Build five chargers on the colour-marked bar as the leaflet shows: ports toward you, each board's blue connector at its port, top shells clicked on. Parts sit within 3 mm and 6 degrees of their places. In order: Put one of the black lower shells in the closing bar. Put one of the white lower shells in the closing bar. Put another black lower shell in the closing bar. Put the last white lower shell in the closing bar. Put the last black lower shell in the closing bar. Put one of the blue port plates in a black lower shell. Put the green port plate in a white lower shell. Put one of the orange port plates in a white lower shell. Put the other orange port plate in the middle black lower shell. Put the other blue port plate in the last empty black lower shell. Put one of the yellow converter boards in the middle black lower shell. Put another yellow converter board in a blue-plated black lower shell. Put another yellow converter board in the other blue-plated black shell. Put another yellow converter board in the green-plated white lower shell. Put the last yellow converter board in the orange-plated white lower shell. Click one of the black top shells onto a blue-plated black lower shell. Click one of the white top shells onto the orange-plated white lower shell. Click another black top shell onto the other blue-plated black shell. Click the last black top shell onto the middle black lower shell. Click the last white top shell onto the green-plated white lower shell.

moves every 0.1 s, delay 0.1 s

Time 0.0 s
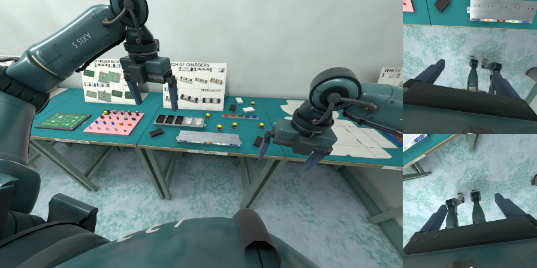C543 R558581306500600500596500471110e618536263 L466554337500600500596500470110e403532314 E517543

hold
B503501501
B512502505
B524504509
B536506514
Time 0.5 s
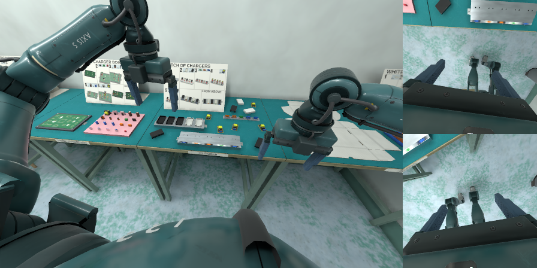C542 R558581306500600500596500471110e618536263 L466554337500600500596500470110e403532314 E517543

B546508517
B553510520
B558511522
B561512524
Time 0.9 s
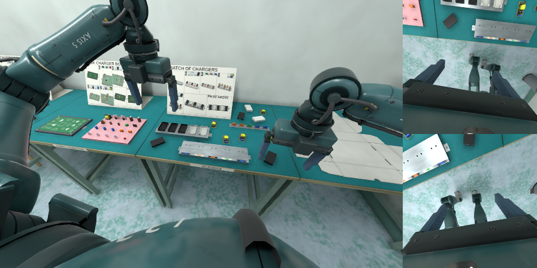C543 R558581306500600500596500471110e618536263 L466554337500600500596500471110e403532314 E517543

B562512524
B561512524
B556511522
B550510520
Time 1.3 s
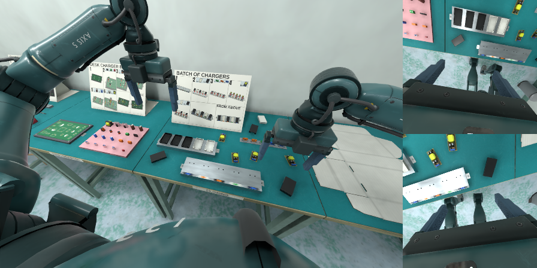C543 R558581306500600500596500471110e618536259 L466554337500600500596500471110e403532311 E517543

B542508516
B532505512
B521503508
B509502504
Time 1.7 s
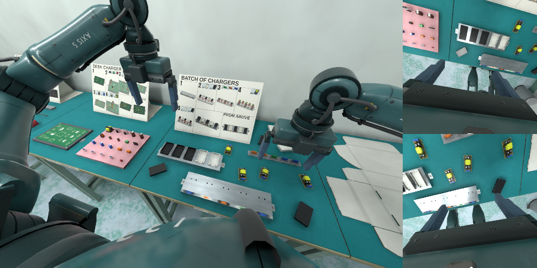C543 R557581306500600500596500471110e618536262 L466554337500600500596500471110e403532313 E517543

hold
hold
hold
hold
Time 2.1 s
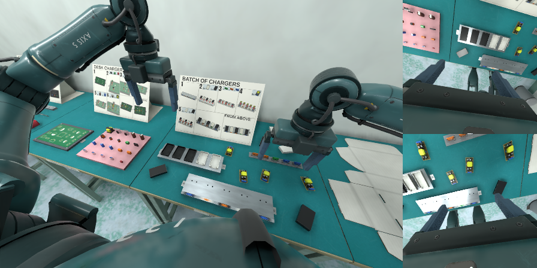C543 R557581306500600500596500471110e618536263 L466554337500600500596500470110e403532314 E517543

hold
hold
E499500
E487505
E463514
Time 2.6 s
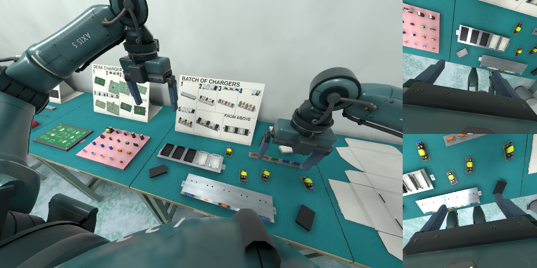C543 R555581308500600500596500474110e617536266 L463554336500600500596500473110e401531311 E515543

E440523
E434525
E451519
hold
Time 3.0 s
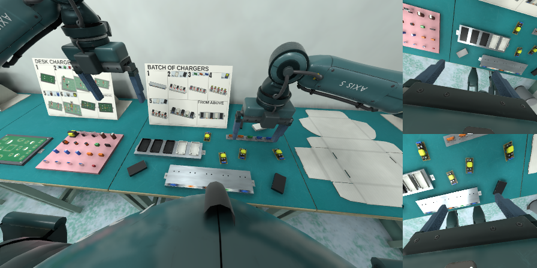C549 R534579320500600500600500498110e604534295 L438552325500600500600500498110e383529285 E501549

hold
hold
hold
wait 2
R511505507 L502509509500500500460e501498501
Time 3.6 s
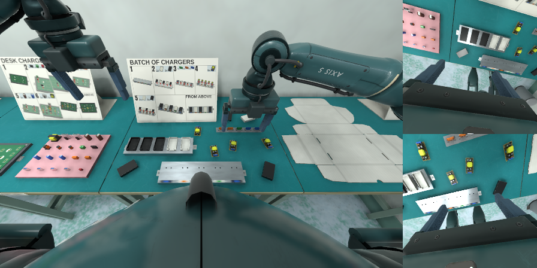C549 R532579321500600500600500500110e603534297 L436551324500600500600500500110e382529283 E500549

R523513514 L505521518500500500460e502495502
R530528517 L505537520500500500460e501499501
R530541517 L503549518500500500460
R528550515 L502556515500500500460
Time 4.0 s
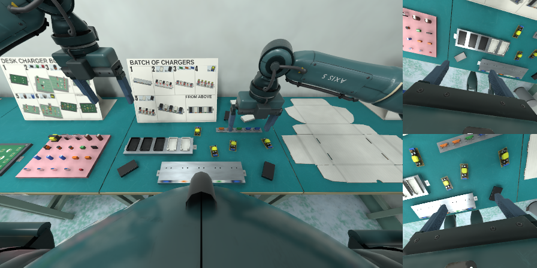C549 R544590328500600500600500500110e609540292 L437567332500600500600500500078e383530284 E500549

R524551512 L502558514
R518541509 L502558512
R511527506 L502557510
R505513502 L502557510
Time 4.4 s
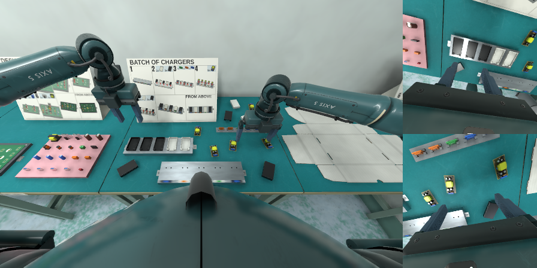C549 R552608332500600500600500500110e613547288 L438592337500600500600500500047e384540286 E500549

R501504500 L503556509
L502543506
L501529503
L500517501
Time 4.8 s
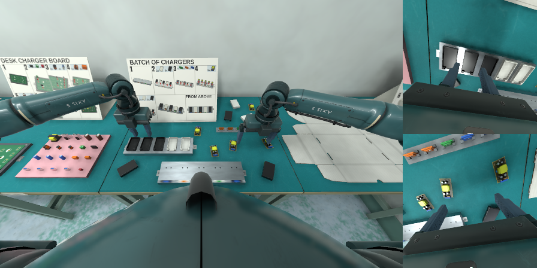C549 R552609332500600500600500500110e613547288 L439611340500600499600500500047e387548288 E500549

L499511500
L500506500
L500503500
hold
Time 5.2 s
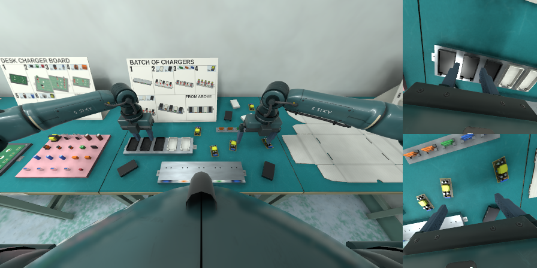C549 R552609332500600500600500500110e613547288 L439615340500600500600500500047e387550288 E500549

hold
hold
L500503499
L500507499
L500510500
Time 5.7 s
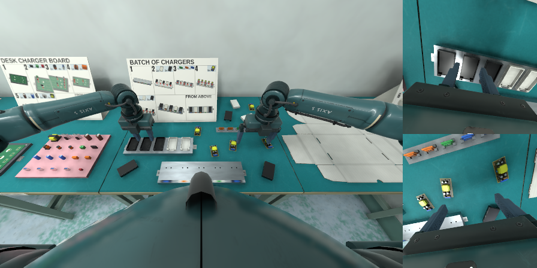C549 R552609332500600500600500500110e613547288 L439616340500600500600500500047e387550287 E500549

L501511500
L501509500
L501506500
hold
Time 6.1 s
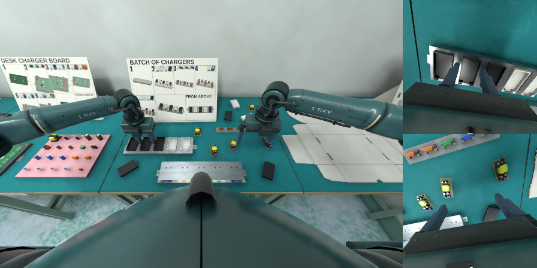C549 R552609332500600500600500500110e613547288 L439620340500600500600500500047e387552288 E500549

hold
L500500500500500500460
L500500500500500500460
L500500500500500500460
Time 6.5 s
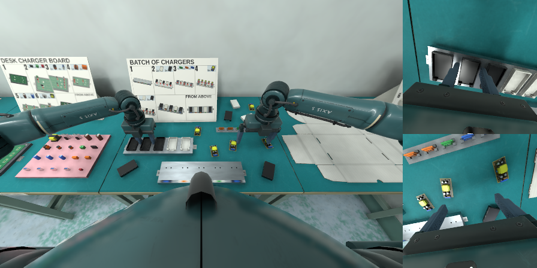C549 R552609332500600500600500500110e613547288 L439621340500600500600500500039e388552288 E500549

L501500500500500500490
L501498500500500500490
L501492500500500500490
L501484500
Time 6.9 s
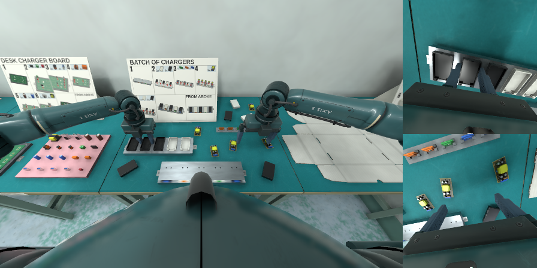C549 R552609332500600500600500500110e613547288 L439620340499600500600501500039e388551288 E500549

L501477500
L501476500
L499485499
hold
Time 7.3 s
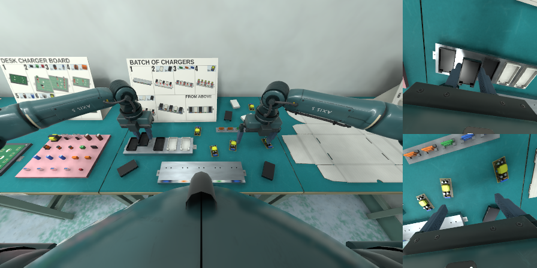C549 R552609332500600500600500500110e613547288 L440611340500600500600500500039e386548287 E500549

L500499500
hold
L500500500
hold
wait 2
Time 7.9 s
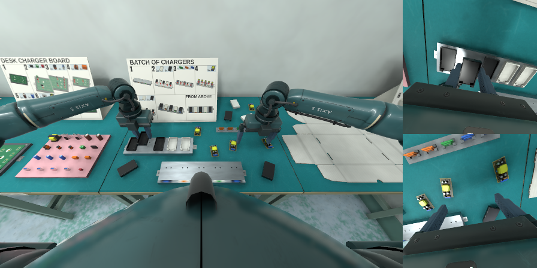C549 R552609332500600500600500500110e613547288 L440611340500600500600500500039e386548287 E500549

hold
L512498493
L526495485
L540495479
L550497474
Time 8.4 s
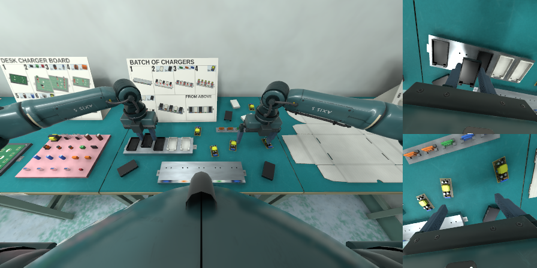C549 R552609332500600500600500500110e613547288 L453609332500600500600500500039e389549290 E500549

L554499472
L554500471500500499500
L554501470
L555500470
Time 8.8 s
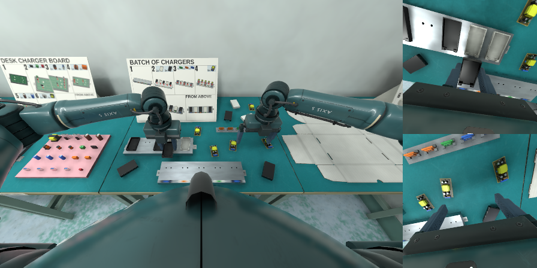C549 R552609332500600500600500500110e613547288 L474609321500600500600500500039e402552300 E500549

L557500470
L555501471
L541503479
L525506488
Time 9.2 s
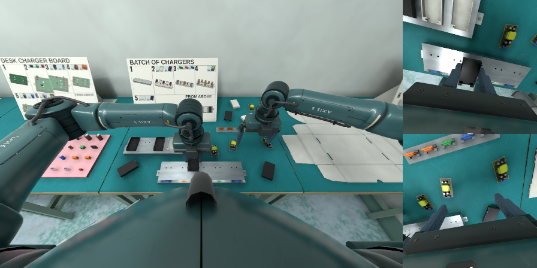C549 R552609332500600500600500500110e612547288 L498610309500600500600500500039e421555307 E500549

L512510495
L504513499
L500511501
L499507501
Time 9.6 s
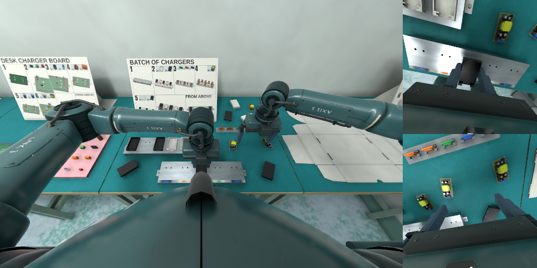C549 R552609332500600500600500500110e613547288 L500614308500600500600500500039e425558307 E500549

L500503500
hold
L500500500
hold
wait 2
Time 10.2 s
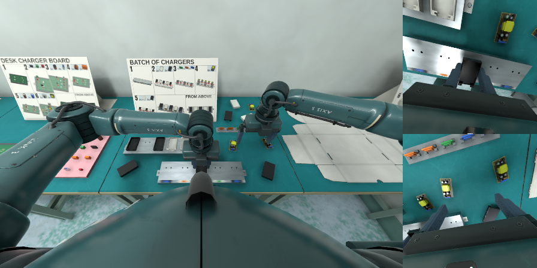C549 R552609332500600500600500500110e613547288 L500615308500600500600500500039e424558307 E500549

hold
L500499500
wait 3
L501501501
L501502502
L501504501
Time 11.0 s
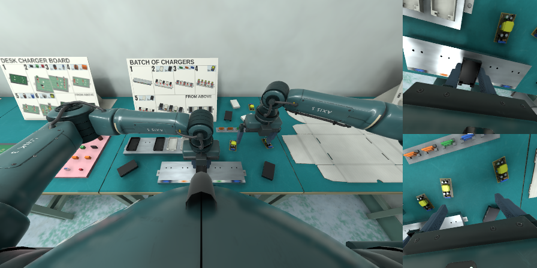C549 R552609332500600500600500500110e613547288 L500615308500600500600500500039e425558307 E500549

L501506501
L500509500
L500510500
L500509500
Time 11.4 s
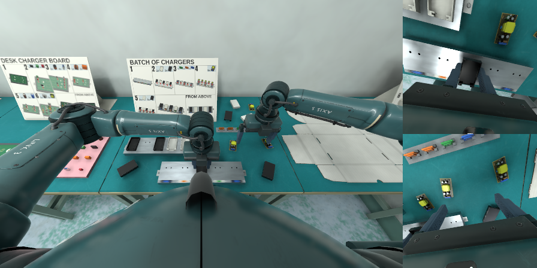C549 R552609332500600500600500500110e613547288 L500618309500600500600500500039e425560307 E500549

L500506500
L500503500
hold
hold
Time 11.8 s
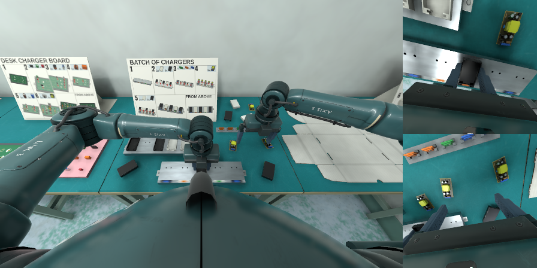C549 R552609332500600500600500500110e613547288 L500621309500600500600500500039e425561307 E500549

L500500500500500500514
L500500500500500500508
hold
hold
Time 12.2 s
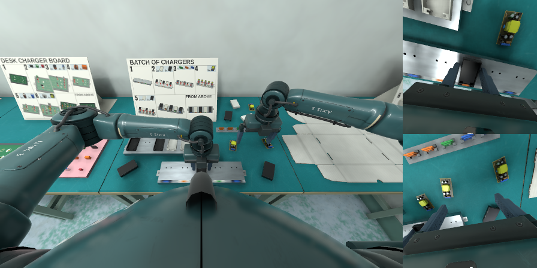C549 R552609332500600500600500500110e613547288 L500621309500600500600500500047e425561307 E500549

L500499500
L501491500
R498500500500500500460 L499484502
R488501501500500500460 L488485506
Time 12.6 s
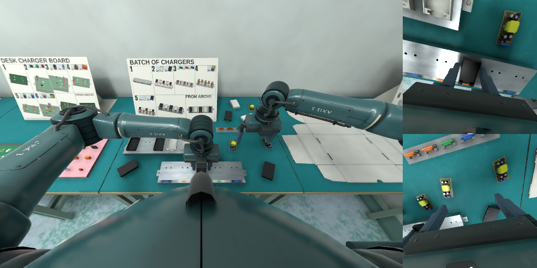C549 R552609332500600500600500500110e612547288 L500618309500600500600500500047e425559307 E500549

R474501503500500500460 L475489511
R460502505500500500460 L460495517
R451503506500500500460 L448498522
R448503506500500500467 L443500524
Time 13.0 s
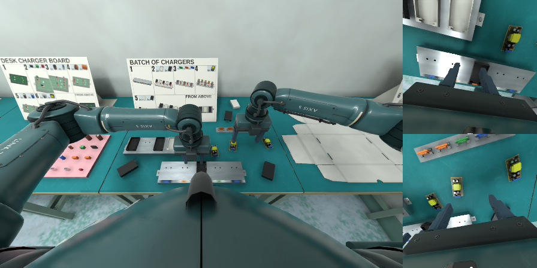C549 R538610334500600500600500500075e601549297 L486614315500600500600500500047e409555303 E500549

R448502506 L443501523
R449501506 L444500522
R448501506 L443499522
R448501507 L443499523
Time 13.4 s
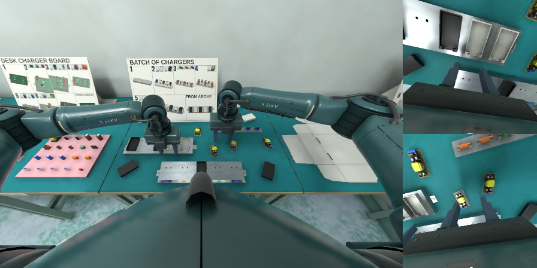C549 R515611336500600500600500500046e581551307 L461614325501600500600499500047e391551292 E500549

R449502508 L443498524
R448502508 L442497525
R450502507 L444498523
R461501505 L456499518
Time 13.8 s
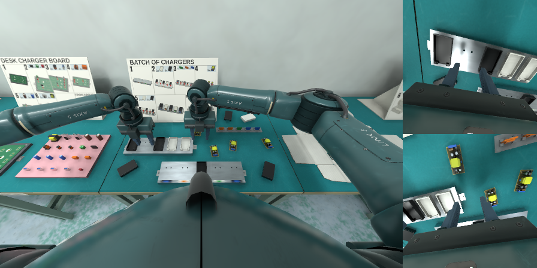C549 R492612340500600499600500500046e559552311 L436613336501600500600499500047e382548282 E500549

R474501502 L473499511
R487505501 L488502506e498497498
R496508500 L496506502e501498502
R500507500 L499506500
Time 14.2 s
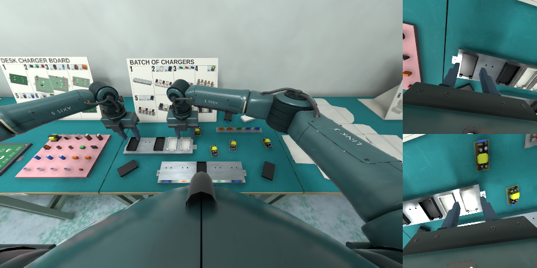C549 R482614341500600500600500500046e551553311 L425614340501600500600499500047e381547281 E500549

R500504500 L500504500
hold
hold
hold
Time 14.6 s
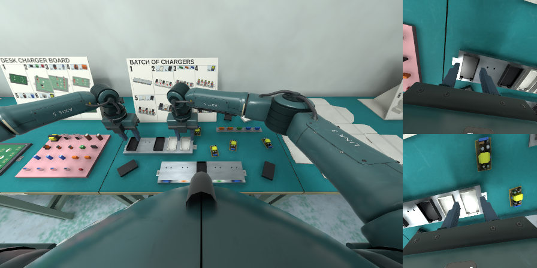C549 R482615340500600500600500500046e551553310 L425615340500600500600500500047e381547281 E500549

R500504499
R499508498
R499510498
R499511499
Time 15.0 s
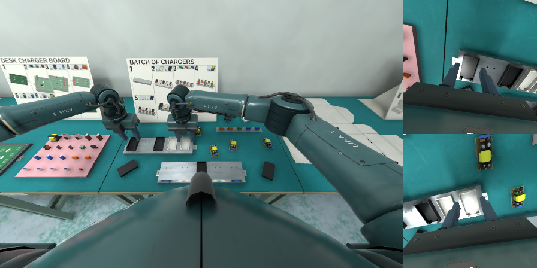C549 R482618340500600500600500500046e551555310 L425615340500600500600500500047e381547281 E500549

R499509500
R499505500
R500502500
hold
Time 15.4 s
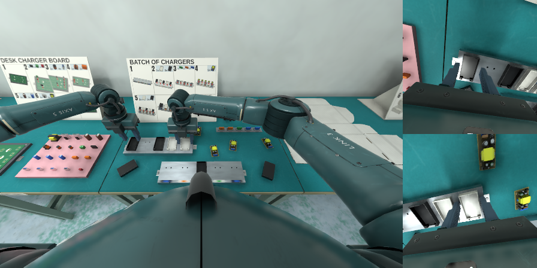C549 R482620340500600500600500500046e550556310 L425615340500600500600500500047e381547281 E500549

R500500500500500500460
R500500500500500500460
R500500500500500500460
hold
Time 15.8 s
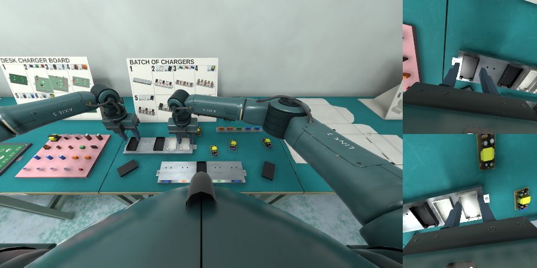C549 R482620340500600500600500500039e550556310 L425615340500600500600500500047e381547281 E500549

R499498500
R500492500
R500484500
R500477500
R499476499
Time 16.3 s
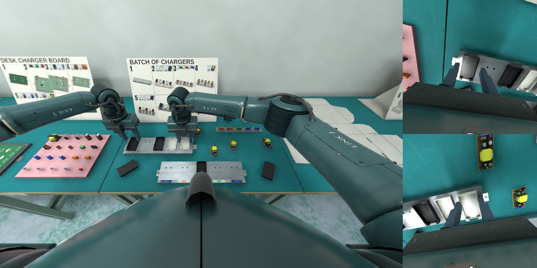C549 R482614340500600500600500500039e551553310 L425615340500600500600500500047e381547281 E500549

R500485499
R500495500
hold
hold
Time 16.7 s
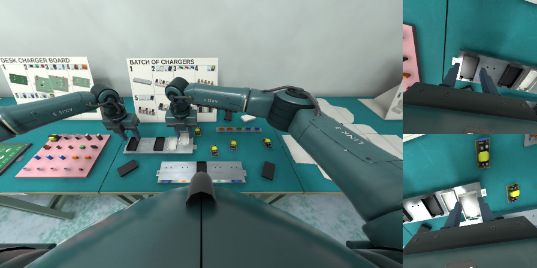C549 R482610340500600500600500500039e551551311 L425615340500600500600500500047e381547281 E500549

R508498492 L500503500
R518496482 L500507500
R529497474 L500510500
R537499468 L500511501
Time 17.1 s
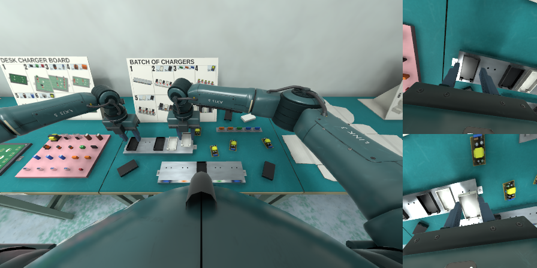C549 R487609334500600501600500500039e562551311 L425617340500600500600500500047e381548281 E500549

R540500465 L500509500
R540500465 L500505500
R540501465
R538502466 L500500500500501500460
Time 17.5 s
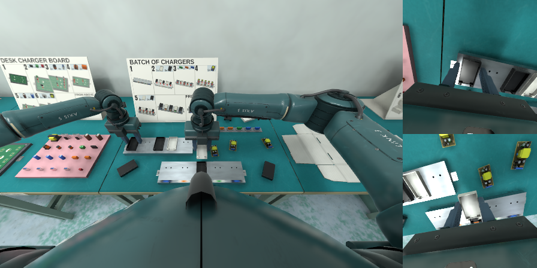C549 R507609317499600501600501500039e582551307 L425620340500600500600500500047e381549281 E500549

R529504474 L500500500500501500460
R519506483 L500500500500500500460
R509511491 L500500500500499500490
R502514497 L500500500500500500490
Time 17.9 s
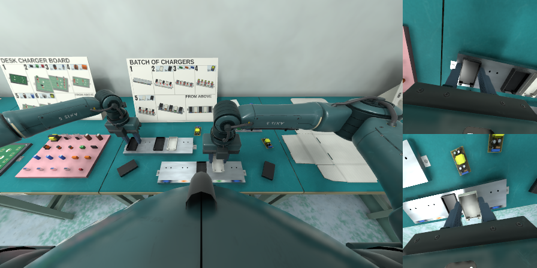C549 R516612309500600500600500500039e591553303 L425620340500600500600500500038e381549281 E500549

R500511500 L500500500500500500490
R499506500500499500500
R499503500
L500499500
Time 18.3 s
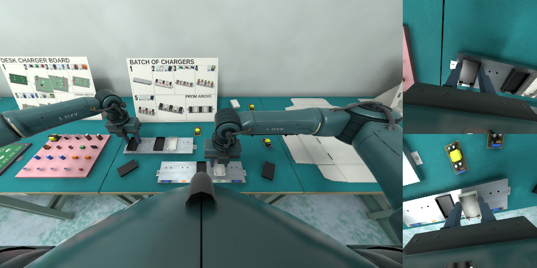C549 R516615309500600500600500501039e590554303 L425620340500600500600500500038e381549281 E500549

L500492501
L501483501
L501477500
L500476499
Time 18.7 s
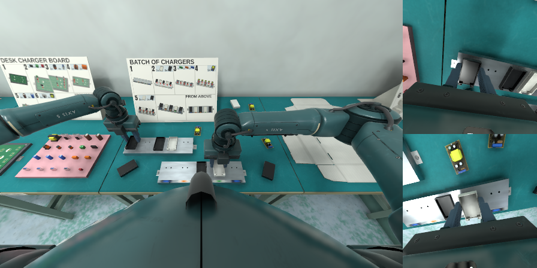C549 R515615309500600500600500501039e590554303 L425614340501600500600499500038e381547281 E500549

L499485499
hold
hold
hold
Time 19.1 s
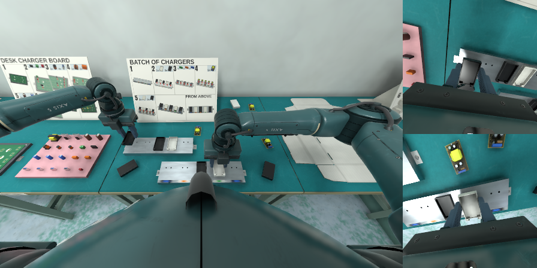C549 R515615309500600500600500501039e590554302 L425610340500600500600500500038e380546280 E500549

R501501500
R501502499
R501504499
R501507500
R501509500
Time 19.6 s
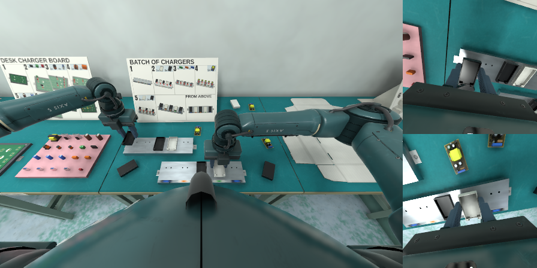C549 R516616309500600500600500501039e591555302 L425610340500600500600500500038e380546280 E500549

R500510500
R500509501
R500507501
hold
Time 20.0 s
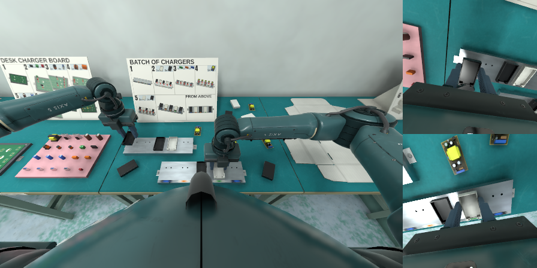C549 R516620309500600500600500501039e590557302 L425610340500600500600500500038e380546280 E500549

hold
R500502500500500500514
R500502500500500500508
hold
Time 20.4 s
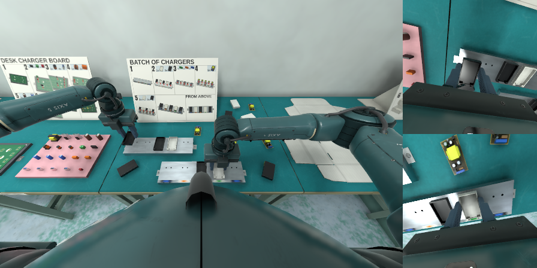C549 R516621309500600500600500501043e590557302 L425610340500600500600500500038e380546280 E500549

R500500500
R500498500 L502499499
R500491500 L512497493
R502483501500500500488 L524496484
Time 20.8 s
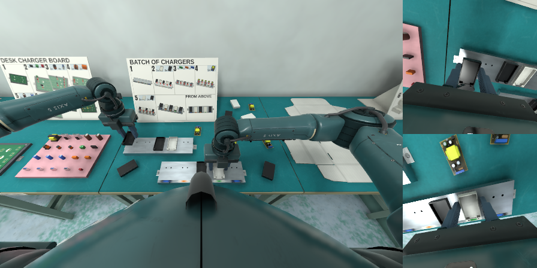C549 R516620309500600500600500501047e591556302 L426610339500600500600500500038e380546280 E500549

R510483509 L536496474
R519487519 L545498467
R530492530 L550499465
R538496538 L551499465
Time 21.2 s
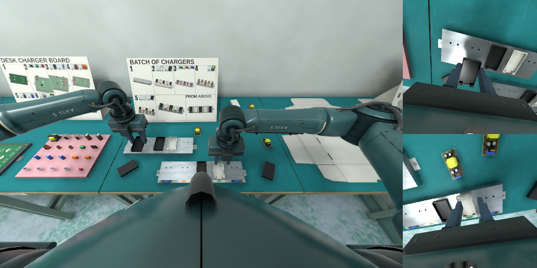C549 R524613317500600500600500501035e597552299 L446608326500600501600500500038e383547284 E500549

R540499542 L550499465e520504521
R540500543 L547501465e525504523
R540500543 L536505472
R540500543 L523508482
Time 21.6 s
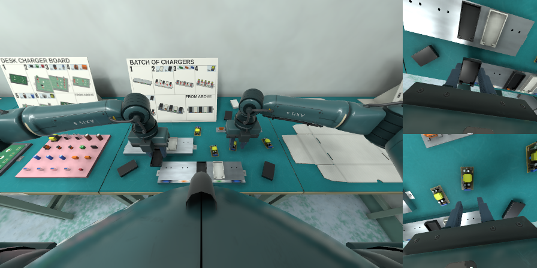C549 R542613336500600499600500501035e604549295 L465609311500600500600500500038e393550293 E500549

R541500543 L511511491
R541501543 L503511497
R541501542 L500509500
R540501540 L499507500
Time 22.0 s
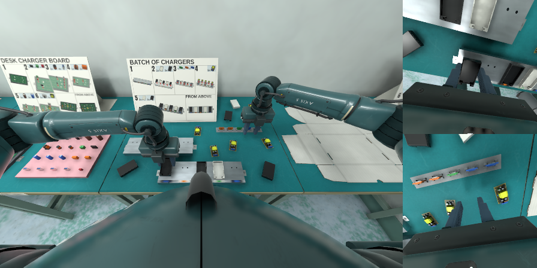C549 R561613355500600499600500501035e605548295 L468614309500600500600500500038e395553294 E500549

R530503530
R518506519
R508508509
R501509503 L500500500
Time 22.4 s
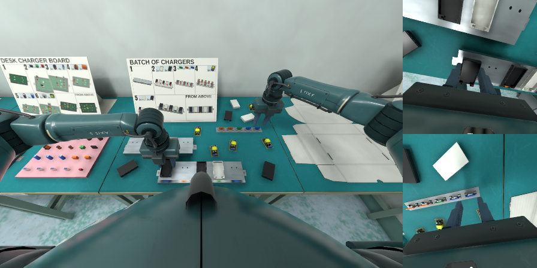C549 R570616364500600499600500501035e602549297 L468614309500600500600500500038e395553294 E500549

R500506501
R500503501
hold
hold
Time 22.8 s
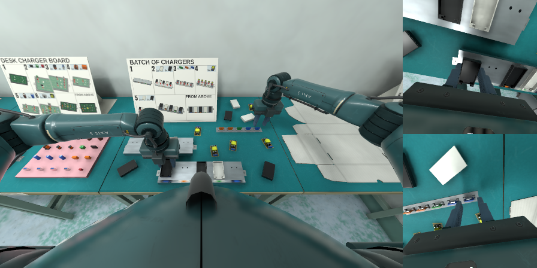C549 R570617364500600500600500501035e601550297 L468614309500600500600500500038e395553294 E500549

hold
L499501500
L499502500
L499504500
L500506500
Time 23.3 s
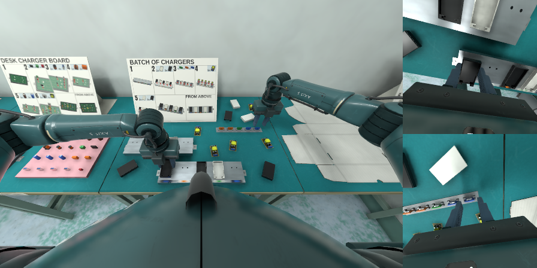C549 R570617364500600500600500501035e601550297 L468616309500600500600500500038e394553294 E500549

L500509501
L500512500
L500515499
R500501501500501500500 L499517499
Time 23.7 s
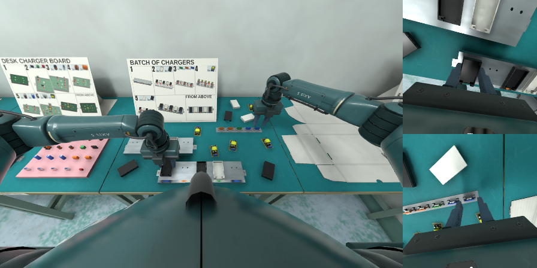C549 R570617365500600500600500501035e601550298 L468616310500600502600500500038e395554294 E500549

hold
R500501501500500500500
hold
hold
L499506497
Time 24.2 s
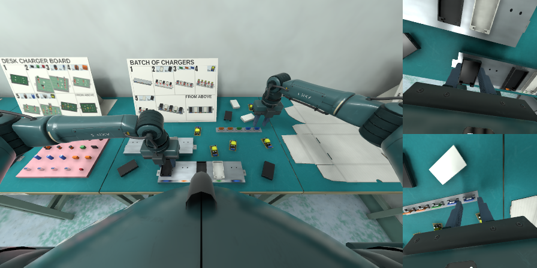C549 R570617365500600500600500500035e601550298 L468616310500600502600500500038e394554294 E500549

L499497497
L499495499
hold
hold
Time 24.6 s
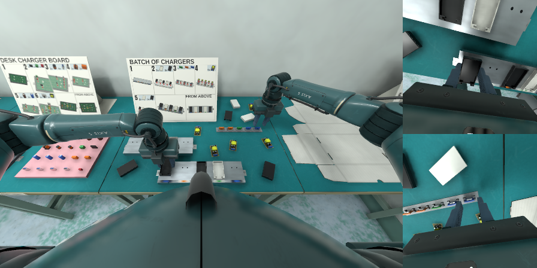C549 R570617364500600500600500500035e601550297 L468614309500600500600500500038e394553294 E500549

hold
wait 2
L501500500499500500500
L501500500497500501500
L500501500
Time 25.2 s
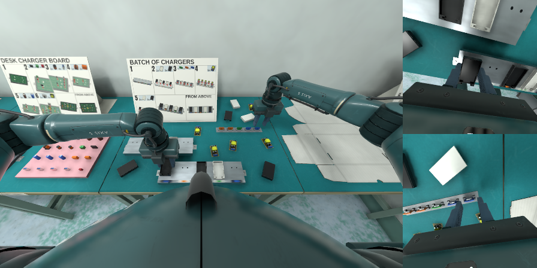C549 R570617364500600500600500500035e601550297 L468615309499600497600500500038e395553294 E500549

L500502500
L500504500
L500506500
L500509500
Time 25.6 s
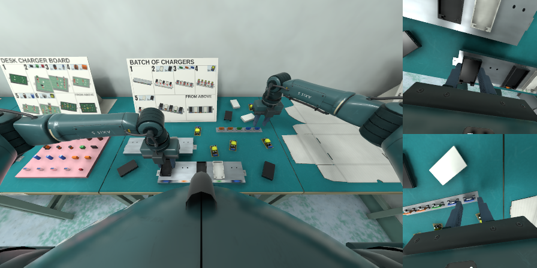C549 R570617364500600500600500500035e601550297 L468616309499600498600501500038e395554294 E500549

L500512500
L500515500
L500517500
hold
hold
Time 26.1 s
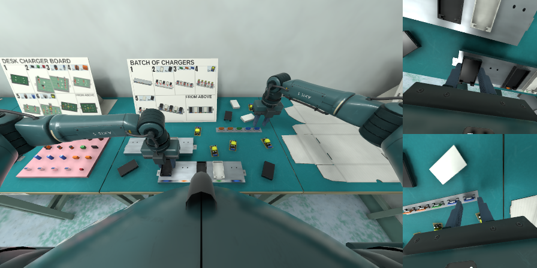C549 R570617365500600500600500500035e601550298 L468616310499600498600501500038e395554295 E500549

L500506500
L500497500
L501495500
hold
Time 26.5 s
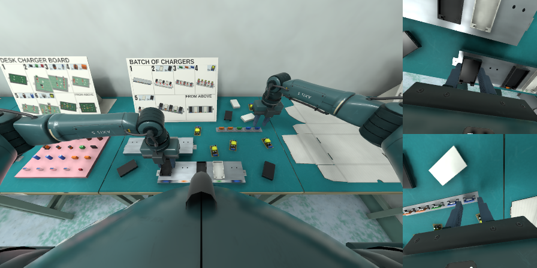C549 R570617364500600500600500500035e601550297 L468614309499600497600501500038e395553294 E500549

hold
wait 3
L499501500
L499502500
L500504500
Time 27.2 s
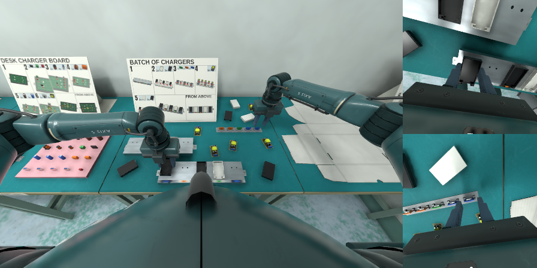C549 R570617364500600500600500500035e601550297 L468615309499600497600501500038e395553294 E500549

L500507500
L500510499
L499514499
L499517500
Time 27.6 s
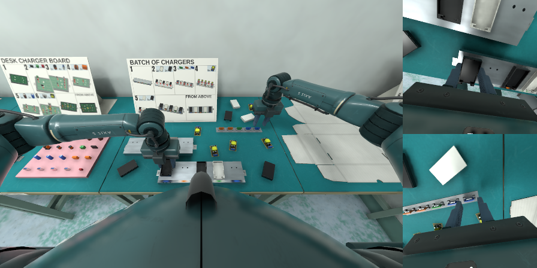C549 R570617365500600500600500500035e601550297 L468616309499600498600501500038e395554294 E500549

L499519500
hold
hold
L499508499
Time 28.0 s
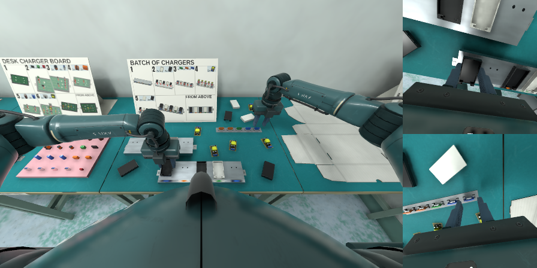C549 R570617365500600500600500500035e601550298 L468616310499600498600501500038e395554295 E500549

L499499499
L499497499
L500497499
hold
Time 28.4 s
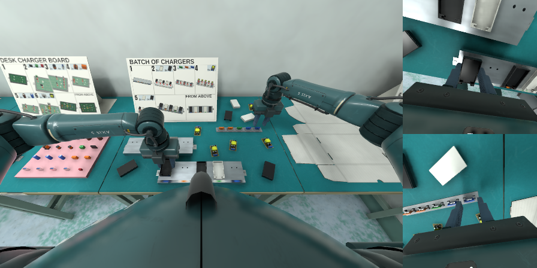C549 R570617364500600500600500500035e601550297 L468615309499600497600501500038e395553294 E500549

hold
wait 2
L500501501
L500502502
L500504501
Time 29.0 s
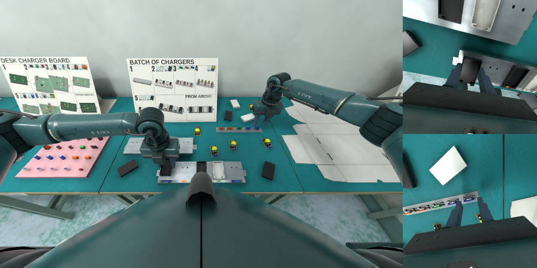C549 R570617364500600500600500500035e601550297 L468615309499600497600501500038e395554294 E500549

L500507500
L500509500
L500513500
L500516500
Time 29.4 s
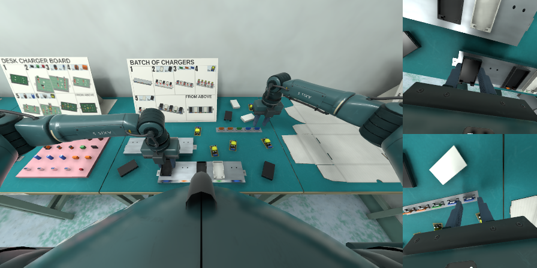C549 R570617365500600500600500500035e601550298 L468616310499600498600501500038e395554295 E500549

L500518500
hold
hold
L500507500
L500498500
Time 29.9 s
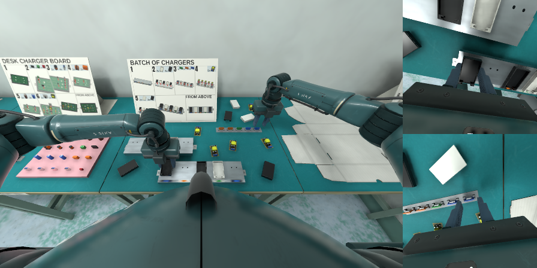C549 R570617365500600500600500500035e601550298 L468616310499600498600501500038e395554295 E500549

L500496500
hold
hold
hold
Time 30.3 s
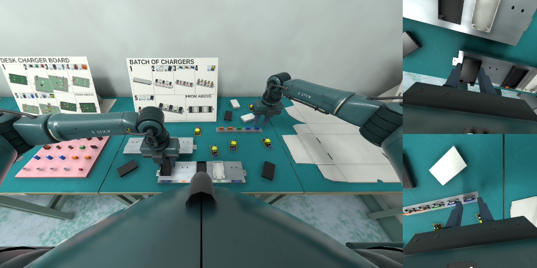C549 R570617364500600500600500500035e601550297 L468615309499600497600501500038e395554294 E500549

L500500500
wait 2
L500501499
L500502499
L500504500
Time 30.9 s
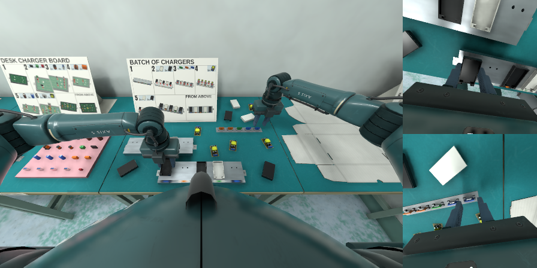C549 R570617364500600500600500500035e601550297 L468615309499600497600501500038e395554294 E500549

L500506500
L501509500
L501513499
L501516499
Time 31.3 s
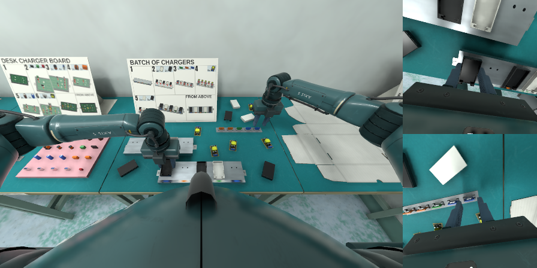C549 R570617365500600500600500500035e601550298 L468616309499600498600501500038e395554295 E500549

L500518499
hold
hold
L500507499
L499498499
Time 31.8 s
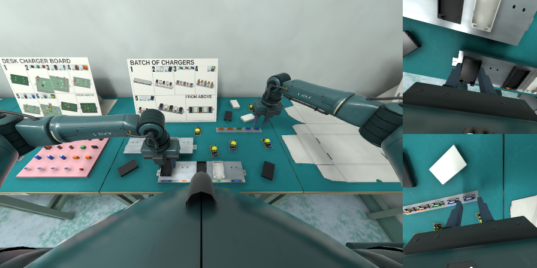C549 R570617365500600500600500500035e601550298 L468616309499600499600501500038e395554295 E500549

L499496499
L500496499
hold
hold
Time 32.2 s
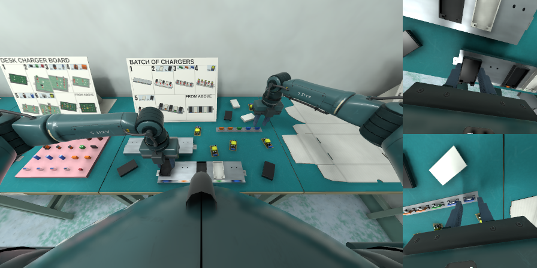C549 R570617364500600500600500500035e601550297 L468614308499600497600501500038e395554294 E500549

hold
hold
L501501499502500499500
L501501498504500499500
hold
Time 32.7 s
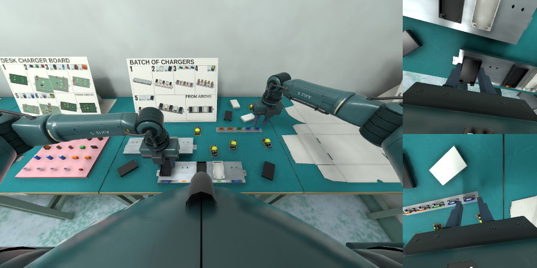C549 R570617364500600500600500500035e601550297 L468615308500600500600500500038e394554293 E500549

L500502500
L500504501
L500506500
L500509500
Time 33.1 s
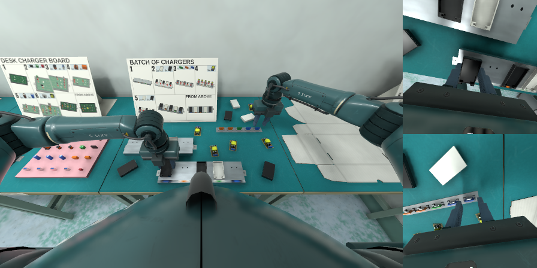C549 R570617364500600500600500500035e601550297 L468616308500600501600500500038e394555293 E500549

L500510500
L500509500
L500506500
hold
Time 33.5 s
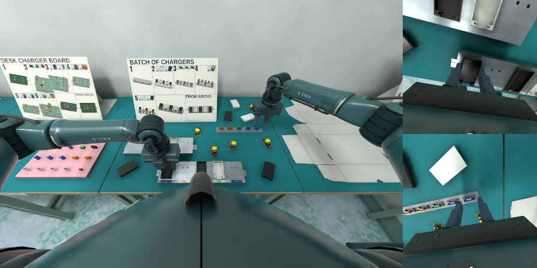C549 R570617364500600500600500500035e601550297 L468620308500600501600500500038e395556293 E500549

hold
hold
L500500500500500500515
L500500500500500500509
hold
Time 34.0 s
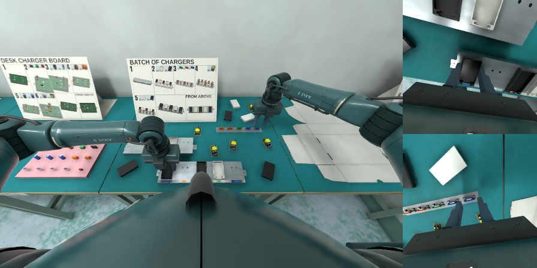C549 R570617364500600500600500500035e601550297 L468620308500600501600500500047e395556293 E500549

hold
L500497500
L501490500
L501486505e501489504
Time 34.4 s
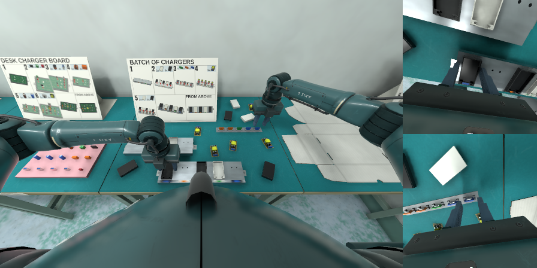C549 R570617364500600500600500500035e601550297 L468618308500600501600500500047e395555293 E500549

L501487515
L500491528
L500496541
L500499549
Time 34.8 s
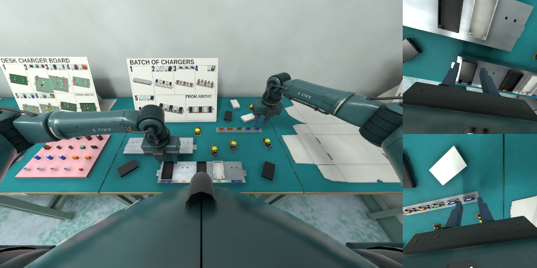C549 R570617364500600500600500500035e601550297 L468614317500600501600500500047e397552296 E500549

L500498550
L500496544500500500500
L500496533
L501500518
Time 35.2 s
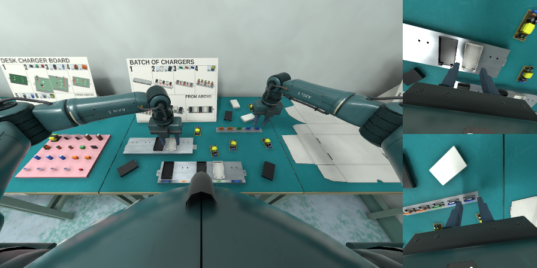C549 R570617364500600500600500500035e601550297 L468613337500600500600500500047e404551301 E500549

L501505507
L500507502
L499506500
hold
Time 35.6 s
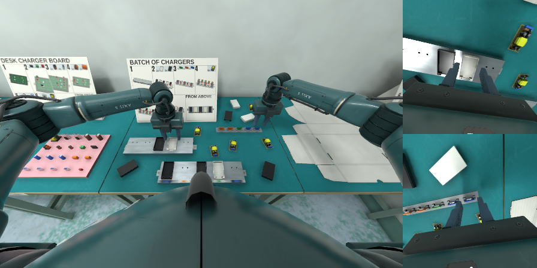C549 R570617364500600500600500500035e601550297 L468615340500600500600500500047e405552301 E500549

hold
hold
L500504498
L499507497
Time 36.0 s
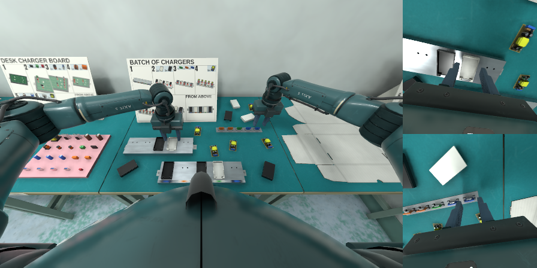C549 R570617364500600500600500500035e601550297 L468616340500600500600500500047e404552301 E500549

L499510498
L499510500
L500507500
L500504500
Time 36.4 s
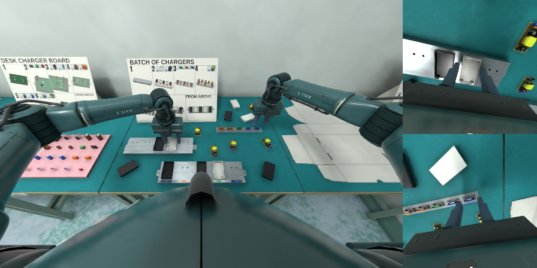C549 R570617364500600500600500500035e601550297 L468620339500600500600500500047e404554300 E500549

L500502500
hold
L500500500500500500460
L500500500500500500460
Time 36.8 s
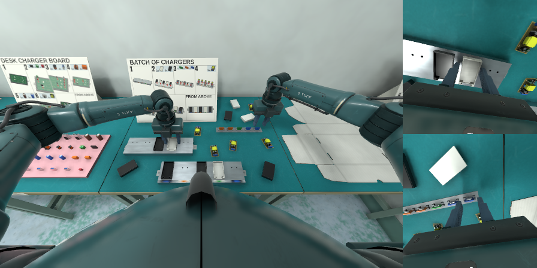C549 R570617364500600500600500500035e601550297 L468620340500600500600500500045e405554300 E500549

L500500500500500500460
L500500500500500500490
L500499500500500500490
L500493500500500500490
L500485500
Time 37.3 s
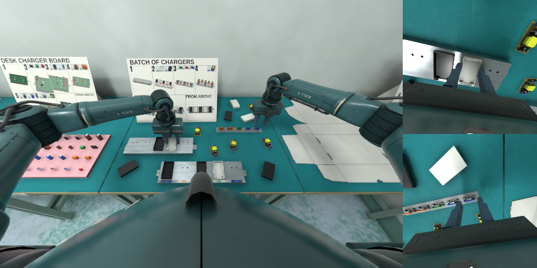C549 R570617364500600500600500500035e601550297 L468620339500600500600500500038e404553300 E500549

L499478499
L499476500
L500485500
L500495500
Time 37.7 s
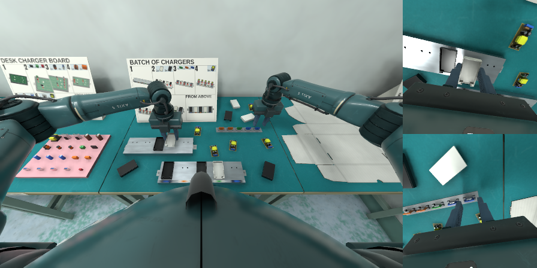C549 R570617364500600500600500500035e601550297 L468611339500600501600500500038e403550301 E500549

hold
hold
L506498490
L513495477
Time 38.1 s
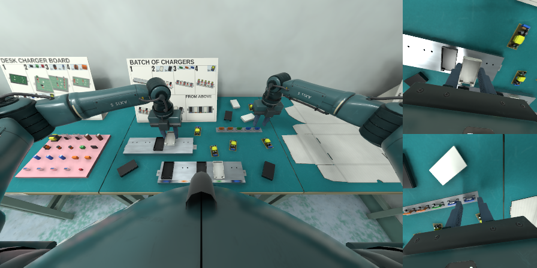C549 R570617364500600500600500500035e601550297 L468610339500600500600500500038e403550301 E500549

L520495464
L524498455
L526500451
L524500454
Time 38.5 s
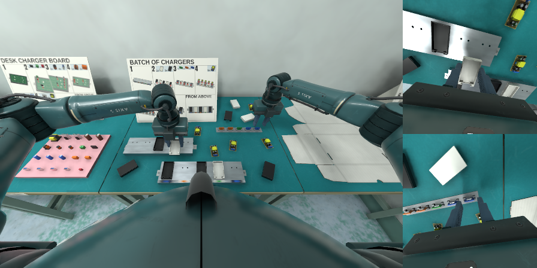C549 R570617364500600500600500500035e601550297 L477609322500600501600500500038e405551302 E500549

L518503465
L512508478
L505511490
L500512498
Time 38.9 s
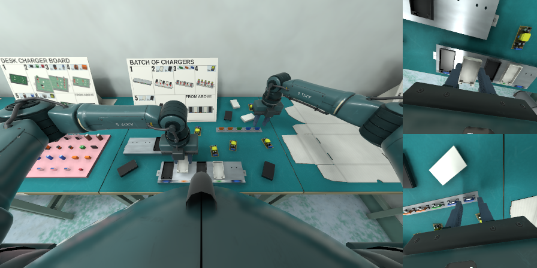C549 R570617364500600500600500500035e601550297 L484611308500600501600500500038e409554303 E500549

L499510501
L500507501
hold
hold
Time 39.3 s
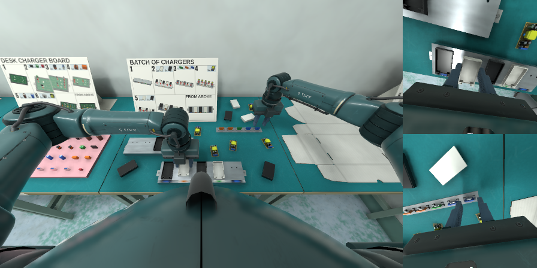C549 R570617364500600500600500500035e601550297 L484615309500600500600500500038e409555302 E500549

hold
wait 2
L499501500
L499502500
L499504499
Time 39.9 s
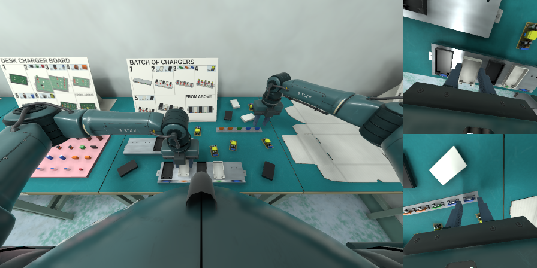C549 R570617364500600500600500500035e601550297 L484615308500600500600500500038e409555302 E500549

L500506500
L500509500
L500511500
L500510500
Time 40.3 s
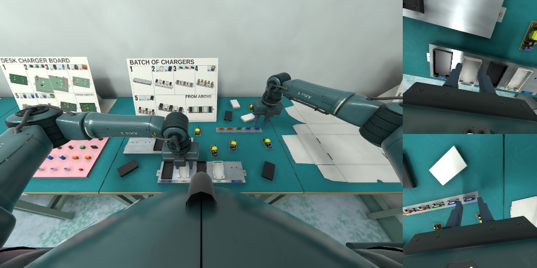C549 R570617364500600500600500500035e601550297 L484619308500600500600500500038e409557302 E500549

L500507500
hold
hold
L500501500500500500515
L500501500500500500509
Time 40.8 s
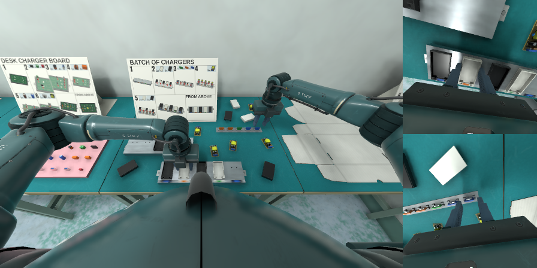C549 R570617364500600500600500500035e601550297 L484620308500600500600500500038e409558302 E500549

hold
hold
L500499500
L500491500
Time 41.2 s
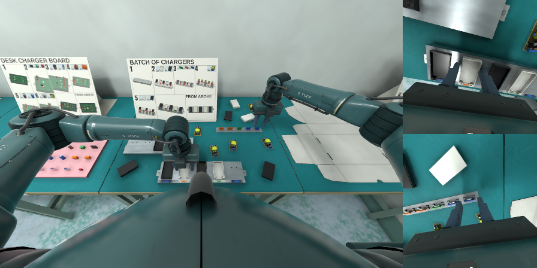C549 R570617364500600500600500500035e601550297 L484620308500600500600500500047e409558302 E500549

L499484502
L493485508
L485489516
L475494526
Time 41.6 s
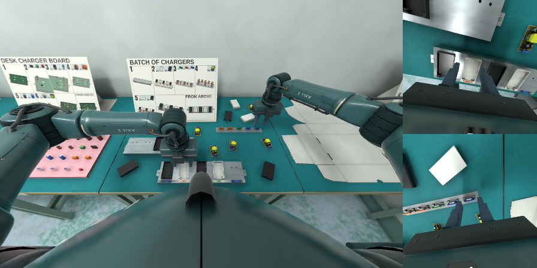C549 R570617364500600500600500500035e601550297 L480614312500600500600500500047e406554301 E500549

L469499534
L466501537
L465500537
L465498536
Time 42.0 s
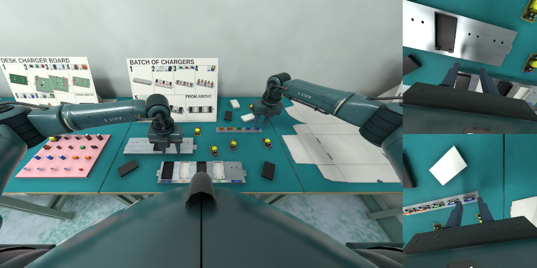C549 R570617364500600500600500500035e601550297 L464614330500600500600500500047e398551297 E500549

L468496533500499500500
L475496526
L484498518
L492503509
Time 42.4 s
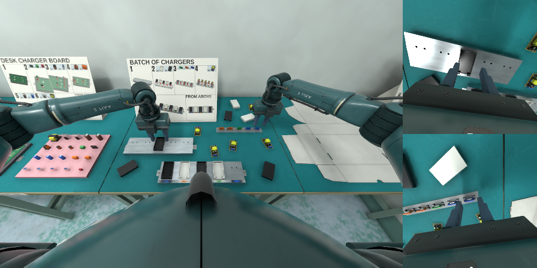C549 R570617364500600500600500500035e601550297 L454613340501600500600499501047e395550295 E500549

L497507503
L499507500
L500504500
hold
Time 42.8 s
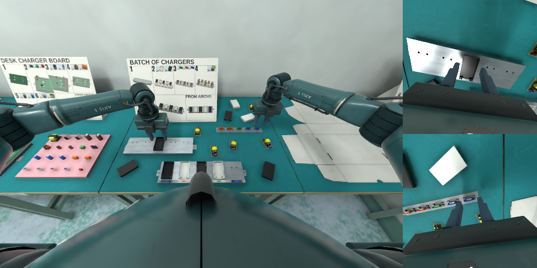C549 R570617364500600500600500500035e601550297 L454615340500600500600500501047e395551295 E500549

hold
hold
L500503500
L500507500500501500500
L500510499
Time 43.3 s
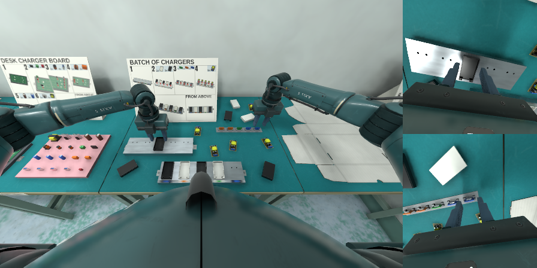C549 R570617364500600500600500500035e601550297 L454617340500600500600500500047e395551295 E500549

L500511499
L500509500
L500505500
hold
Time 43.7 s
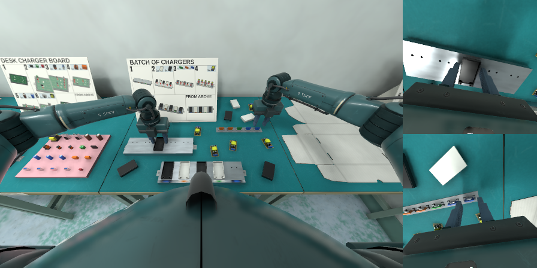C549 R570617364500600500600500500035e601550297 L454620340500600500600500500047e395553294 E500549

hold
L500500500500500500460
L500500500500500500460
L500500500500500500460
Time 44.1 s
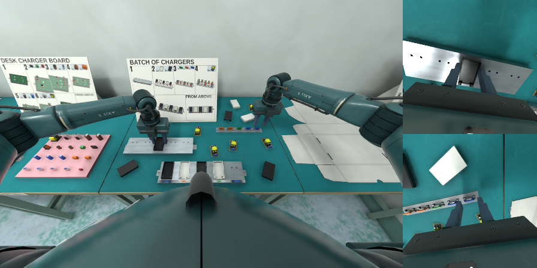C549 R570617364500600500600500500035e601550297 L454620340500600500600500500039e395553294 E500549

hold
L501499500
L501492500
L500484500
R500500500 L500477500
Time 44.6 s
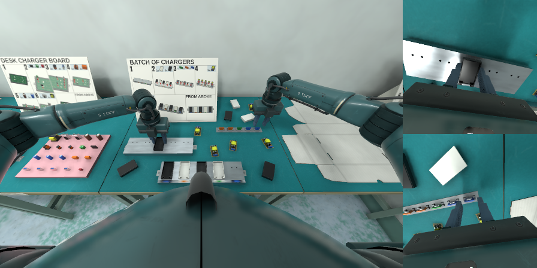C549 R570617364500600500600500500035e601550297 L454617340500600500600500500038e395551294 E500549

L500476499
L500484500
hold
hold
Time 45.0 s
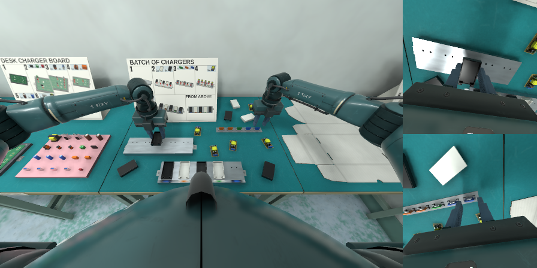C549 R570617364500600500600500500035e601550297 L454610340500600500600500500038e394549294 E500549

hold
R499504499 L512497495
R498508498 L525494490e511497509
R499511498 L537496485e519498514
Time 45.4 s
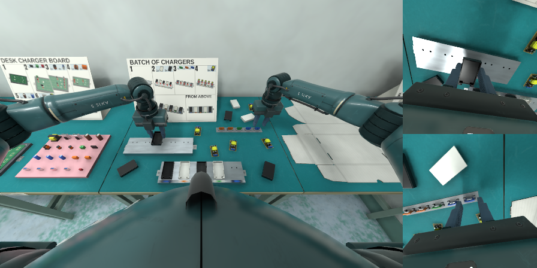C549 R570619364500600500600500500035e601551297 L458609338500600500600500500038e397548296 E500549

R500511500 L545500482e526502517
R500508501 L551502481
R500505500 L553501480
L552500479
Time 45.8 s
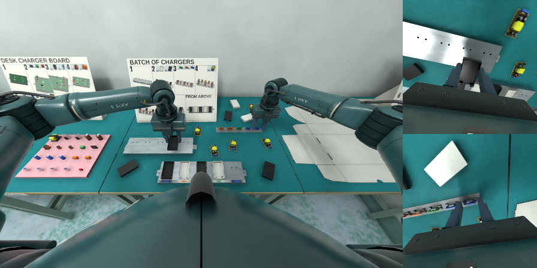C549 R569623364500600500600500500035e601552297 L481609329500600500600500500038e410550304 E500549

R500500500500500500465 L551500479
L549501479
R500500500 L550502479
L550501481
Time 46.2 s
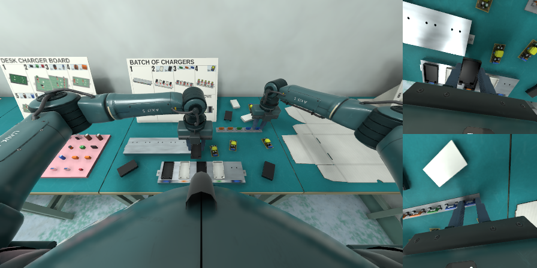C549 R569623364500600500600500500025e601552297 L500609321500600500600500500038e429552310 E500549

L550500481
L550500480
L548501481
L538503485
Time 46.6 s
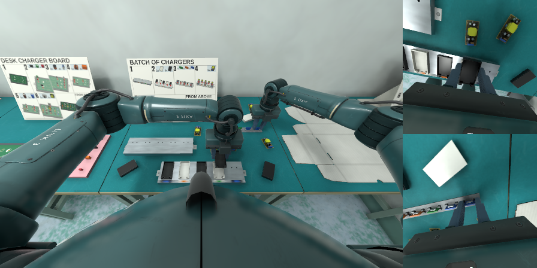C549 R569623364500600500600500500025e601552297 L525610311500600500600500500038e450553310 E500549

L524506491
L512509496
L504510499
L500509500
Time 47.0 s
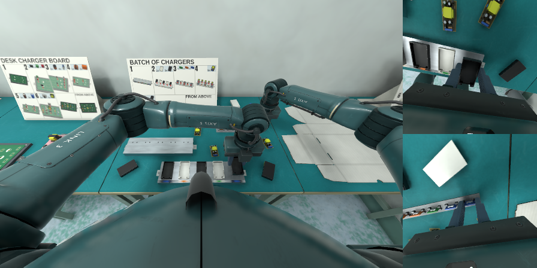C549 R569623364500600500600500500025e601552297 L532613309500600500600500500038e457554309 E500549

L500506500
hold
L500501500
hold
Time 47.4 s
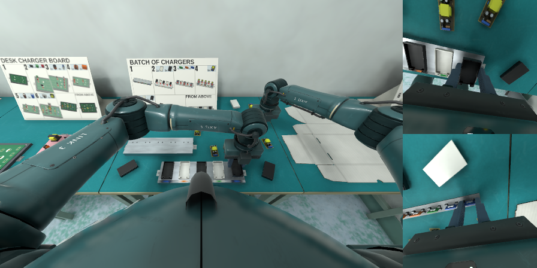C549 R569623364500600500600500500025e601552297 L532615309500600500600500500038e457555309 E500549

hold
hold
R500492500
R500484499 L500501500
R500477499 L500503499
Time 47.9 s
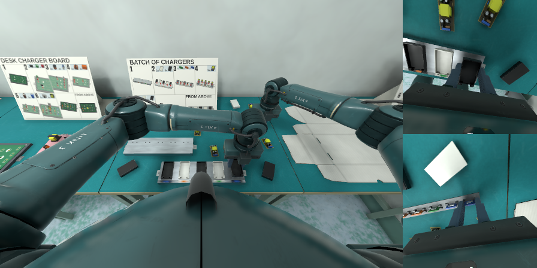C549 R569618364500600500600500500025e601551297 L532615309500600500600500500038e457555309 E500549

R500476499 L500505499
R500485500 L500507500
R500495500 L500508500
R500500500 L500508500
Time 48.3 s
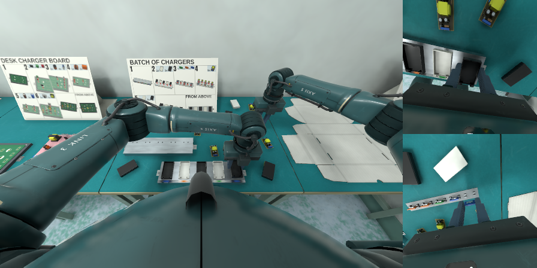C549 R569613363500600500600500500025e603548296 L532619309500600500600500500038e457557308 E500549

L500505500
L500502500
hold
hold
L500500500500500500514
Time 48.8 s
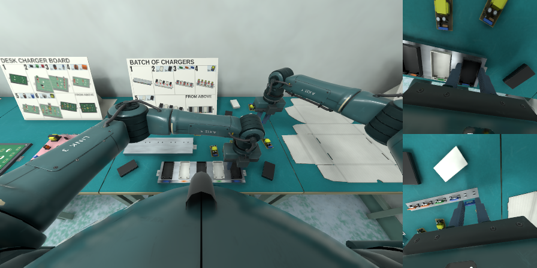C549 R569613363500600500600500500025e603548296 L532620309500600500600500500038e457557308 E500549

L500500500500500500509
hold
hold
L500499500
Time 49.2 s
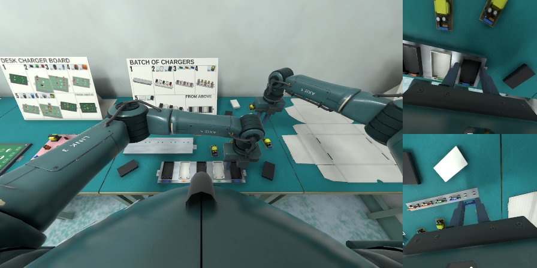C549 R569613363500600500600500500025e603548296 L532620309500600500600500500047e457557308 E500549

L501493500
R499500498 L499486500
R494497489 L489482501
R488495478 L476481504
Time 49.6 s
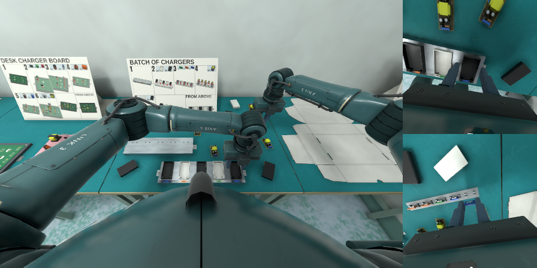C549 R567612360500600500600500500025e604548296 L528613309500600500600500500047e455555309 E500549

R480497465 L461484506
R474500455e516495487 L449488508
R472500450e514496488 L443493509
R472499449 L442497510
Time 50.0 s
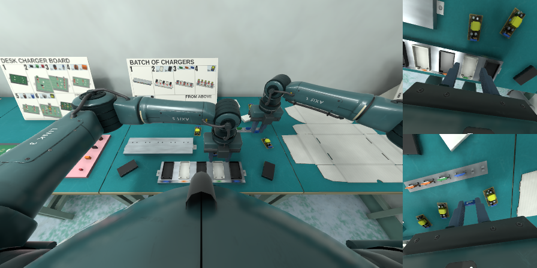C549 R556611340500600501600500501025e611546290 L506608313501600500600499500047e434551311 E500549

R472500448 L441500509
R471499448 L442501509
R470499449 L442502510
R469500453 L442502510
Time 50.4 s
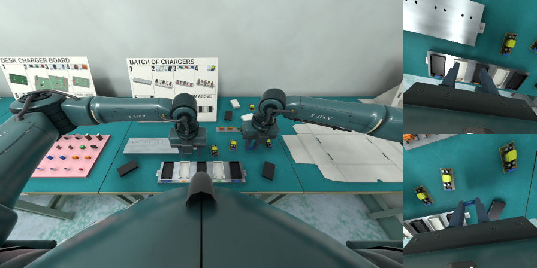C549 R545611321500600501600500500025e613548288 L484609317501600500600499500047e409550304 E500549

R468501452 L441501509
R470501454 L441500508
R478503465 L441500508
R487506477 L441501509
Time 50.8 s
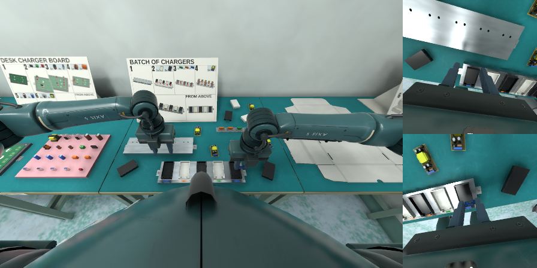C549 R532612301500600500600500500025e607551292 L454609321501600500600499500047e389547290 E500549

R494507489 L441502510
R499508496 L441501510
L441501510
R501502500 L443501510
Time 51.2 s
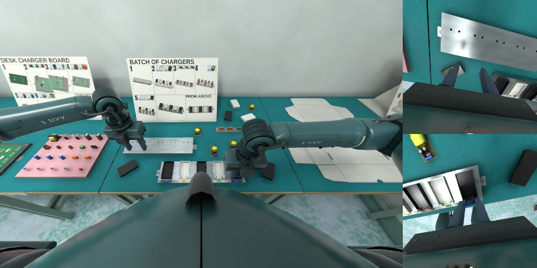C549 R531615299500600500600500500025e606553292 L431609325501600500600499500047e376545274 E500549

L456500508
L470499505
R500500501 L486499503
L496500501
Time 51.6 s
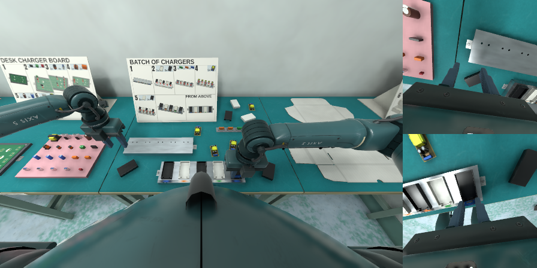C549 R531615299500600500600500500025e606553292 L417609327501600500600499500047e372544267 E500549

hold
hold
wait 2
R500502500
R501504499
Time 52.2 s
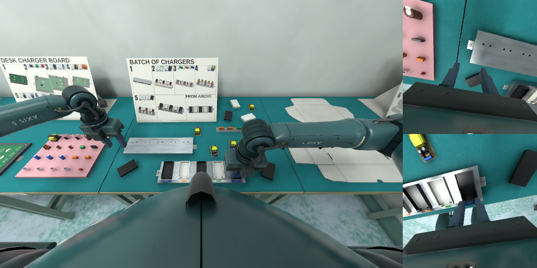C549 R531615299500600500600500500025e606553292 L417609327500600500600500500047e372544267 E500549

R501506499
R501504500
hold
hold
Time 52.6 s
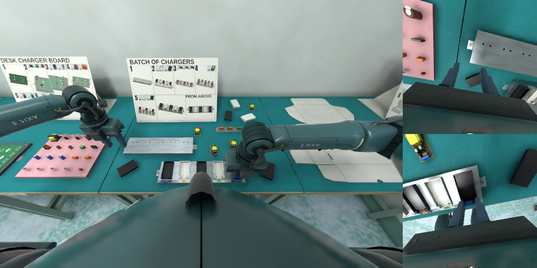C549 R532617299500600500600500500025e607554292 L417609327500600500600500500047e372544268 E500549

R500502500
R500504500
R500504500
R500502500500500500515
R500501500500500500510
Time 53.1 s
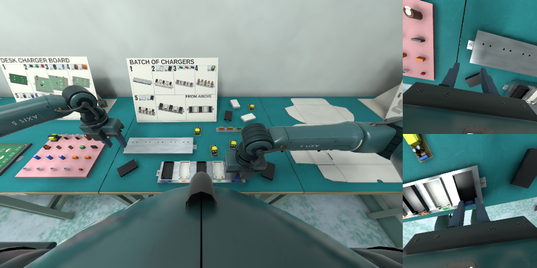C549 R532618299500600500600500500026e607555292 L417609327500600500600500500047e372544268 E500549

hold
hold
R500499500
R500493500
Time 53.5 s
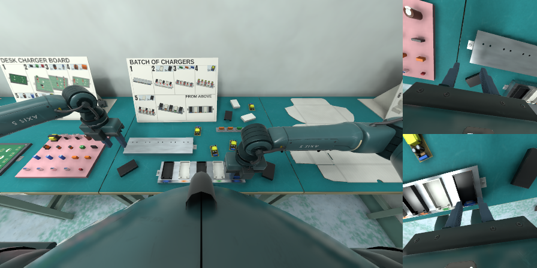C549 R532618299500600500600500500035e607555292 L417609327500600500600500500047e372544268 E500549

R500486502
R503486513
R507489528
R512494544
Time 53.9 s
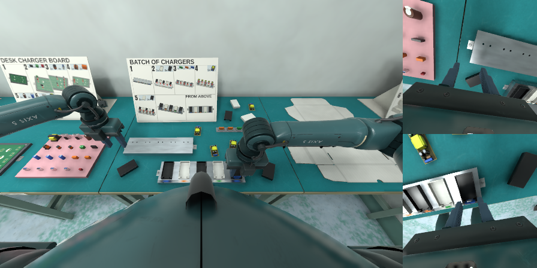C549 R533613303500600500600500501035e607551292 L417609327500600500600500500047e372544268 E500549

R514498555
R514500559e493492507
R512500559
R512499561
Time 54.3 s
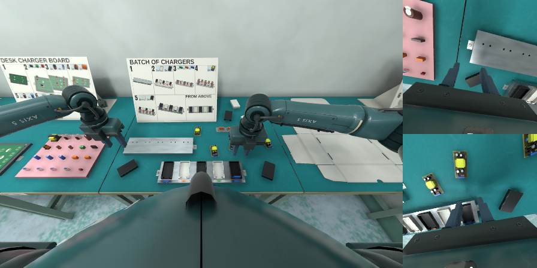C549 R539612327500600500600500500035e605548294 L417609327500600500600500500047e372544268 E500549

R513499561
R513500560
R512502558
R510506544
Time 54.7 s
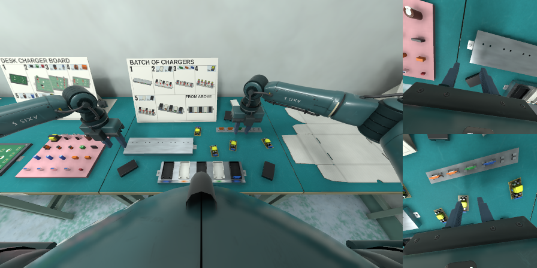C549 R545612356500600499600500500035e595548301 L417610327500600500600500500047e372544268 E500549

R506511527
R503512513
R501511504
R500508500
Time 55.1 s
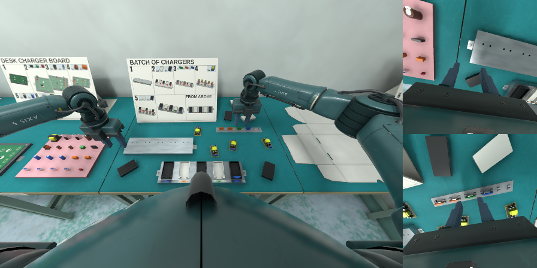C549 R547616364500600500600500500035e590550303 L417610327500600500600500500047e372544268 E500549

R500504500
R500501500
hold
hold
R500504500
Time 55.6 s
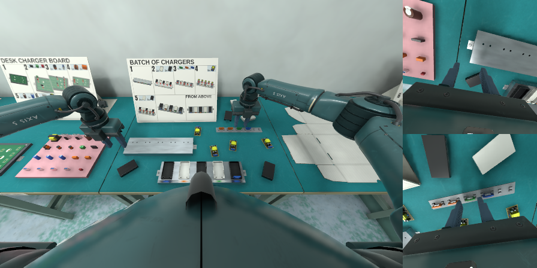C549 R547618364500600500600500500035e590551303 L417610327500600500600500500047e372544268 E500549

R501507500
R501509499
R500510499
R500508500
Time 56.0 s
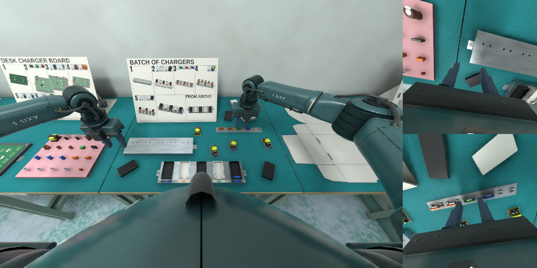C549 R547622363500600500600500500035e590553303 L417610327500600500600500500047e372544268 E500549

R500505500
R500502500
hold
R500500500500500500465
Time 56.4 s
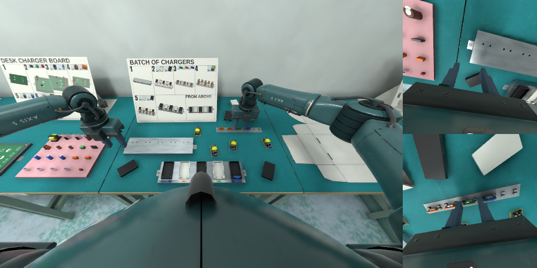C549 R547623363500600500600500500035e590553303 L417610327500600500600500500047e372544268 E500549

hold
hold
hold
hold
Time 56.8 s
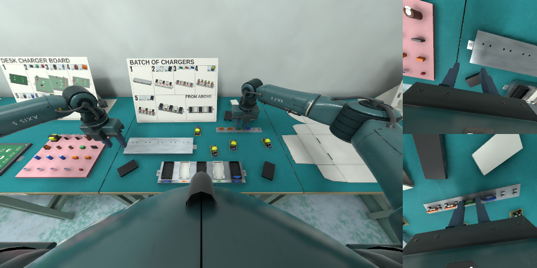C549 R547623363500600500600500500025e590553303 L417610327500600500600500500047e372544268 E500549

hold
R500495500
R500489500
R500482500
R501478500
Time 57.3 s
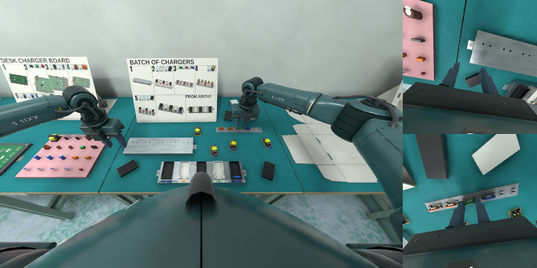C549 R547620363500600500600500500025e591551303 L417610327500600500600500500047e372544268 E500549

R501478500
R500481500
R500490500
R500497500
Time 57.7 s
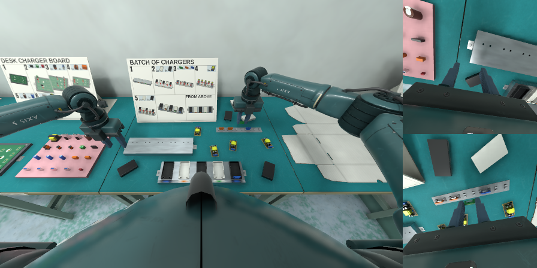C549 R547611364500600500600500500025e592548303 L417610327500600500600500500047e372544268 E500549

hold
hold
R495497489
R490494476
R484495463
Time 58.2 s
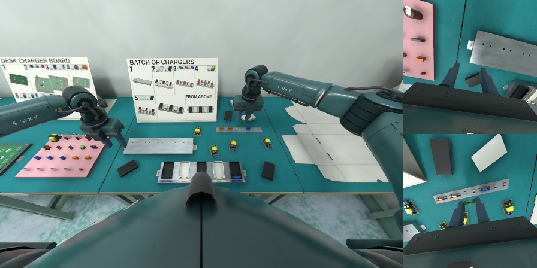C549 R546610360500600500600500501025e595547302 L417610327500600500600500500047e372544267 E500549

R478499453
R476501450
R475500449
R476500451
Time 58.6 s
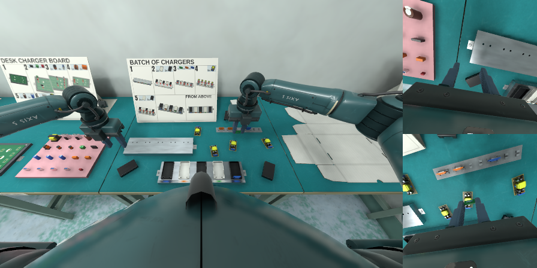C549 R536609340500600501600500500025e600548299 L417610327500600500600500500047e372544268 E500549

R477501451
R476501450499499500500e495501503
R475500450
R475500450
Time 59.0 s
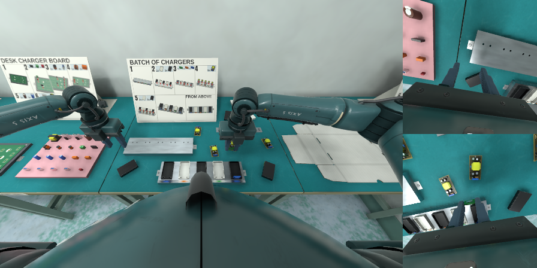C549 R526609318500600501600500501025e598549300 L417610327500600500600500500047e372544268 E500549

R477501453
R483505463
R489508477
R494509490
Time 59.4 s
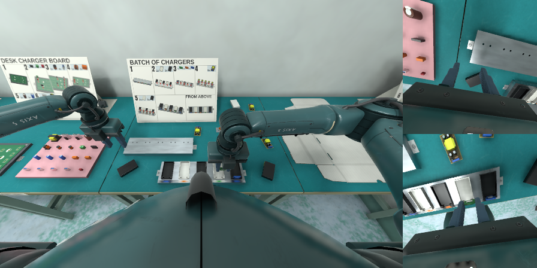C549 R517611299500600500600500501025e592552302 L417610327500600500600500500047e372544268 E500549

R498510497
R500509500
R500506501
R500503501
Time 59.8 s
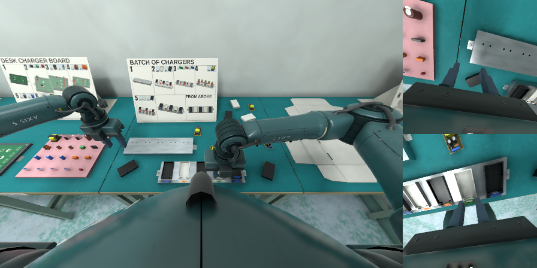C549 R516614298500600500600500501025e591554302 L417610327500600500600500500047e372544268 E500549

hold
hold
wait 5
R500502499
R500505499
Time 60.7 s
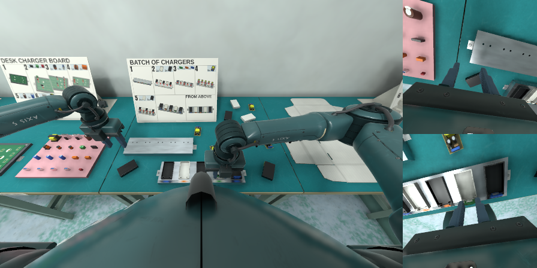C549 R516615298500600500600500501025e591555302 L417610327500600500600500500047e372544268 E500549

R500507500
R500505500
hold
hold
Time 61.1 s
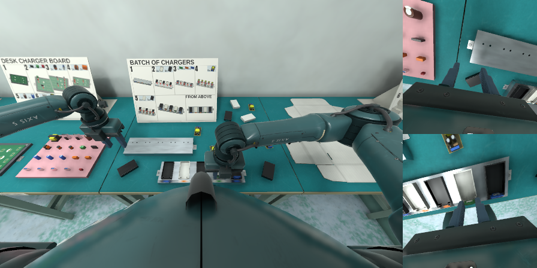C549 R516616298500600500600500501025e591555302 L417610327500600500600500500047e372544268 E500549

R500500500
R500497500
R500496500
hold
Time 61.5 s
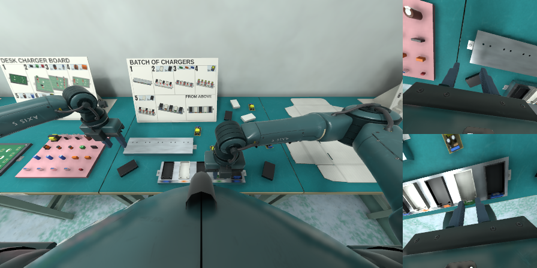C549 R516615298500600500600500501025e591555302 L417610327500600500600500500047e372544268 E500549

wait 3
R500501500
R500502501
R500504501
R500506500
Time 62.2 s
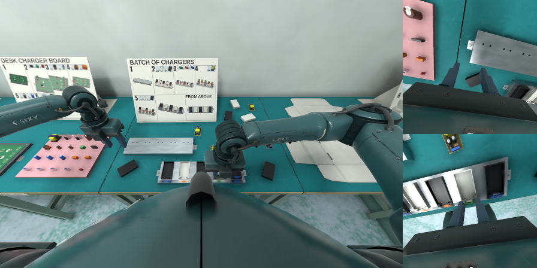C549 R516616298500600500600500501025e591555302 L417610327500600500600500500047e372544268 E500549

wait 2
R500500500
hold
R500501500
R500502500
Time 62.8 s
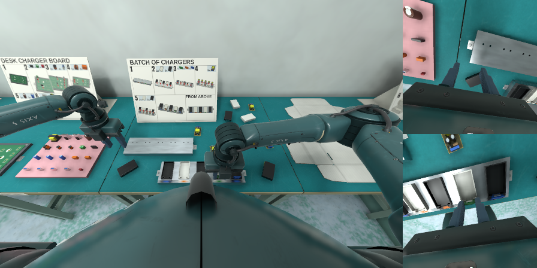C549 R516617298500600500600500501025e591556302 L417610327500600500600500500047e372544268 E500549

R500503500
R499503500
R499502500500500500515
R500501500500500500510
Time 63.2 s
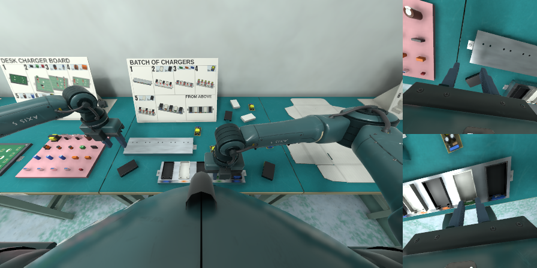C549 R516618298500600500600500501025e591556302 L417610327500600500600500500047e372544268 E500549

hold
hold
R500498500
R500492500
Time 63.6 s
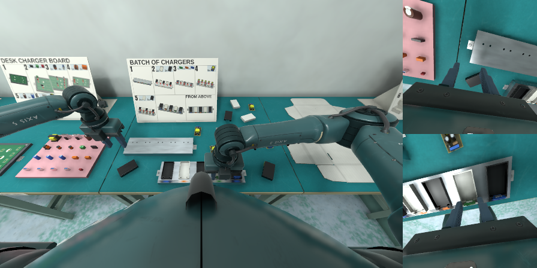C549 R516618298500600500600500501035e591556302 L417610327500600500600500500047e372544268 E500549

R501486501
R504486510
R507490523
R511495537
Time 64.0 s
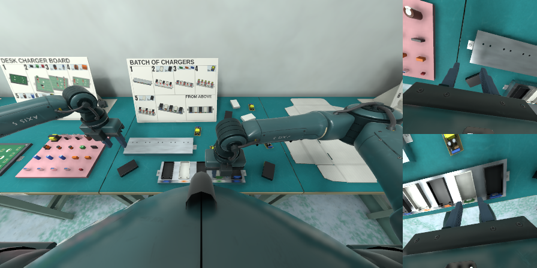C549 R517613302500600500600500501035e593553302 L417610327500600500600500500047e372544268 E500549

R514498546
R515500551
R516500551
R516501550
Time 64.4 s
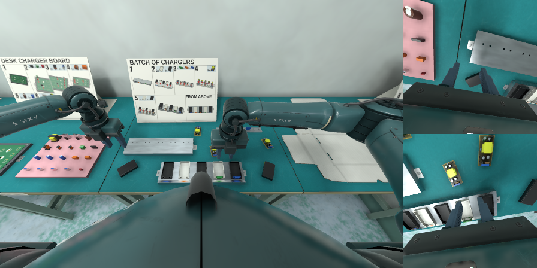C549 R523612322500600499600500501035e595550301 L417610327500600500600500500047e372544268 E500549

R515501548501501500500
R514501548
R515501550
R515501551
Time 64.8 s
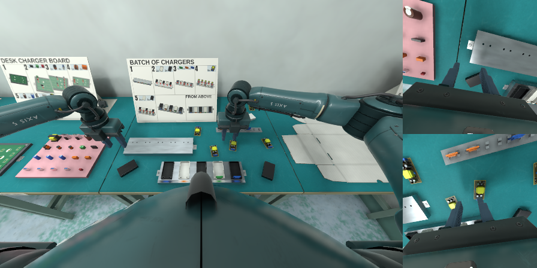C549 R531612347500600500600500500035e592549303 L417610327500600500600500500047e372544268 E500549

R514502549
R510506537
R506509522
R503511509
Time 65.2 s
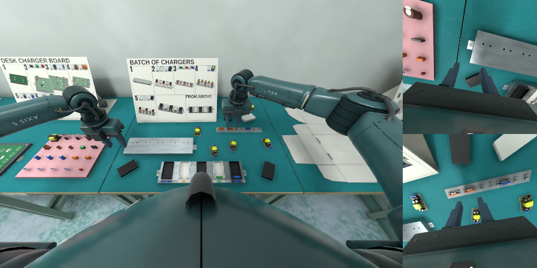C549 R536614362500600499600500500035e584550306 L417610327500600500600500500047e372544267 E500549

R501510502
R500507500
R499503500
R499501500
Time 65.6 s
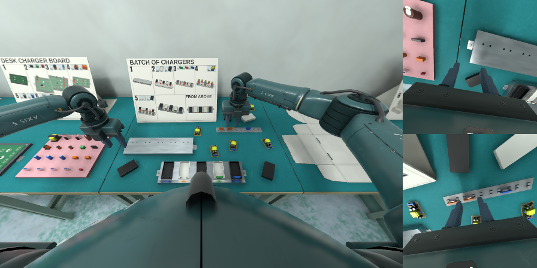C549 R536618364500600500600500501035e584551306 L417610327500600500600500500047e372544268 E500549

hold
hold
R500504500
R499507501
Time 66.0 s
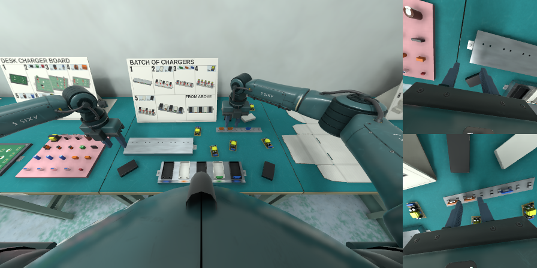C549 R536619364500600500600500500035e583552306 L417610327500600500600500500047e372544268 E500549

R499509501
R500509501
R500508500
R500505500
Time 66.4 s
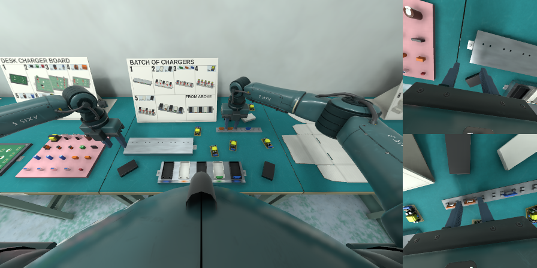C549 R536623364500600500600500501035e582553306 L417610327500600500600500500047e372544268 E500549

hold
hold
R500500500500500500465
hold
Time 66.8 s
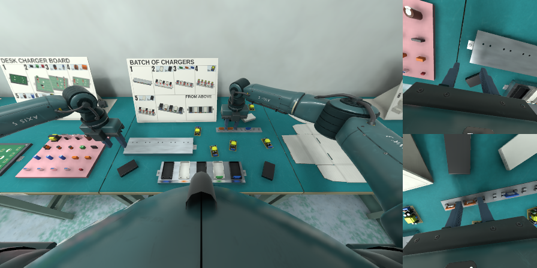C549 R536623364500600500600500501026e582554306 L417610327500600500600500500047e372544268 E500549

hold
hold
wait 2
R500495500
R500489500
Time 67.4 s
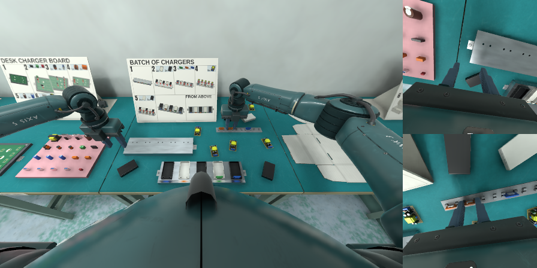C549 R536622364500600500600500501025e582553306 L417610327500600500600500500047e372544268 E500549

R500483500
R500479499
R500478500
R500482500
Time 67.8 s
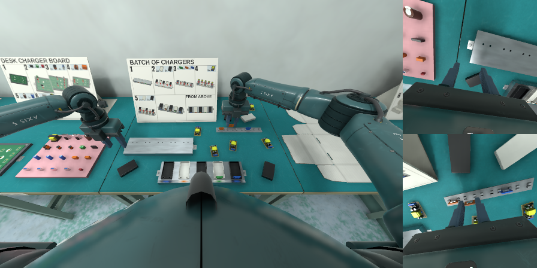C549 R536613364500600500600500501025e584549306 L417610327500600500600500500047e372544268 E500549

R500490500
hold
hold
R492497491
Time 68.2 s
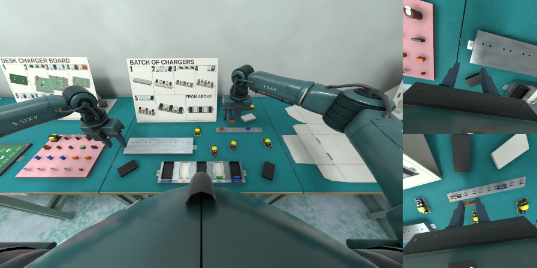C549 R536611364500600500600500501025e584548306 L417610327500600500600500500047e372544268 E500549

R483495479
R476496468
R470499460
R466501457
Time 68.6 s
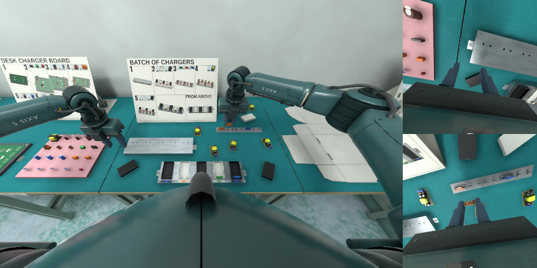C549 R526609351500600501600500501025e586548306 L417610327500600500600500500047e372544268 E500549

R465501458
R465501457
R466501456
R465501457
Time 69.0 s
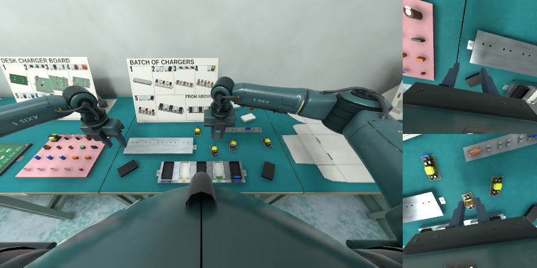C549 R510610331500600501600500501025e581550307 L417610327500600500600500500047e372544268 E500549

R465500459
R465500458
R466501457
R467500458
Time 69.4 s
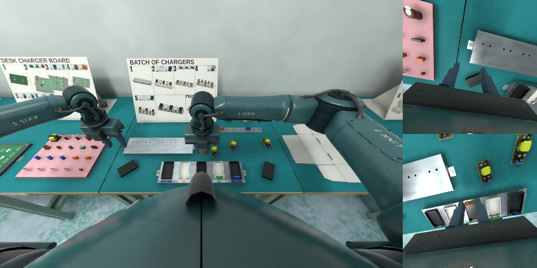C549 R495610313500600500600500500025e570552310 L417610327500600500600500500047e372544268 E500549

R467500460
R475502470
R485505481
R493508491
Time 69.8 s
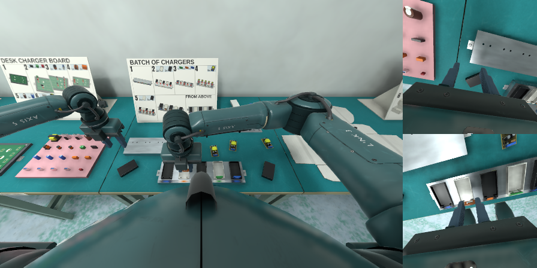C549 R484611300501600500600499500025e558554310 L417610327500600500600500500047e373544268 E500549

R498510498
R501508501
R501506501
hold
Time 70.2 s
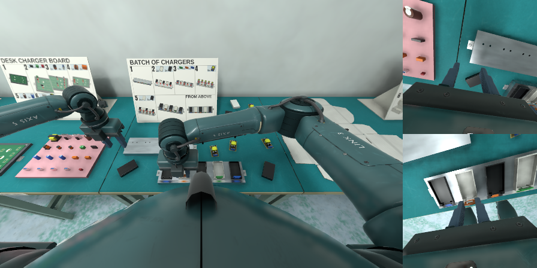C549 R483614299500600500600500501025e558556310 L417610327500600500600500500047e372544268 E500549

hold
hold
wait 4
R500501500
R500502499
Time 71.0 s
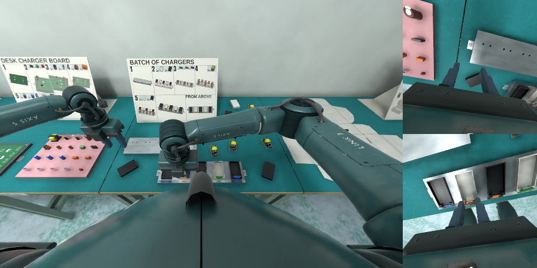C549 R483615299500600500600500501025e558556310 L417610327500600500600500500047e372544268 E500549

R500504499
R500506500
hold
R500505500
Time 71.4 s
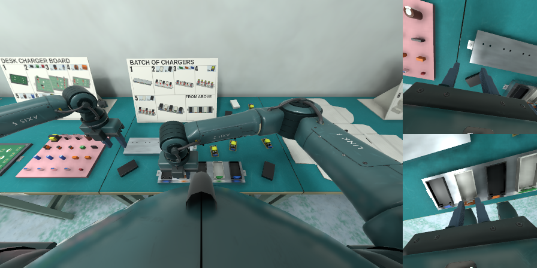C549 R483616299500600500600500501025e558557310 L417610327500600500600500500047e372544268 E500549

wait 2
R501501500
R501497501
R501496501
hold
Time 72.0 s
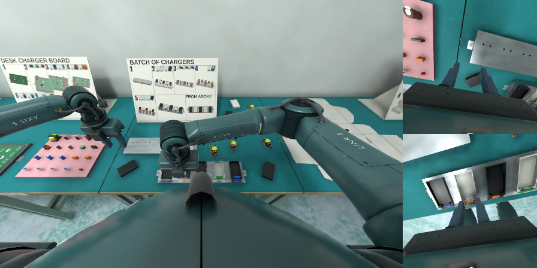C549 R484615299500600500600500501025e558556310 L417610327500600500600500500047e372544268 E500549

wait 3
R500501499
R500502499
R500504499
R500506500
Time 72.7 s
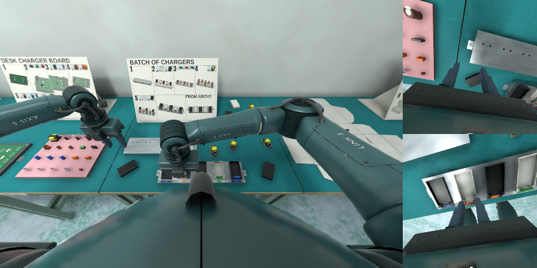C549 R484615298500600500600500501025e558556310 L417610327500600500600500500047e372544268 E500549

hold
R500504500
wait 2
R500500500
R500496500
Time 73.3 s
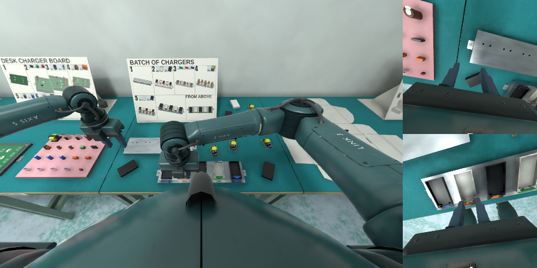C549 R484616298500600500600500501025e558556310 L417610327500600500600500500047e372544268 E500549

R500495500
hold
hold
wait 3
R499501501
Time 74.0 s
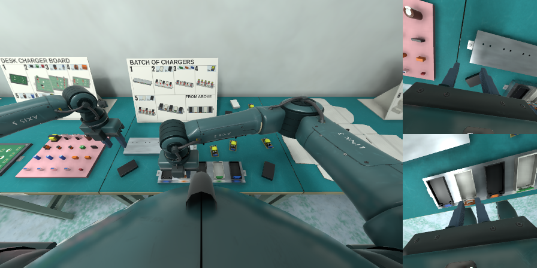C549 R484614298500600500600500501025e558556310 L417610327500600500600500500047e372544268 E500549

hold
R500502500
R500505500
R501508500
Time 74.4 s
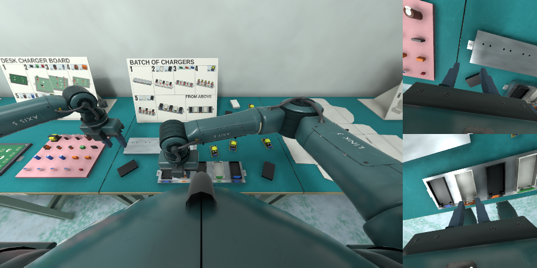C549 R483615299500600500600500501025e558556310 L417610327500600500600500500047e372544268 E500549

hold
R500502500
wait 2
R500501500
R500502500
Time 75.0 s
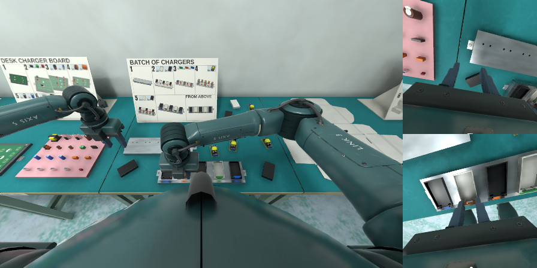C549 R484617299500600500600500501025e558557310 L417610327500600500600500500047e372544268 E500549

R500502500
R500502500500500500514
R500501500500500500510
hold
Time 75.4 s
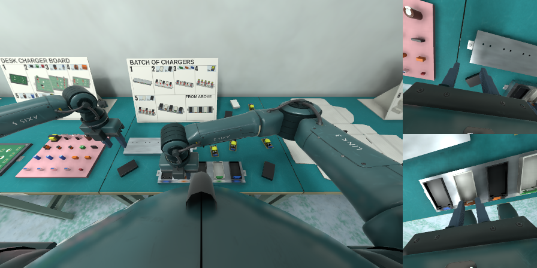C549 R484618299500600500600500501033e558557310 L417610327500600500600500500047e372544268 E500549

hold
R500499500
R500493500
R501487502
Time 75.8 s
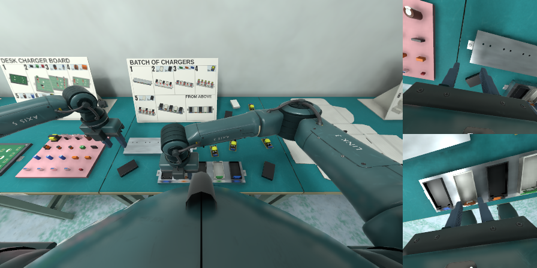C549 R484617299500600500600500501035e558557310 L417610327500600500600500500047e372544268 E500549

R507487512
R514489523
R523494536
R530499546
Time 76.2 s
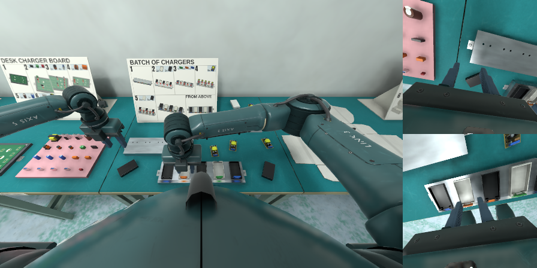C549 R490612308500600500600500500035e565553310 L417610327500600500600500500047e372544268 E500549

R532500549
R531500549
R532501548
R533502548
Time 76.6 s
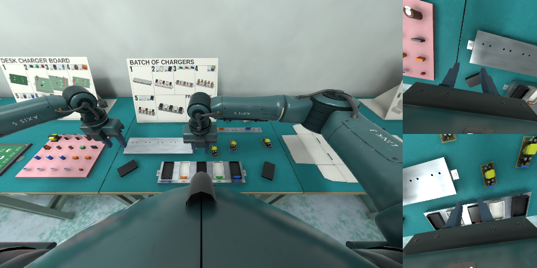C549 R502612328500600500600500501035e576551309 L417610327500600500600500500047e372544268 E500549

R531502549
R530502551
R530501550
R528501547
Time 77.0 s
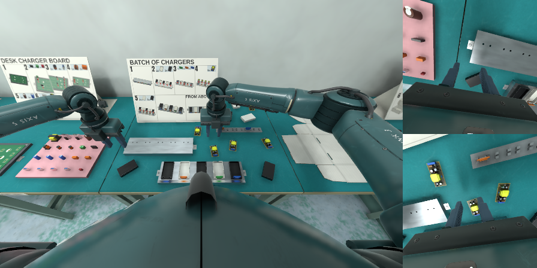C549 R516613349500600500600500500035e578549308 L417610327500600500600500500047e372544268 E500549

R522505536
R513510522
R505511510
R501509503
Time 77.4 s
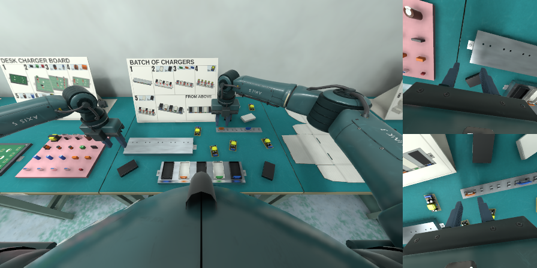C549 R525616363500600500600500500035e575551309 L417610327500600500600500500047e372544268 E500549

R500506500
R500503500
hold
hold
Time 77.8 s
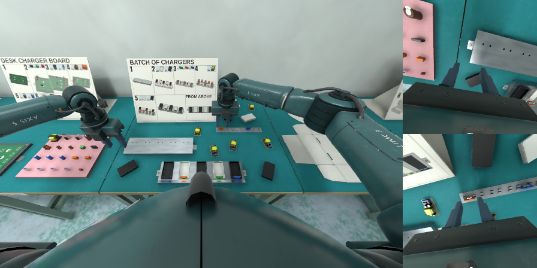C549 R525618363500600500600500501035e575551309 L417610327500600500600500500047e372544268 E500549

R500504500
R500507501
R500509501
R500509500
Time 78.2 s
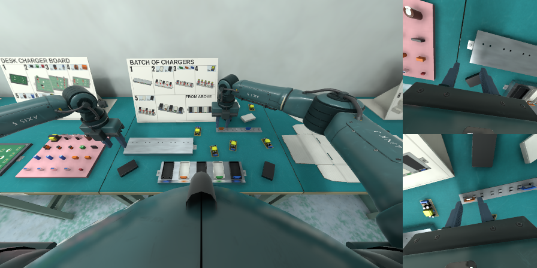C549 R525621364500600500600500501035e574553309 L417610327500600500600500500047e372544268 E500549

R500507500
R500504500
R500502500
hold
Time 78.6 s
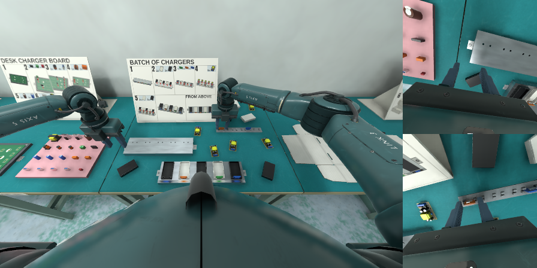C549 R525623364500600500600500501035e574554309 L417610327500600500600500500047e372544268 E500549

R500500500500500500465
hold
hold
hold
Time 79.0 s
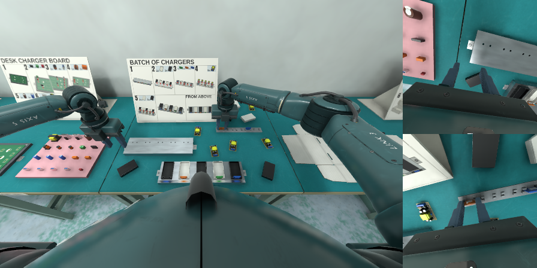C549 R525623364500600500600500501025e574554309 L417610327500600500600500500047e372544268 E500549

hold
hold
R500496500
R500490501
R500483500
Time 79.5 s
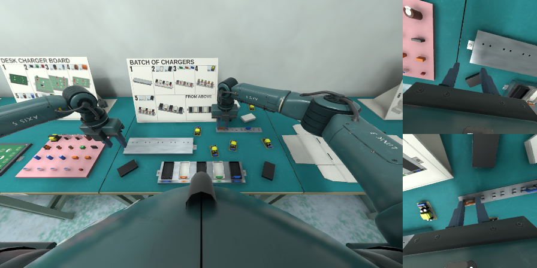C549 R525621364500600500600500501025e574553309 L417610327500600500600500500047e372544268 E500549

R500478499
R500477500
R500481500
R500489501
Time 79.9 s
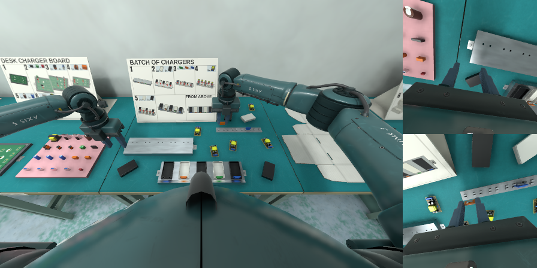C549 R525611364500600500600500500025e576548309 L417610327500600500600500500047e372544268 E500549

hold
hold
R500500500
R499499498
R496497489
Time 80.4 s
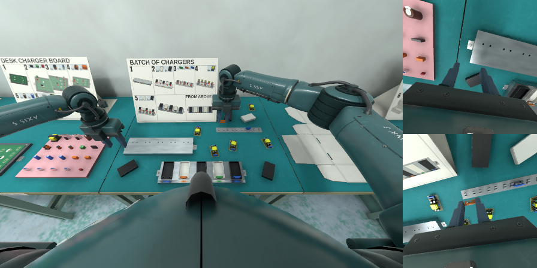C549 R524610363500600500600500500025e576548309 L417610327500600500600500500047e372544268 E500549

R492496478
R487497465
R483499455
R481500449
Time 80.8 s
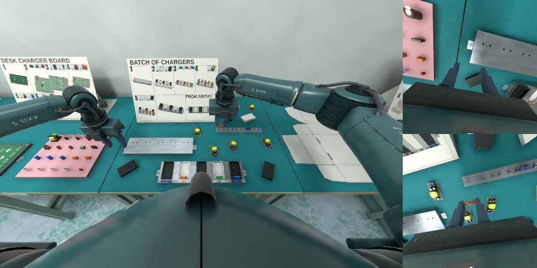C549 R518609346500600501600500501025e582548307 L417610327500600500600500500047e372544268 E500549

R481501448
R482501449
R481502449
R480501450
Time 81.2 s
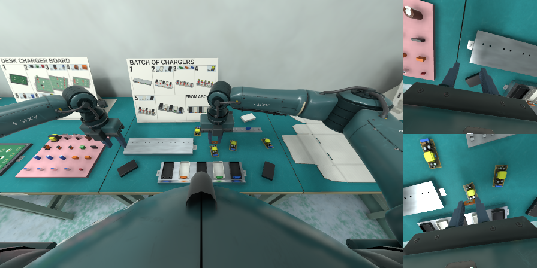C549 R510610324500600501600500500025e583549307 L417610327500600500600500500047e372544268 E500549

R479500451
R480500451
R483500452
R487503463
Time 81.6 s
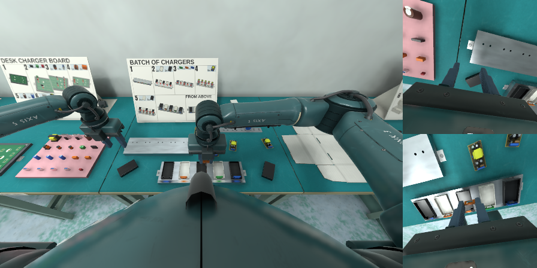C549 R502609305500600501600500500025e577551308 L417610327500600500600500500047e372544268 E500549

R491507476
R496510488
R499510497
R500508500
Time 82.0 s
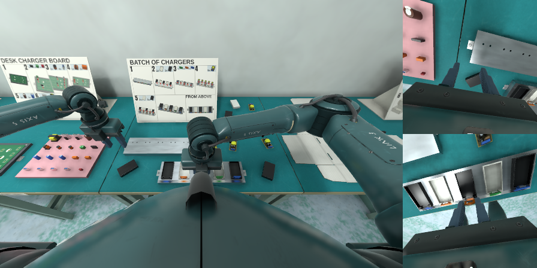C549 R500614298500600500600500500025e574554308 L417610327500600500600500500047e372544268 E500549

R500506500
hold
hold
hold
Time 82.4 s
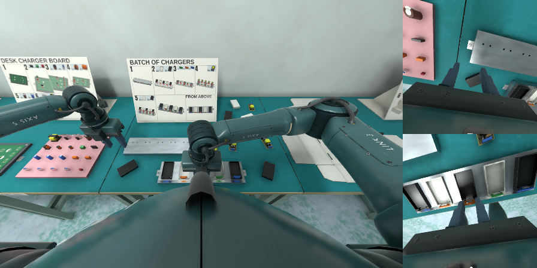C549 R500615298500600500600500501025e574555308 L417610327500600500600500500047e372544268 E500549

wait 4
R500501501
R499502501
R499505500
R500507499
hold
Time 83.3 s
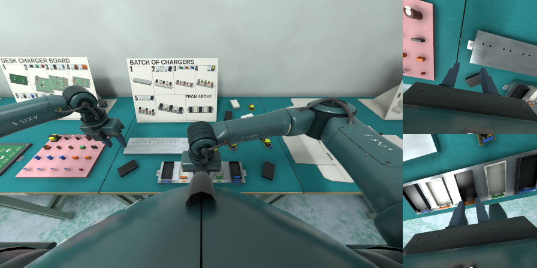C549 R500617298500600500600500501025e574556308 L417610327500600500600500500047e372544268 E500549

R500501500
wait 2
R500501500
hold
R500501501
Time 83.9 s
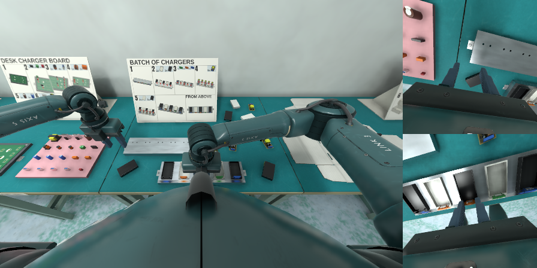C549 R500617298500600500600500501025e574556308 L417610327500600500600500500047e372544268 E500549

R500502501500500500514
R501501500500500500510
hold
R500500500
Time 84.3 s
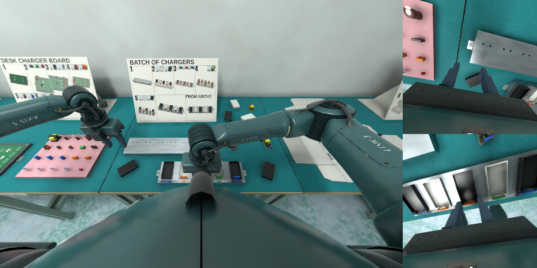C549 R500618298500600500600500501035e574556308 L417610327500600500600500500047e372544268 E500549

R500499500
R499494500
R501488502
R507487509
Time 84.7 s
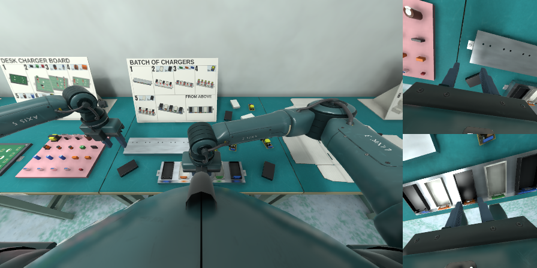C549 R500614299500600500600500501035e575555308 L417610327500600500600500500047e372544268 E500549

R516489519
R528493531
R536497539
R539499542
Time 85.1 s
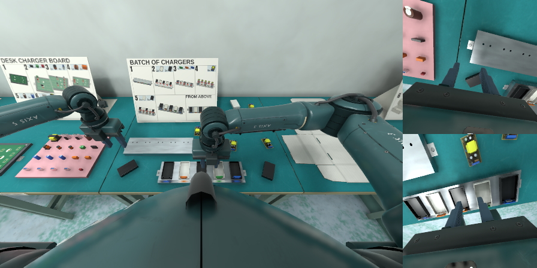C549 R513612314500600500600500501035e586551305 L417610327500600500600500500047e372544268 E500549

R538501542
R539501543
R538501542
R538501542
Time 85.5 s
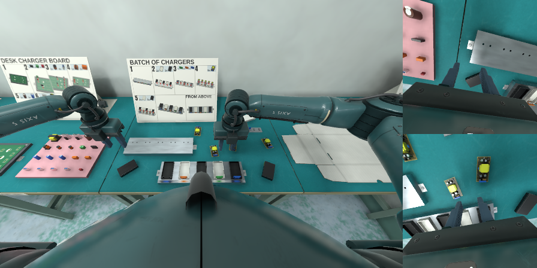C549 R530612332500600500600500501035e597548300 L417610327500600500600500500047e372544268 E500549

R538502543
R537501543
R537501543
R539501544
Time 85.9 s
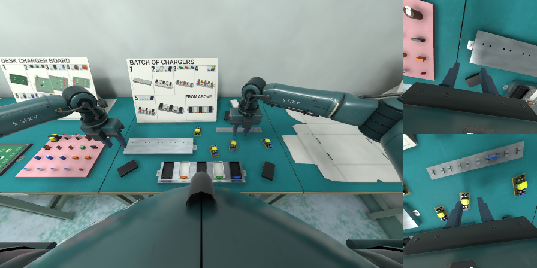C549 R547613352500600500600500501035e600548299 L417610327500600500600500500047e372544268 E500549

R537502542
R527506531
R516511519
R507512508
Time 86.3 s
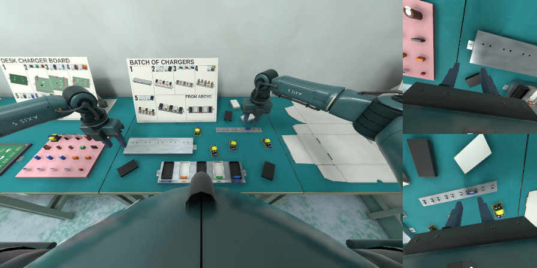C549 R558616364500600500600500500035e597549300 L417610327500600500600500500047e372544268 E500549

R502509502
R499506500
R499504499500500500500
hold
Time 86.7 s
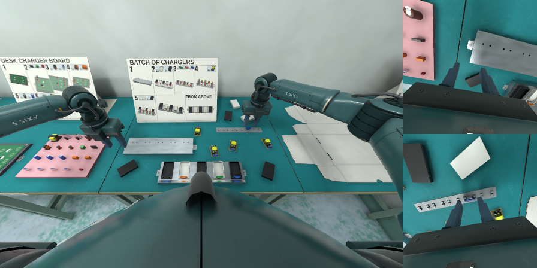C549 R558618364500600500600500501035e596550300 L417610327500600500600500500047e372544268 E500549

hold
hold
R500503499
R500506499
R500508499
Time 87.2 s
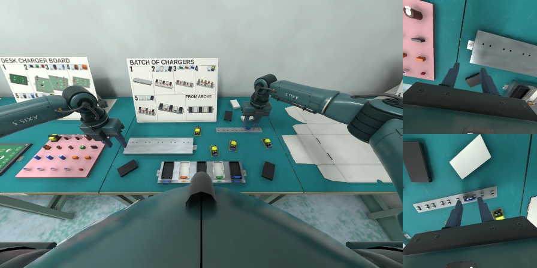C549 R558620363500600500600500500035e597550300 L417610327500600500600500500047e372544268 E500549

R499508499
R499506500
R500504500
hold
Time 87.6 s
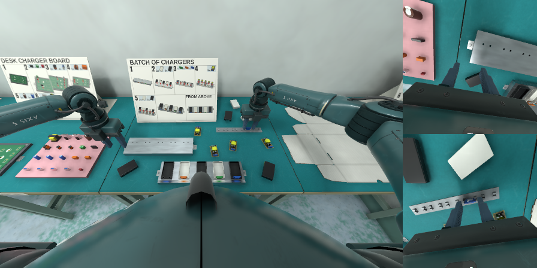C549 R558622363500600500600500501035e596552300 L417610327500600500600500500047e372544268 E500549

hold
R500500500500500500465
hold
hold
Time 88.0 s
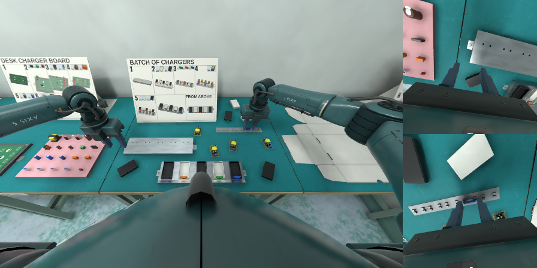C549 R558622363500600500600500501025e596552300 L417610327500600500600500500047e372544268 E500549

hold
hold
hold
R500495500
R500489500
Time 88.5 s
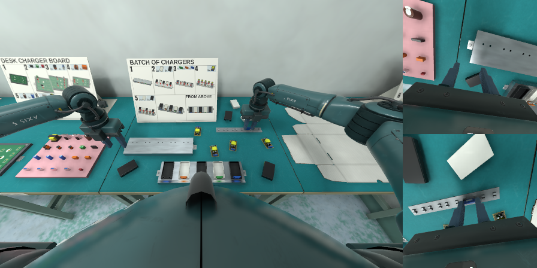C549 R558621363500600500600500501025e596551300 L417610327500600500600500500047e372544267 E500549

R500483500
R500479500
R500479501
R501482501
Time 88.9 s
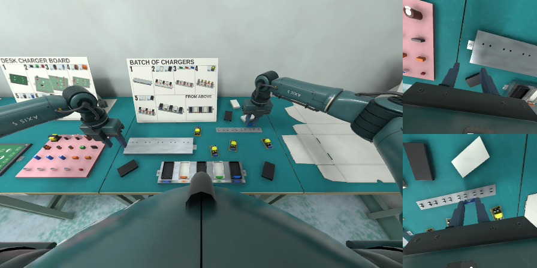C549 R558612363500600500600500501025e598548300 L417610327500600500600500500047e372544268 E500549

R501489500
hold
hold
hold
R489498493
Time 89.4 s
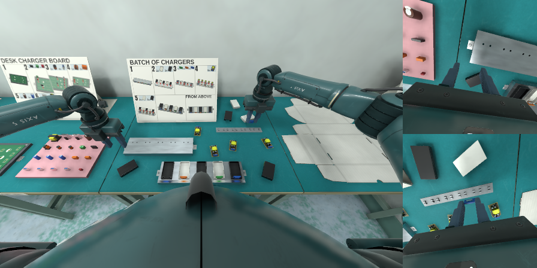C549 R558611363500600500600500501025e598547300 L417610327500600500600500500047e372544268 E500549

R478496485
R467496477
R459499470
R456500467
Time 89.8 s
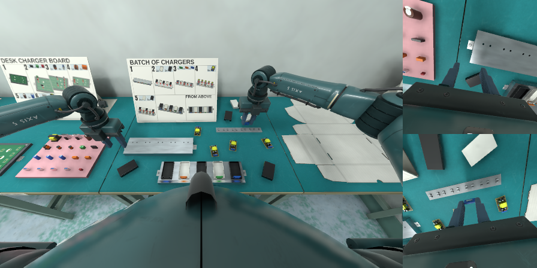C549 R544609354500600500600500501025e597547300 L417610327500600500600500500047e372544268 E500549

R455500467e488500507
R455500466e486499508
R455500465
R455499466
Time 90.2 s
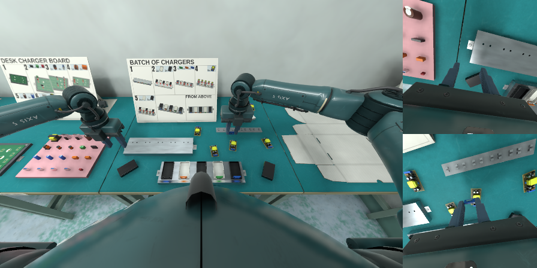C549 R525609339500600500600500500025e591547304 L417610327500600500600500500047e372544268 E500549

R454499466
R454500468
R454501468
R454500467
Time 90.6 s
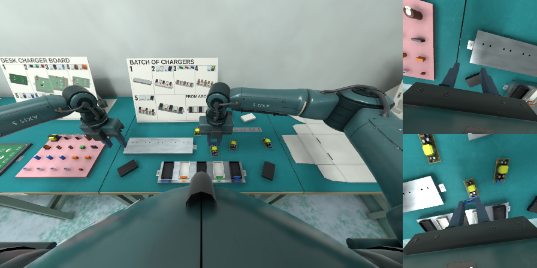C549 R504609324500600500600500500025e577548309 L417609327500600500600500500047e372544268 E500549

R455499467
R455500467
R454501467
R454501467
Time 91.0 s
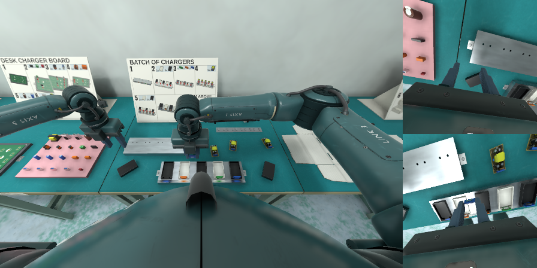C549 R484609309500600500600500501025e559550311 L417609327500600500600500500047e372544268 E500549

R456501468
R467503476
R479506484
R490509492
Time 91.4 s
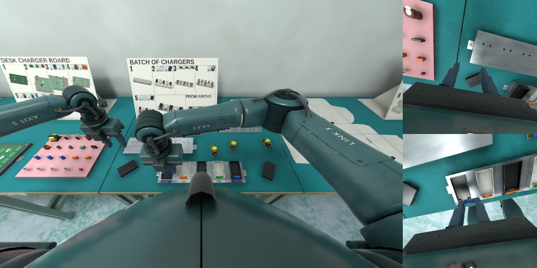C549 R470610299501600500600499500025e543552310 L417609327500600500600500500047e373544268 E500549

R497509498
R500508500
R500506501
R500503501
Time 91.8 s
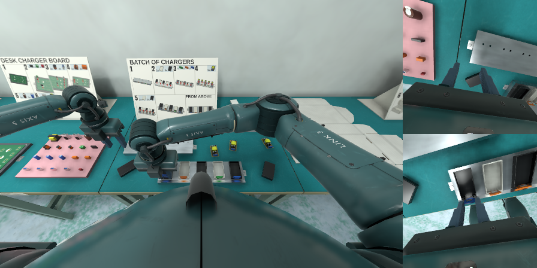C549 R468614297500600500600500501025e542554309 L417609327500600500600500500047e372544268 E500549

hold
hold
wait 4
R499500500
R498500500
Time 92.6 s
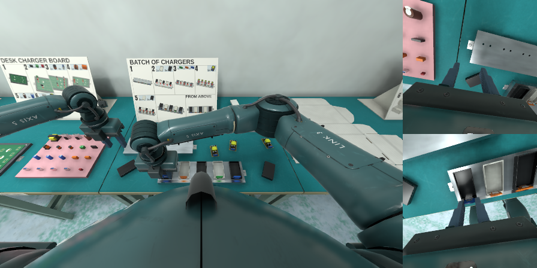C549 R468614298500600500600500500025e542554309 L417609327500600500600500500047e372544268 E500549

R498501500
hold
R500504500
R500506500
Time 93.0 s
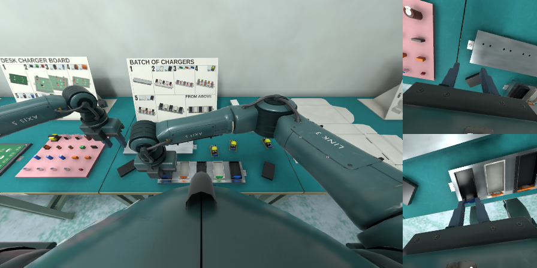C549 R467615298500600500600500501025e542554309 L417609327500600500600500500047e372544268 E500549

R500505500
hold
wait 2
R500501501
hold
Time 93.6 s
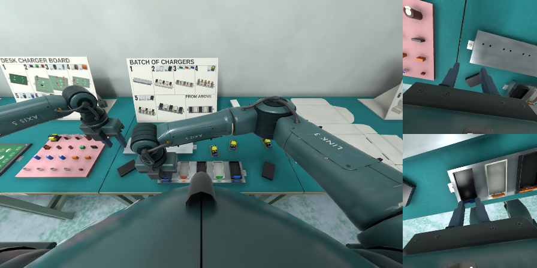C549 R467616298500600500600500501025e542555309 L417609327500600500600500500047e372544268 E500549

R500502500
R500502500500500500515
R500501500500500500510
hold
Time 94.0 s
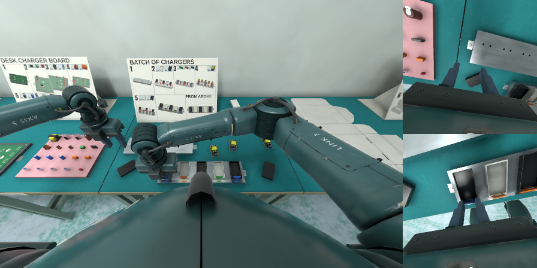C549 R467617298500600500600500501034e542555309 L417609327500600500600500500047e372544268 E500549

hold
R500499500
R501494500
R503488501
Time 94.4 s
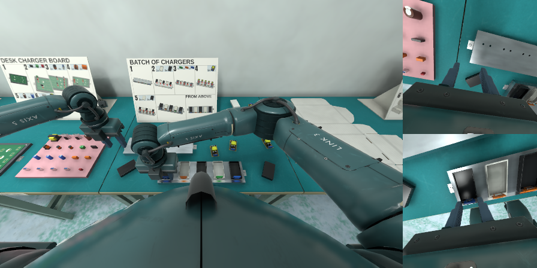C549 R468616298500600500600500501035e542554309 L417609327500600500600500500047e372544268 E500549

R512487505500499500500
R525490509500498500500 L502500500500500500488
R540495516500498500500 L514500501
R549499520500498500500 L528501502500499500500
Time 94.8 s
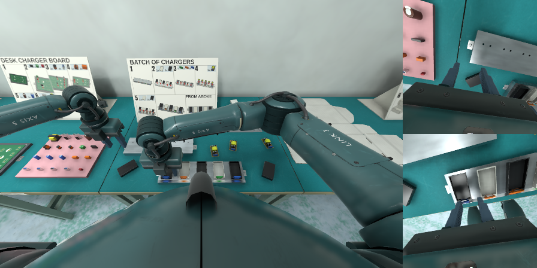C549 R478612302500600500600500503035e553551311 L419610327500600500600500500038e373544269 E500549

R554501523500497500500 L542502502500498500500e514503525
R555501523500497500500 L551502502500498500500e520503532
R555501523500497499500 L554503503500498500500
R556501523499497499500 L555505503500498500500
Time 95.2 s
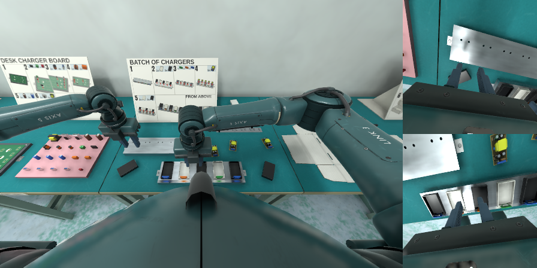C549 R499612311499600501600501506035e577549309 L437610328500600500600500502035e382546282 E500549

R555500523499498500500 L555505503500498500500
R555499524500498500500 L556503504
R554499524500497499500 L556501504500498500500
R556499524500497499500 L557501504
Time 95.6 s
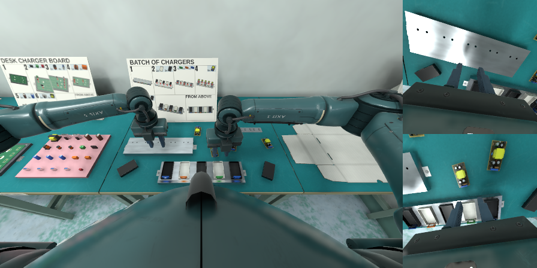C549 R524612321499600500599501511035e598547300 L462612330500600500600500505035e398550297 E500549

R556499524500498500500 L556500502501498499500
R555499524500498500500 L555498501501498499500
R555499523500497499500 L555498502500498500500
R555500522500497499500 L555500504500498500500
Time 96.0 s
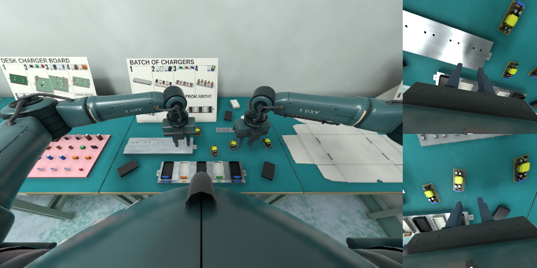C549 R549612332500600500599501514035e612545289 L487612331500600500600500508035e419552307 E500549

R555503523500497500500 L555503505
R553507523501497500500 L552506505501499499500
R540511517 L540510504500498499500
R522513509500499499500 L523512503
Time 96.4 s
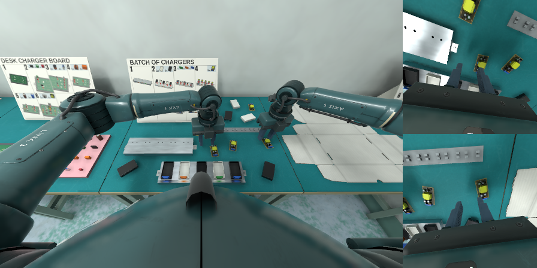C549 R573614342499600500598501519035e617545283 L512614333500600500599500512035e440554311 E500549

R509512504 L510512502
R502509501 L502510501501500500500
R500505500 L500506500
R499503501
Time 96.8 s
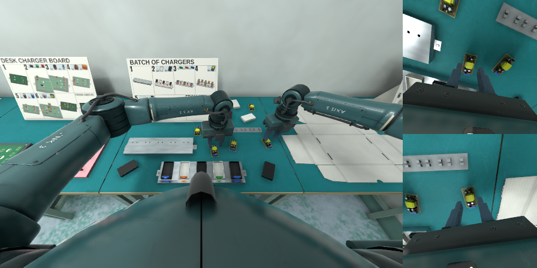C549 R576618343500600500598500519035e617546283 L514618333500600500599500512035e443556310 E500549

hold
hold
hold
L499503500
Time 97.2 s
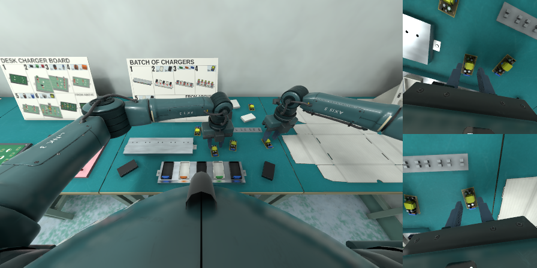C549 R576619343500600500598500519035e617546283 L514619333500600500599500512035e443556310 E500549

L498507499
L498510499
L500510500
L500507500
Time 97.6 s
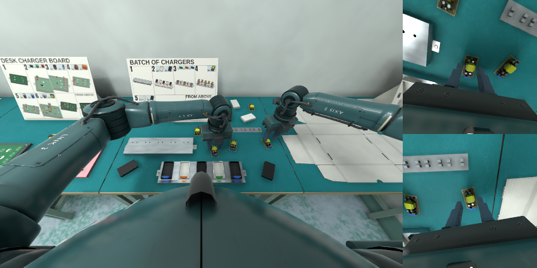C549 R576619343500600500598500519035e617546283 L514622333500600500599500512035e443558310 E500549

L500504500
hold
L500501500
L500500500500500500465
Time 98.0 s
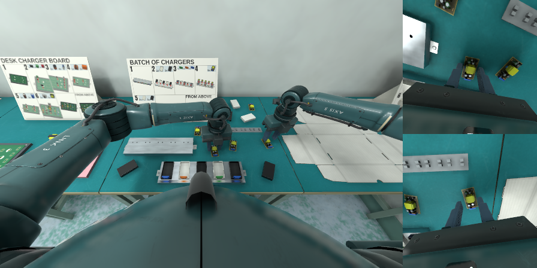C549 R576619343500600500598500519035e617546283 L514624333500600500599500512035e443558309 E500549

L500500500
hold
hold
hold
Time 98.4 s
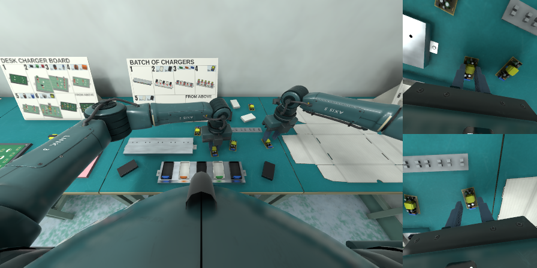C549 R576619343500600500598500519035e617546283 L514624333500600500599500512021e443558309 E500549

hold
L500495500
L500488500
L500481500
L501476500
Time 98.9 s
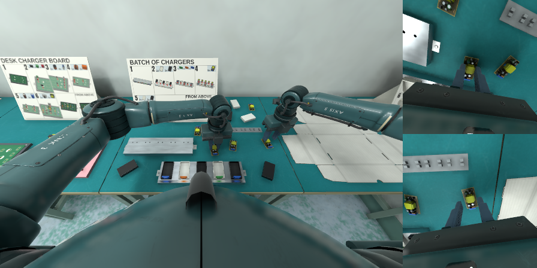C549 R576619343500600500598500519035e617546283 L514619333500600500599500512021e443556310 E500549

L501476500
L500479500
L499489500
L500497500
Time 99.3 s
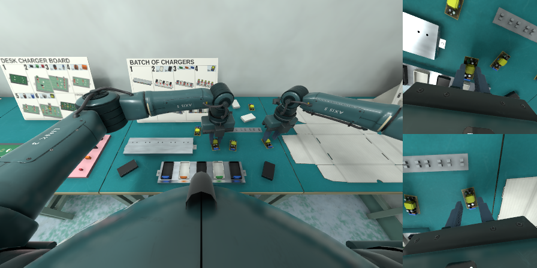C549 R576619343500600500598500519035e617546283 L514610333500600500599500512021e442552311 E500549

hold
hold
R500503500 L495497492500501500500
R500507501 L490495482500503500500
R500509501 L484496472500504500500
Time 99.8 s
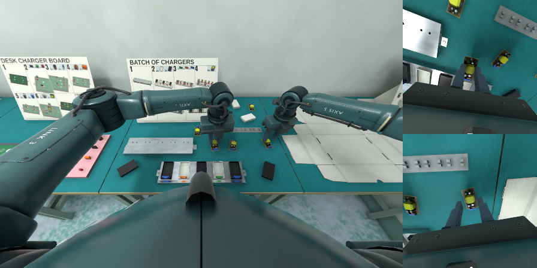C549 R576620344500600500598500519035e617547283 L512609329500600501600500510021e439551311 E500549

R500509501 L480500465499505500500
R500507500 L478502461499505500500
R500504500 L478502462499505500500
R500502500 L483503472500504500500
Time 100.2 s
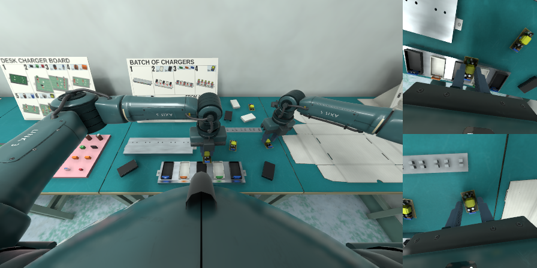C549 R576623344500600500598500519035e616548284 L503609313501600500600499502021e427552309 E500549

R500501500500500500465 L490506483
L496509492499501501500
L499511497
L500510500
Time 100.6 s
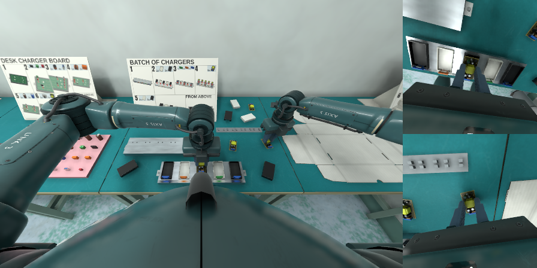C549 R576623344500600500598500519022e616548284 L500613308500600500600500500021e425554308 E500549

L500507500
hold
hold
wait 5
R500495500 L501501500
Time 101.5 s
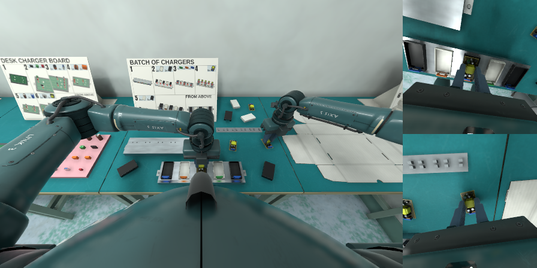C549 R576623344500600500598500519021e616548284 L500615308500600500600500500021e425555308 E500549

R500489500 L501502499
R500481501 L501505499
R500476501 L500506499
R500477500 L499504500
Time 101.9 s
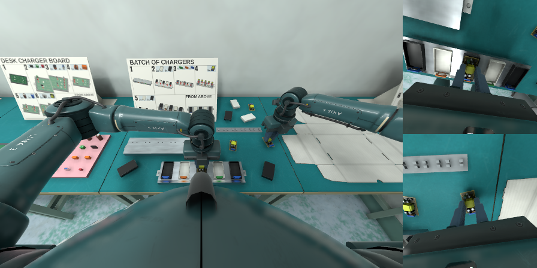C549 R576616344500600500598500519022e617546283 L500616308500600500600500500021e425556308 E500549

R500481500
R500489500
hold
hold
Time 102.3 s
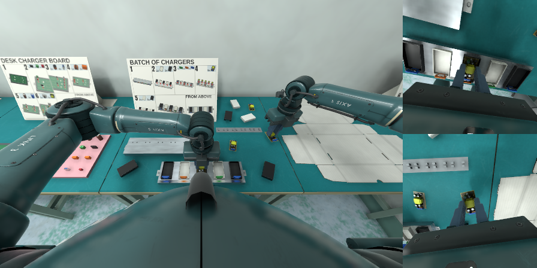C549 R576611344500600500598500519021e618544282 L500617308500600500600500500021e425556308 E500549

hold
L500501500
L500502500
L501503500
L501502500500500500514
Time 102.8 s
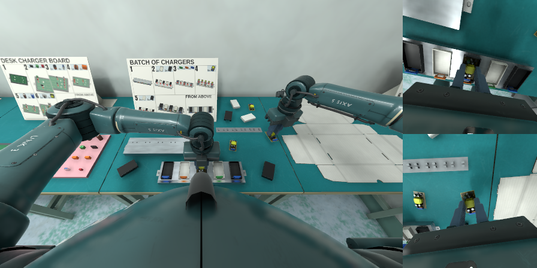C549 R576611344500600500598500519021e618544282 L500618308500600500600500500021e425556308 E500549

hold
hold
hold
L500499500
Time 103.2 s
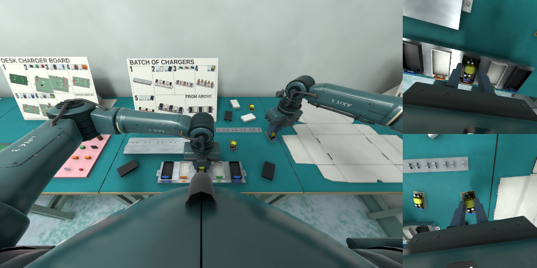C549 R576611344500600500598500519021e618544282 L500618308500600500600500500035e425556308 E500549

L500493500
L500486501500498500500
L499486506500488500500
R498499499 L498490513500476500500
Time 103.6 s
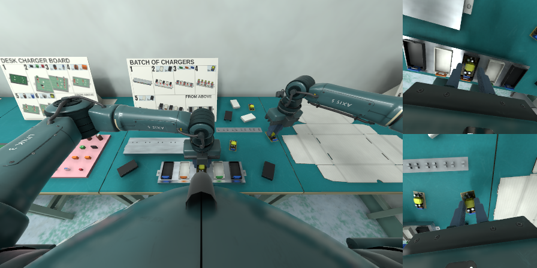C549 R576611344500600500598500519021e618544283 L500613310500600500599500513035e425554308 E500549

R491497493500501500500e501496499 L498494521500464500500
R481495486500502500500e501496499 L497498527500454500500
R471497478500504500500e500499500 L497500530500451500500
R464499471500505500500e498499503 L497501531500450500500
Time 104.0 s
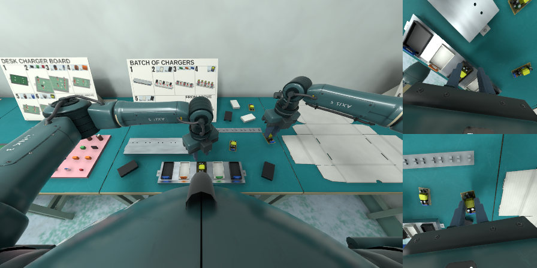C549 R566610336500600500599500515021e618543282 L499612322500600500568500573035e425555308 E500549

R461500468500505500500 L497500530501451500500
R459501466499505501500 L497500530501450500500
R458501466499504501500 L498499531501450500500
R457500466499504500500 L498500531500450500500
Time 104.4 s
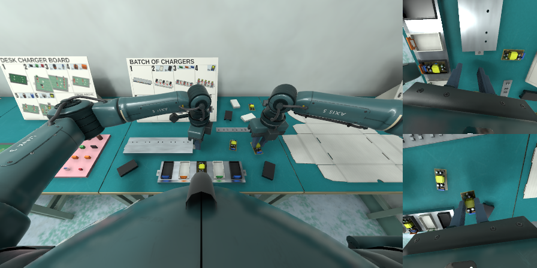C549 R550609323500600500600500509021e615543286 L498611334500600500507500600035e427556308 E500549

R458499467500505500500 L497500530500451500500
R461501468500505501500 L496500530501450500500
R471504476500504501500 L496500530501450500500
R482506485499503500500 L497501530500451500500
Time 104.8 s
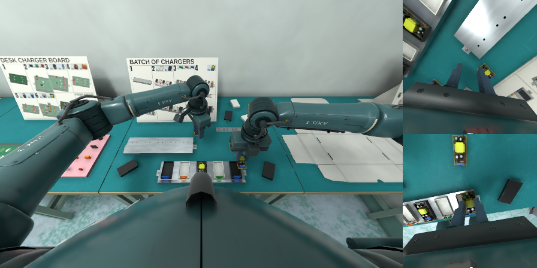C549 R534610310500600501600500502021e607546293 L496611348500600500436500576035e432557309 E500549

R492508493 L497505529500451500500
R497510498 L498509527501452500500
R500509501 L499510520501463500500
R500506501 L499509512501475500500
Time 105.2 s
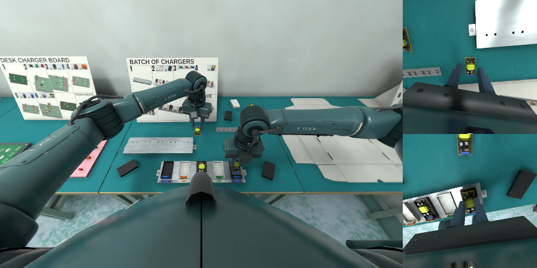C549 R532614308500600499600500501021e605548295 L495615359500600499401500514035e439558309 E500549

L500509506501488500500
L500508503500497500500
R500500500 L501506501
hold
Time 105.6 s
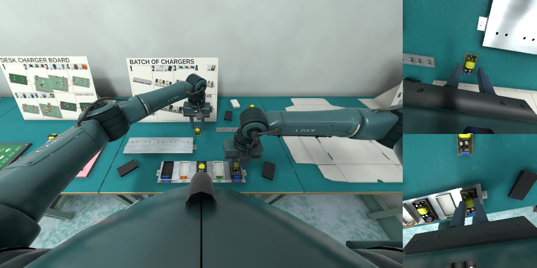C549 R531614308500600500600500501021e605549295 L495618361500600499400500508035e441559309 E500549

L500501499
hold
hold
hold
R501501499 L499504500
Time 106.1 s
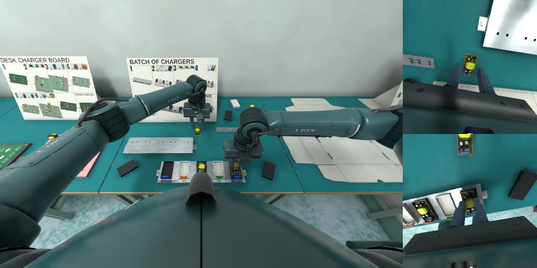C549 R532614308500600500600500501021e605549295 L495618360500600500400500508035e441559309 E500549

L499507500
R501504499 L499509499
R501506499 L500510499
R500504500 L500508500
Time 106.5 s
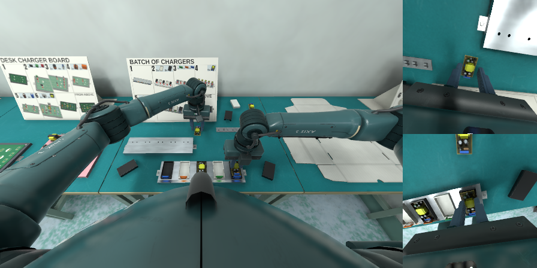C549 R532616308500600500600500501021e605549294 L495622360500600499400500508035e441561309 E500549

L501505500
R500500500 L500502500
hold
L500500500500499500465
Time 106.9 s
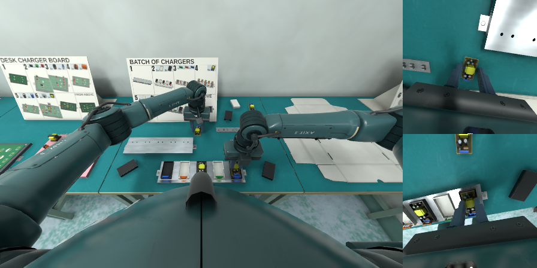C549 R532616308500600500600500501021e605550294 L495623360500600500400500508035e441561308 E500549

L500500500
hold
hold
hold
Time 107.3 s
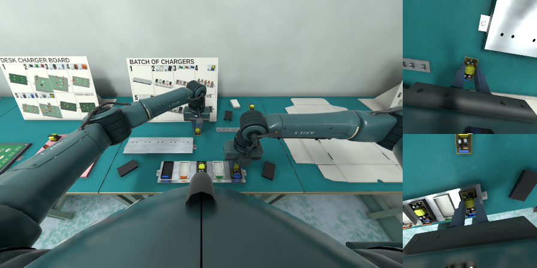C549 R532616308500600500600500501021e605550294 L495623360500600500400500507021e441561308 E500549

hold
R500502500
R500503500
R500503500
R500502500501500500514
hold
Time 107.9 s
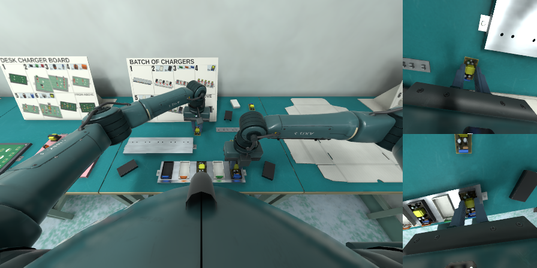C549 R532617308500600500600500500021e605550294 L495623360500600500400500507021e441561308 E500549

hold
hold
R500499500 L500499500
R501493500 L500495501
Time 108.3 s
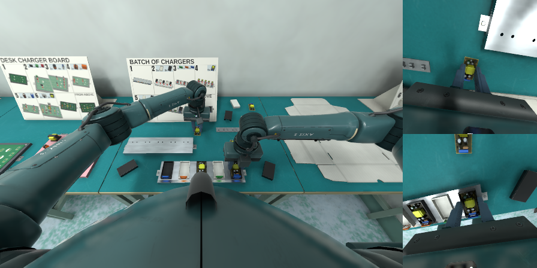C549 R532617308500600500600500500035e605550294 L495623360500600500400500507021e441561308 E500549

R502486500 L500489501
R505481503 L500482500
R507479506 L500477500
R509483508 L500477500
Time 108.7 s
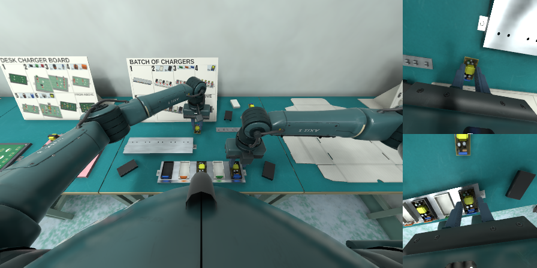C549 R533611309500600501600500500035e607546293 L495617360500600500400500507022e440558309 E500549

R511489509 L500479500
R507495506 L500488500
R502499502
hold
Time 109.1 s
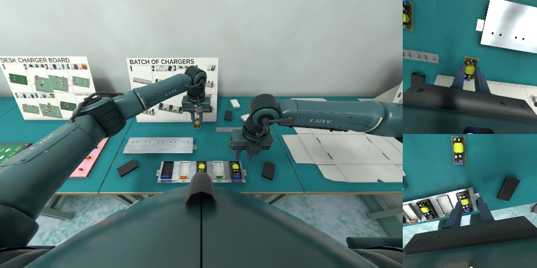C549 R537606312500600500600500501035e609544292 L495610361500600500400500507021e439556310 E500549

hold
L497497493500512500500
L493495485500526500500
L489495478500537500500
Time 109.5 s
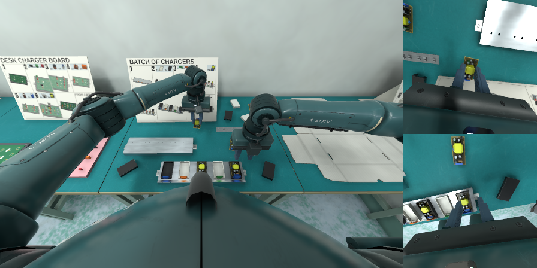C549 R537607312500600500600500501035e609544292 L493609357500600500403500526021e435555310 E500549

L486498473500545500500
L485500471500549500500
L484501470499551500500
L485501471499550500500
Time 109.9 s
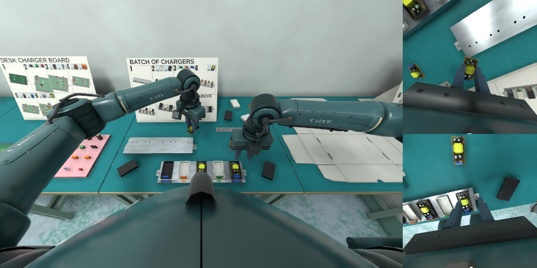C549 R537607312500600500600500501035e609544292 L488608347500600501438499578021e422555307 E500549

L485501471499549500500
L484501470500550500500
L484500469500551500500
L485500469499550501500
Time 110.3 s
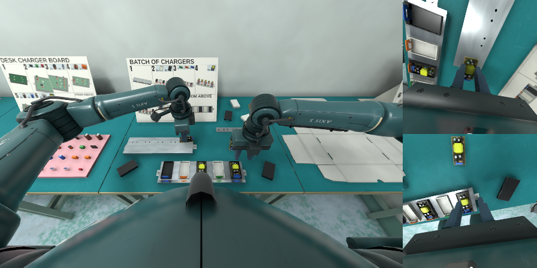C549 R537607312500600500600500500035e609544292 L480609332500600501519499598021e410554303 E500549

L485500470499550501500
L485500470499550500500
L485500471500550500500
L484500471500550500500
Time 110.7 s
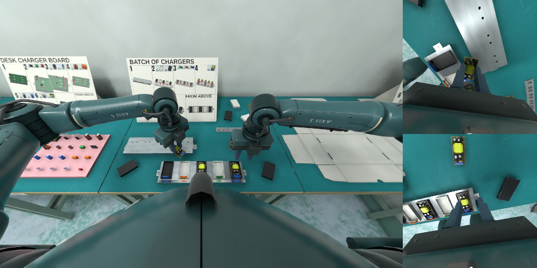C549 R537607312500600500600500500035e609544292 L473609318500600501582499557021e401552298 E500549

L485500472499548500500
L489503478499538500500
L493506487500524500500
L497508494500512501500
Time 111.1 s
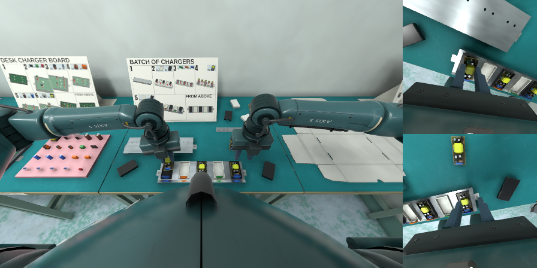C549 R537607312500600500600500500035e609544292 L468610309501600500600499503021e394551294 E500549

L499510499
L500509500
L500506500
hold
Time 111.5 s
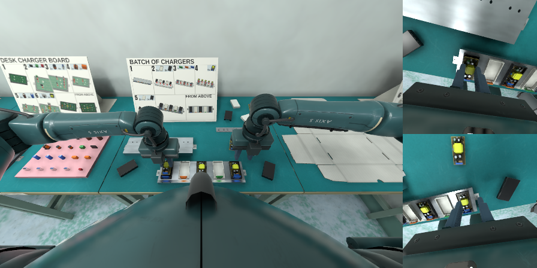C549 R537607312500600500600500500035e609544292 L468613308500600500600500500021e395553294 E500549

hold
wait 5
L500501500
L500502499
L500505499
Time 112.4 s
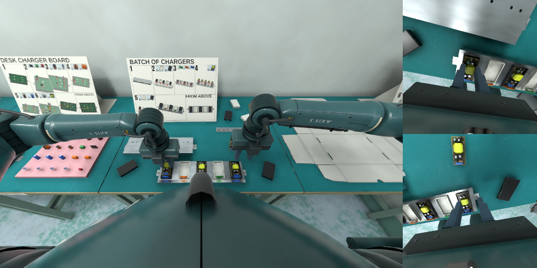C549 R537607312500600500600500501035e609544292 L468614308500600500600500500021e395553294 E500549

L501507500
L501505500
hold
hold
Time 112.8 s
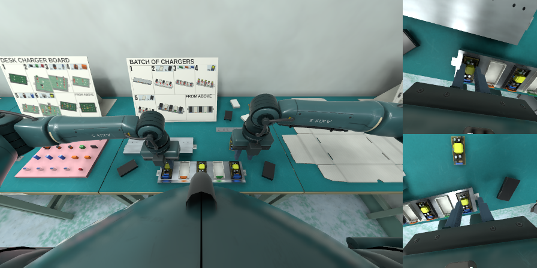C549 R537607312500600500600500501035e609544292 L468616308500600500600500500021e395554294 E500549

hold
R500504511500502500500 L500502500
R500508523500505500500e492501506 L500503500
R500511534499507500500e491501508 L500503500
R500512542500509500500e488502510 L500502500500500499515
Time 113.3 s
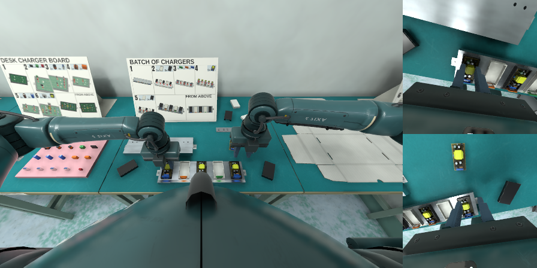C549 R537610321500600500600500494035e606545294 L468618308500600500600500500021e395555294 E500549

R500510545500510500500 L500501500500500499514
R499507544501510500500
R499509532501508500500 L500500500
R499512519501505500500
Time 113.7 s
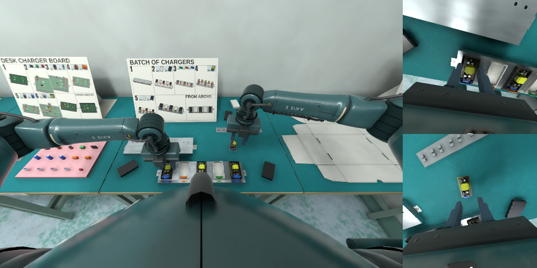C549 R537614338500600499598500480035e600547299 L468618308501600500600499500035e395555293 E500549

R499512509
R499509502 L500499500
R500505499 L500493500
R500503499 L499485500
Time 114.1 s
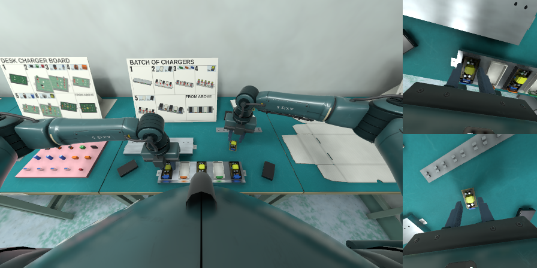C549 R536618341500600500598500478035e598549299 L468617308501600500600499500035e395554293 E500549

L491478500
L481476499
L476483498
L476492497
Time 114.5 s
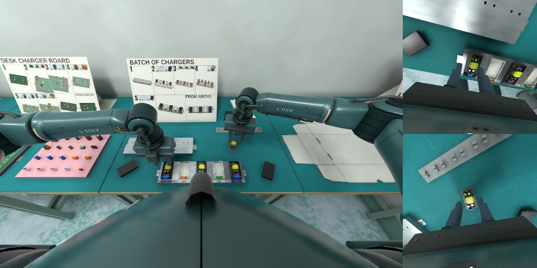C549 R536619340500600500598500478035e598550299 L463608308501600501600499500035e388549289 E500549

L486497498
L496500499
hold
hold
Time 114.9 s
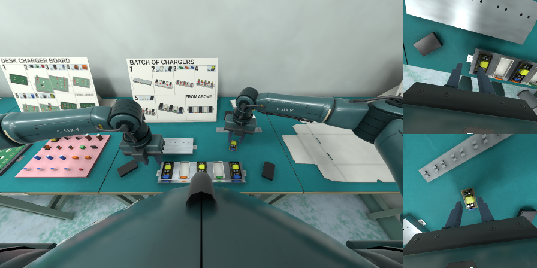C549 R536619340500600500598500478035e598549299 L458607307501600500600499500035e385548286 E500549

R499503500 L499500500
R499506500
R500508500
R500508500
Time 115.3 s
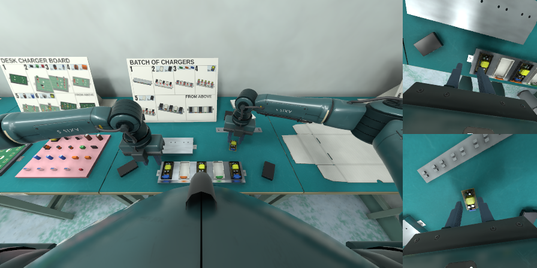C549 R536621340500600500598500478035e598551299 L457607307501600500600499500035e385548286 E500549

R500506500
R500504500
hold
hold
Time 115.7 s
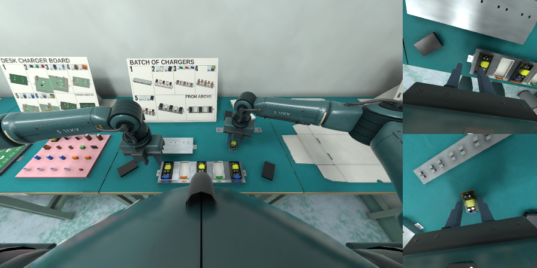C549 R536623340500600500598500478035e597551299 L457607307501600500600499500035e385548286 E500549

R500500500500500500465
hold
hold
hold
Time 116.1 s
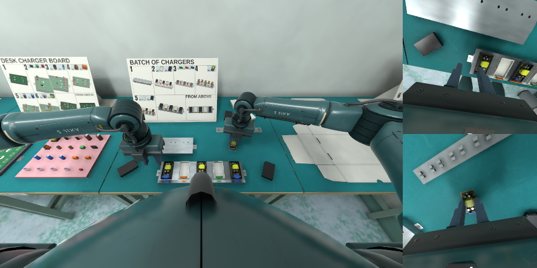C549 R536623340500600500598500478021e597551299 L457607307501600500600499500035e385548286 E500549

hold
hold
R500495500
R500489500
R500482500
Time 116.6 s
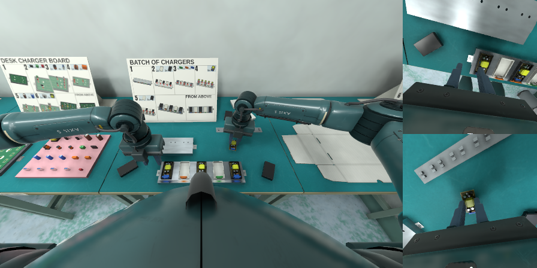C549 R536621340500600500598500478021e598550299 L457607307501600500600499500035e385548286 E500549

R500477500
R499477500
R499481500
R500489500
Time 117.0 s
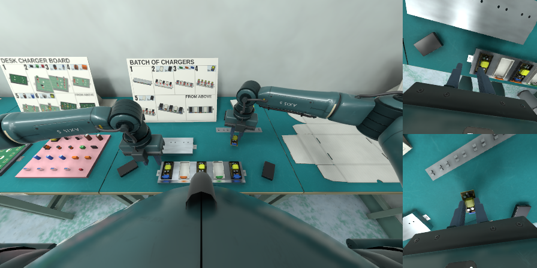C549 R536611340500600500598500478021e599546300 L457607307501600500600499500035e385548286 E500549

hold
hold
hold
R493497489500498500500
R485495477500495500500
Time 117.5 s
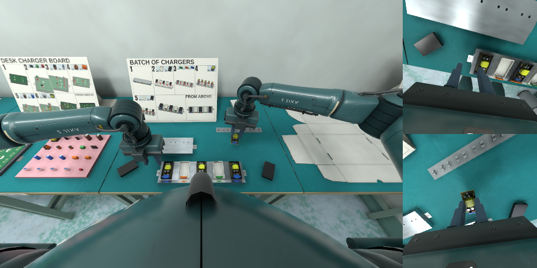C549 R535610339500600500598500479021e599546299 L457607307501600500600499500035e385548286 E500549

R477495464500492500500
R471498454499490500500
R468500450499489500500
R469501452499490500500
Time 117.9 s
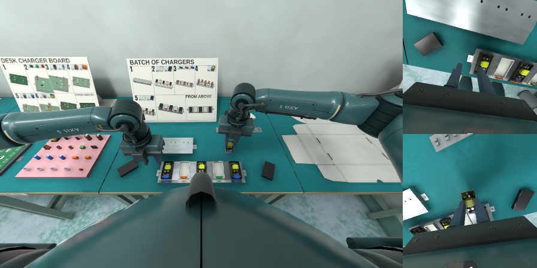C549 R525609323500600500600500491021e595546301 L457607307501600500600499500035e385548286 E500549

R477504463499492500500
R486507476500495501500
R493509488500498501500
R498510496
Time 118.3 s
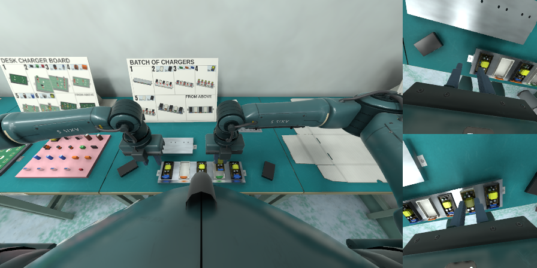C549 R516611308500600500600500502021e591549303 L457607307501600500600499500035e385548286 E500549

R500509500
R500507501
hold
R500501500
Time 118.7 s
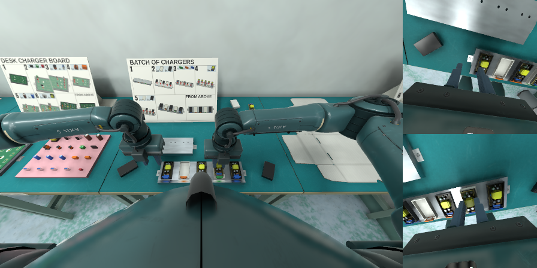C549 R516614308500600500600500502021e591551303 L457607307501600500600499500035e385548286 E500549

hold
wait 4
R501500500
R502500500
hold
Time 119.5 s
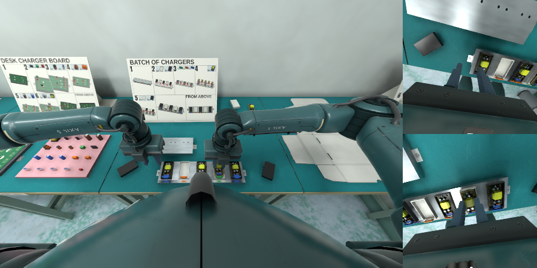C549 R516614308500600500600500502021e591551303 L457607307501600500600499500035e385548286 E500549

R500501500
R500504500
R500506500
R500505500
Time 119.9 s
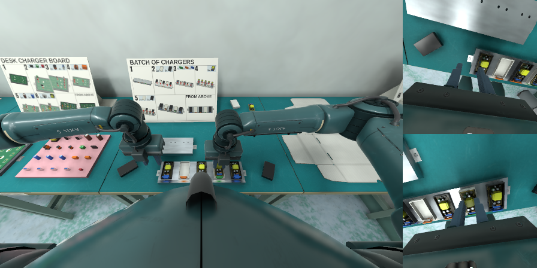C549 R516616308500600500600500502021e591551303 L457607307501600500600499500035e385548286 E500549

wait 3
R500500500
R500501500
R500502500
R501502500500500500515
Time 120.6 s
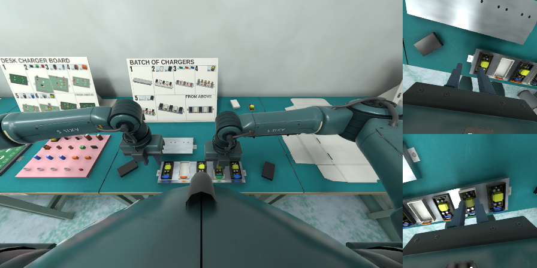C549 R516617308500600500600500502021e591552303 L457607307501600500600499500035e385548286 E500549

R501501500500500500514
hold
hold
R500498500
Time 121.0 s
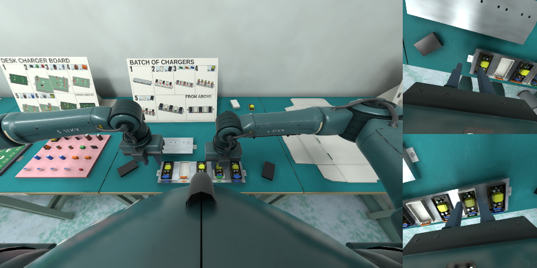C549 R516617308500600500600500502036e591552303 L457607307501600500600499500035e385548286 E500549

R499489499
R499481499e499486503
R499485500e500490502
Re498496501
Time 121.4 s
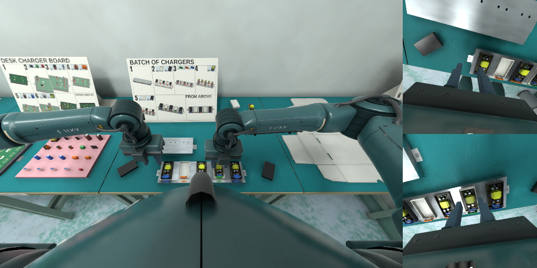C549 R516612308500600500600500502035e591548304 L457607307501600500600499500035e385548286 E500549

hold
hold
hold
hold
B500499504
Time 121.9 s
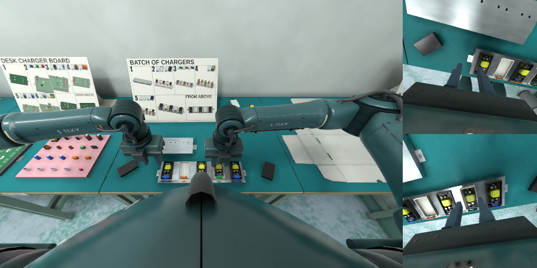C549 R516611308500600500600500502035e591548303 L457607307501600500600499500035e385548286 E500549

B502498515
B506496530
B509493546
B511491557
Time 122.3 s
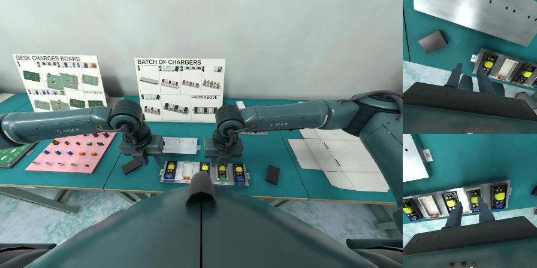C549 R516611308500600500600500502035e591548304 L457607307501600500600499500035e385548286 E500549

B513490564
B514490568
B513491567
B512491563
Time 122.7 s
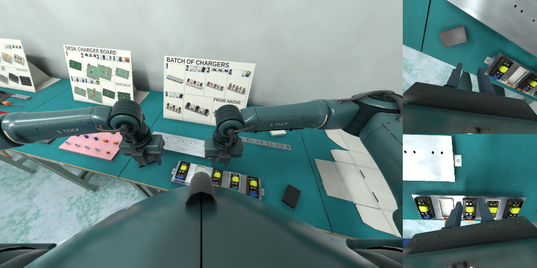C549 R516612308500600500600500502035e592548301 L457607307501600500600499500035e386548288 E500549

B510492553
B508494541
B505497526
L500500500 B502499510
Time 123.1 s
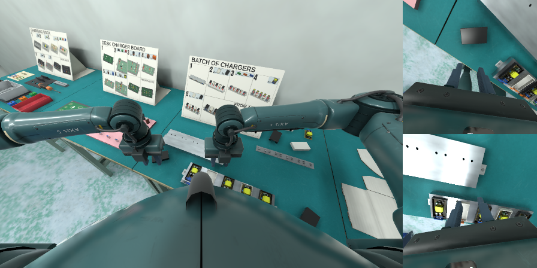C549 R516612308500600500600500502035e591548303 L457607307501600500600499500035e385548286 E500549

hold
hold
hold
R500500500
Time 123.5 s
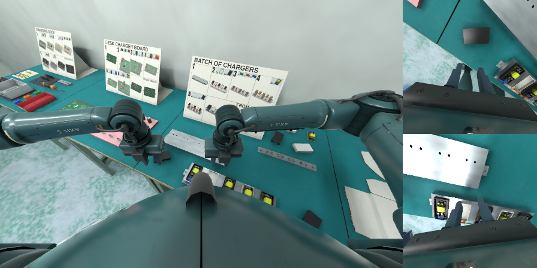C549 R516611308500600500600500502035e591548304 L457607307501600500600499500035e385548286 E500549

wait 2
R513500505500502500500 L500502504500489500518
R527501510500504500500 L501505508500476500500
R539501516500506500500 L502507511500464500500
R548502520500507500500 L502508514500456500500
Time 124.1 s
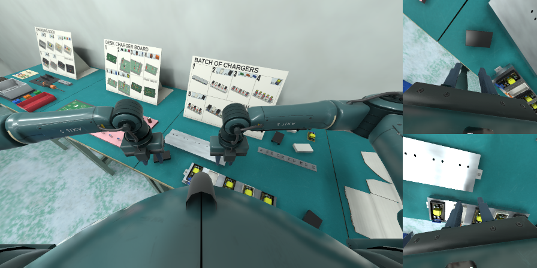C549 R524612311500600500600500498035e600547298 L458608309500600500597499525051e386550287 E500549

R552502521500508500500 L501509515500452500500
R552501520500508500500 L501509516500452500500
R554500520500508500500 L501506517500451500500
R554499519500508499500 L501502517500452500500
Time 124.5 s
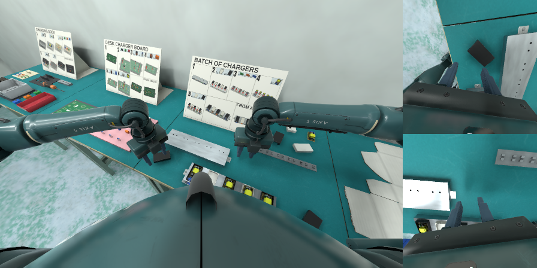C549 R547612320499600500599501486035e616545285 L458612316500600500556500583053e389554288 E500549

R555499520500508499500 L500505516500452500500e505503504
R554499521500508500500 L500510513500454500500
R553500521500508500500 L500509510501464500500
R552501520500507499500 L500507506501476500500
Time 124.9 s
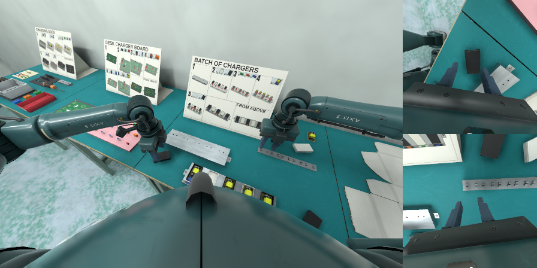C549 R574612330499600500596501472035e623543274 L458615323500600500484500599053e391556290 E500549

R553501520500507499500e507494489 L500508502500488500500
R552500520500508500500 L500508500
R554499521501509500500 L500506500
R554500521500508499500 L500503500
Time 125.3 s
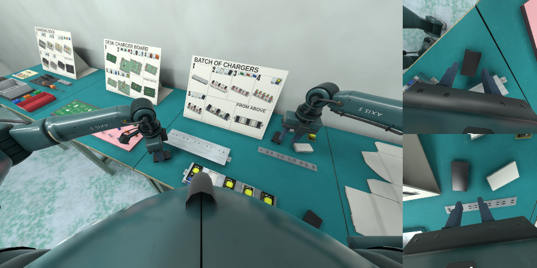C549 R595612338499600500593501462035e626542271 L458618324500600500473500596053e392558290 E500549

R552499520500507499500
R549499520500508499500
R550502521500508499500
R548506520501507500500
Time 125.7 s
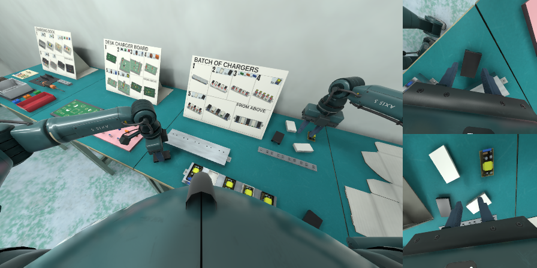C549 R618611347500600499587500451035e623543275 L458618324500600500473500596053e392558290 E500549

R537509515501506499500
R522512509500504499500
R510512504
R502511501
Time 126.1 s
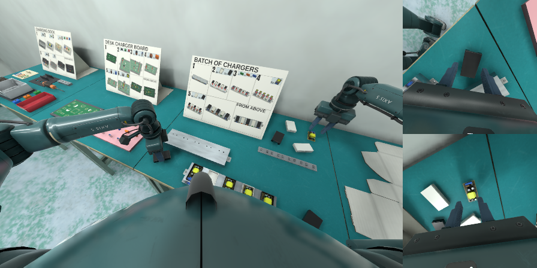C549 R632616352499600499583500445035e619546280 L458618324500600500473500596053e392558289 E500549

R500507500
R500504500
hold
hold
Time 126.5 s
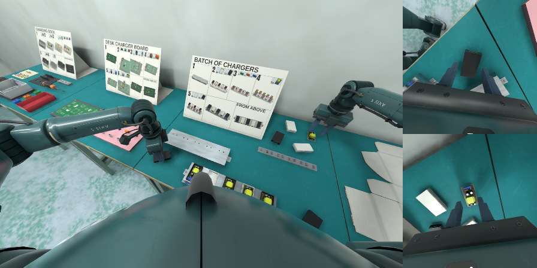C549 R632618352500600500583500445035e619547280 L458618324500600500473500596053e392558290 E500549

hold
R502503499500497500500
R503506498500494500500
R501509498
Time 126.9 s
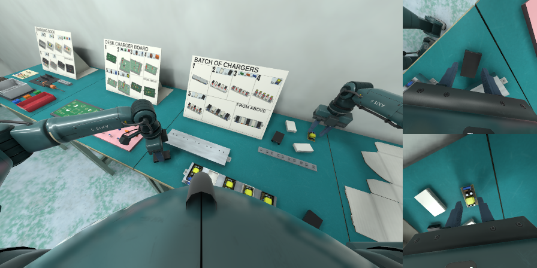C549 R633620352500600500586500449035e619547280 L458618324500600500473500596053e392558290 E500549

R500510499
R500507500
R500504500
hold
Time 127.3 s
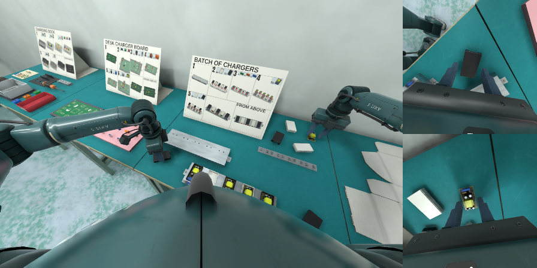C549 R633623352500600500586500449035e618548281 L458618324500600500473500596053e392558290 E500549

hold
R500500501500499500465
hold
hold
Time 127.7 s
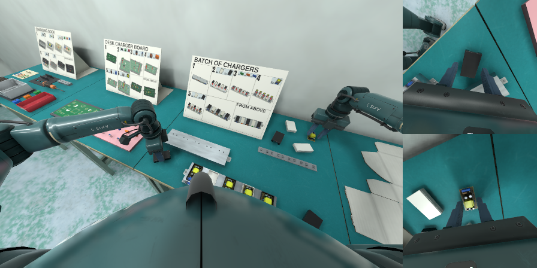C549 R633623352500600500587500450022e618549281 L458618324500600500473500596053e392558290 E500549

hold
hold
hold
R500495499
R500490499
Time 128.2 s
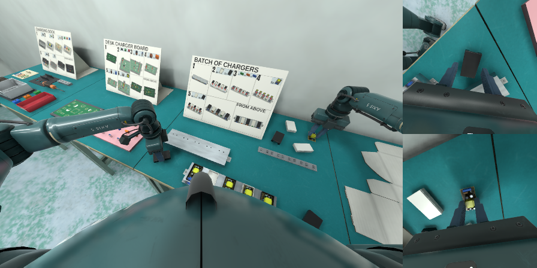C549 R633621352500600500587500450021e619548281 L458618324500600500473500596053e392558290 E500549

R500482500
R501477500
R501476500
R500480500
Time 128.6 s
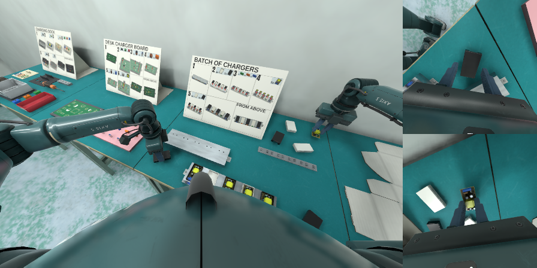C549 R633612352500600500587500450021e620545279 L458618324500600500473500596053e392558290 E500549

R499488500
hold
hold
hold
R487497495500510500500 L499504500
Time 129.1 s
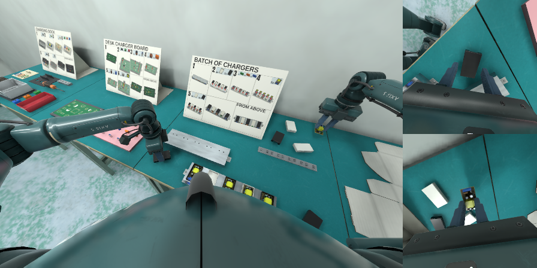C549 R633610352500600500587500450021e621543279 L458618324500600500473500596053e392558290 E500549

R472495489500520500500 L498509501
R459495482500529500500e512492481 L498512501
R449498477500536500500 L499512501
R444500475500539501500 L500509500
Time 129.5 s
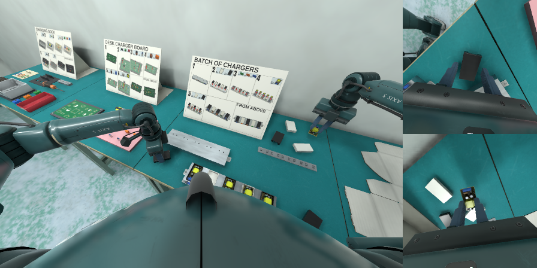C549 R616609345501600500559500419021e625542271 L458624324500600500473500596053e392560289 E500549

R443501474500540501500 L501506499
R443500475500540501500 L501502500
R444500476499540501500 L500501500500499500460
R444501476499540501500 L500500500500499500460
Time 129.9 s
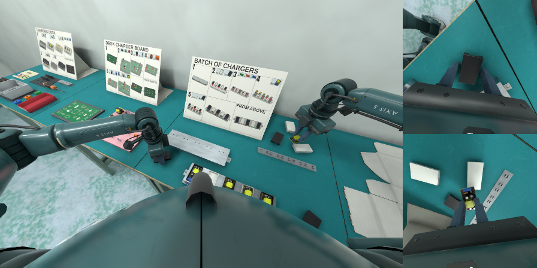C549 R591609334500600500501500400021e627542268 L458626324500600500473500596049e392561289 E500549

R445501476499540500500e495500511 L500500500500500500460
R444502475500540500500e492499516 L500500500500501500460
R444502476500540500500e489505519
R444502476500540501500e485507523
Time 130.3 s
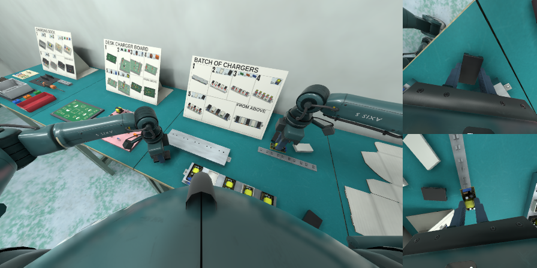C549 R570609324501600501451501413021e623542275 L458624324500600500473500596039e392560289 E500549

R443503475500541501500e480506528 L500500500
R443501475500540501500
R443498476500540500500 L500499501
R443499475499541500500 L500495501
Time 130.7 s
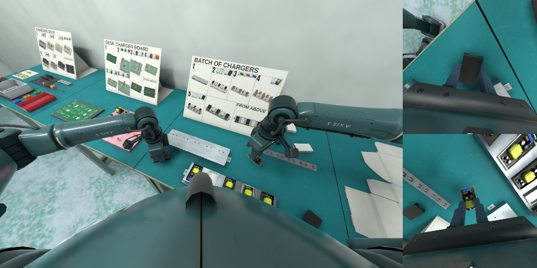C549 R545610313500600501410500456021e612546289 L458625324500600500473500596039e392561289 E500549

R444501474499541500500 L500490501
R444499474500540501500 L500483500
R445498475500538501500 L501477499
R458502482500530500500 L500475499
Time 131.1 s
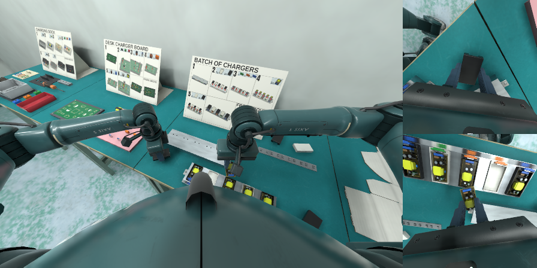C549 R517609300500600500402500522021e592553302 L458618324500600500473500596039e392558290 E500549

R474506489500521500500e472509510 L500478500
R488509495500511501500e488506503 L501488500
R497510499e497503500
R501509500e500502499 L500500500
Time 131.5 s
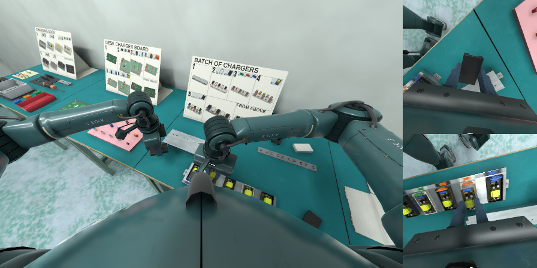C549 R509613297500600500409500541021e584556305 L458612324500600500473500596039e391556290 E500549

R501505500e501502499
R501503499e500502499
Re500502499
R500500500
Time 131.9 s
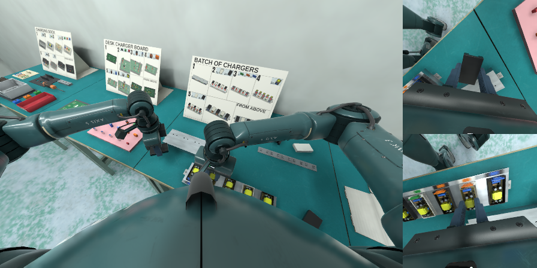C549 R510614297500600500409500541021e585557305 L458612324500600500473500596039e391555290 E500549

hold
hold
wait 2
R499501501
R499502502
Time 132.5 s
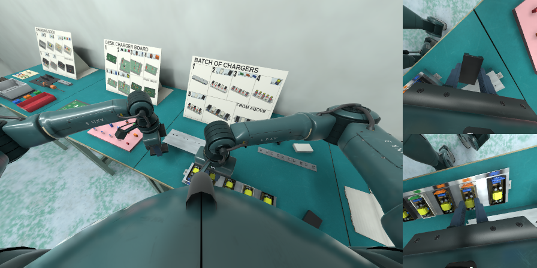C549 R509615298500600500409500540021e584557305 L458612324500600500473500596039e391555290 E500549

R499505501
R499506499
R500504499
R500502500
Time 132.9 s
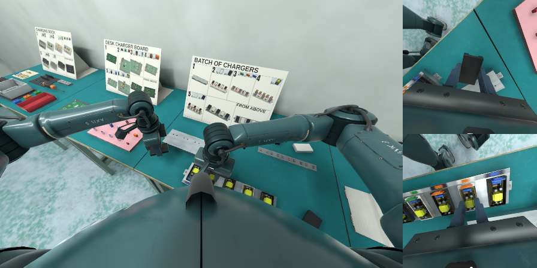C549 R509616297500600500409500540021e584558304 L458612324500600500473500596039e391555290 E500549

hold
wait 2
R500501500
R500502501
R500502501500500499514
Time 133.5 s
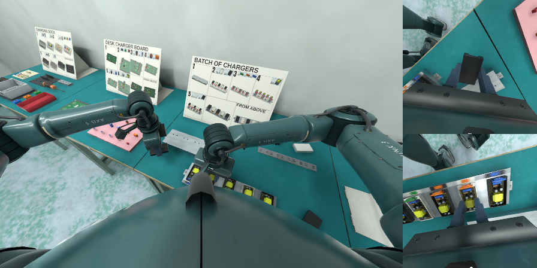C549 R509617297500600500409500540021e584558304 L458612324500600500473500596039e391555290 E500549

hold
hold
hold
R500499500
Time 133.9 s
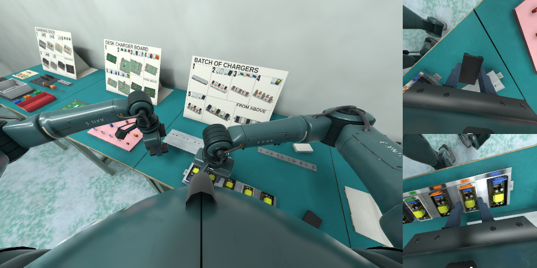C549 R509617298501600500409500540035e584558304 L458612324500600500473500596039e391555290 E500549

R500494500
R502489501500500500540 L502500499500498500500
R511488507500499500540 L509497495500493500500
R523490513501498500540 L519495489500487500500
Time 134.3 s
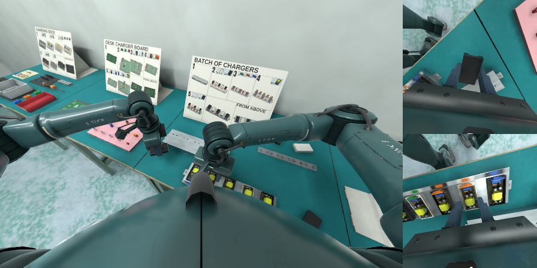C549 R510614298500600500408500540040e586556304 L459612324500600500471500596039e392556291 E500549

R537494519501497500540 L531496483500480500500
R547498523501496500540 L540499477500474500500
R551500525501495500533 L543500475500472500500
R552500524501495499500 L542500475500472500500
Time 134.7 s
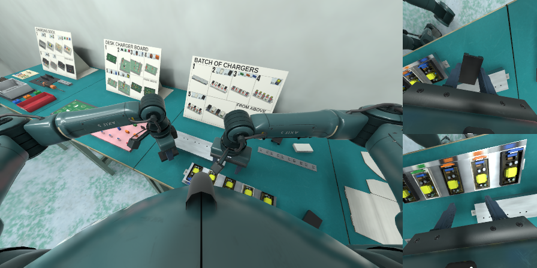C549 R527612307500600502406500535076e604552295 L473611315500600500441500581039e402560297 E500549

R553501524501495499500e536488470 L541501475500472500500
R554501524502495499500e534487468 L539502476500473500500
R554500523502495499500 L529504482500479500500
R554499523501495499500 L519506489500485499500
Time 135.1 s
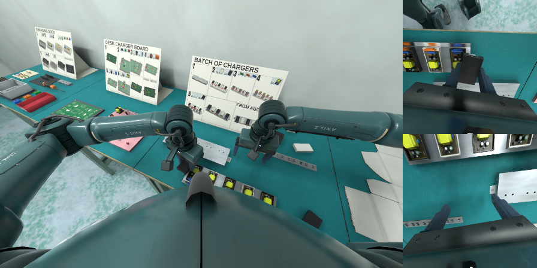C549 R554612319501600504404500527096e618547281 L492611304499600500413499549039e417566302 E500549

R552499523501495499500 L508507495500492499500
R551500525502495500500 L502507499
R549501526502496500500 L500506501
R547500529502496499500 L500505502
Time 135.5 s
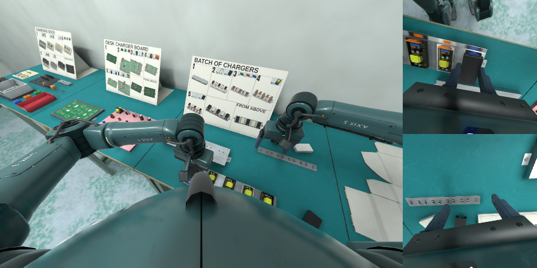C549 R577612330501600506402499520096e625545271 L494614303500600500409500542039e419568302 E500549

R544500533501495499500 L500503501
R542501536501495499500
R539501540502495499500e492498515
R536500544502495500500
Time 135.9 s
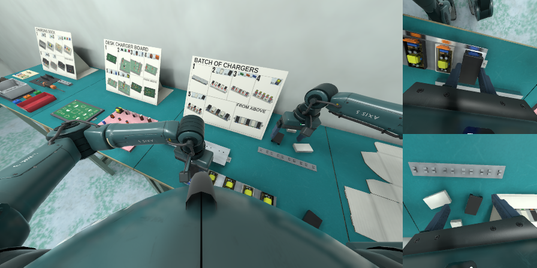C549 R594613343501600507401500514096e624544273 L494615303500600500409500542039e419569302 E500549

R531502547502495500500
R524505546502495499500
R516510537502496499500
R509513524
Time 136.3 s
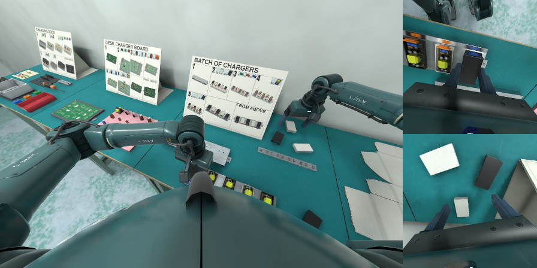C549 R608615365500600510400499506096e615547285 L494615303500600500409500542039e419568302 E500549

R503512512501499499500
R500509505
R500506501
hold
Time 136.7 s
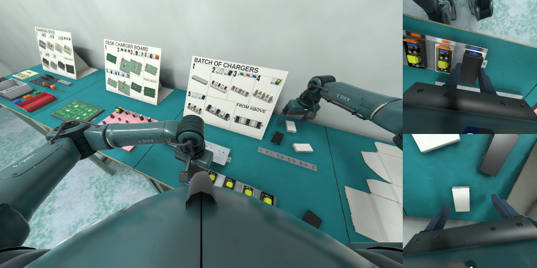C549 R609619368501599510400500505096e612549288 L494615303500600500409500542039e419568302 E500549

R499501500
hold
hold
R499504501 L499501500
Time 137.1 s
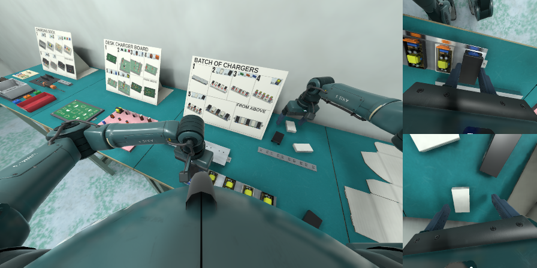C549 R609619368501599511400500505096e612549288 L494615303500600500409500542039e419569302 E500549

R499507502 L498502500
R499510501 L499504500
R500511500 L500506500
R501508500 L500508500
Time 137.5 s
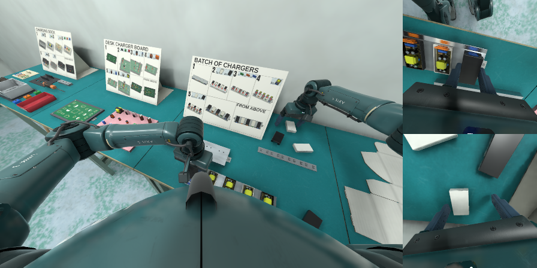C549 R608624368501599510400500505096e610551289 L494617303500600500409500542039e419569301 E500549

R500504500 L500509500
R500502500 L500509500
L500511500
R500501501
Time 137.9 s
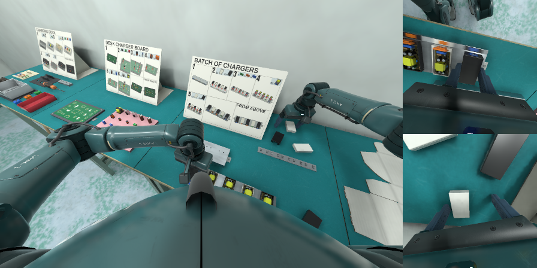C549 R609624368501599511400500505096e610551290 L494618304500600500409500542039e419570302 E500549

R499501501500501500460
R500500501500501500460
R501500501500500500460
R500501501500500501460
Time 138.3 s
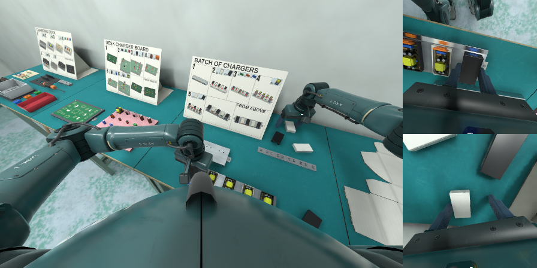C549 R609624368501599511400500506074e610551290 L494618304500600500409500542039e419570301 E500549

R500501501499500500460
R500501501499500500460
R499500501500500500460
R500501500500500500460
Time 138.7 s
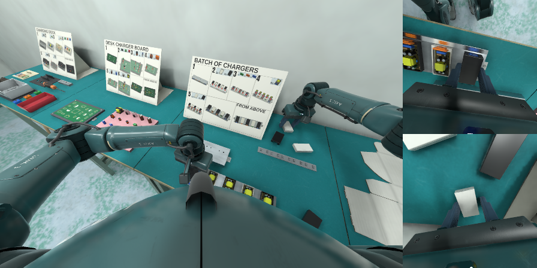C549 R608624368501599511400500506039e610551290 L494618304500600500409500542039e419570301 E500549

R500501501500500500461
R500501501
R500500501
R500496501
R500491500
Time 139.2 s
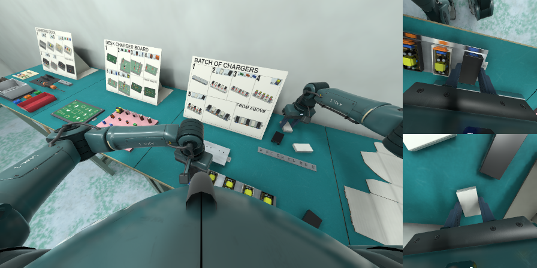C549 R608623368501599511400500506039e610551290 L494618304500600500409500543039e419570301 E500549

R501484500
R501478501
R500477501
R500482501
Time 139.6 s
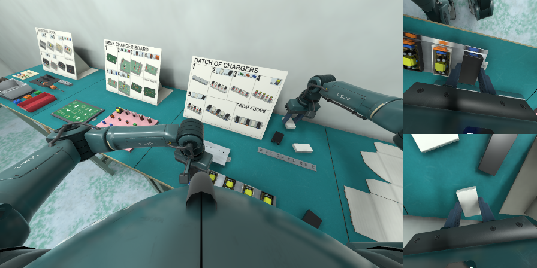C549 R608615368501599511400500506039e612547289 L494618304500600500409500543039e419570301 E500549

R501490501
hold
hold
hold
hold
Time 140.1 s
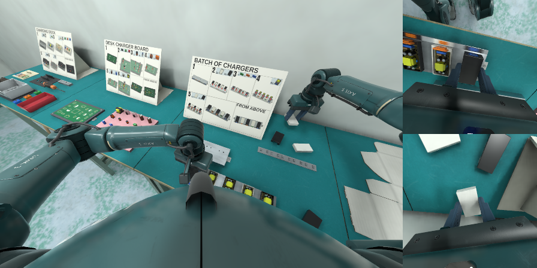C549 R609612368501599511400500506039e613546288 L494618304500600500409500543039e419570301 E500549

hold
R500502502
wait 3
L500505500
L499498499
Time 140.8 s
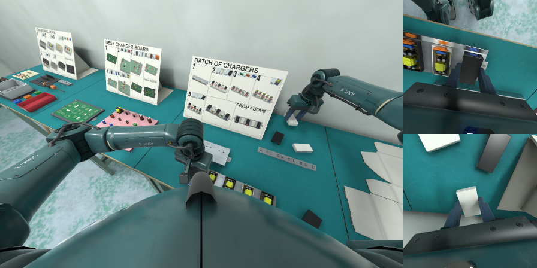C549 R609612368501599511400500506039e612546288 L494618303500600500409500542039e419570301 E500549

L500494500
L500491500
L500494500
hold
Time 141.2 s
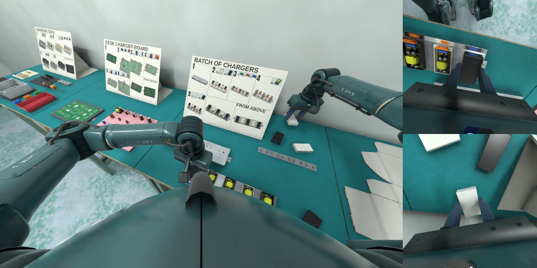C549 R609612368501599511400500506039e612546288 L494615303500600500409500542039e419569302 E500549

R500501500
hold
hold
R495496489 L500504500
R489491476 L500508500
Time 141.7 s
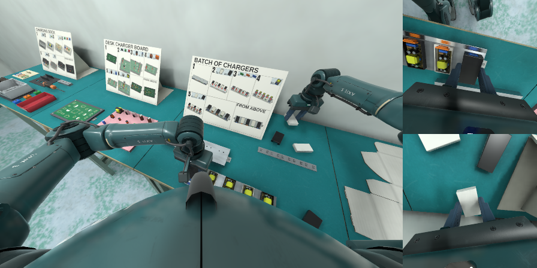C549 R607611365501599511400500506039e614546286 L494617303500600500409500542039e419569301 E500549

R481493464 L500508500
R472498456499498501500 L500505500500500501515
R465501453499489501500 L500502500500500500511
R461501455499478500500 L500501500500500500500
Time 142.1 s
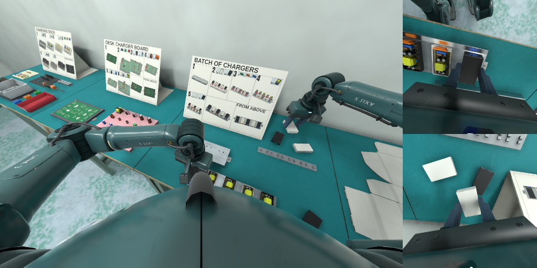C549 R594610346500599511400500494039e624544274 L494618303500600500409500542050e419570301 E500549

R458500458499466500500e510494483
R457499461499458501500
R454500465499455501500
R452501468499454500500 L500499500
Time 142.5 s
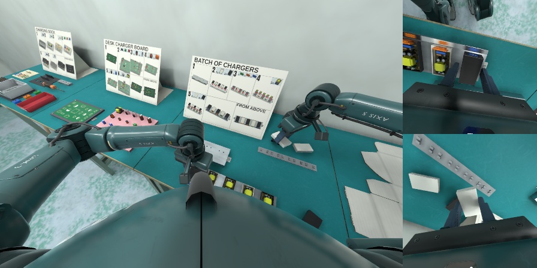C549 R575609330494599508422500437039e626543269 L494618303500600500409500542050e419570301 E500549

R450500471500454500500 L500491500
R448500473500454500500 L499481501
R448500475499454500500 L491478502
R447501475499454500500e479502531 L481481504
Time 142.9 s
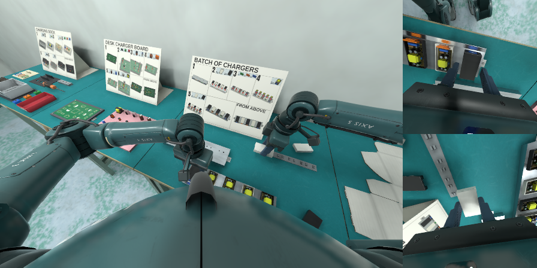C549 R554609320491600503474500403039e622545277 L492611304500600500409500542050e417567302 E500549

R447501476500455501500 L468484507
R448500477500456501500 L458487509
R448500476499455500500 L451493510e454485479
R448499476500455500500 L450498511
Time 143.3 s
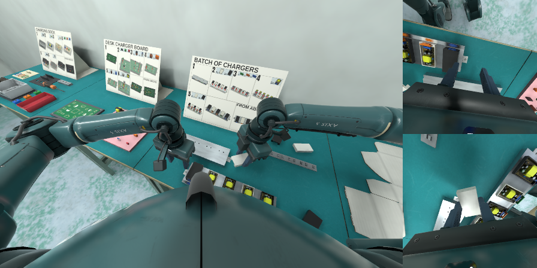C549 R531609309491599496542500409039e608546292 L475606307500600500409500542050e401561296 E500549

R448500476500455500500 L449500510
R452501476500457500500 L452500509
R465503480499467501500e461500520 L463500507
R478506485499478501500e474502511 L476500505
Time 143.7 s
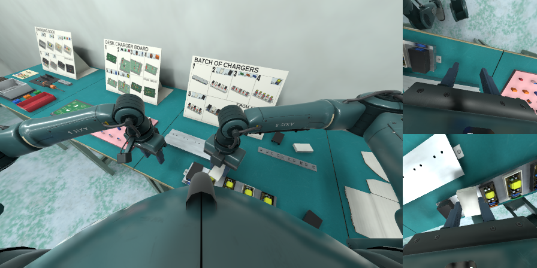C549 R511610299495599491587500451039e589547305 L455606311500600500409500542050e385556283 E500549

R490508493500489501500e488505504 L489500503
R497509498
R500508500
R500506500
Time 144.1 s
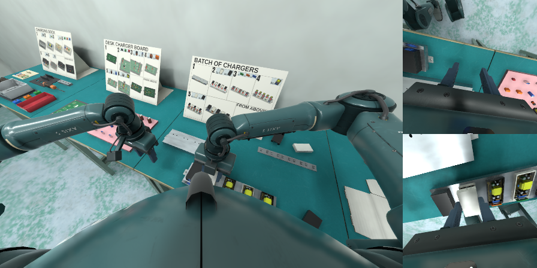C549 R508614297495599490592500460039e585550306 L452606312500600500409500542050e383556281 E500549

hold
R500501500
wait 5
R500499500
hold
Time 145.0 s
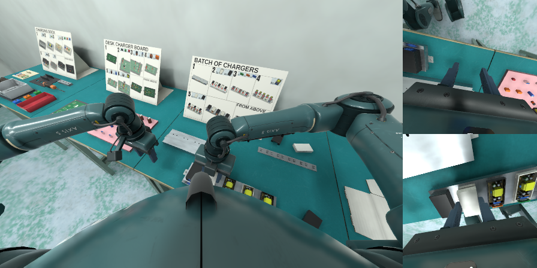C549 R508615297495599490592500460039e585550306 L452606312500600500409500542050e383556282 E500549

hold
hold
R500500499
R499501499
R499504499
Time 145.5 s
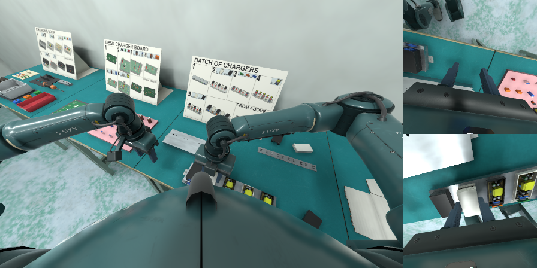C549 R508615296495599490592500460039e585550306 L452606312500600500409500542050e383556282 E500549

R500506499
R500508499
R500510500
R500510500
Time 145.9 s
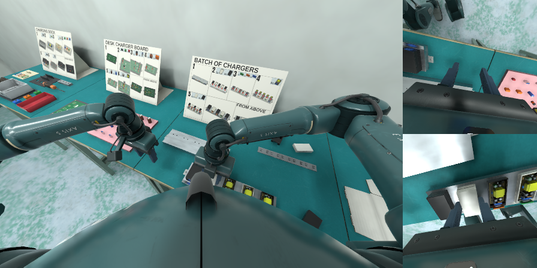C549 R508617296496599490592500460039e585552306 L452606312500600500409500542050e383556282 E500549

R500512499
R500513499
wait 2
R500506500
R500499500
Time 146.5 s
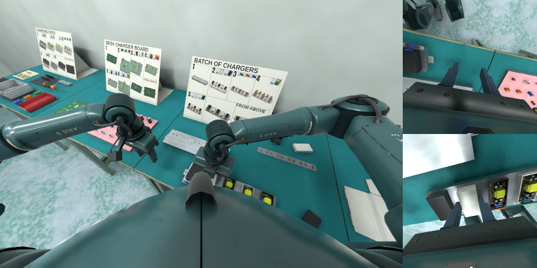C549 R508617297495599491592500460039e585552306 L452606312500600500409500542050e383556282 E500549

R500494500
R500490499
R500493499
hold
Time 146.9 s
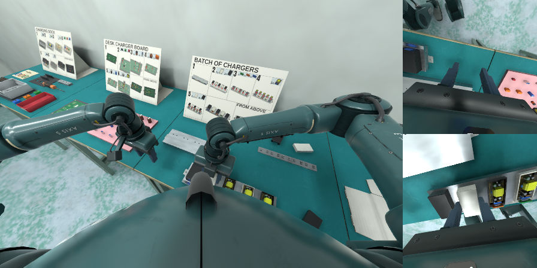C549 R508615296495599491592500460039e585550306 L452606312500600500409500542050e383556282 E500549

hold
R499503500
R499507500
R499507499
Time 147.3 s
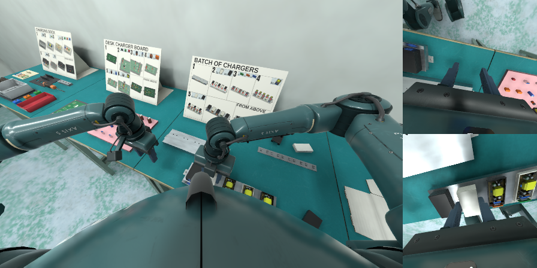C549 R508616296496599490592500460039e585551306 L452606312500600500409500542050e383556282 E500549

R499505499500500500514
R499503499500500500511
hold
hold
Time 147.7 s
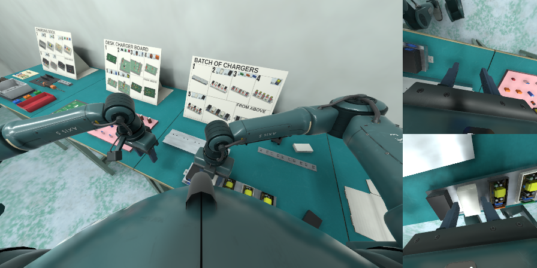C549 R508617296496599491592500460050e584552306 L452606312500600500409500542050e383556282 E500549

R501498500
R501492500
R503486502500500500523
R513485506500501500500
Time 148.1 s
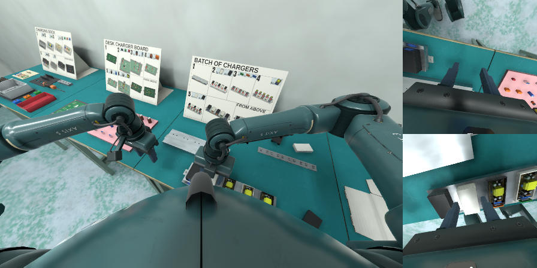C549 R508614296496599491592500460050e585550306 L452606312500600500409500542050e383556282 E500549

R524488511501502500500
R539494516501503499500
R550498518501503499500
R556499518501504499500
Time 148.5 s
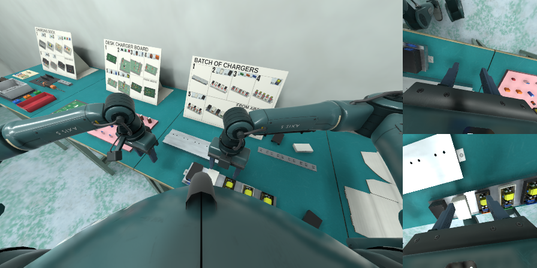C549 R528610304496600493590500455073e601546298 L452606312500600500409500542050e383556281 E500549

R556498517501504499500
R556499517502504499500e539490463
R557501517502504499500e534491462
R557500520501504498500e529493464
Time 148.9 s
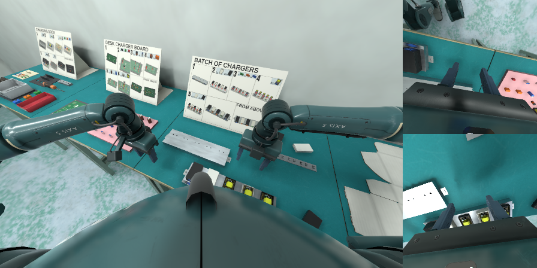C549 R550610310496600495587501451073e619542281 L452606312500600500409500542050e383556282 E500549

R555499523501504498500e520496470
R553500528502503499500e515497475
R551502531502503499500e509498484
R546502536501504498500e503499495
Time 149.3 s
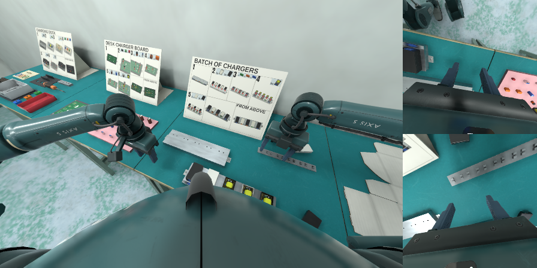C549 R576610324498600497584500445073e626541270 L452606312500600500409500542050e383556282 E500549

R542502540501504498500e497498506
R535505545502504499500
R528509547502504499500
R518513537501503499500
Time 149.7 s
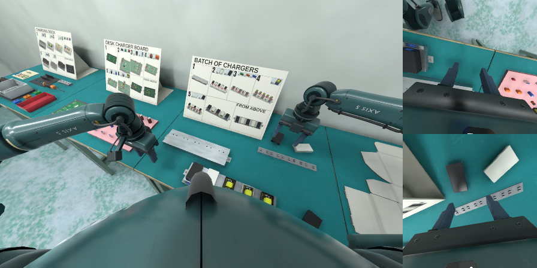C549 R591613343499600499580500440073e623541276 L452606312500600500409500542050e383556281 E500549

R509515523501502499500
R503513511
R500510503501500499500
R499506500
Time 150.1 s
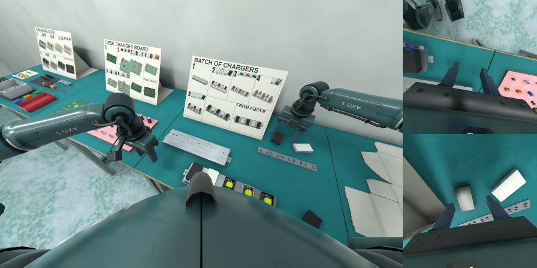C549 R593619347500600500580500440073e620544280 L452606312500600500409500542050e383556282 E500549

R499503500
hold
hold
R500500500
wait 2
R500504501
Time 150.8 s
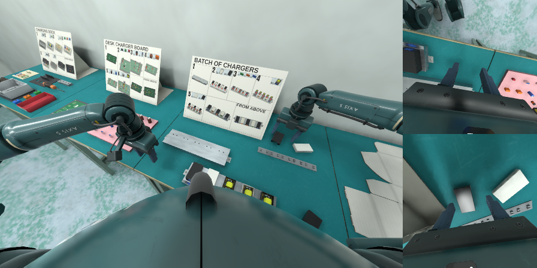C549 R592619348500600500580500440073e619544280 L452606312500600500409500542050e383556282 E500549

R500508501
R500511501
R500512500
R500509500
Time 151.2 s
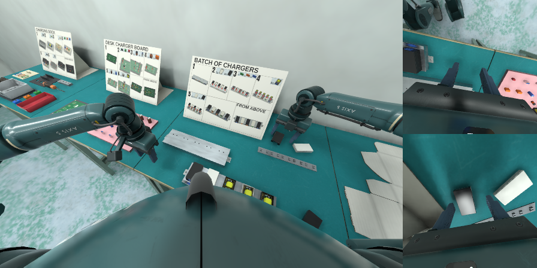C549 R592623348500600500580500440073e619546281 L452606312500600500409500542050e383556282 E500549

R500505500
hold
hold
R500500501500500500460
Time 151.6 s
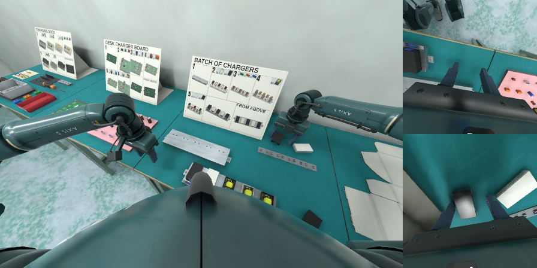C549 R592625348500600500580500440073e618546281 L452606312500600500409500542050e383556282 E500549

R500500501500500500460
R500500500500500500460
R500500500500500500460
R500500499500500500460
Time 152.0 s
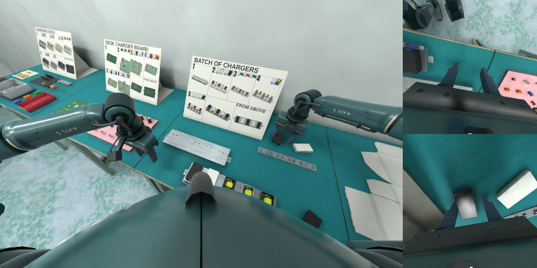C549 R592625348500600500580500440046e618546281 L452606312500600500409500542050e383556282 E500549

R500500499500500500460
R501501500500500500461
hold
R500500500
R500495500
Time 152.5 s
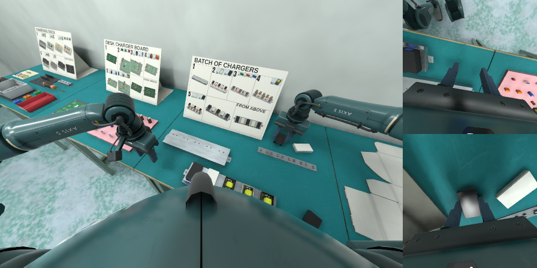C549 R592624348500600500580500440039e619546281 L452606312500600500409500542050e383556282 E500549

R500489500
R500481501
R500475501
R501475500
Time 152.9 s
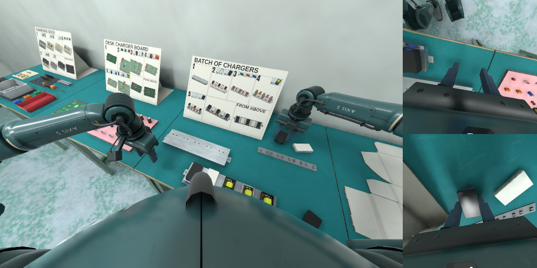C549 R592617348500600500580500440039e620544280 L452606312500600500409500542050e383556282 E500549

R501478500
R500487499
R500496500
hold
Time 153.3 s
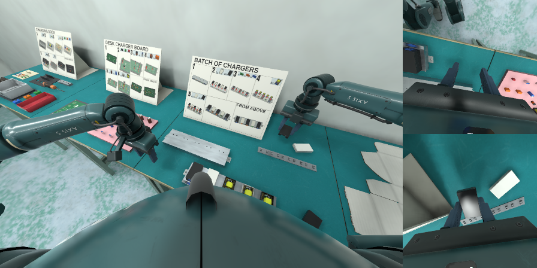C549 R593611348500600500580500440039e620542279 L452606312500600500409500542050e383556282 E500549

hold
B500500499
B498502490
B495506473
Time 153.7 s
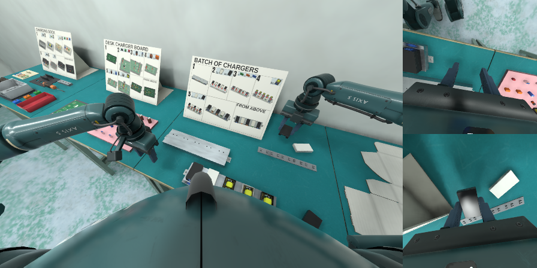C549 R593611348500600500580500440039e620542278 L452606312500600500409500542050e384556282 E500549

B492510456
B490513445
B489514440
B490513442
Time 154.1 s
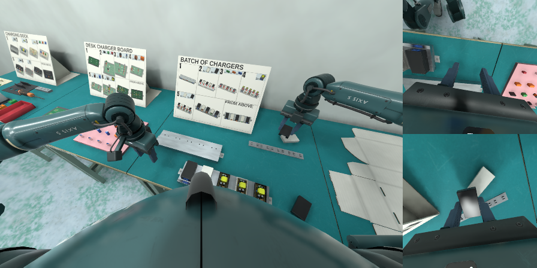C549 R593611348500600500580500440039e620542279 L452606312500600500409500542050e383556282 E500549

B491511451
B494508466
B497503484
hold
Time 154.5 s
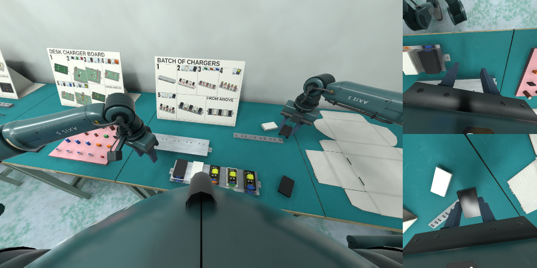C549 R593611348500600500580500440039e621542279 L452606312500600500409500542050e383556282 E500549

hold
hold
hold
hold
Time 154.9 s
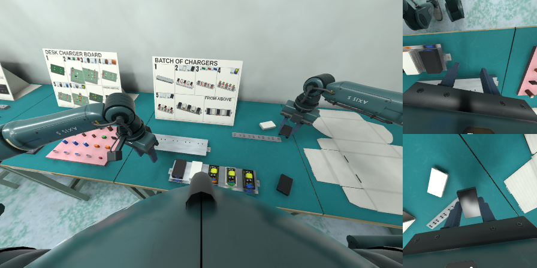C549 R593611348500600500580500440039e620542279 L452606312500600500409500542050e383556282 E500549

R492497492500497500500
R482495482500495500500
R472496472500492500500
R465499464500490500500
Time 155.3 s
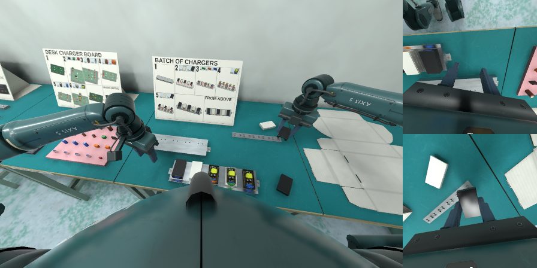C549 R585609341500600500584500446039e622541276 L452606312500600500409500542050e383556282 E500549

R462500460499490500500
R463500460499490500500
R461501460499489500500
R460501462499489501500
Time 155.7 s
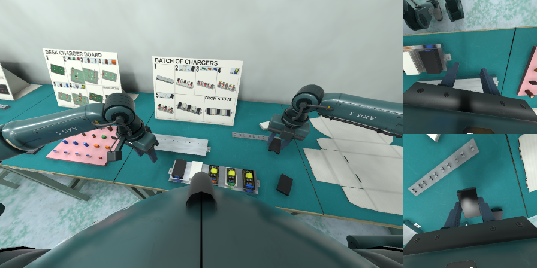C549 R568609323501600500592500460039e624542274 L452606312500600500409500542050e383556282 E500549

R461500463499489501500
R462499462500489500500e492501512
R463500461500490500500e491499515
R464501462500490500500
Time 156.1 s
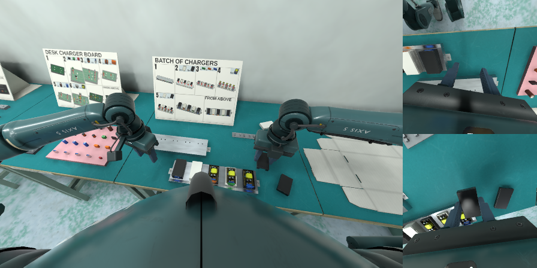C549 R549609304500600500597500478039e621542279 L452606312500600500409500542050e383555282 E500549

R472504471499492500500
R483507483499495500500
R492510492500497501500
R497511498
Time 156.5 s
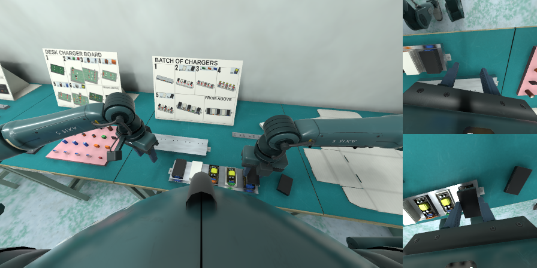C549 R543613297500600500599500485039e616545285 L452606312500600500409500542050e383556282 E500549

R500509500
R500506501
hold
hold
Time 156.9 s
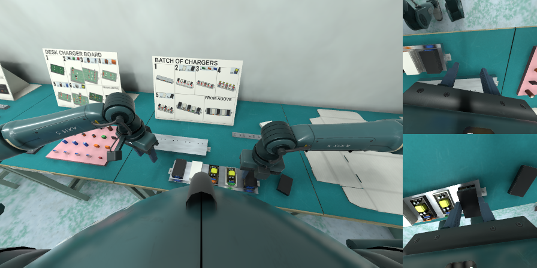C549 R542615297500600500599500485039e616546285 L452606312500600500409500542050e383556282 E500549

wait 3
R500500501
R500501502
R500501502
R500502501
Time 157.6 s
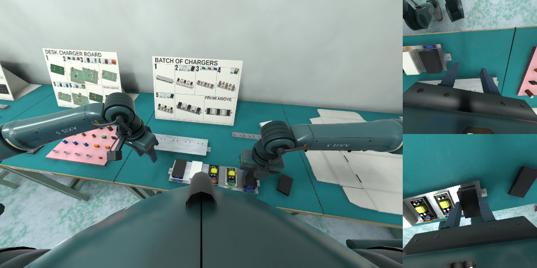C549 R543615298500600500599500485039e616546285 L452606312500600500409500542050e383556282 E500549

R500504500
R501506500
R500508501
R500509501
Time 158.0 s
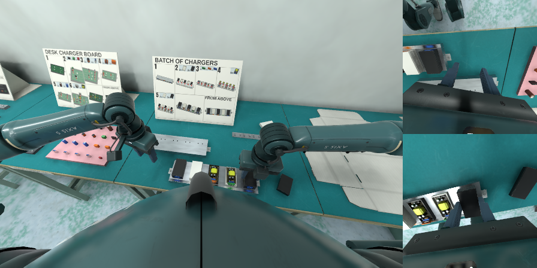C549 R543617298500600500599500485039e616547285 L452606312500600500409500542050e383556282 E500549

R501511501
R501514501
R501515501
hold
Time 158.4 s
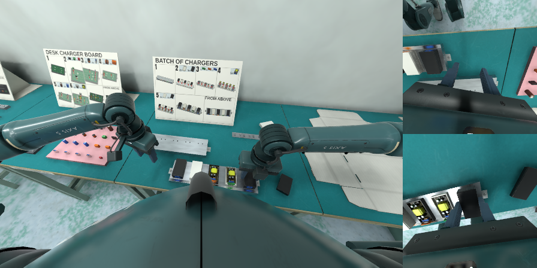C549 R543618299500600501599500485039e616548285 L452606312500600500409500542050e383556282 E500549

hold
hold
R501505501
R500498501
R500493501
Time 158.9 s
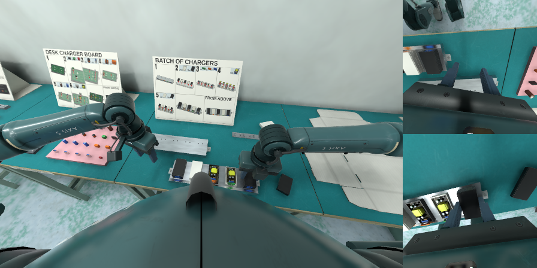C549 R543618298500600500599500485039e615548285 L452606312500600500409500542050e383556282 E500549

R500491501
R500494501
hold
hold
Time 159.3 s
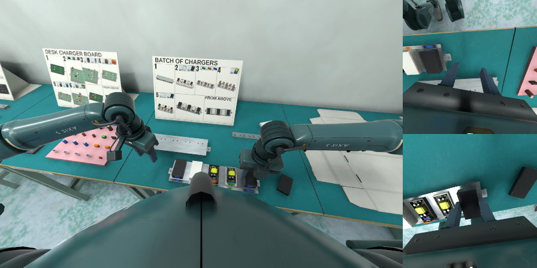C549 R543615298500600500599500485039e616547285 L452605312500600500409500542050e383555282 E500549

R501499501490500501500
R500498502482499502500
R500498501486499502500
hold
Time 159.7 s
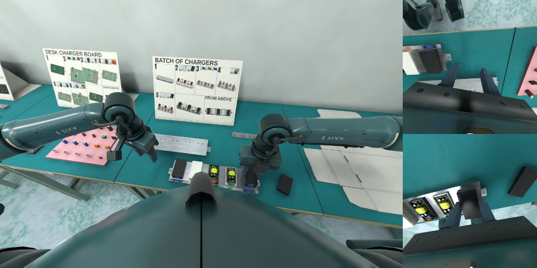C549 R543615299498599484599500485039e615546286 L452606312500600500409500542050e383555281 E500549

hold
hold
hold
R500500496
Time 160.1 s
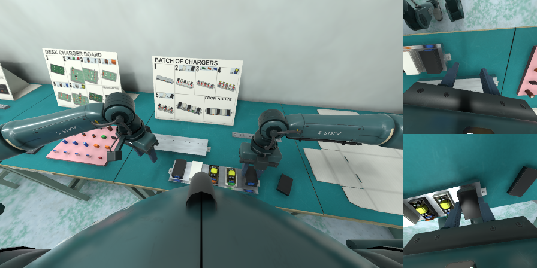C549 R543615299497598482599500486039e615546286 L452606312500600500409500542050e383555281 E500549

R500500495499501500500
R500501495
R500502495
R500505495
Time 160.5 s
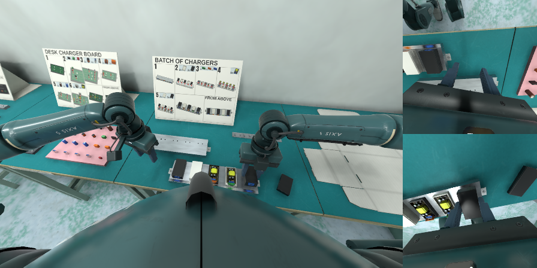C549 R543615299497599483599500485039e615546285 L452606312500600500409500542050e383555281 E500549

R500508495
R500510495
R500511495
R500512496
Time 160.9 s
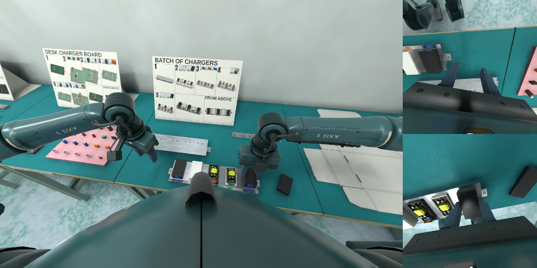C549 R543617298497599483599500485039e615548286 L452606312500600500409500542050e383556282 E500549

R500513498
hold
hold
R501509500
hold
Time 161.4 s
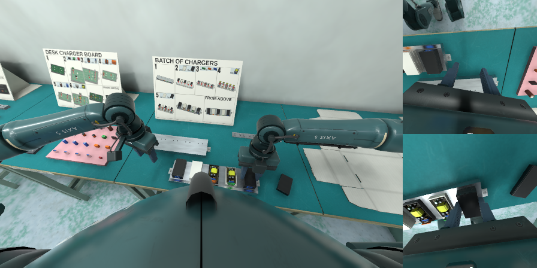C549 R543618298497598481599500485039e614549286 L452606312500600500409500542050e383556282 E500549

R501508500
R500504500
R500499500
R500494499
R499491499
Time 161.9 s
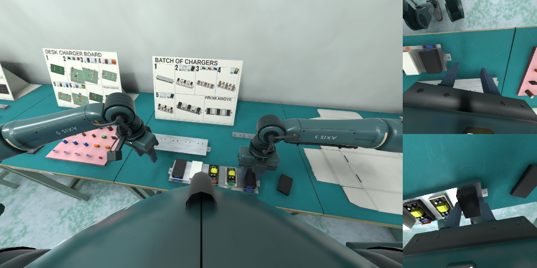C549 R542618298497598481599500485039e614548286 L452606312500600500409500542050e383555282 E500549

hold
R500499500
hold
hold
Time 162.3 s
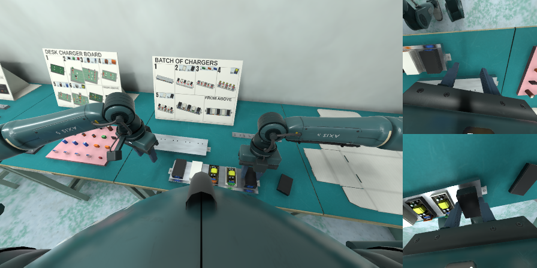C549 R542616298497598482599500485039e615547286 L452606312500600500409500542050e383555282 E500549

R500504500
R501508501
R501507501
R500504500500500500515e499499501
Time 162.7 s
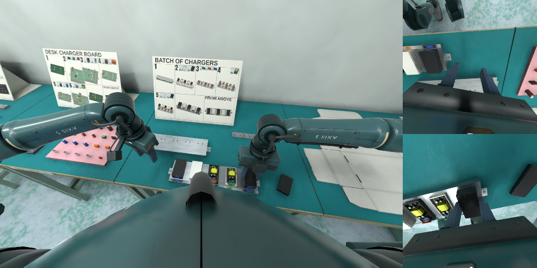C549 R543618298497598481599500485039e614549286 L452606312500600500409500542050e383556282 E500549

R500502500500500500511e498497502
hold
hold
R500498500
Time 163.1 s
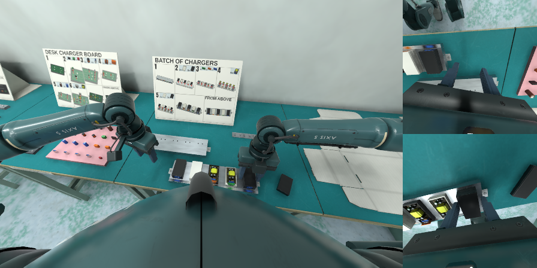C549 R542619298497598481599500485050e614548286 L452606312500600500409500542050e383556282 E500549

R500488500
R502479499501501500503
R512481498502505499500
R525488496503510499500
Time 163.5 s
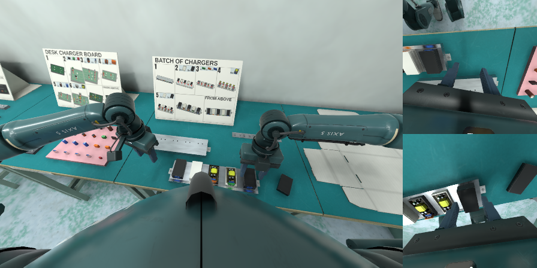C549 R545612298497599483598500482053e617545283 L452606312500600500409500542050e383556282 E500549

R540494495506515499500
R551500493507518498500
R556506492507520497500
R553511493506519496500
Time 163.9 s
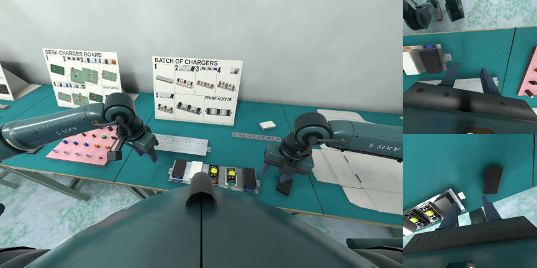C549 R569612295497600495588500453053e630542259 L452606312500600500409500542050e383556282 E500549

R539514495505514496500
R524514497503509497500
R511512498501505499500
R503509499
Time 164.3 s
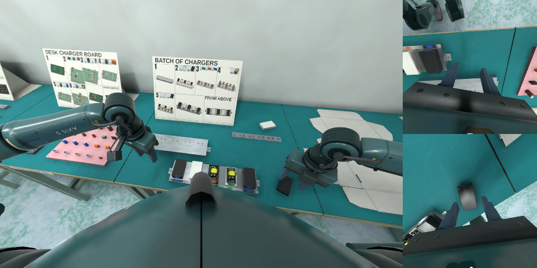C549 R578618293499600499582500443053e633541247 L452606312500600500409500542050e383556282 E500549

R501506500
hold
R500501500
hold
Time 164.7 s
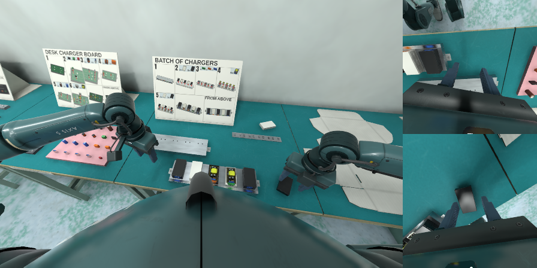C549 R578619293500600499582500443053e633541247 L452606312500600500409500542050e383556282 E500549

hold
hold
R496501501
R493503503
R495507502500499500500
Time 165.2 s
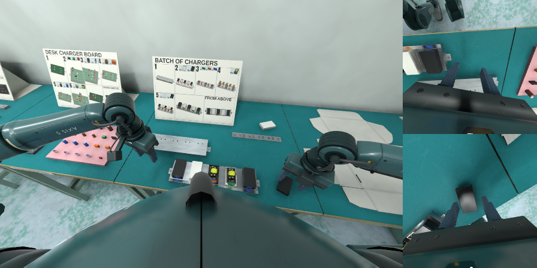C549 R576620294500600499582500443053e633542250 L452606312500600500409500542050e383556282 E500549

R498510500
R500510500
R500507500
R500505500
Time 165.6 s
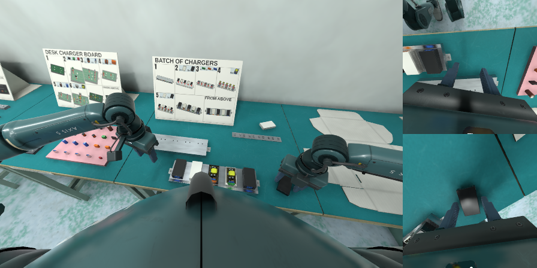C549 R576624294500600499582500443053e633543251 L452606312500600500409500542050e383556282 E500549

R500503500
hold
hold
R500500500500500500460
R500500500500500500460
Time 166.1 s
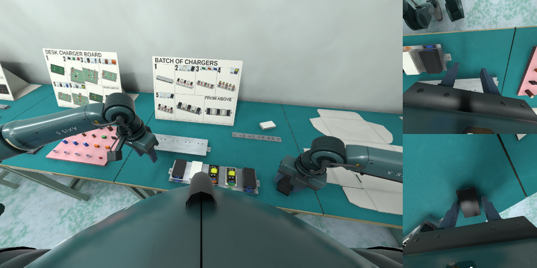C549 R576625294500600499582500443052e633543251 L452606312500600500409500542050e383556282 E500549

R500500500500500500460
R500500500500500500461
R500499500
R500495500
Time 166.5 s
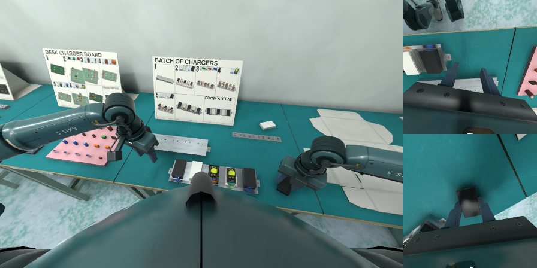C549 R576624294500600499582500443039e633543251 L452606312500600500409500542050e383556282 E500549

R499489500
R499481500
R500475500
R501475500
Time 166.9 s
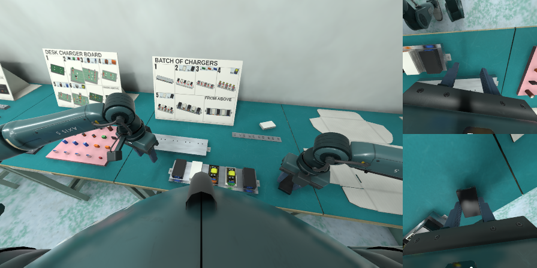C549 R576617294499600499582500443039e633541249 L452606312500600500409500542050e383556282 E500549

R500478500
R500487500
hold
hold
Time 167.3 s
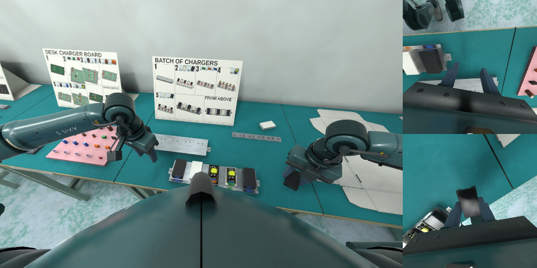C549 R576610294500600499583500443039e633540248 L452606312500600500409500542050e383556282 E500549

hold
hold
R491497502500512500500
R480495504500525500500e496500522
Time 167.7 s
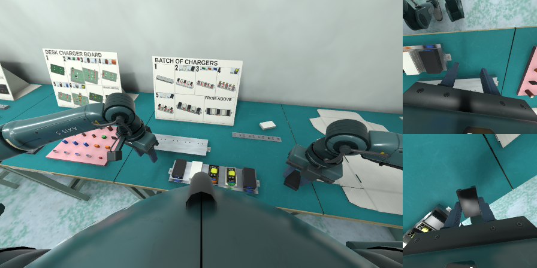C549 R576610294500600499581500441039e633541249 L452606312500600500409500542050e383556282 E500549

R470497505500536499500e492500535
R463499505500543499500
R460500505500547500500
R459501506501548501500
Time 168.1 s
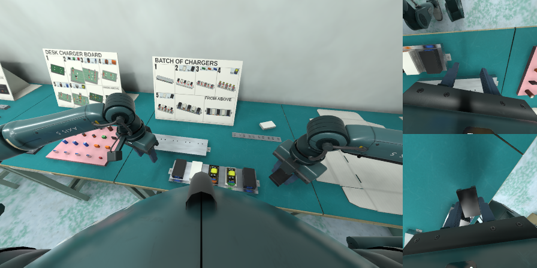C549 R559609296500600499527499404039e627542267 L452606312500600500409500542050e383556282 E500549

R458500506501549501500
R457499506500550500500
R457499506500550500500e467510541
R458500506500550500500e465509537
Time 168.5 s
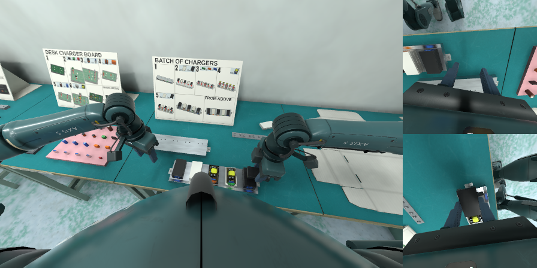C549 R541609299500600500454500411039e614547286 L452606312500600500409500542050e383556282 E500549

R458500505500551500500e463511533
R458500504500551500500e461512529
R457500504501551500500e459512526
R458500505501550500500e459512522
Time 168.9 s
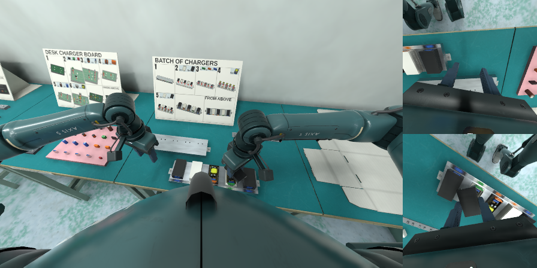C549 R522609301500600500405500469039e596552300 L452606312500600500409500542050e383556282 E500549

R467502505500540501500
R478505503500527501500
R490508501500515500500
R497510500
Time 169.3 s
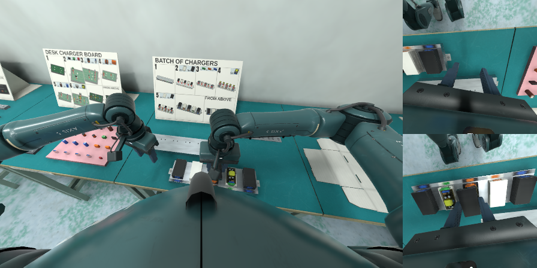C549 R511611302500600500401500513039e586557304 L452606312500600500409500542050e383556282 E500549

R500509500
R501507500
R501504500
hold
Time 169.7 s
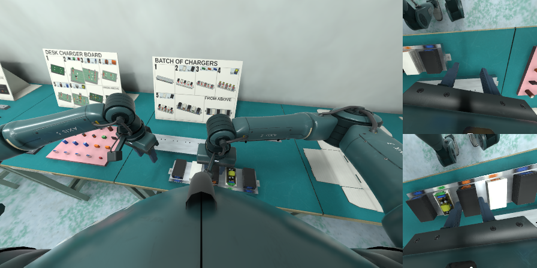C549 R511615302500600500401500514039e586558303 L452606312500600500409500542050e383556282 E500549

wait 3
R500501501
R500502501
R500505500
R500508499
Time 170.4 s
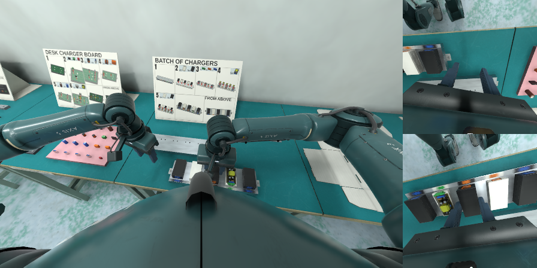C549 R511615303500600500401500514039e586559303 L452606312500600500409500542050e383556282 E500549

R500509499
R500510500
R500512499
R500516499
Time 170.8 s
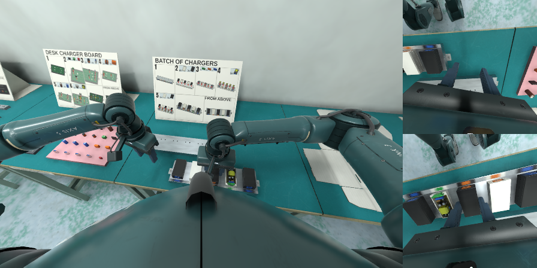C549 R511617303500600501401500514039e586560303 L452606312500600500409500542050e383556282 E500549

hold
R500515499
hold
hold
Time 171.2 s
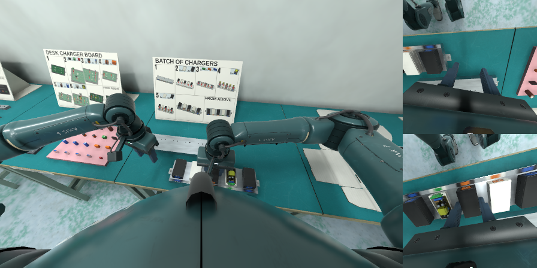C549 R511618303500600501401500513039e586560303 L452606312500600500409500542050e383556282 E500549

R501507499
R501500499
R501496499
R501492500
hold
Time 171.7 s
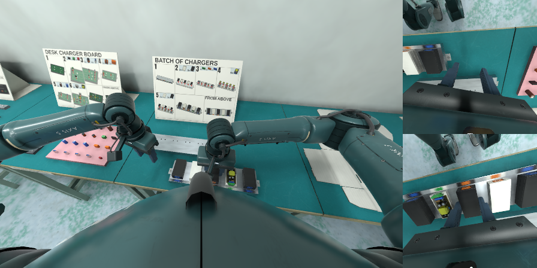C549 R511616302500600500401500513039e586559303 L452606312500600500409500542050e383556282 E500549

R500498500
hold
hold
R500503500
R500507499
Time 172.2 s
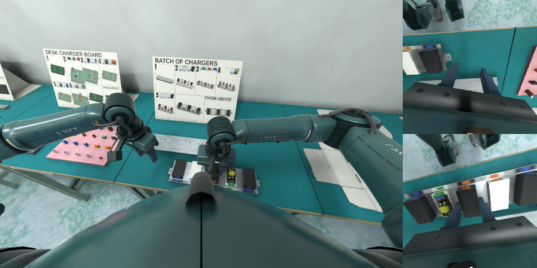C549 R511617302500600500401500514039e586559303 L452606312500600500409500542050e383556282 E500549

R500507500
R500505500500500500514
R500502500500500500511
hold
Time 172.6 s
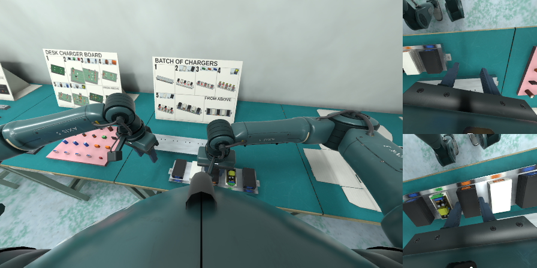C549 R511618302500600500401500514050e586560303 L452606312500600500409500542050e383556282 E500549

hold
R500498499
R500490499
R501482501500499500503
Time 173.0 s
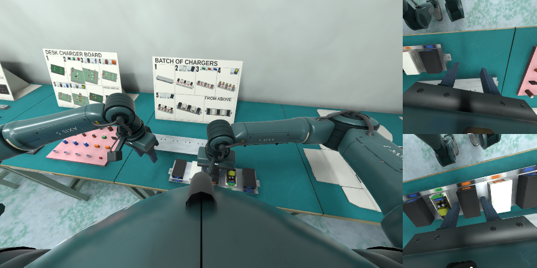C549 R511617302500600500401500513050e586560303 L452606312500600500409500542050e383556282 E500549

R509483509500493500500
R520488518500485500500
R532494528500477500500
R540498536500471500500
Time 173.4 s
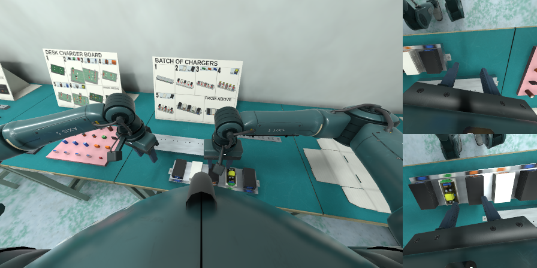C549 R520611310500600500400500492053e594554301 L452606312500600500409500542050e383556282 E500549

R543499538500469500500
R543499538500468500500
R544500539500467500500
R544501540500467500500
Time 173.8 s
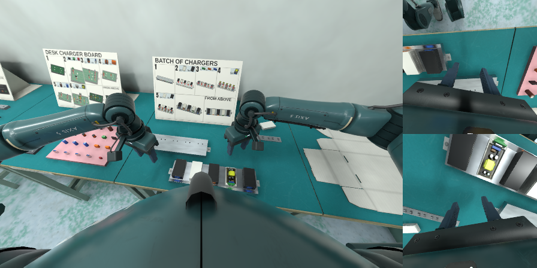C549 R541611329500600499419499441053e606549294 L452606312500600500409500542050e383556282 E500549

R543501540500468500500
R542500541501467500500
R541500539501468500500
R543499538501468499500
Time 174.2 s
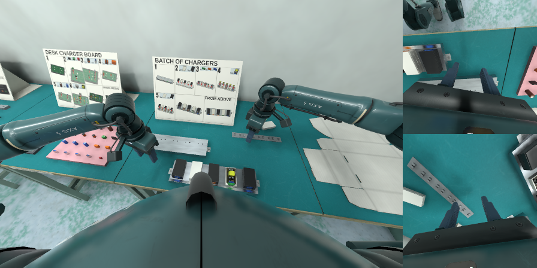C549 R558611345499600500451499413053e610547291 L452606312500600500409500542050e383556282 E500549

R543499538500467499500
R543500538500467500500
R544504538501467500500
R542508535501469500500
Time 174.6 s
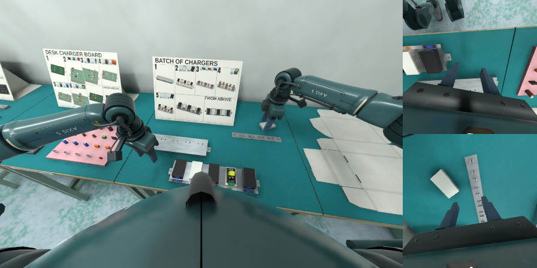C549 R580612364499600499504499400053e607547293 L452606312500600500409500542050e383556282 E500549

R531513526501476499500
R517516515501484499500
R506514507500491499500
R501511503
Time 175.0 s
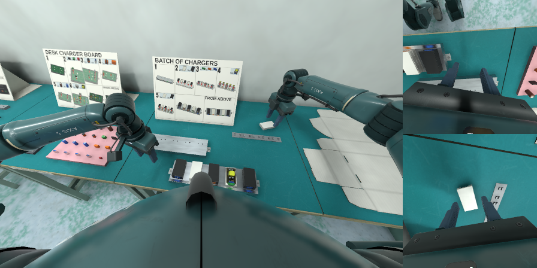C549 R587617370500600499524499403053e602549297 L452606312500600500409500542050e383556282 E500549

R499507501
R499504500
hold
hold
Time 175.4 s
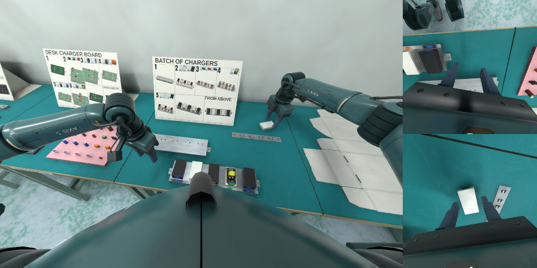C549 R586619370500600499525499403053e601550297 L452606312500600500409500542050e383556282 E500549

hold
hold
R497502501
R494504501
R495508501
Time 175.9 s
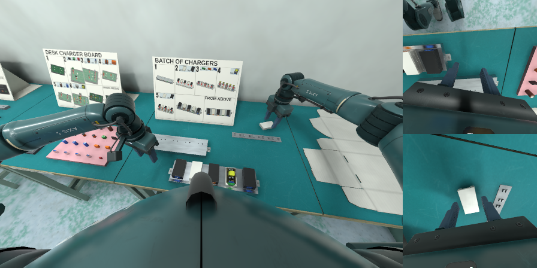C549 R585620370500600500525500403053e600551298 L452606312500600500409500542050e383556282 E500549

R498511500
R500510500
R500507500
R500505500
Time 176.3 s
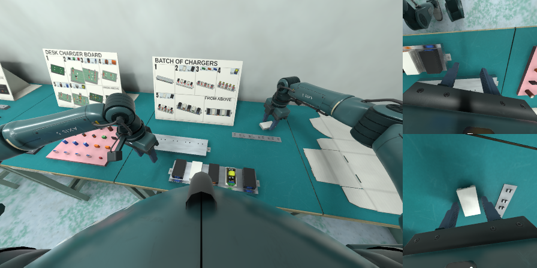C549 R585624370500600499525499403053e599553298 L452606312500600500409500542050e383556282 E500549

R500503500
hold
R499501500
R499501500500500500460
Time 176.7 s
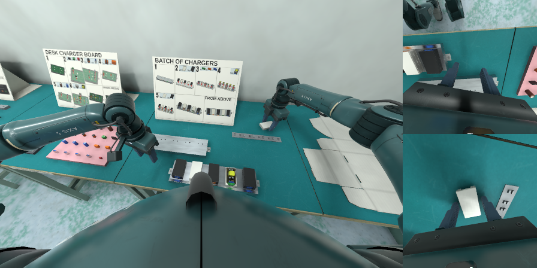C549 R584625370500600500525500403052e599553298 L452606312500600500409500542050e383556282 E500549

R500500500500500500460
R500500500500500500460
R500500500500500500461
hold
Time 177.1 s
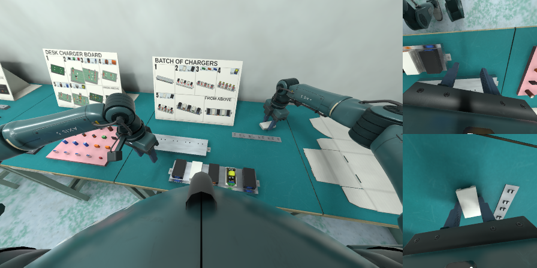C549 R584625370500600500525499403039e598553298 L452606312500600500409500542050e383556282 E500549

hold
R500497500
R500492500
R500485500
R500477499
R500474499
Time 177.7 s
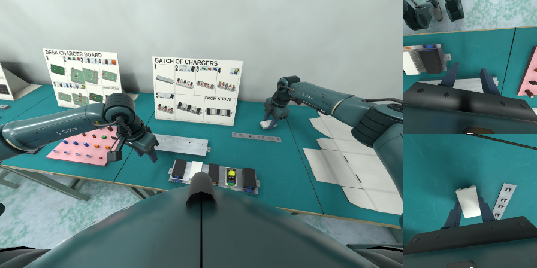C549 R584619370500600500525500403039e600550298 L452606312500600500409500542050e383556281 E500549

R500476499
R500483500
hold
R500499500
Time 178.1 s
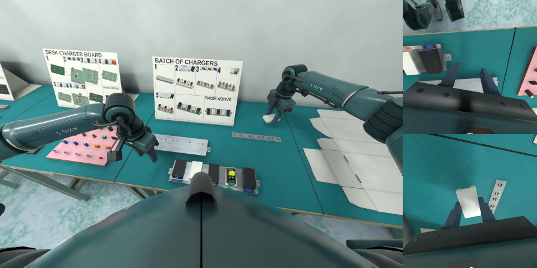C549 R584611370500600500525500403039e602547297 L452606312500600500409500542050e383556282 E500549

hold
hold
R492497490500509500500e509496493
R482495479500518500500e516494488
R472496467500526500500e519496485
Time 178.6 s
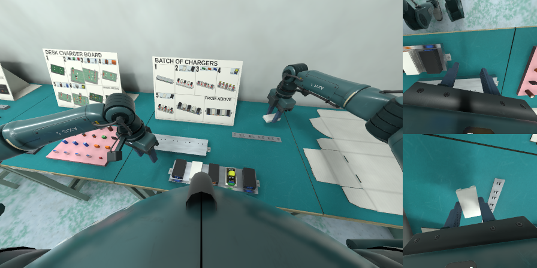C549 R582610367501600500515500401039e605545295 L452606312500600500409500542050e383556281 E500549

R465498459500533501500e519497484
R462499454500536501500e516501485
R461499453499537500500e511502489
R462501454499536500500e506501494
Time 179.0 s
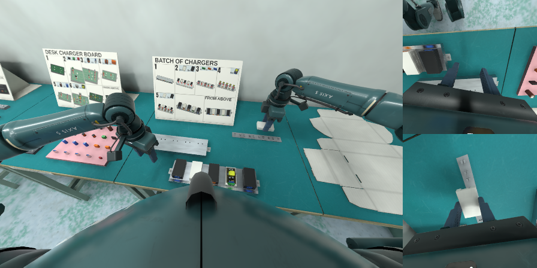C549 R565609346500600500460501408039e612545289 L452606312500600500409500542050e383556282 E500549

R462502454499537501500
R462500456499537501500
R462499456499536500500
R462499456500536500500
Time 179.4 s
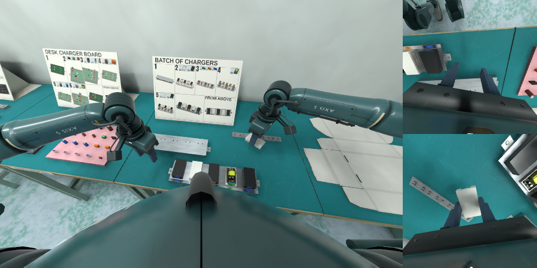C549 R550609329500600500422500438039e612547288 L452606312500600500409500542050e383556282 E500549

R463500455500537500500
R463500454499537500500
R464501456499536500500
R473503466500528500500
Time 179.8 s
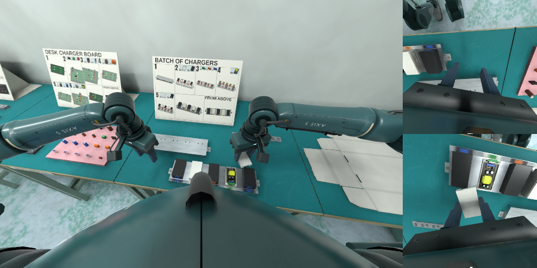C549 R534609309500600500401500488039e605551294 L452606312500600500409500542050e383556282 E500549

R482506477500519500500
R491510489499509501500
R497512497
R500510501
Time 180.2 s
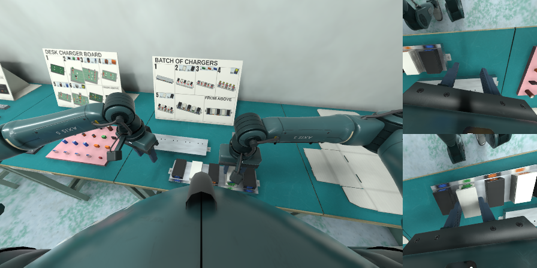C549 R527612300500600500401500512039e602555295 L452606312500600500409500542050e383556282 E500549

R500506501
R500503500
hold
hold
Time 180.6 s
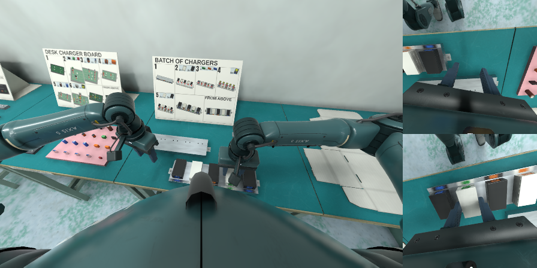C549 R527615300499600500401499512039e602556295 L452606312500600500409500542050e383556282 E500549

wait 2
R501500501500501500500
R502501501
R501504500
R500507499e499498501
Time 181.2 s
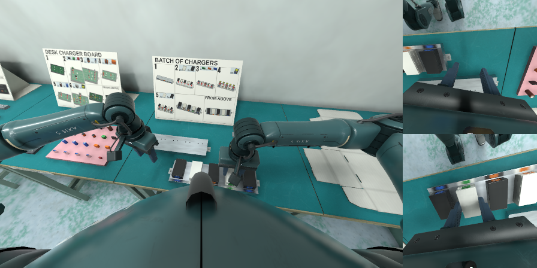C549 R527616300499600500401499513039e602556295 L452606312500600500409500542050e383556282 E500549

R500509500e500500500
R500509501
R501510500
R501513500
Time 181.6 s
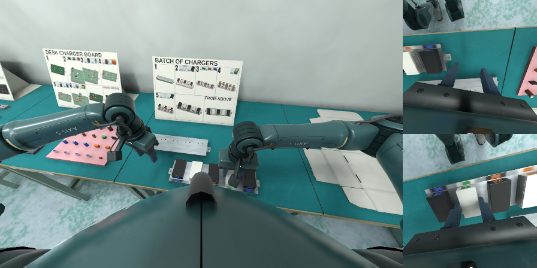C549 R527618301499600500401499513039e602557295 L452606312500600500409500542050e383556282 E500549

hold
R501513500
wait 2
R500506499
R500500499
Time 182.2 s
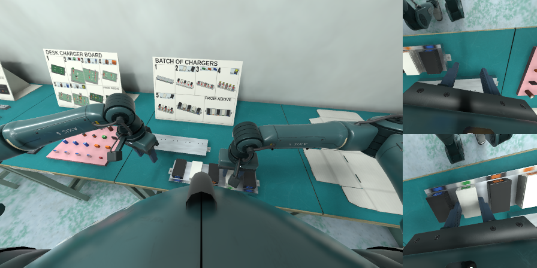C549 R527618301499600500401499513039e602557295 L452606312500600500409500542050e383556282 E500549

R500495499
R500491499
R500493499
hold
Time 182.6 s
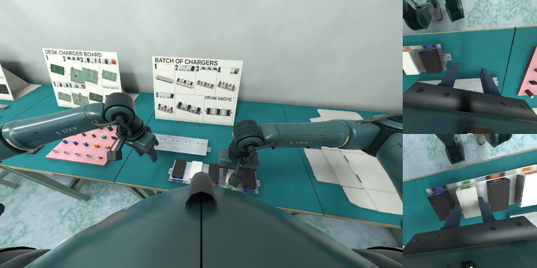C549 R527616300499600500401499513039e602556295 L452606312500600500409500542050e383556282 E500549

hold
R500504499500500499500
R501507499
R501507499
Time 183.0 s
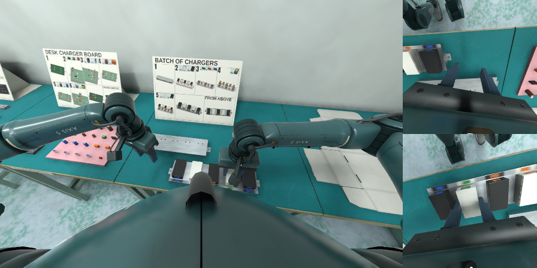C549 R527617300500600501401500513039e602556295 L452606312500600500409500542050e383556282 E500549

R501506499499500500515
R501504499499500500511
hold
hold
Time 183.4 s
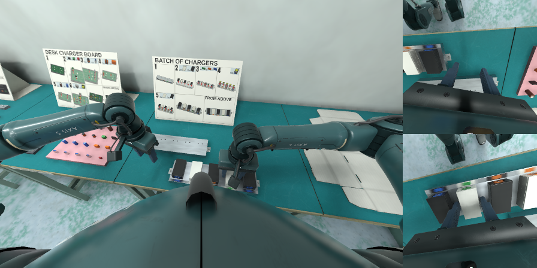C549 R527619300500600500401500513050e602557295 L452606312500600500409500542050e383556282 E500549

R500498501
R500489500
R502478499500500500520
R511462498
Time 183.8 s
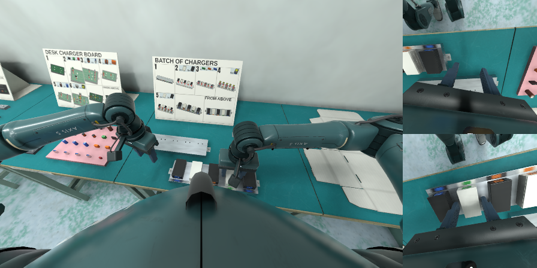C549 R528615300500600500401500513050e603555295 L452606312500600500409500542050e383556282 E500549

R520451496
R527455495
R529465495
R519482497
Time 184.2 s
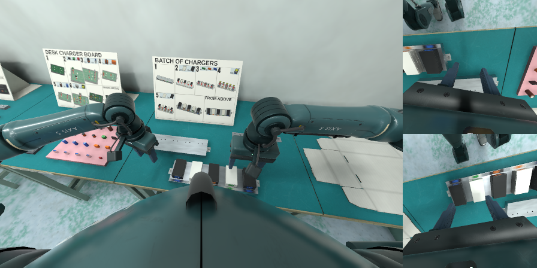C549 R537596298500600500401499513070e613545288 L452606312500600500409500542050e383556282 E500549

R507495499
hold
hold
R500500500
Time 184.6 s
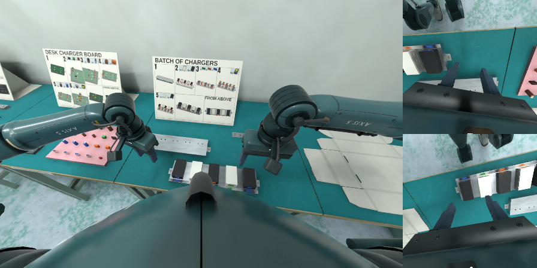C549 R540593298500600500401500513070e614544287 L452606312500600500409500542050e383556282 E500549

hold
hold
hold
hold
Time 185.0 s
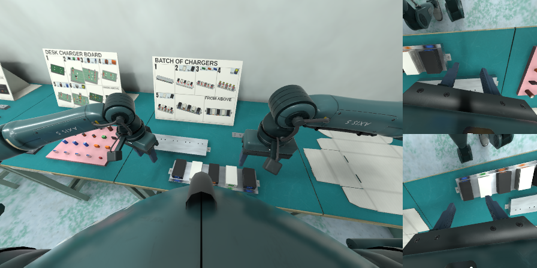C549 R540593298500600500401500513070e614544287 L452606312500600500409500542050e383556282 E500549

hold
hold
hold
hold
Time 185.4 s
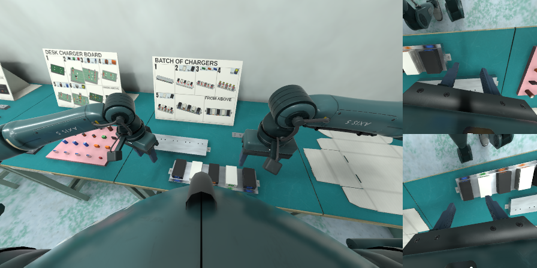C549 R540593298500600500401500513070e614544287 L452606312500600500409500542050e383556282 E500549

done
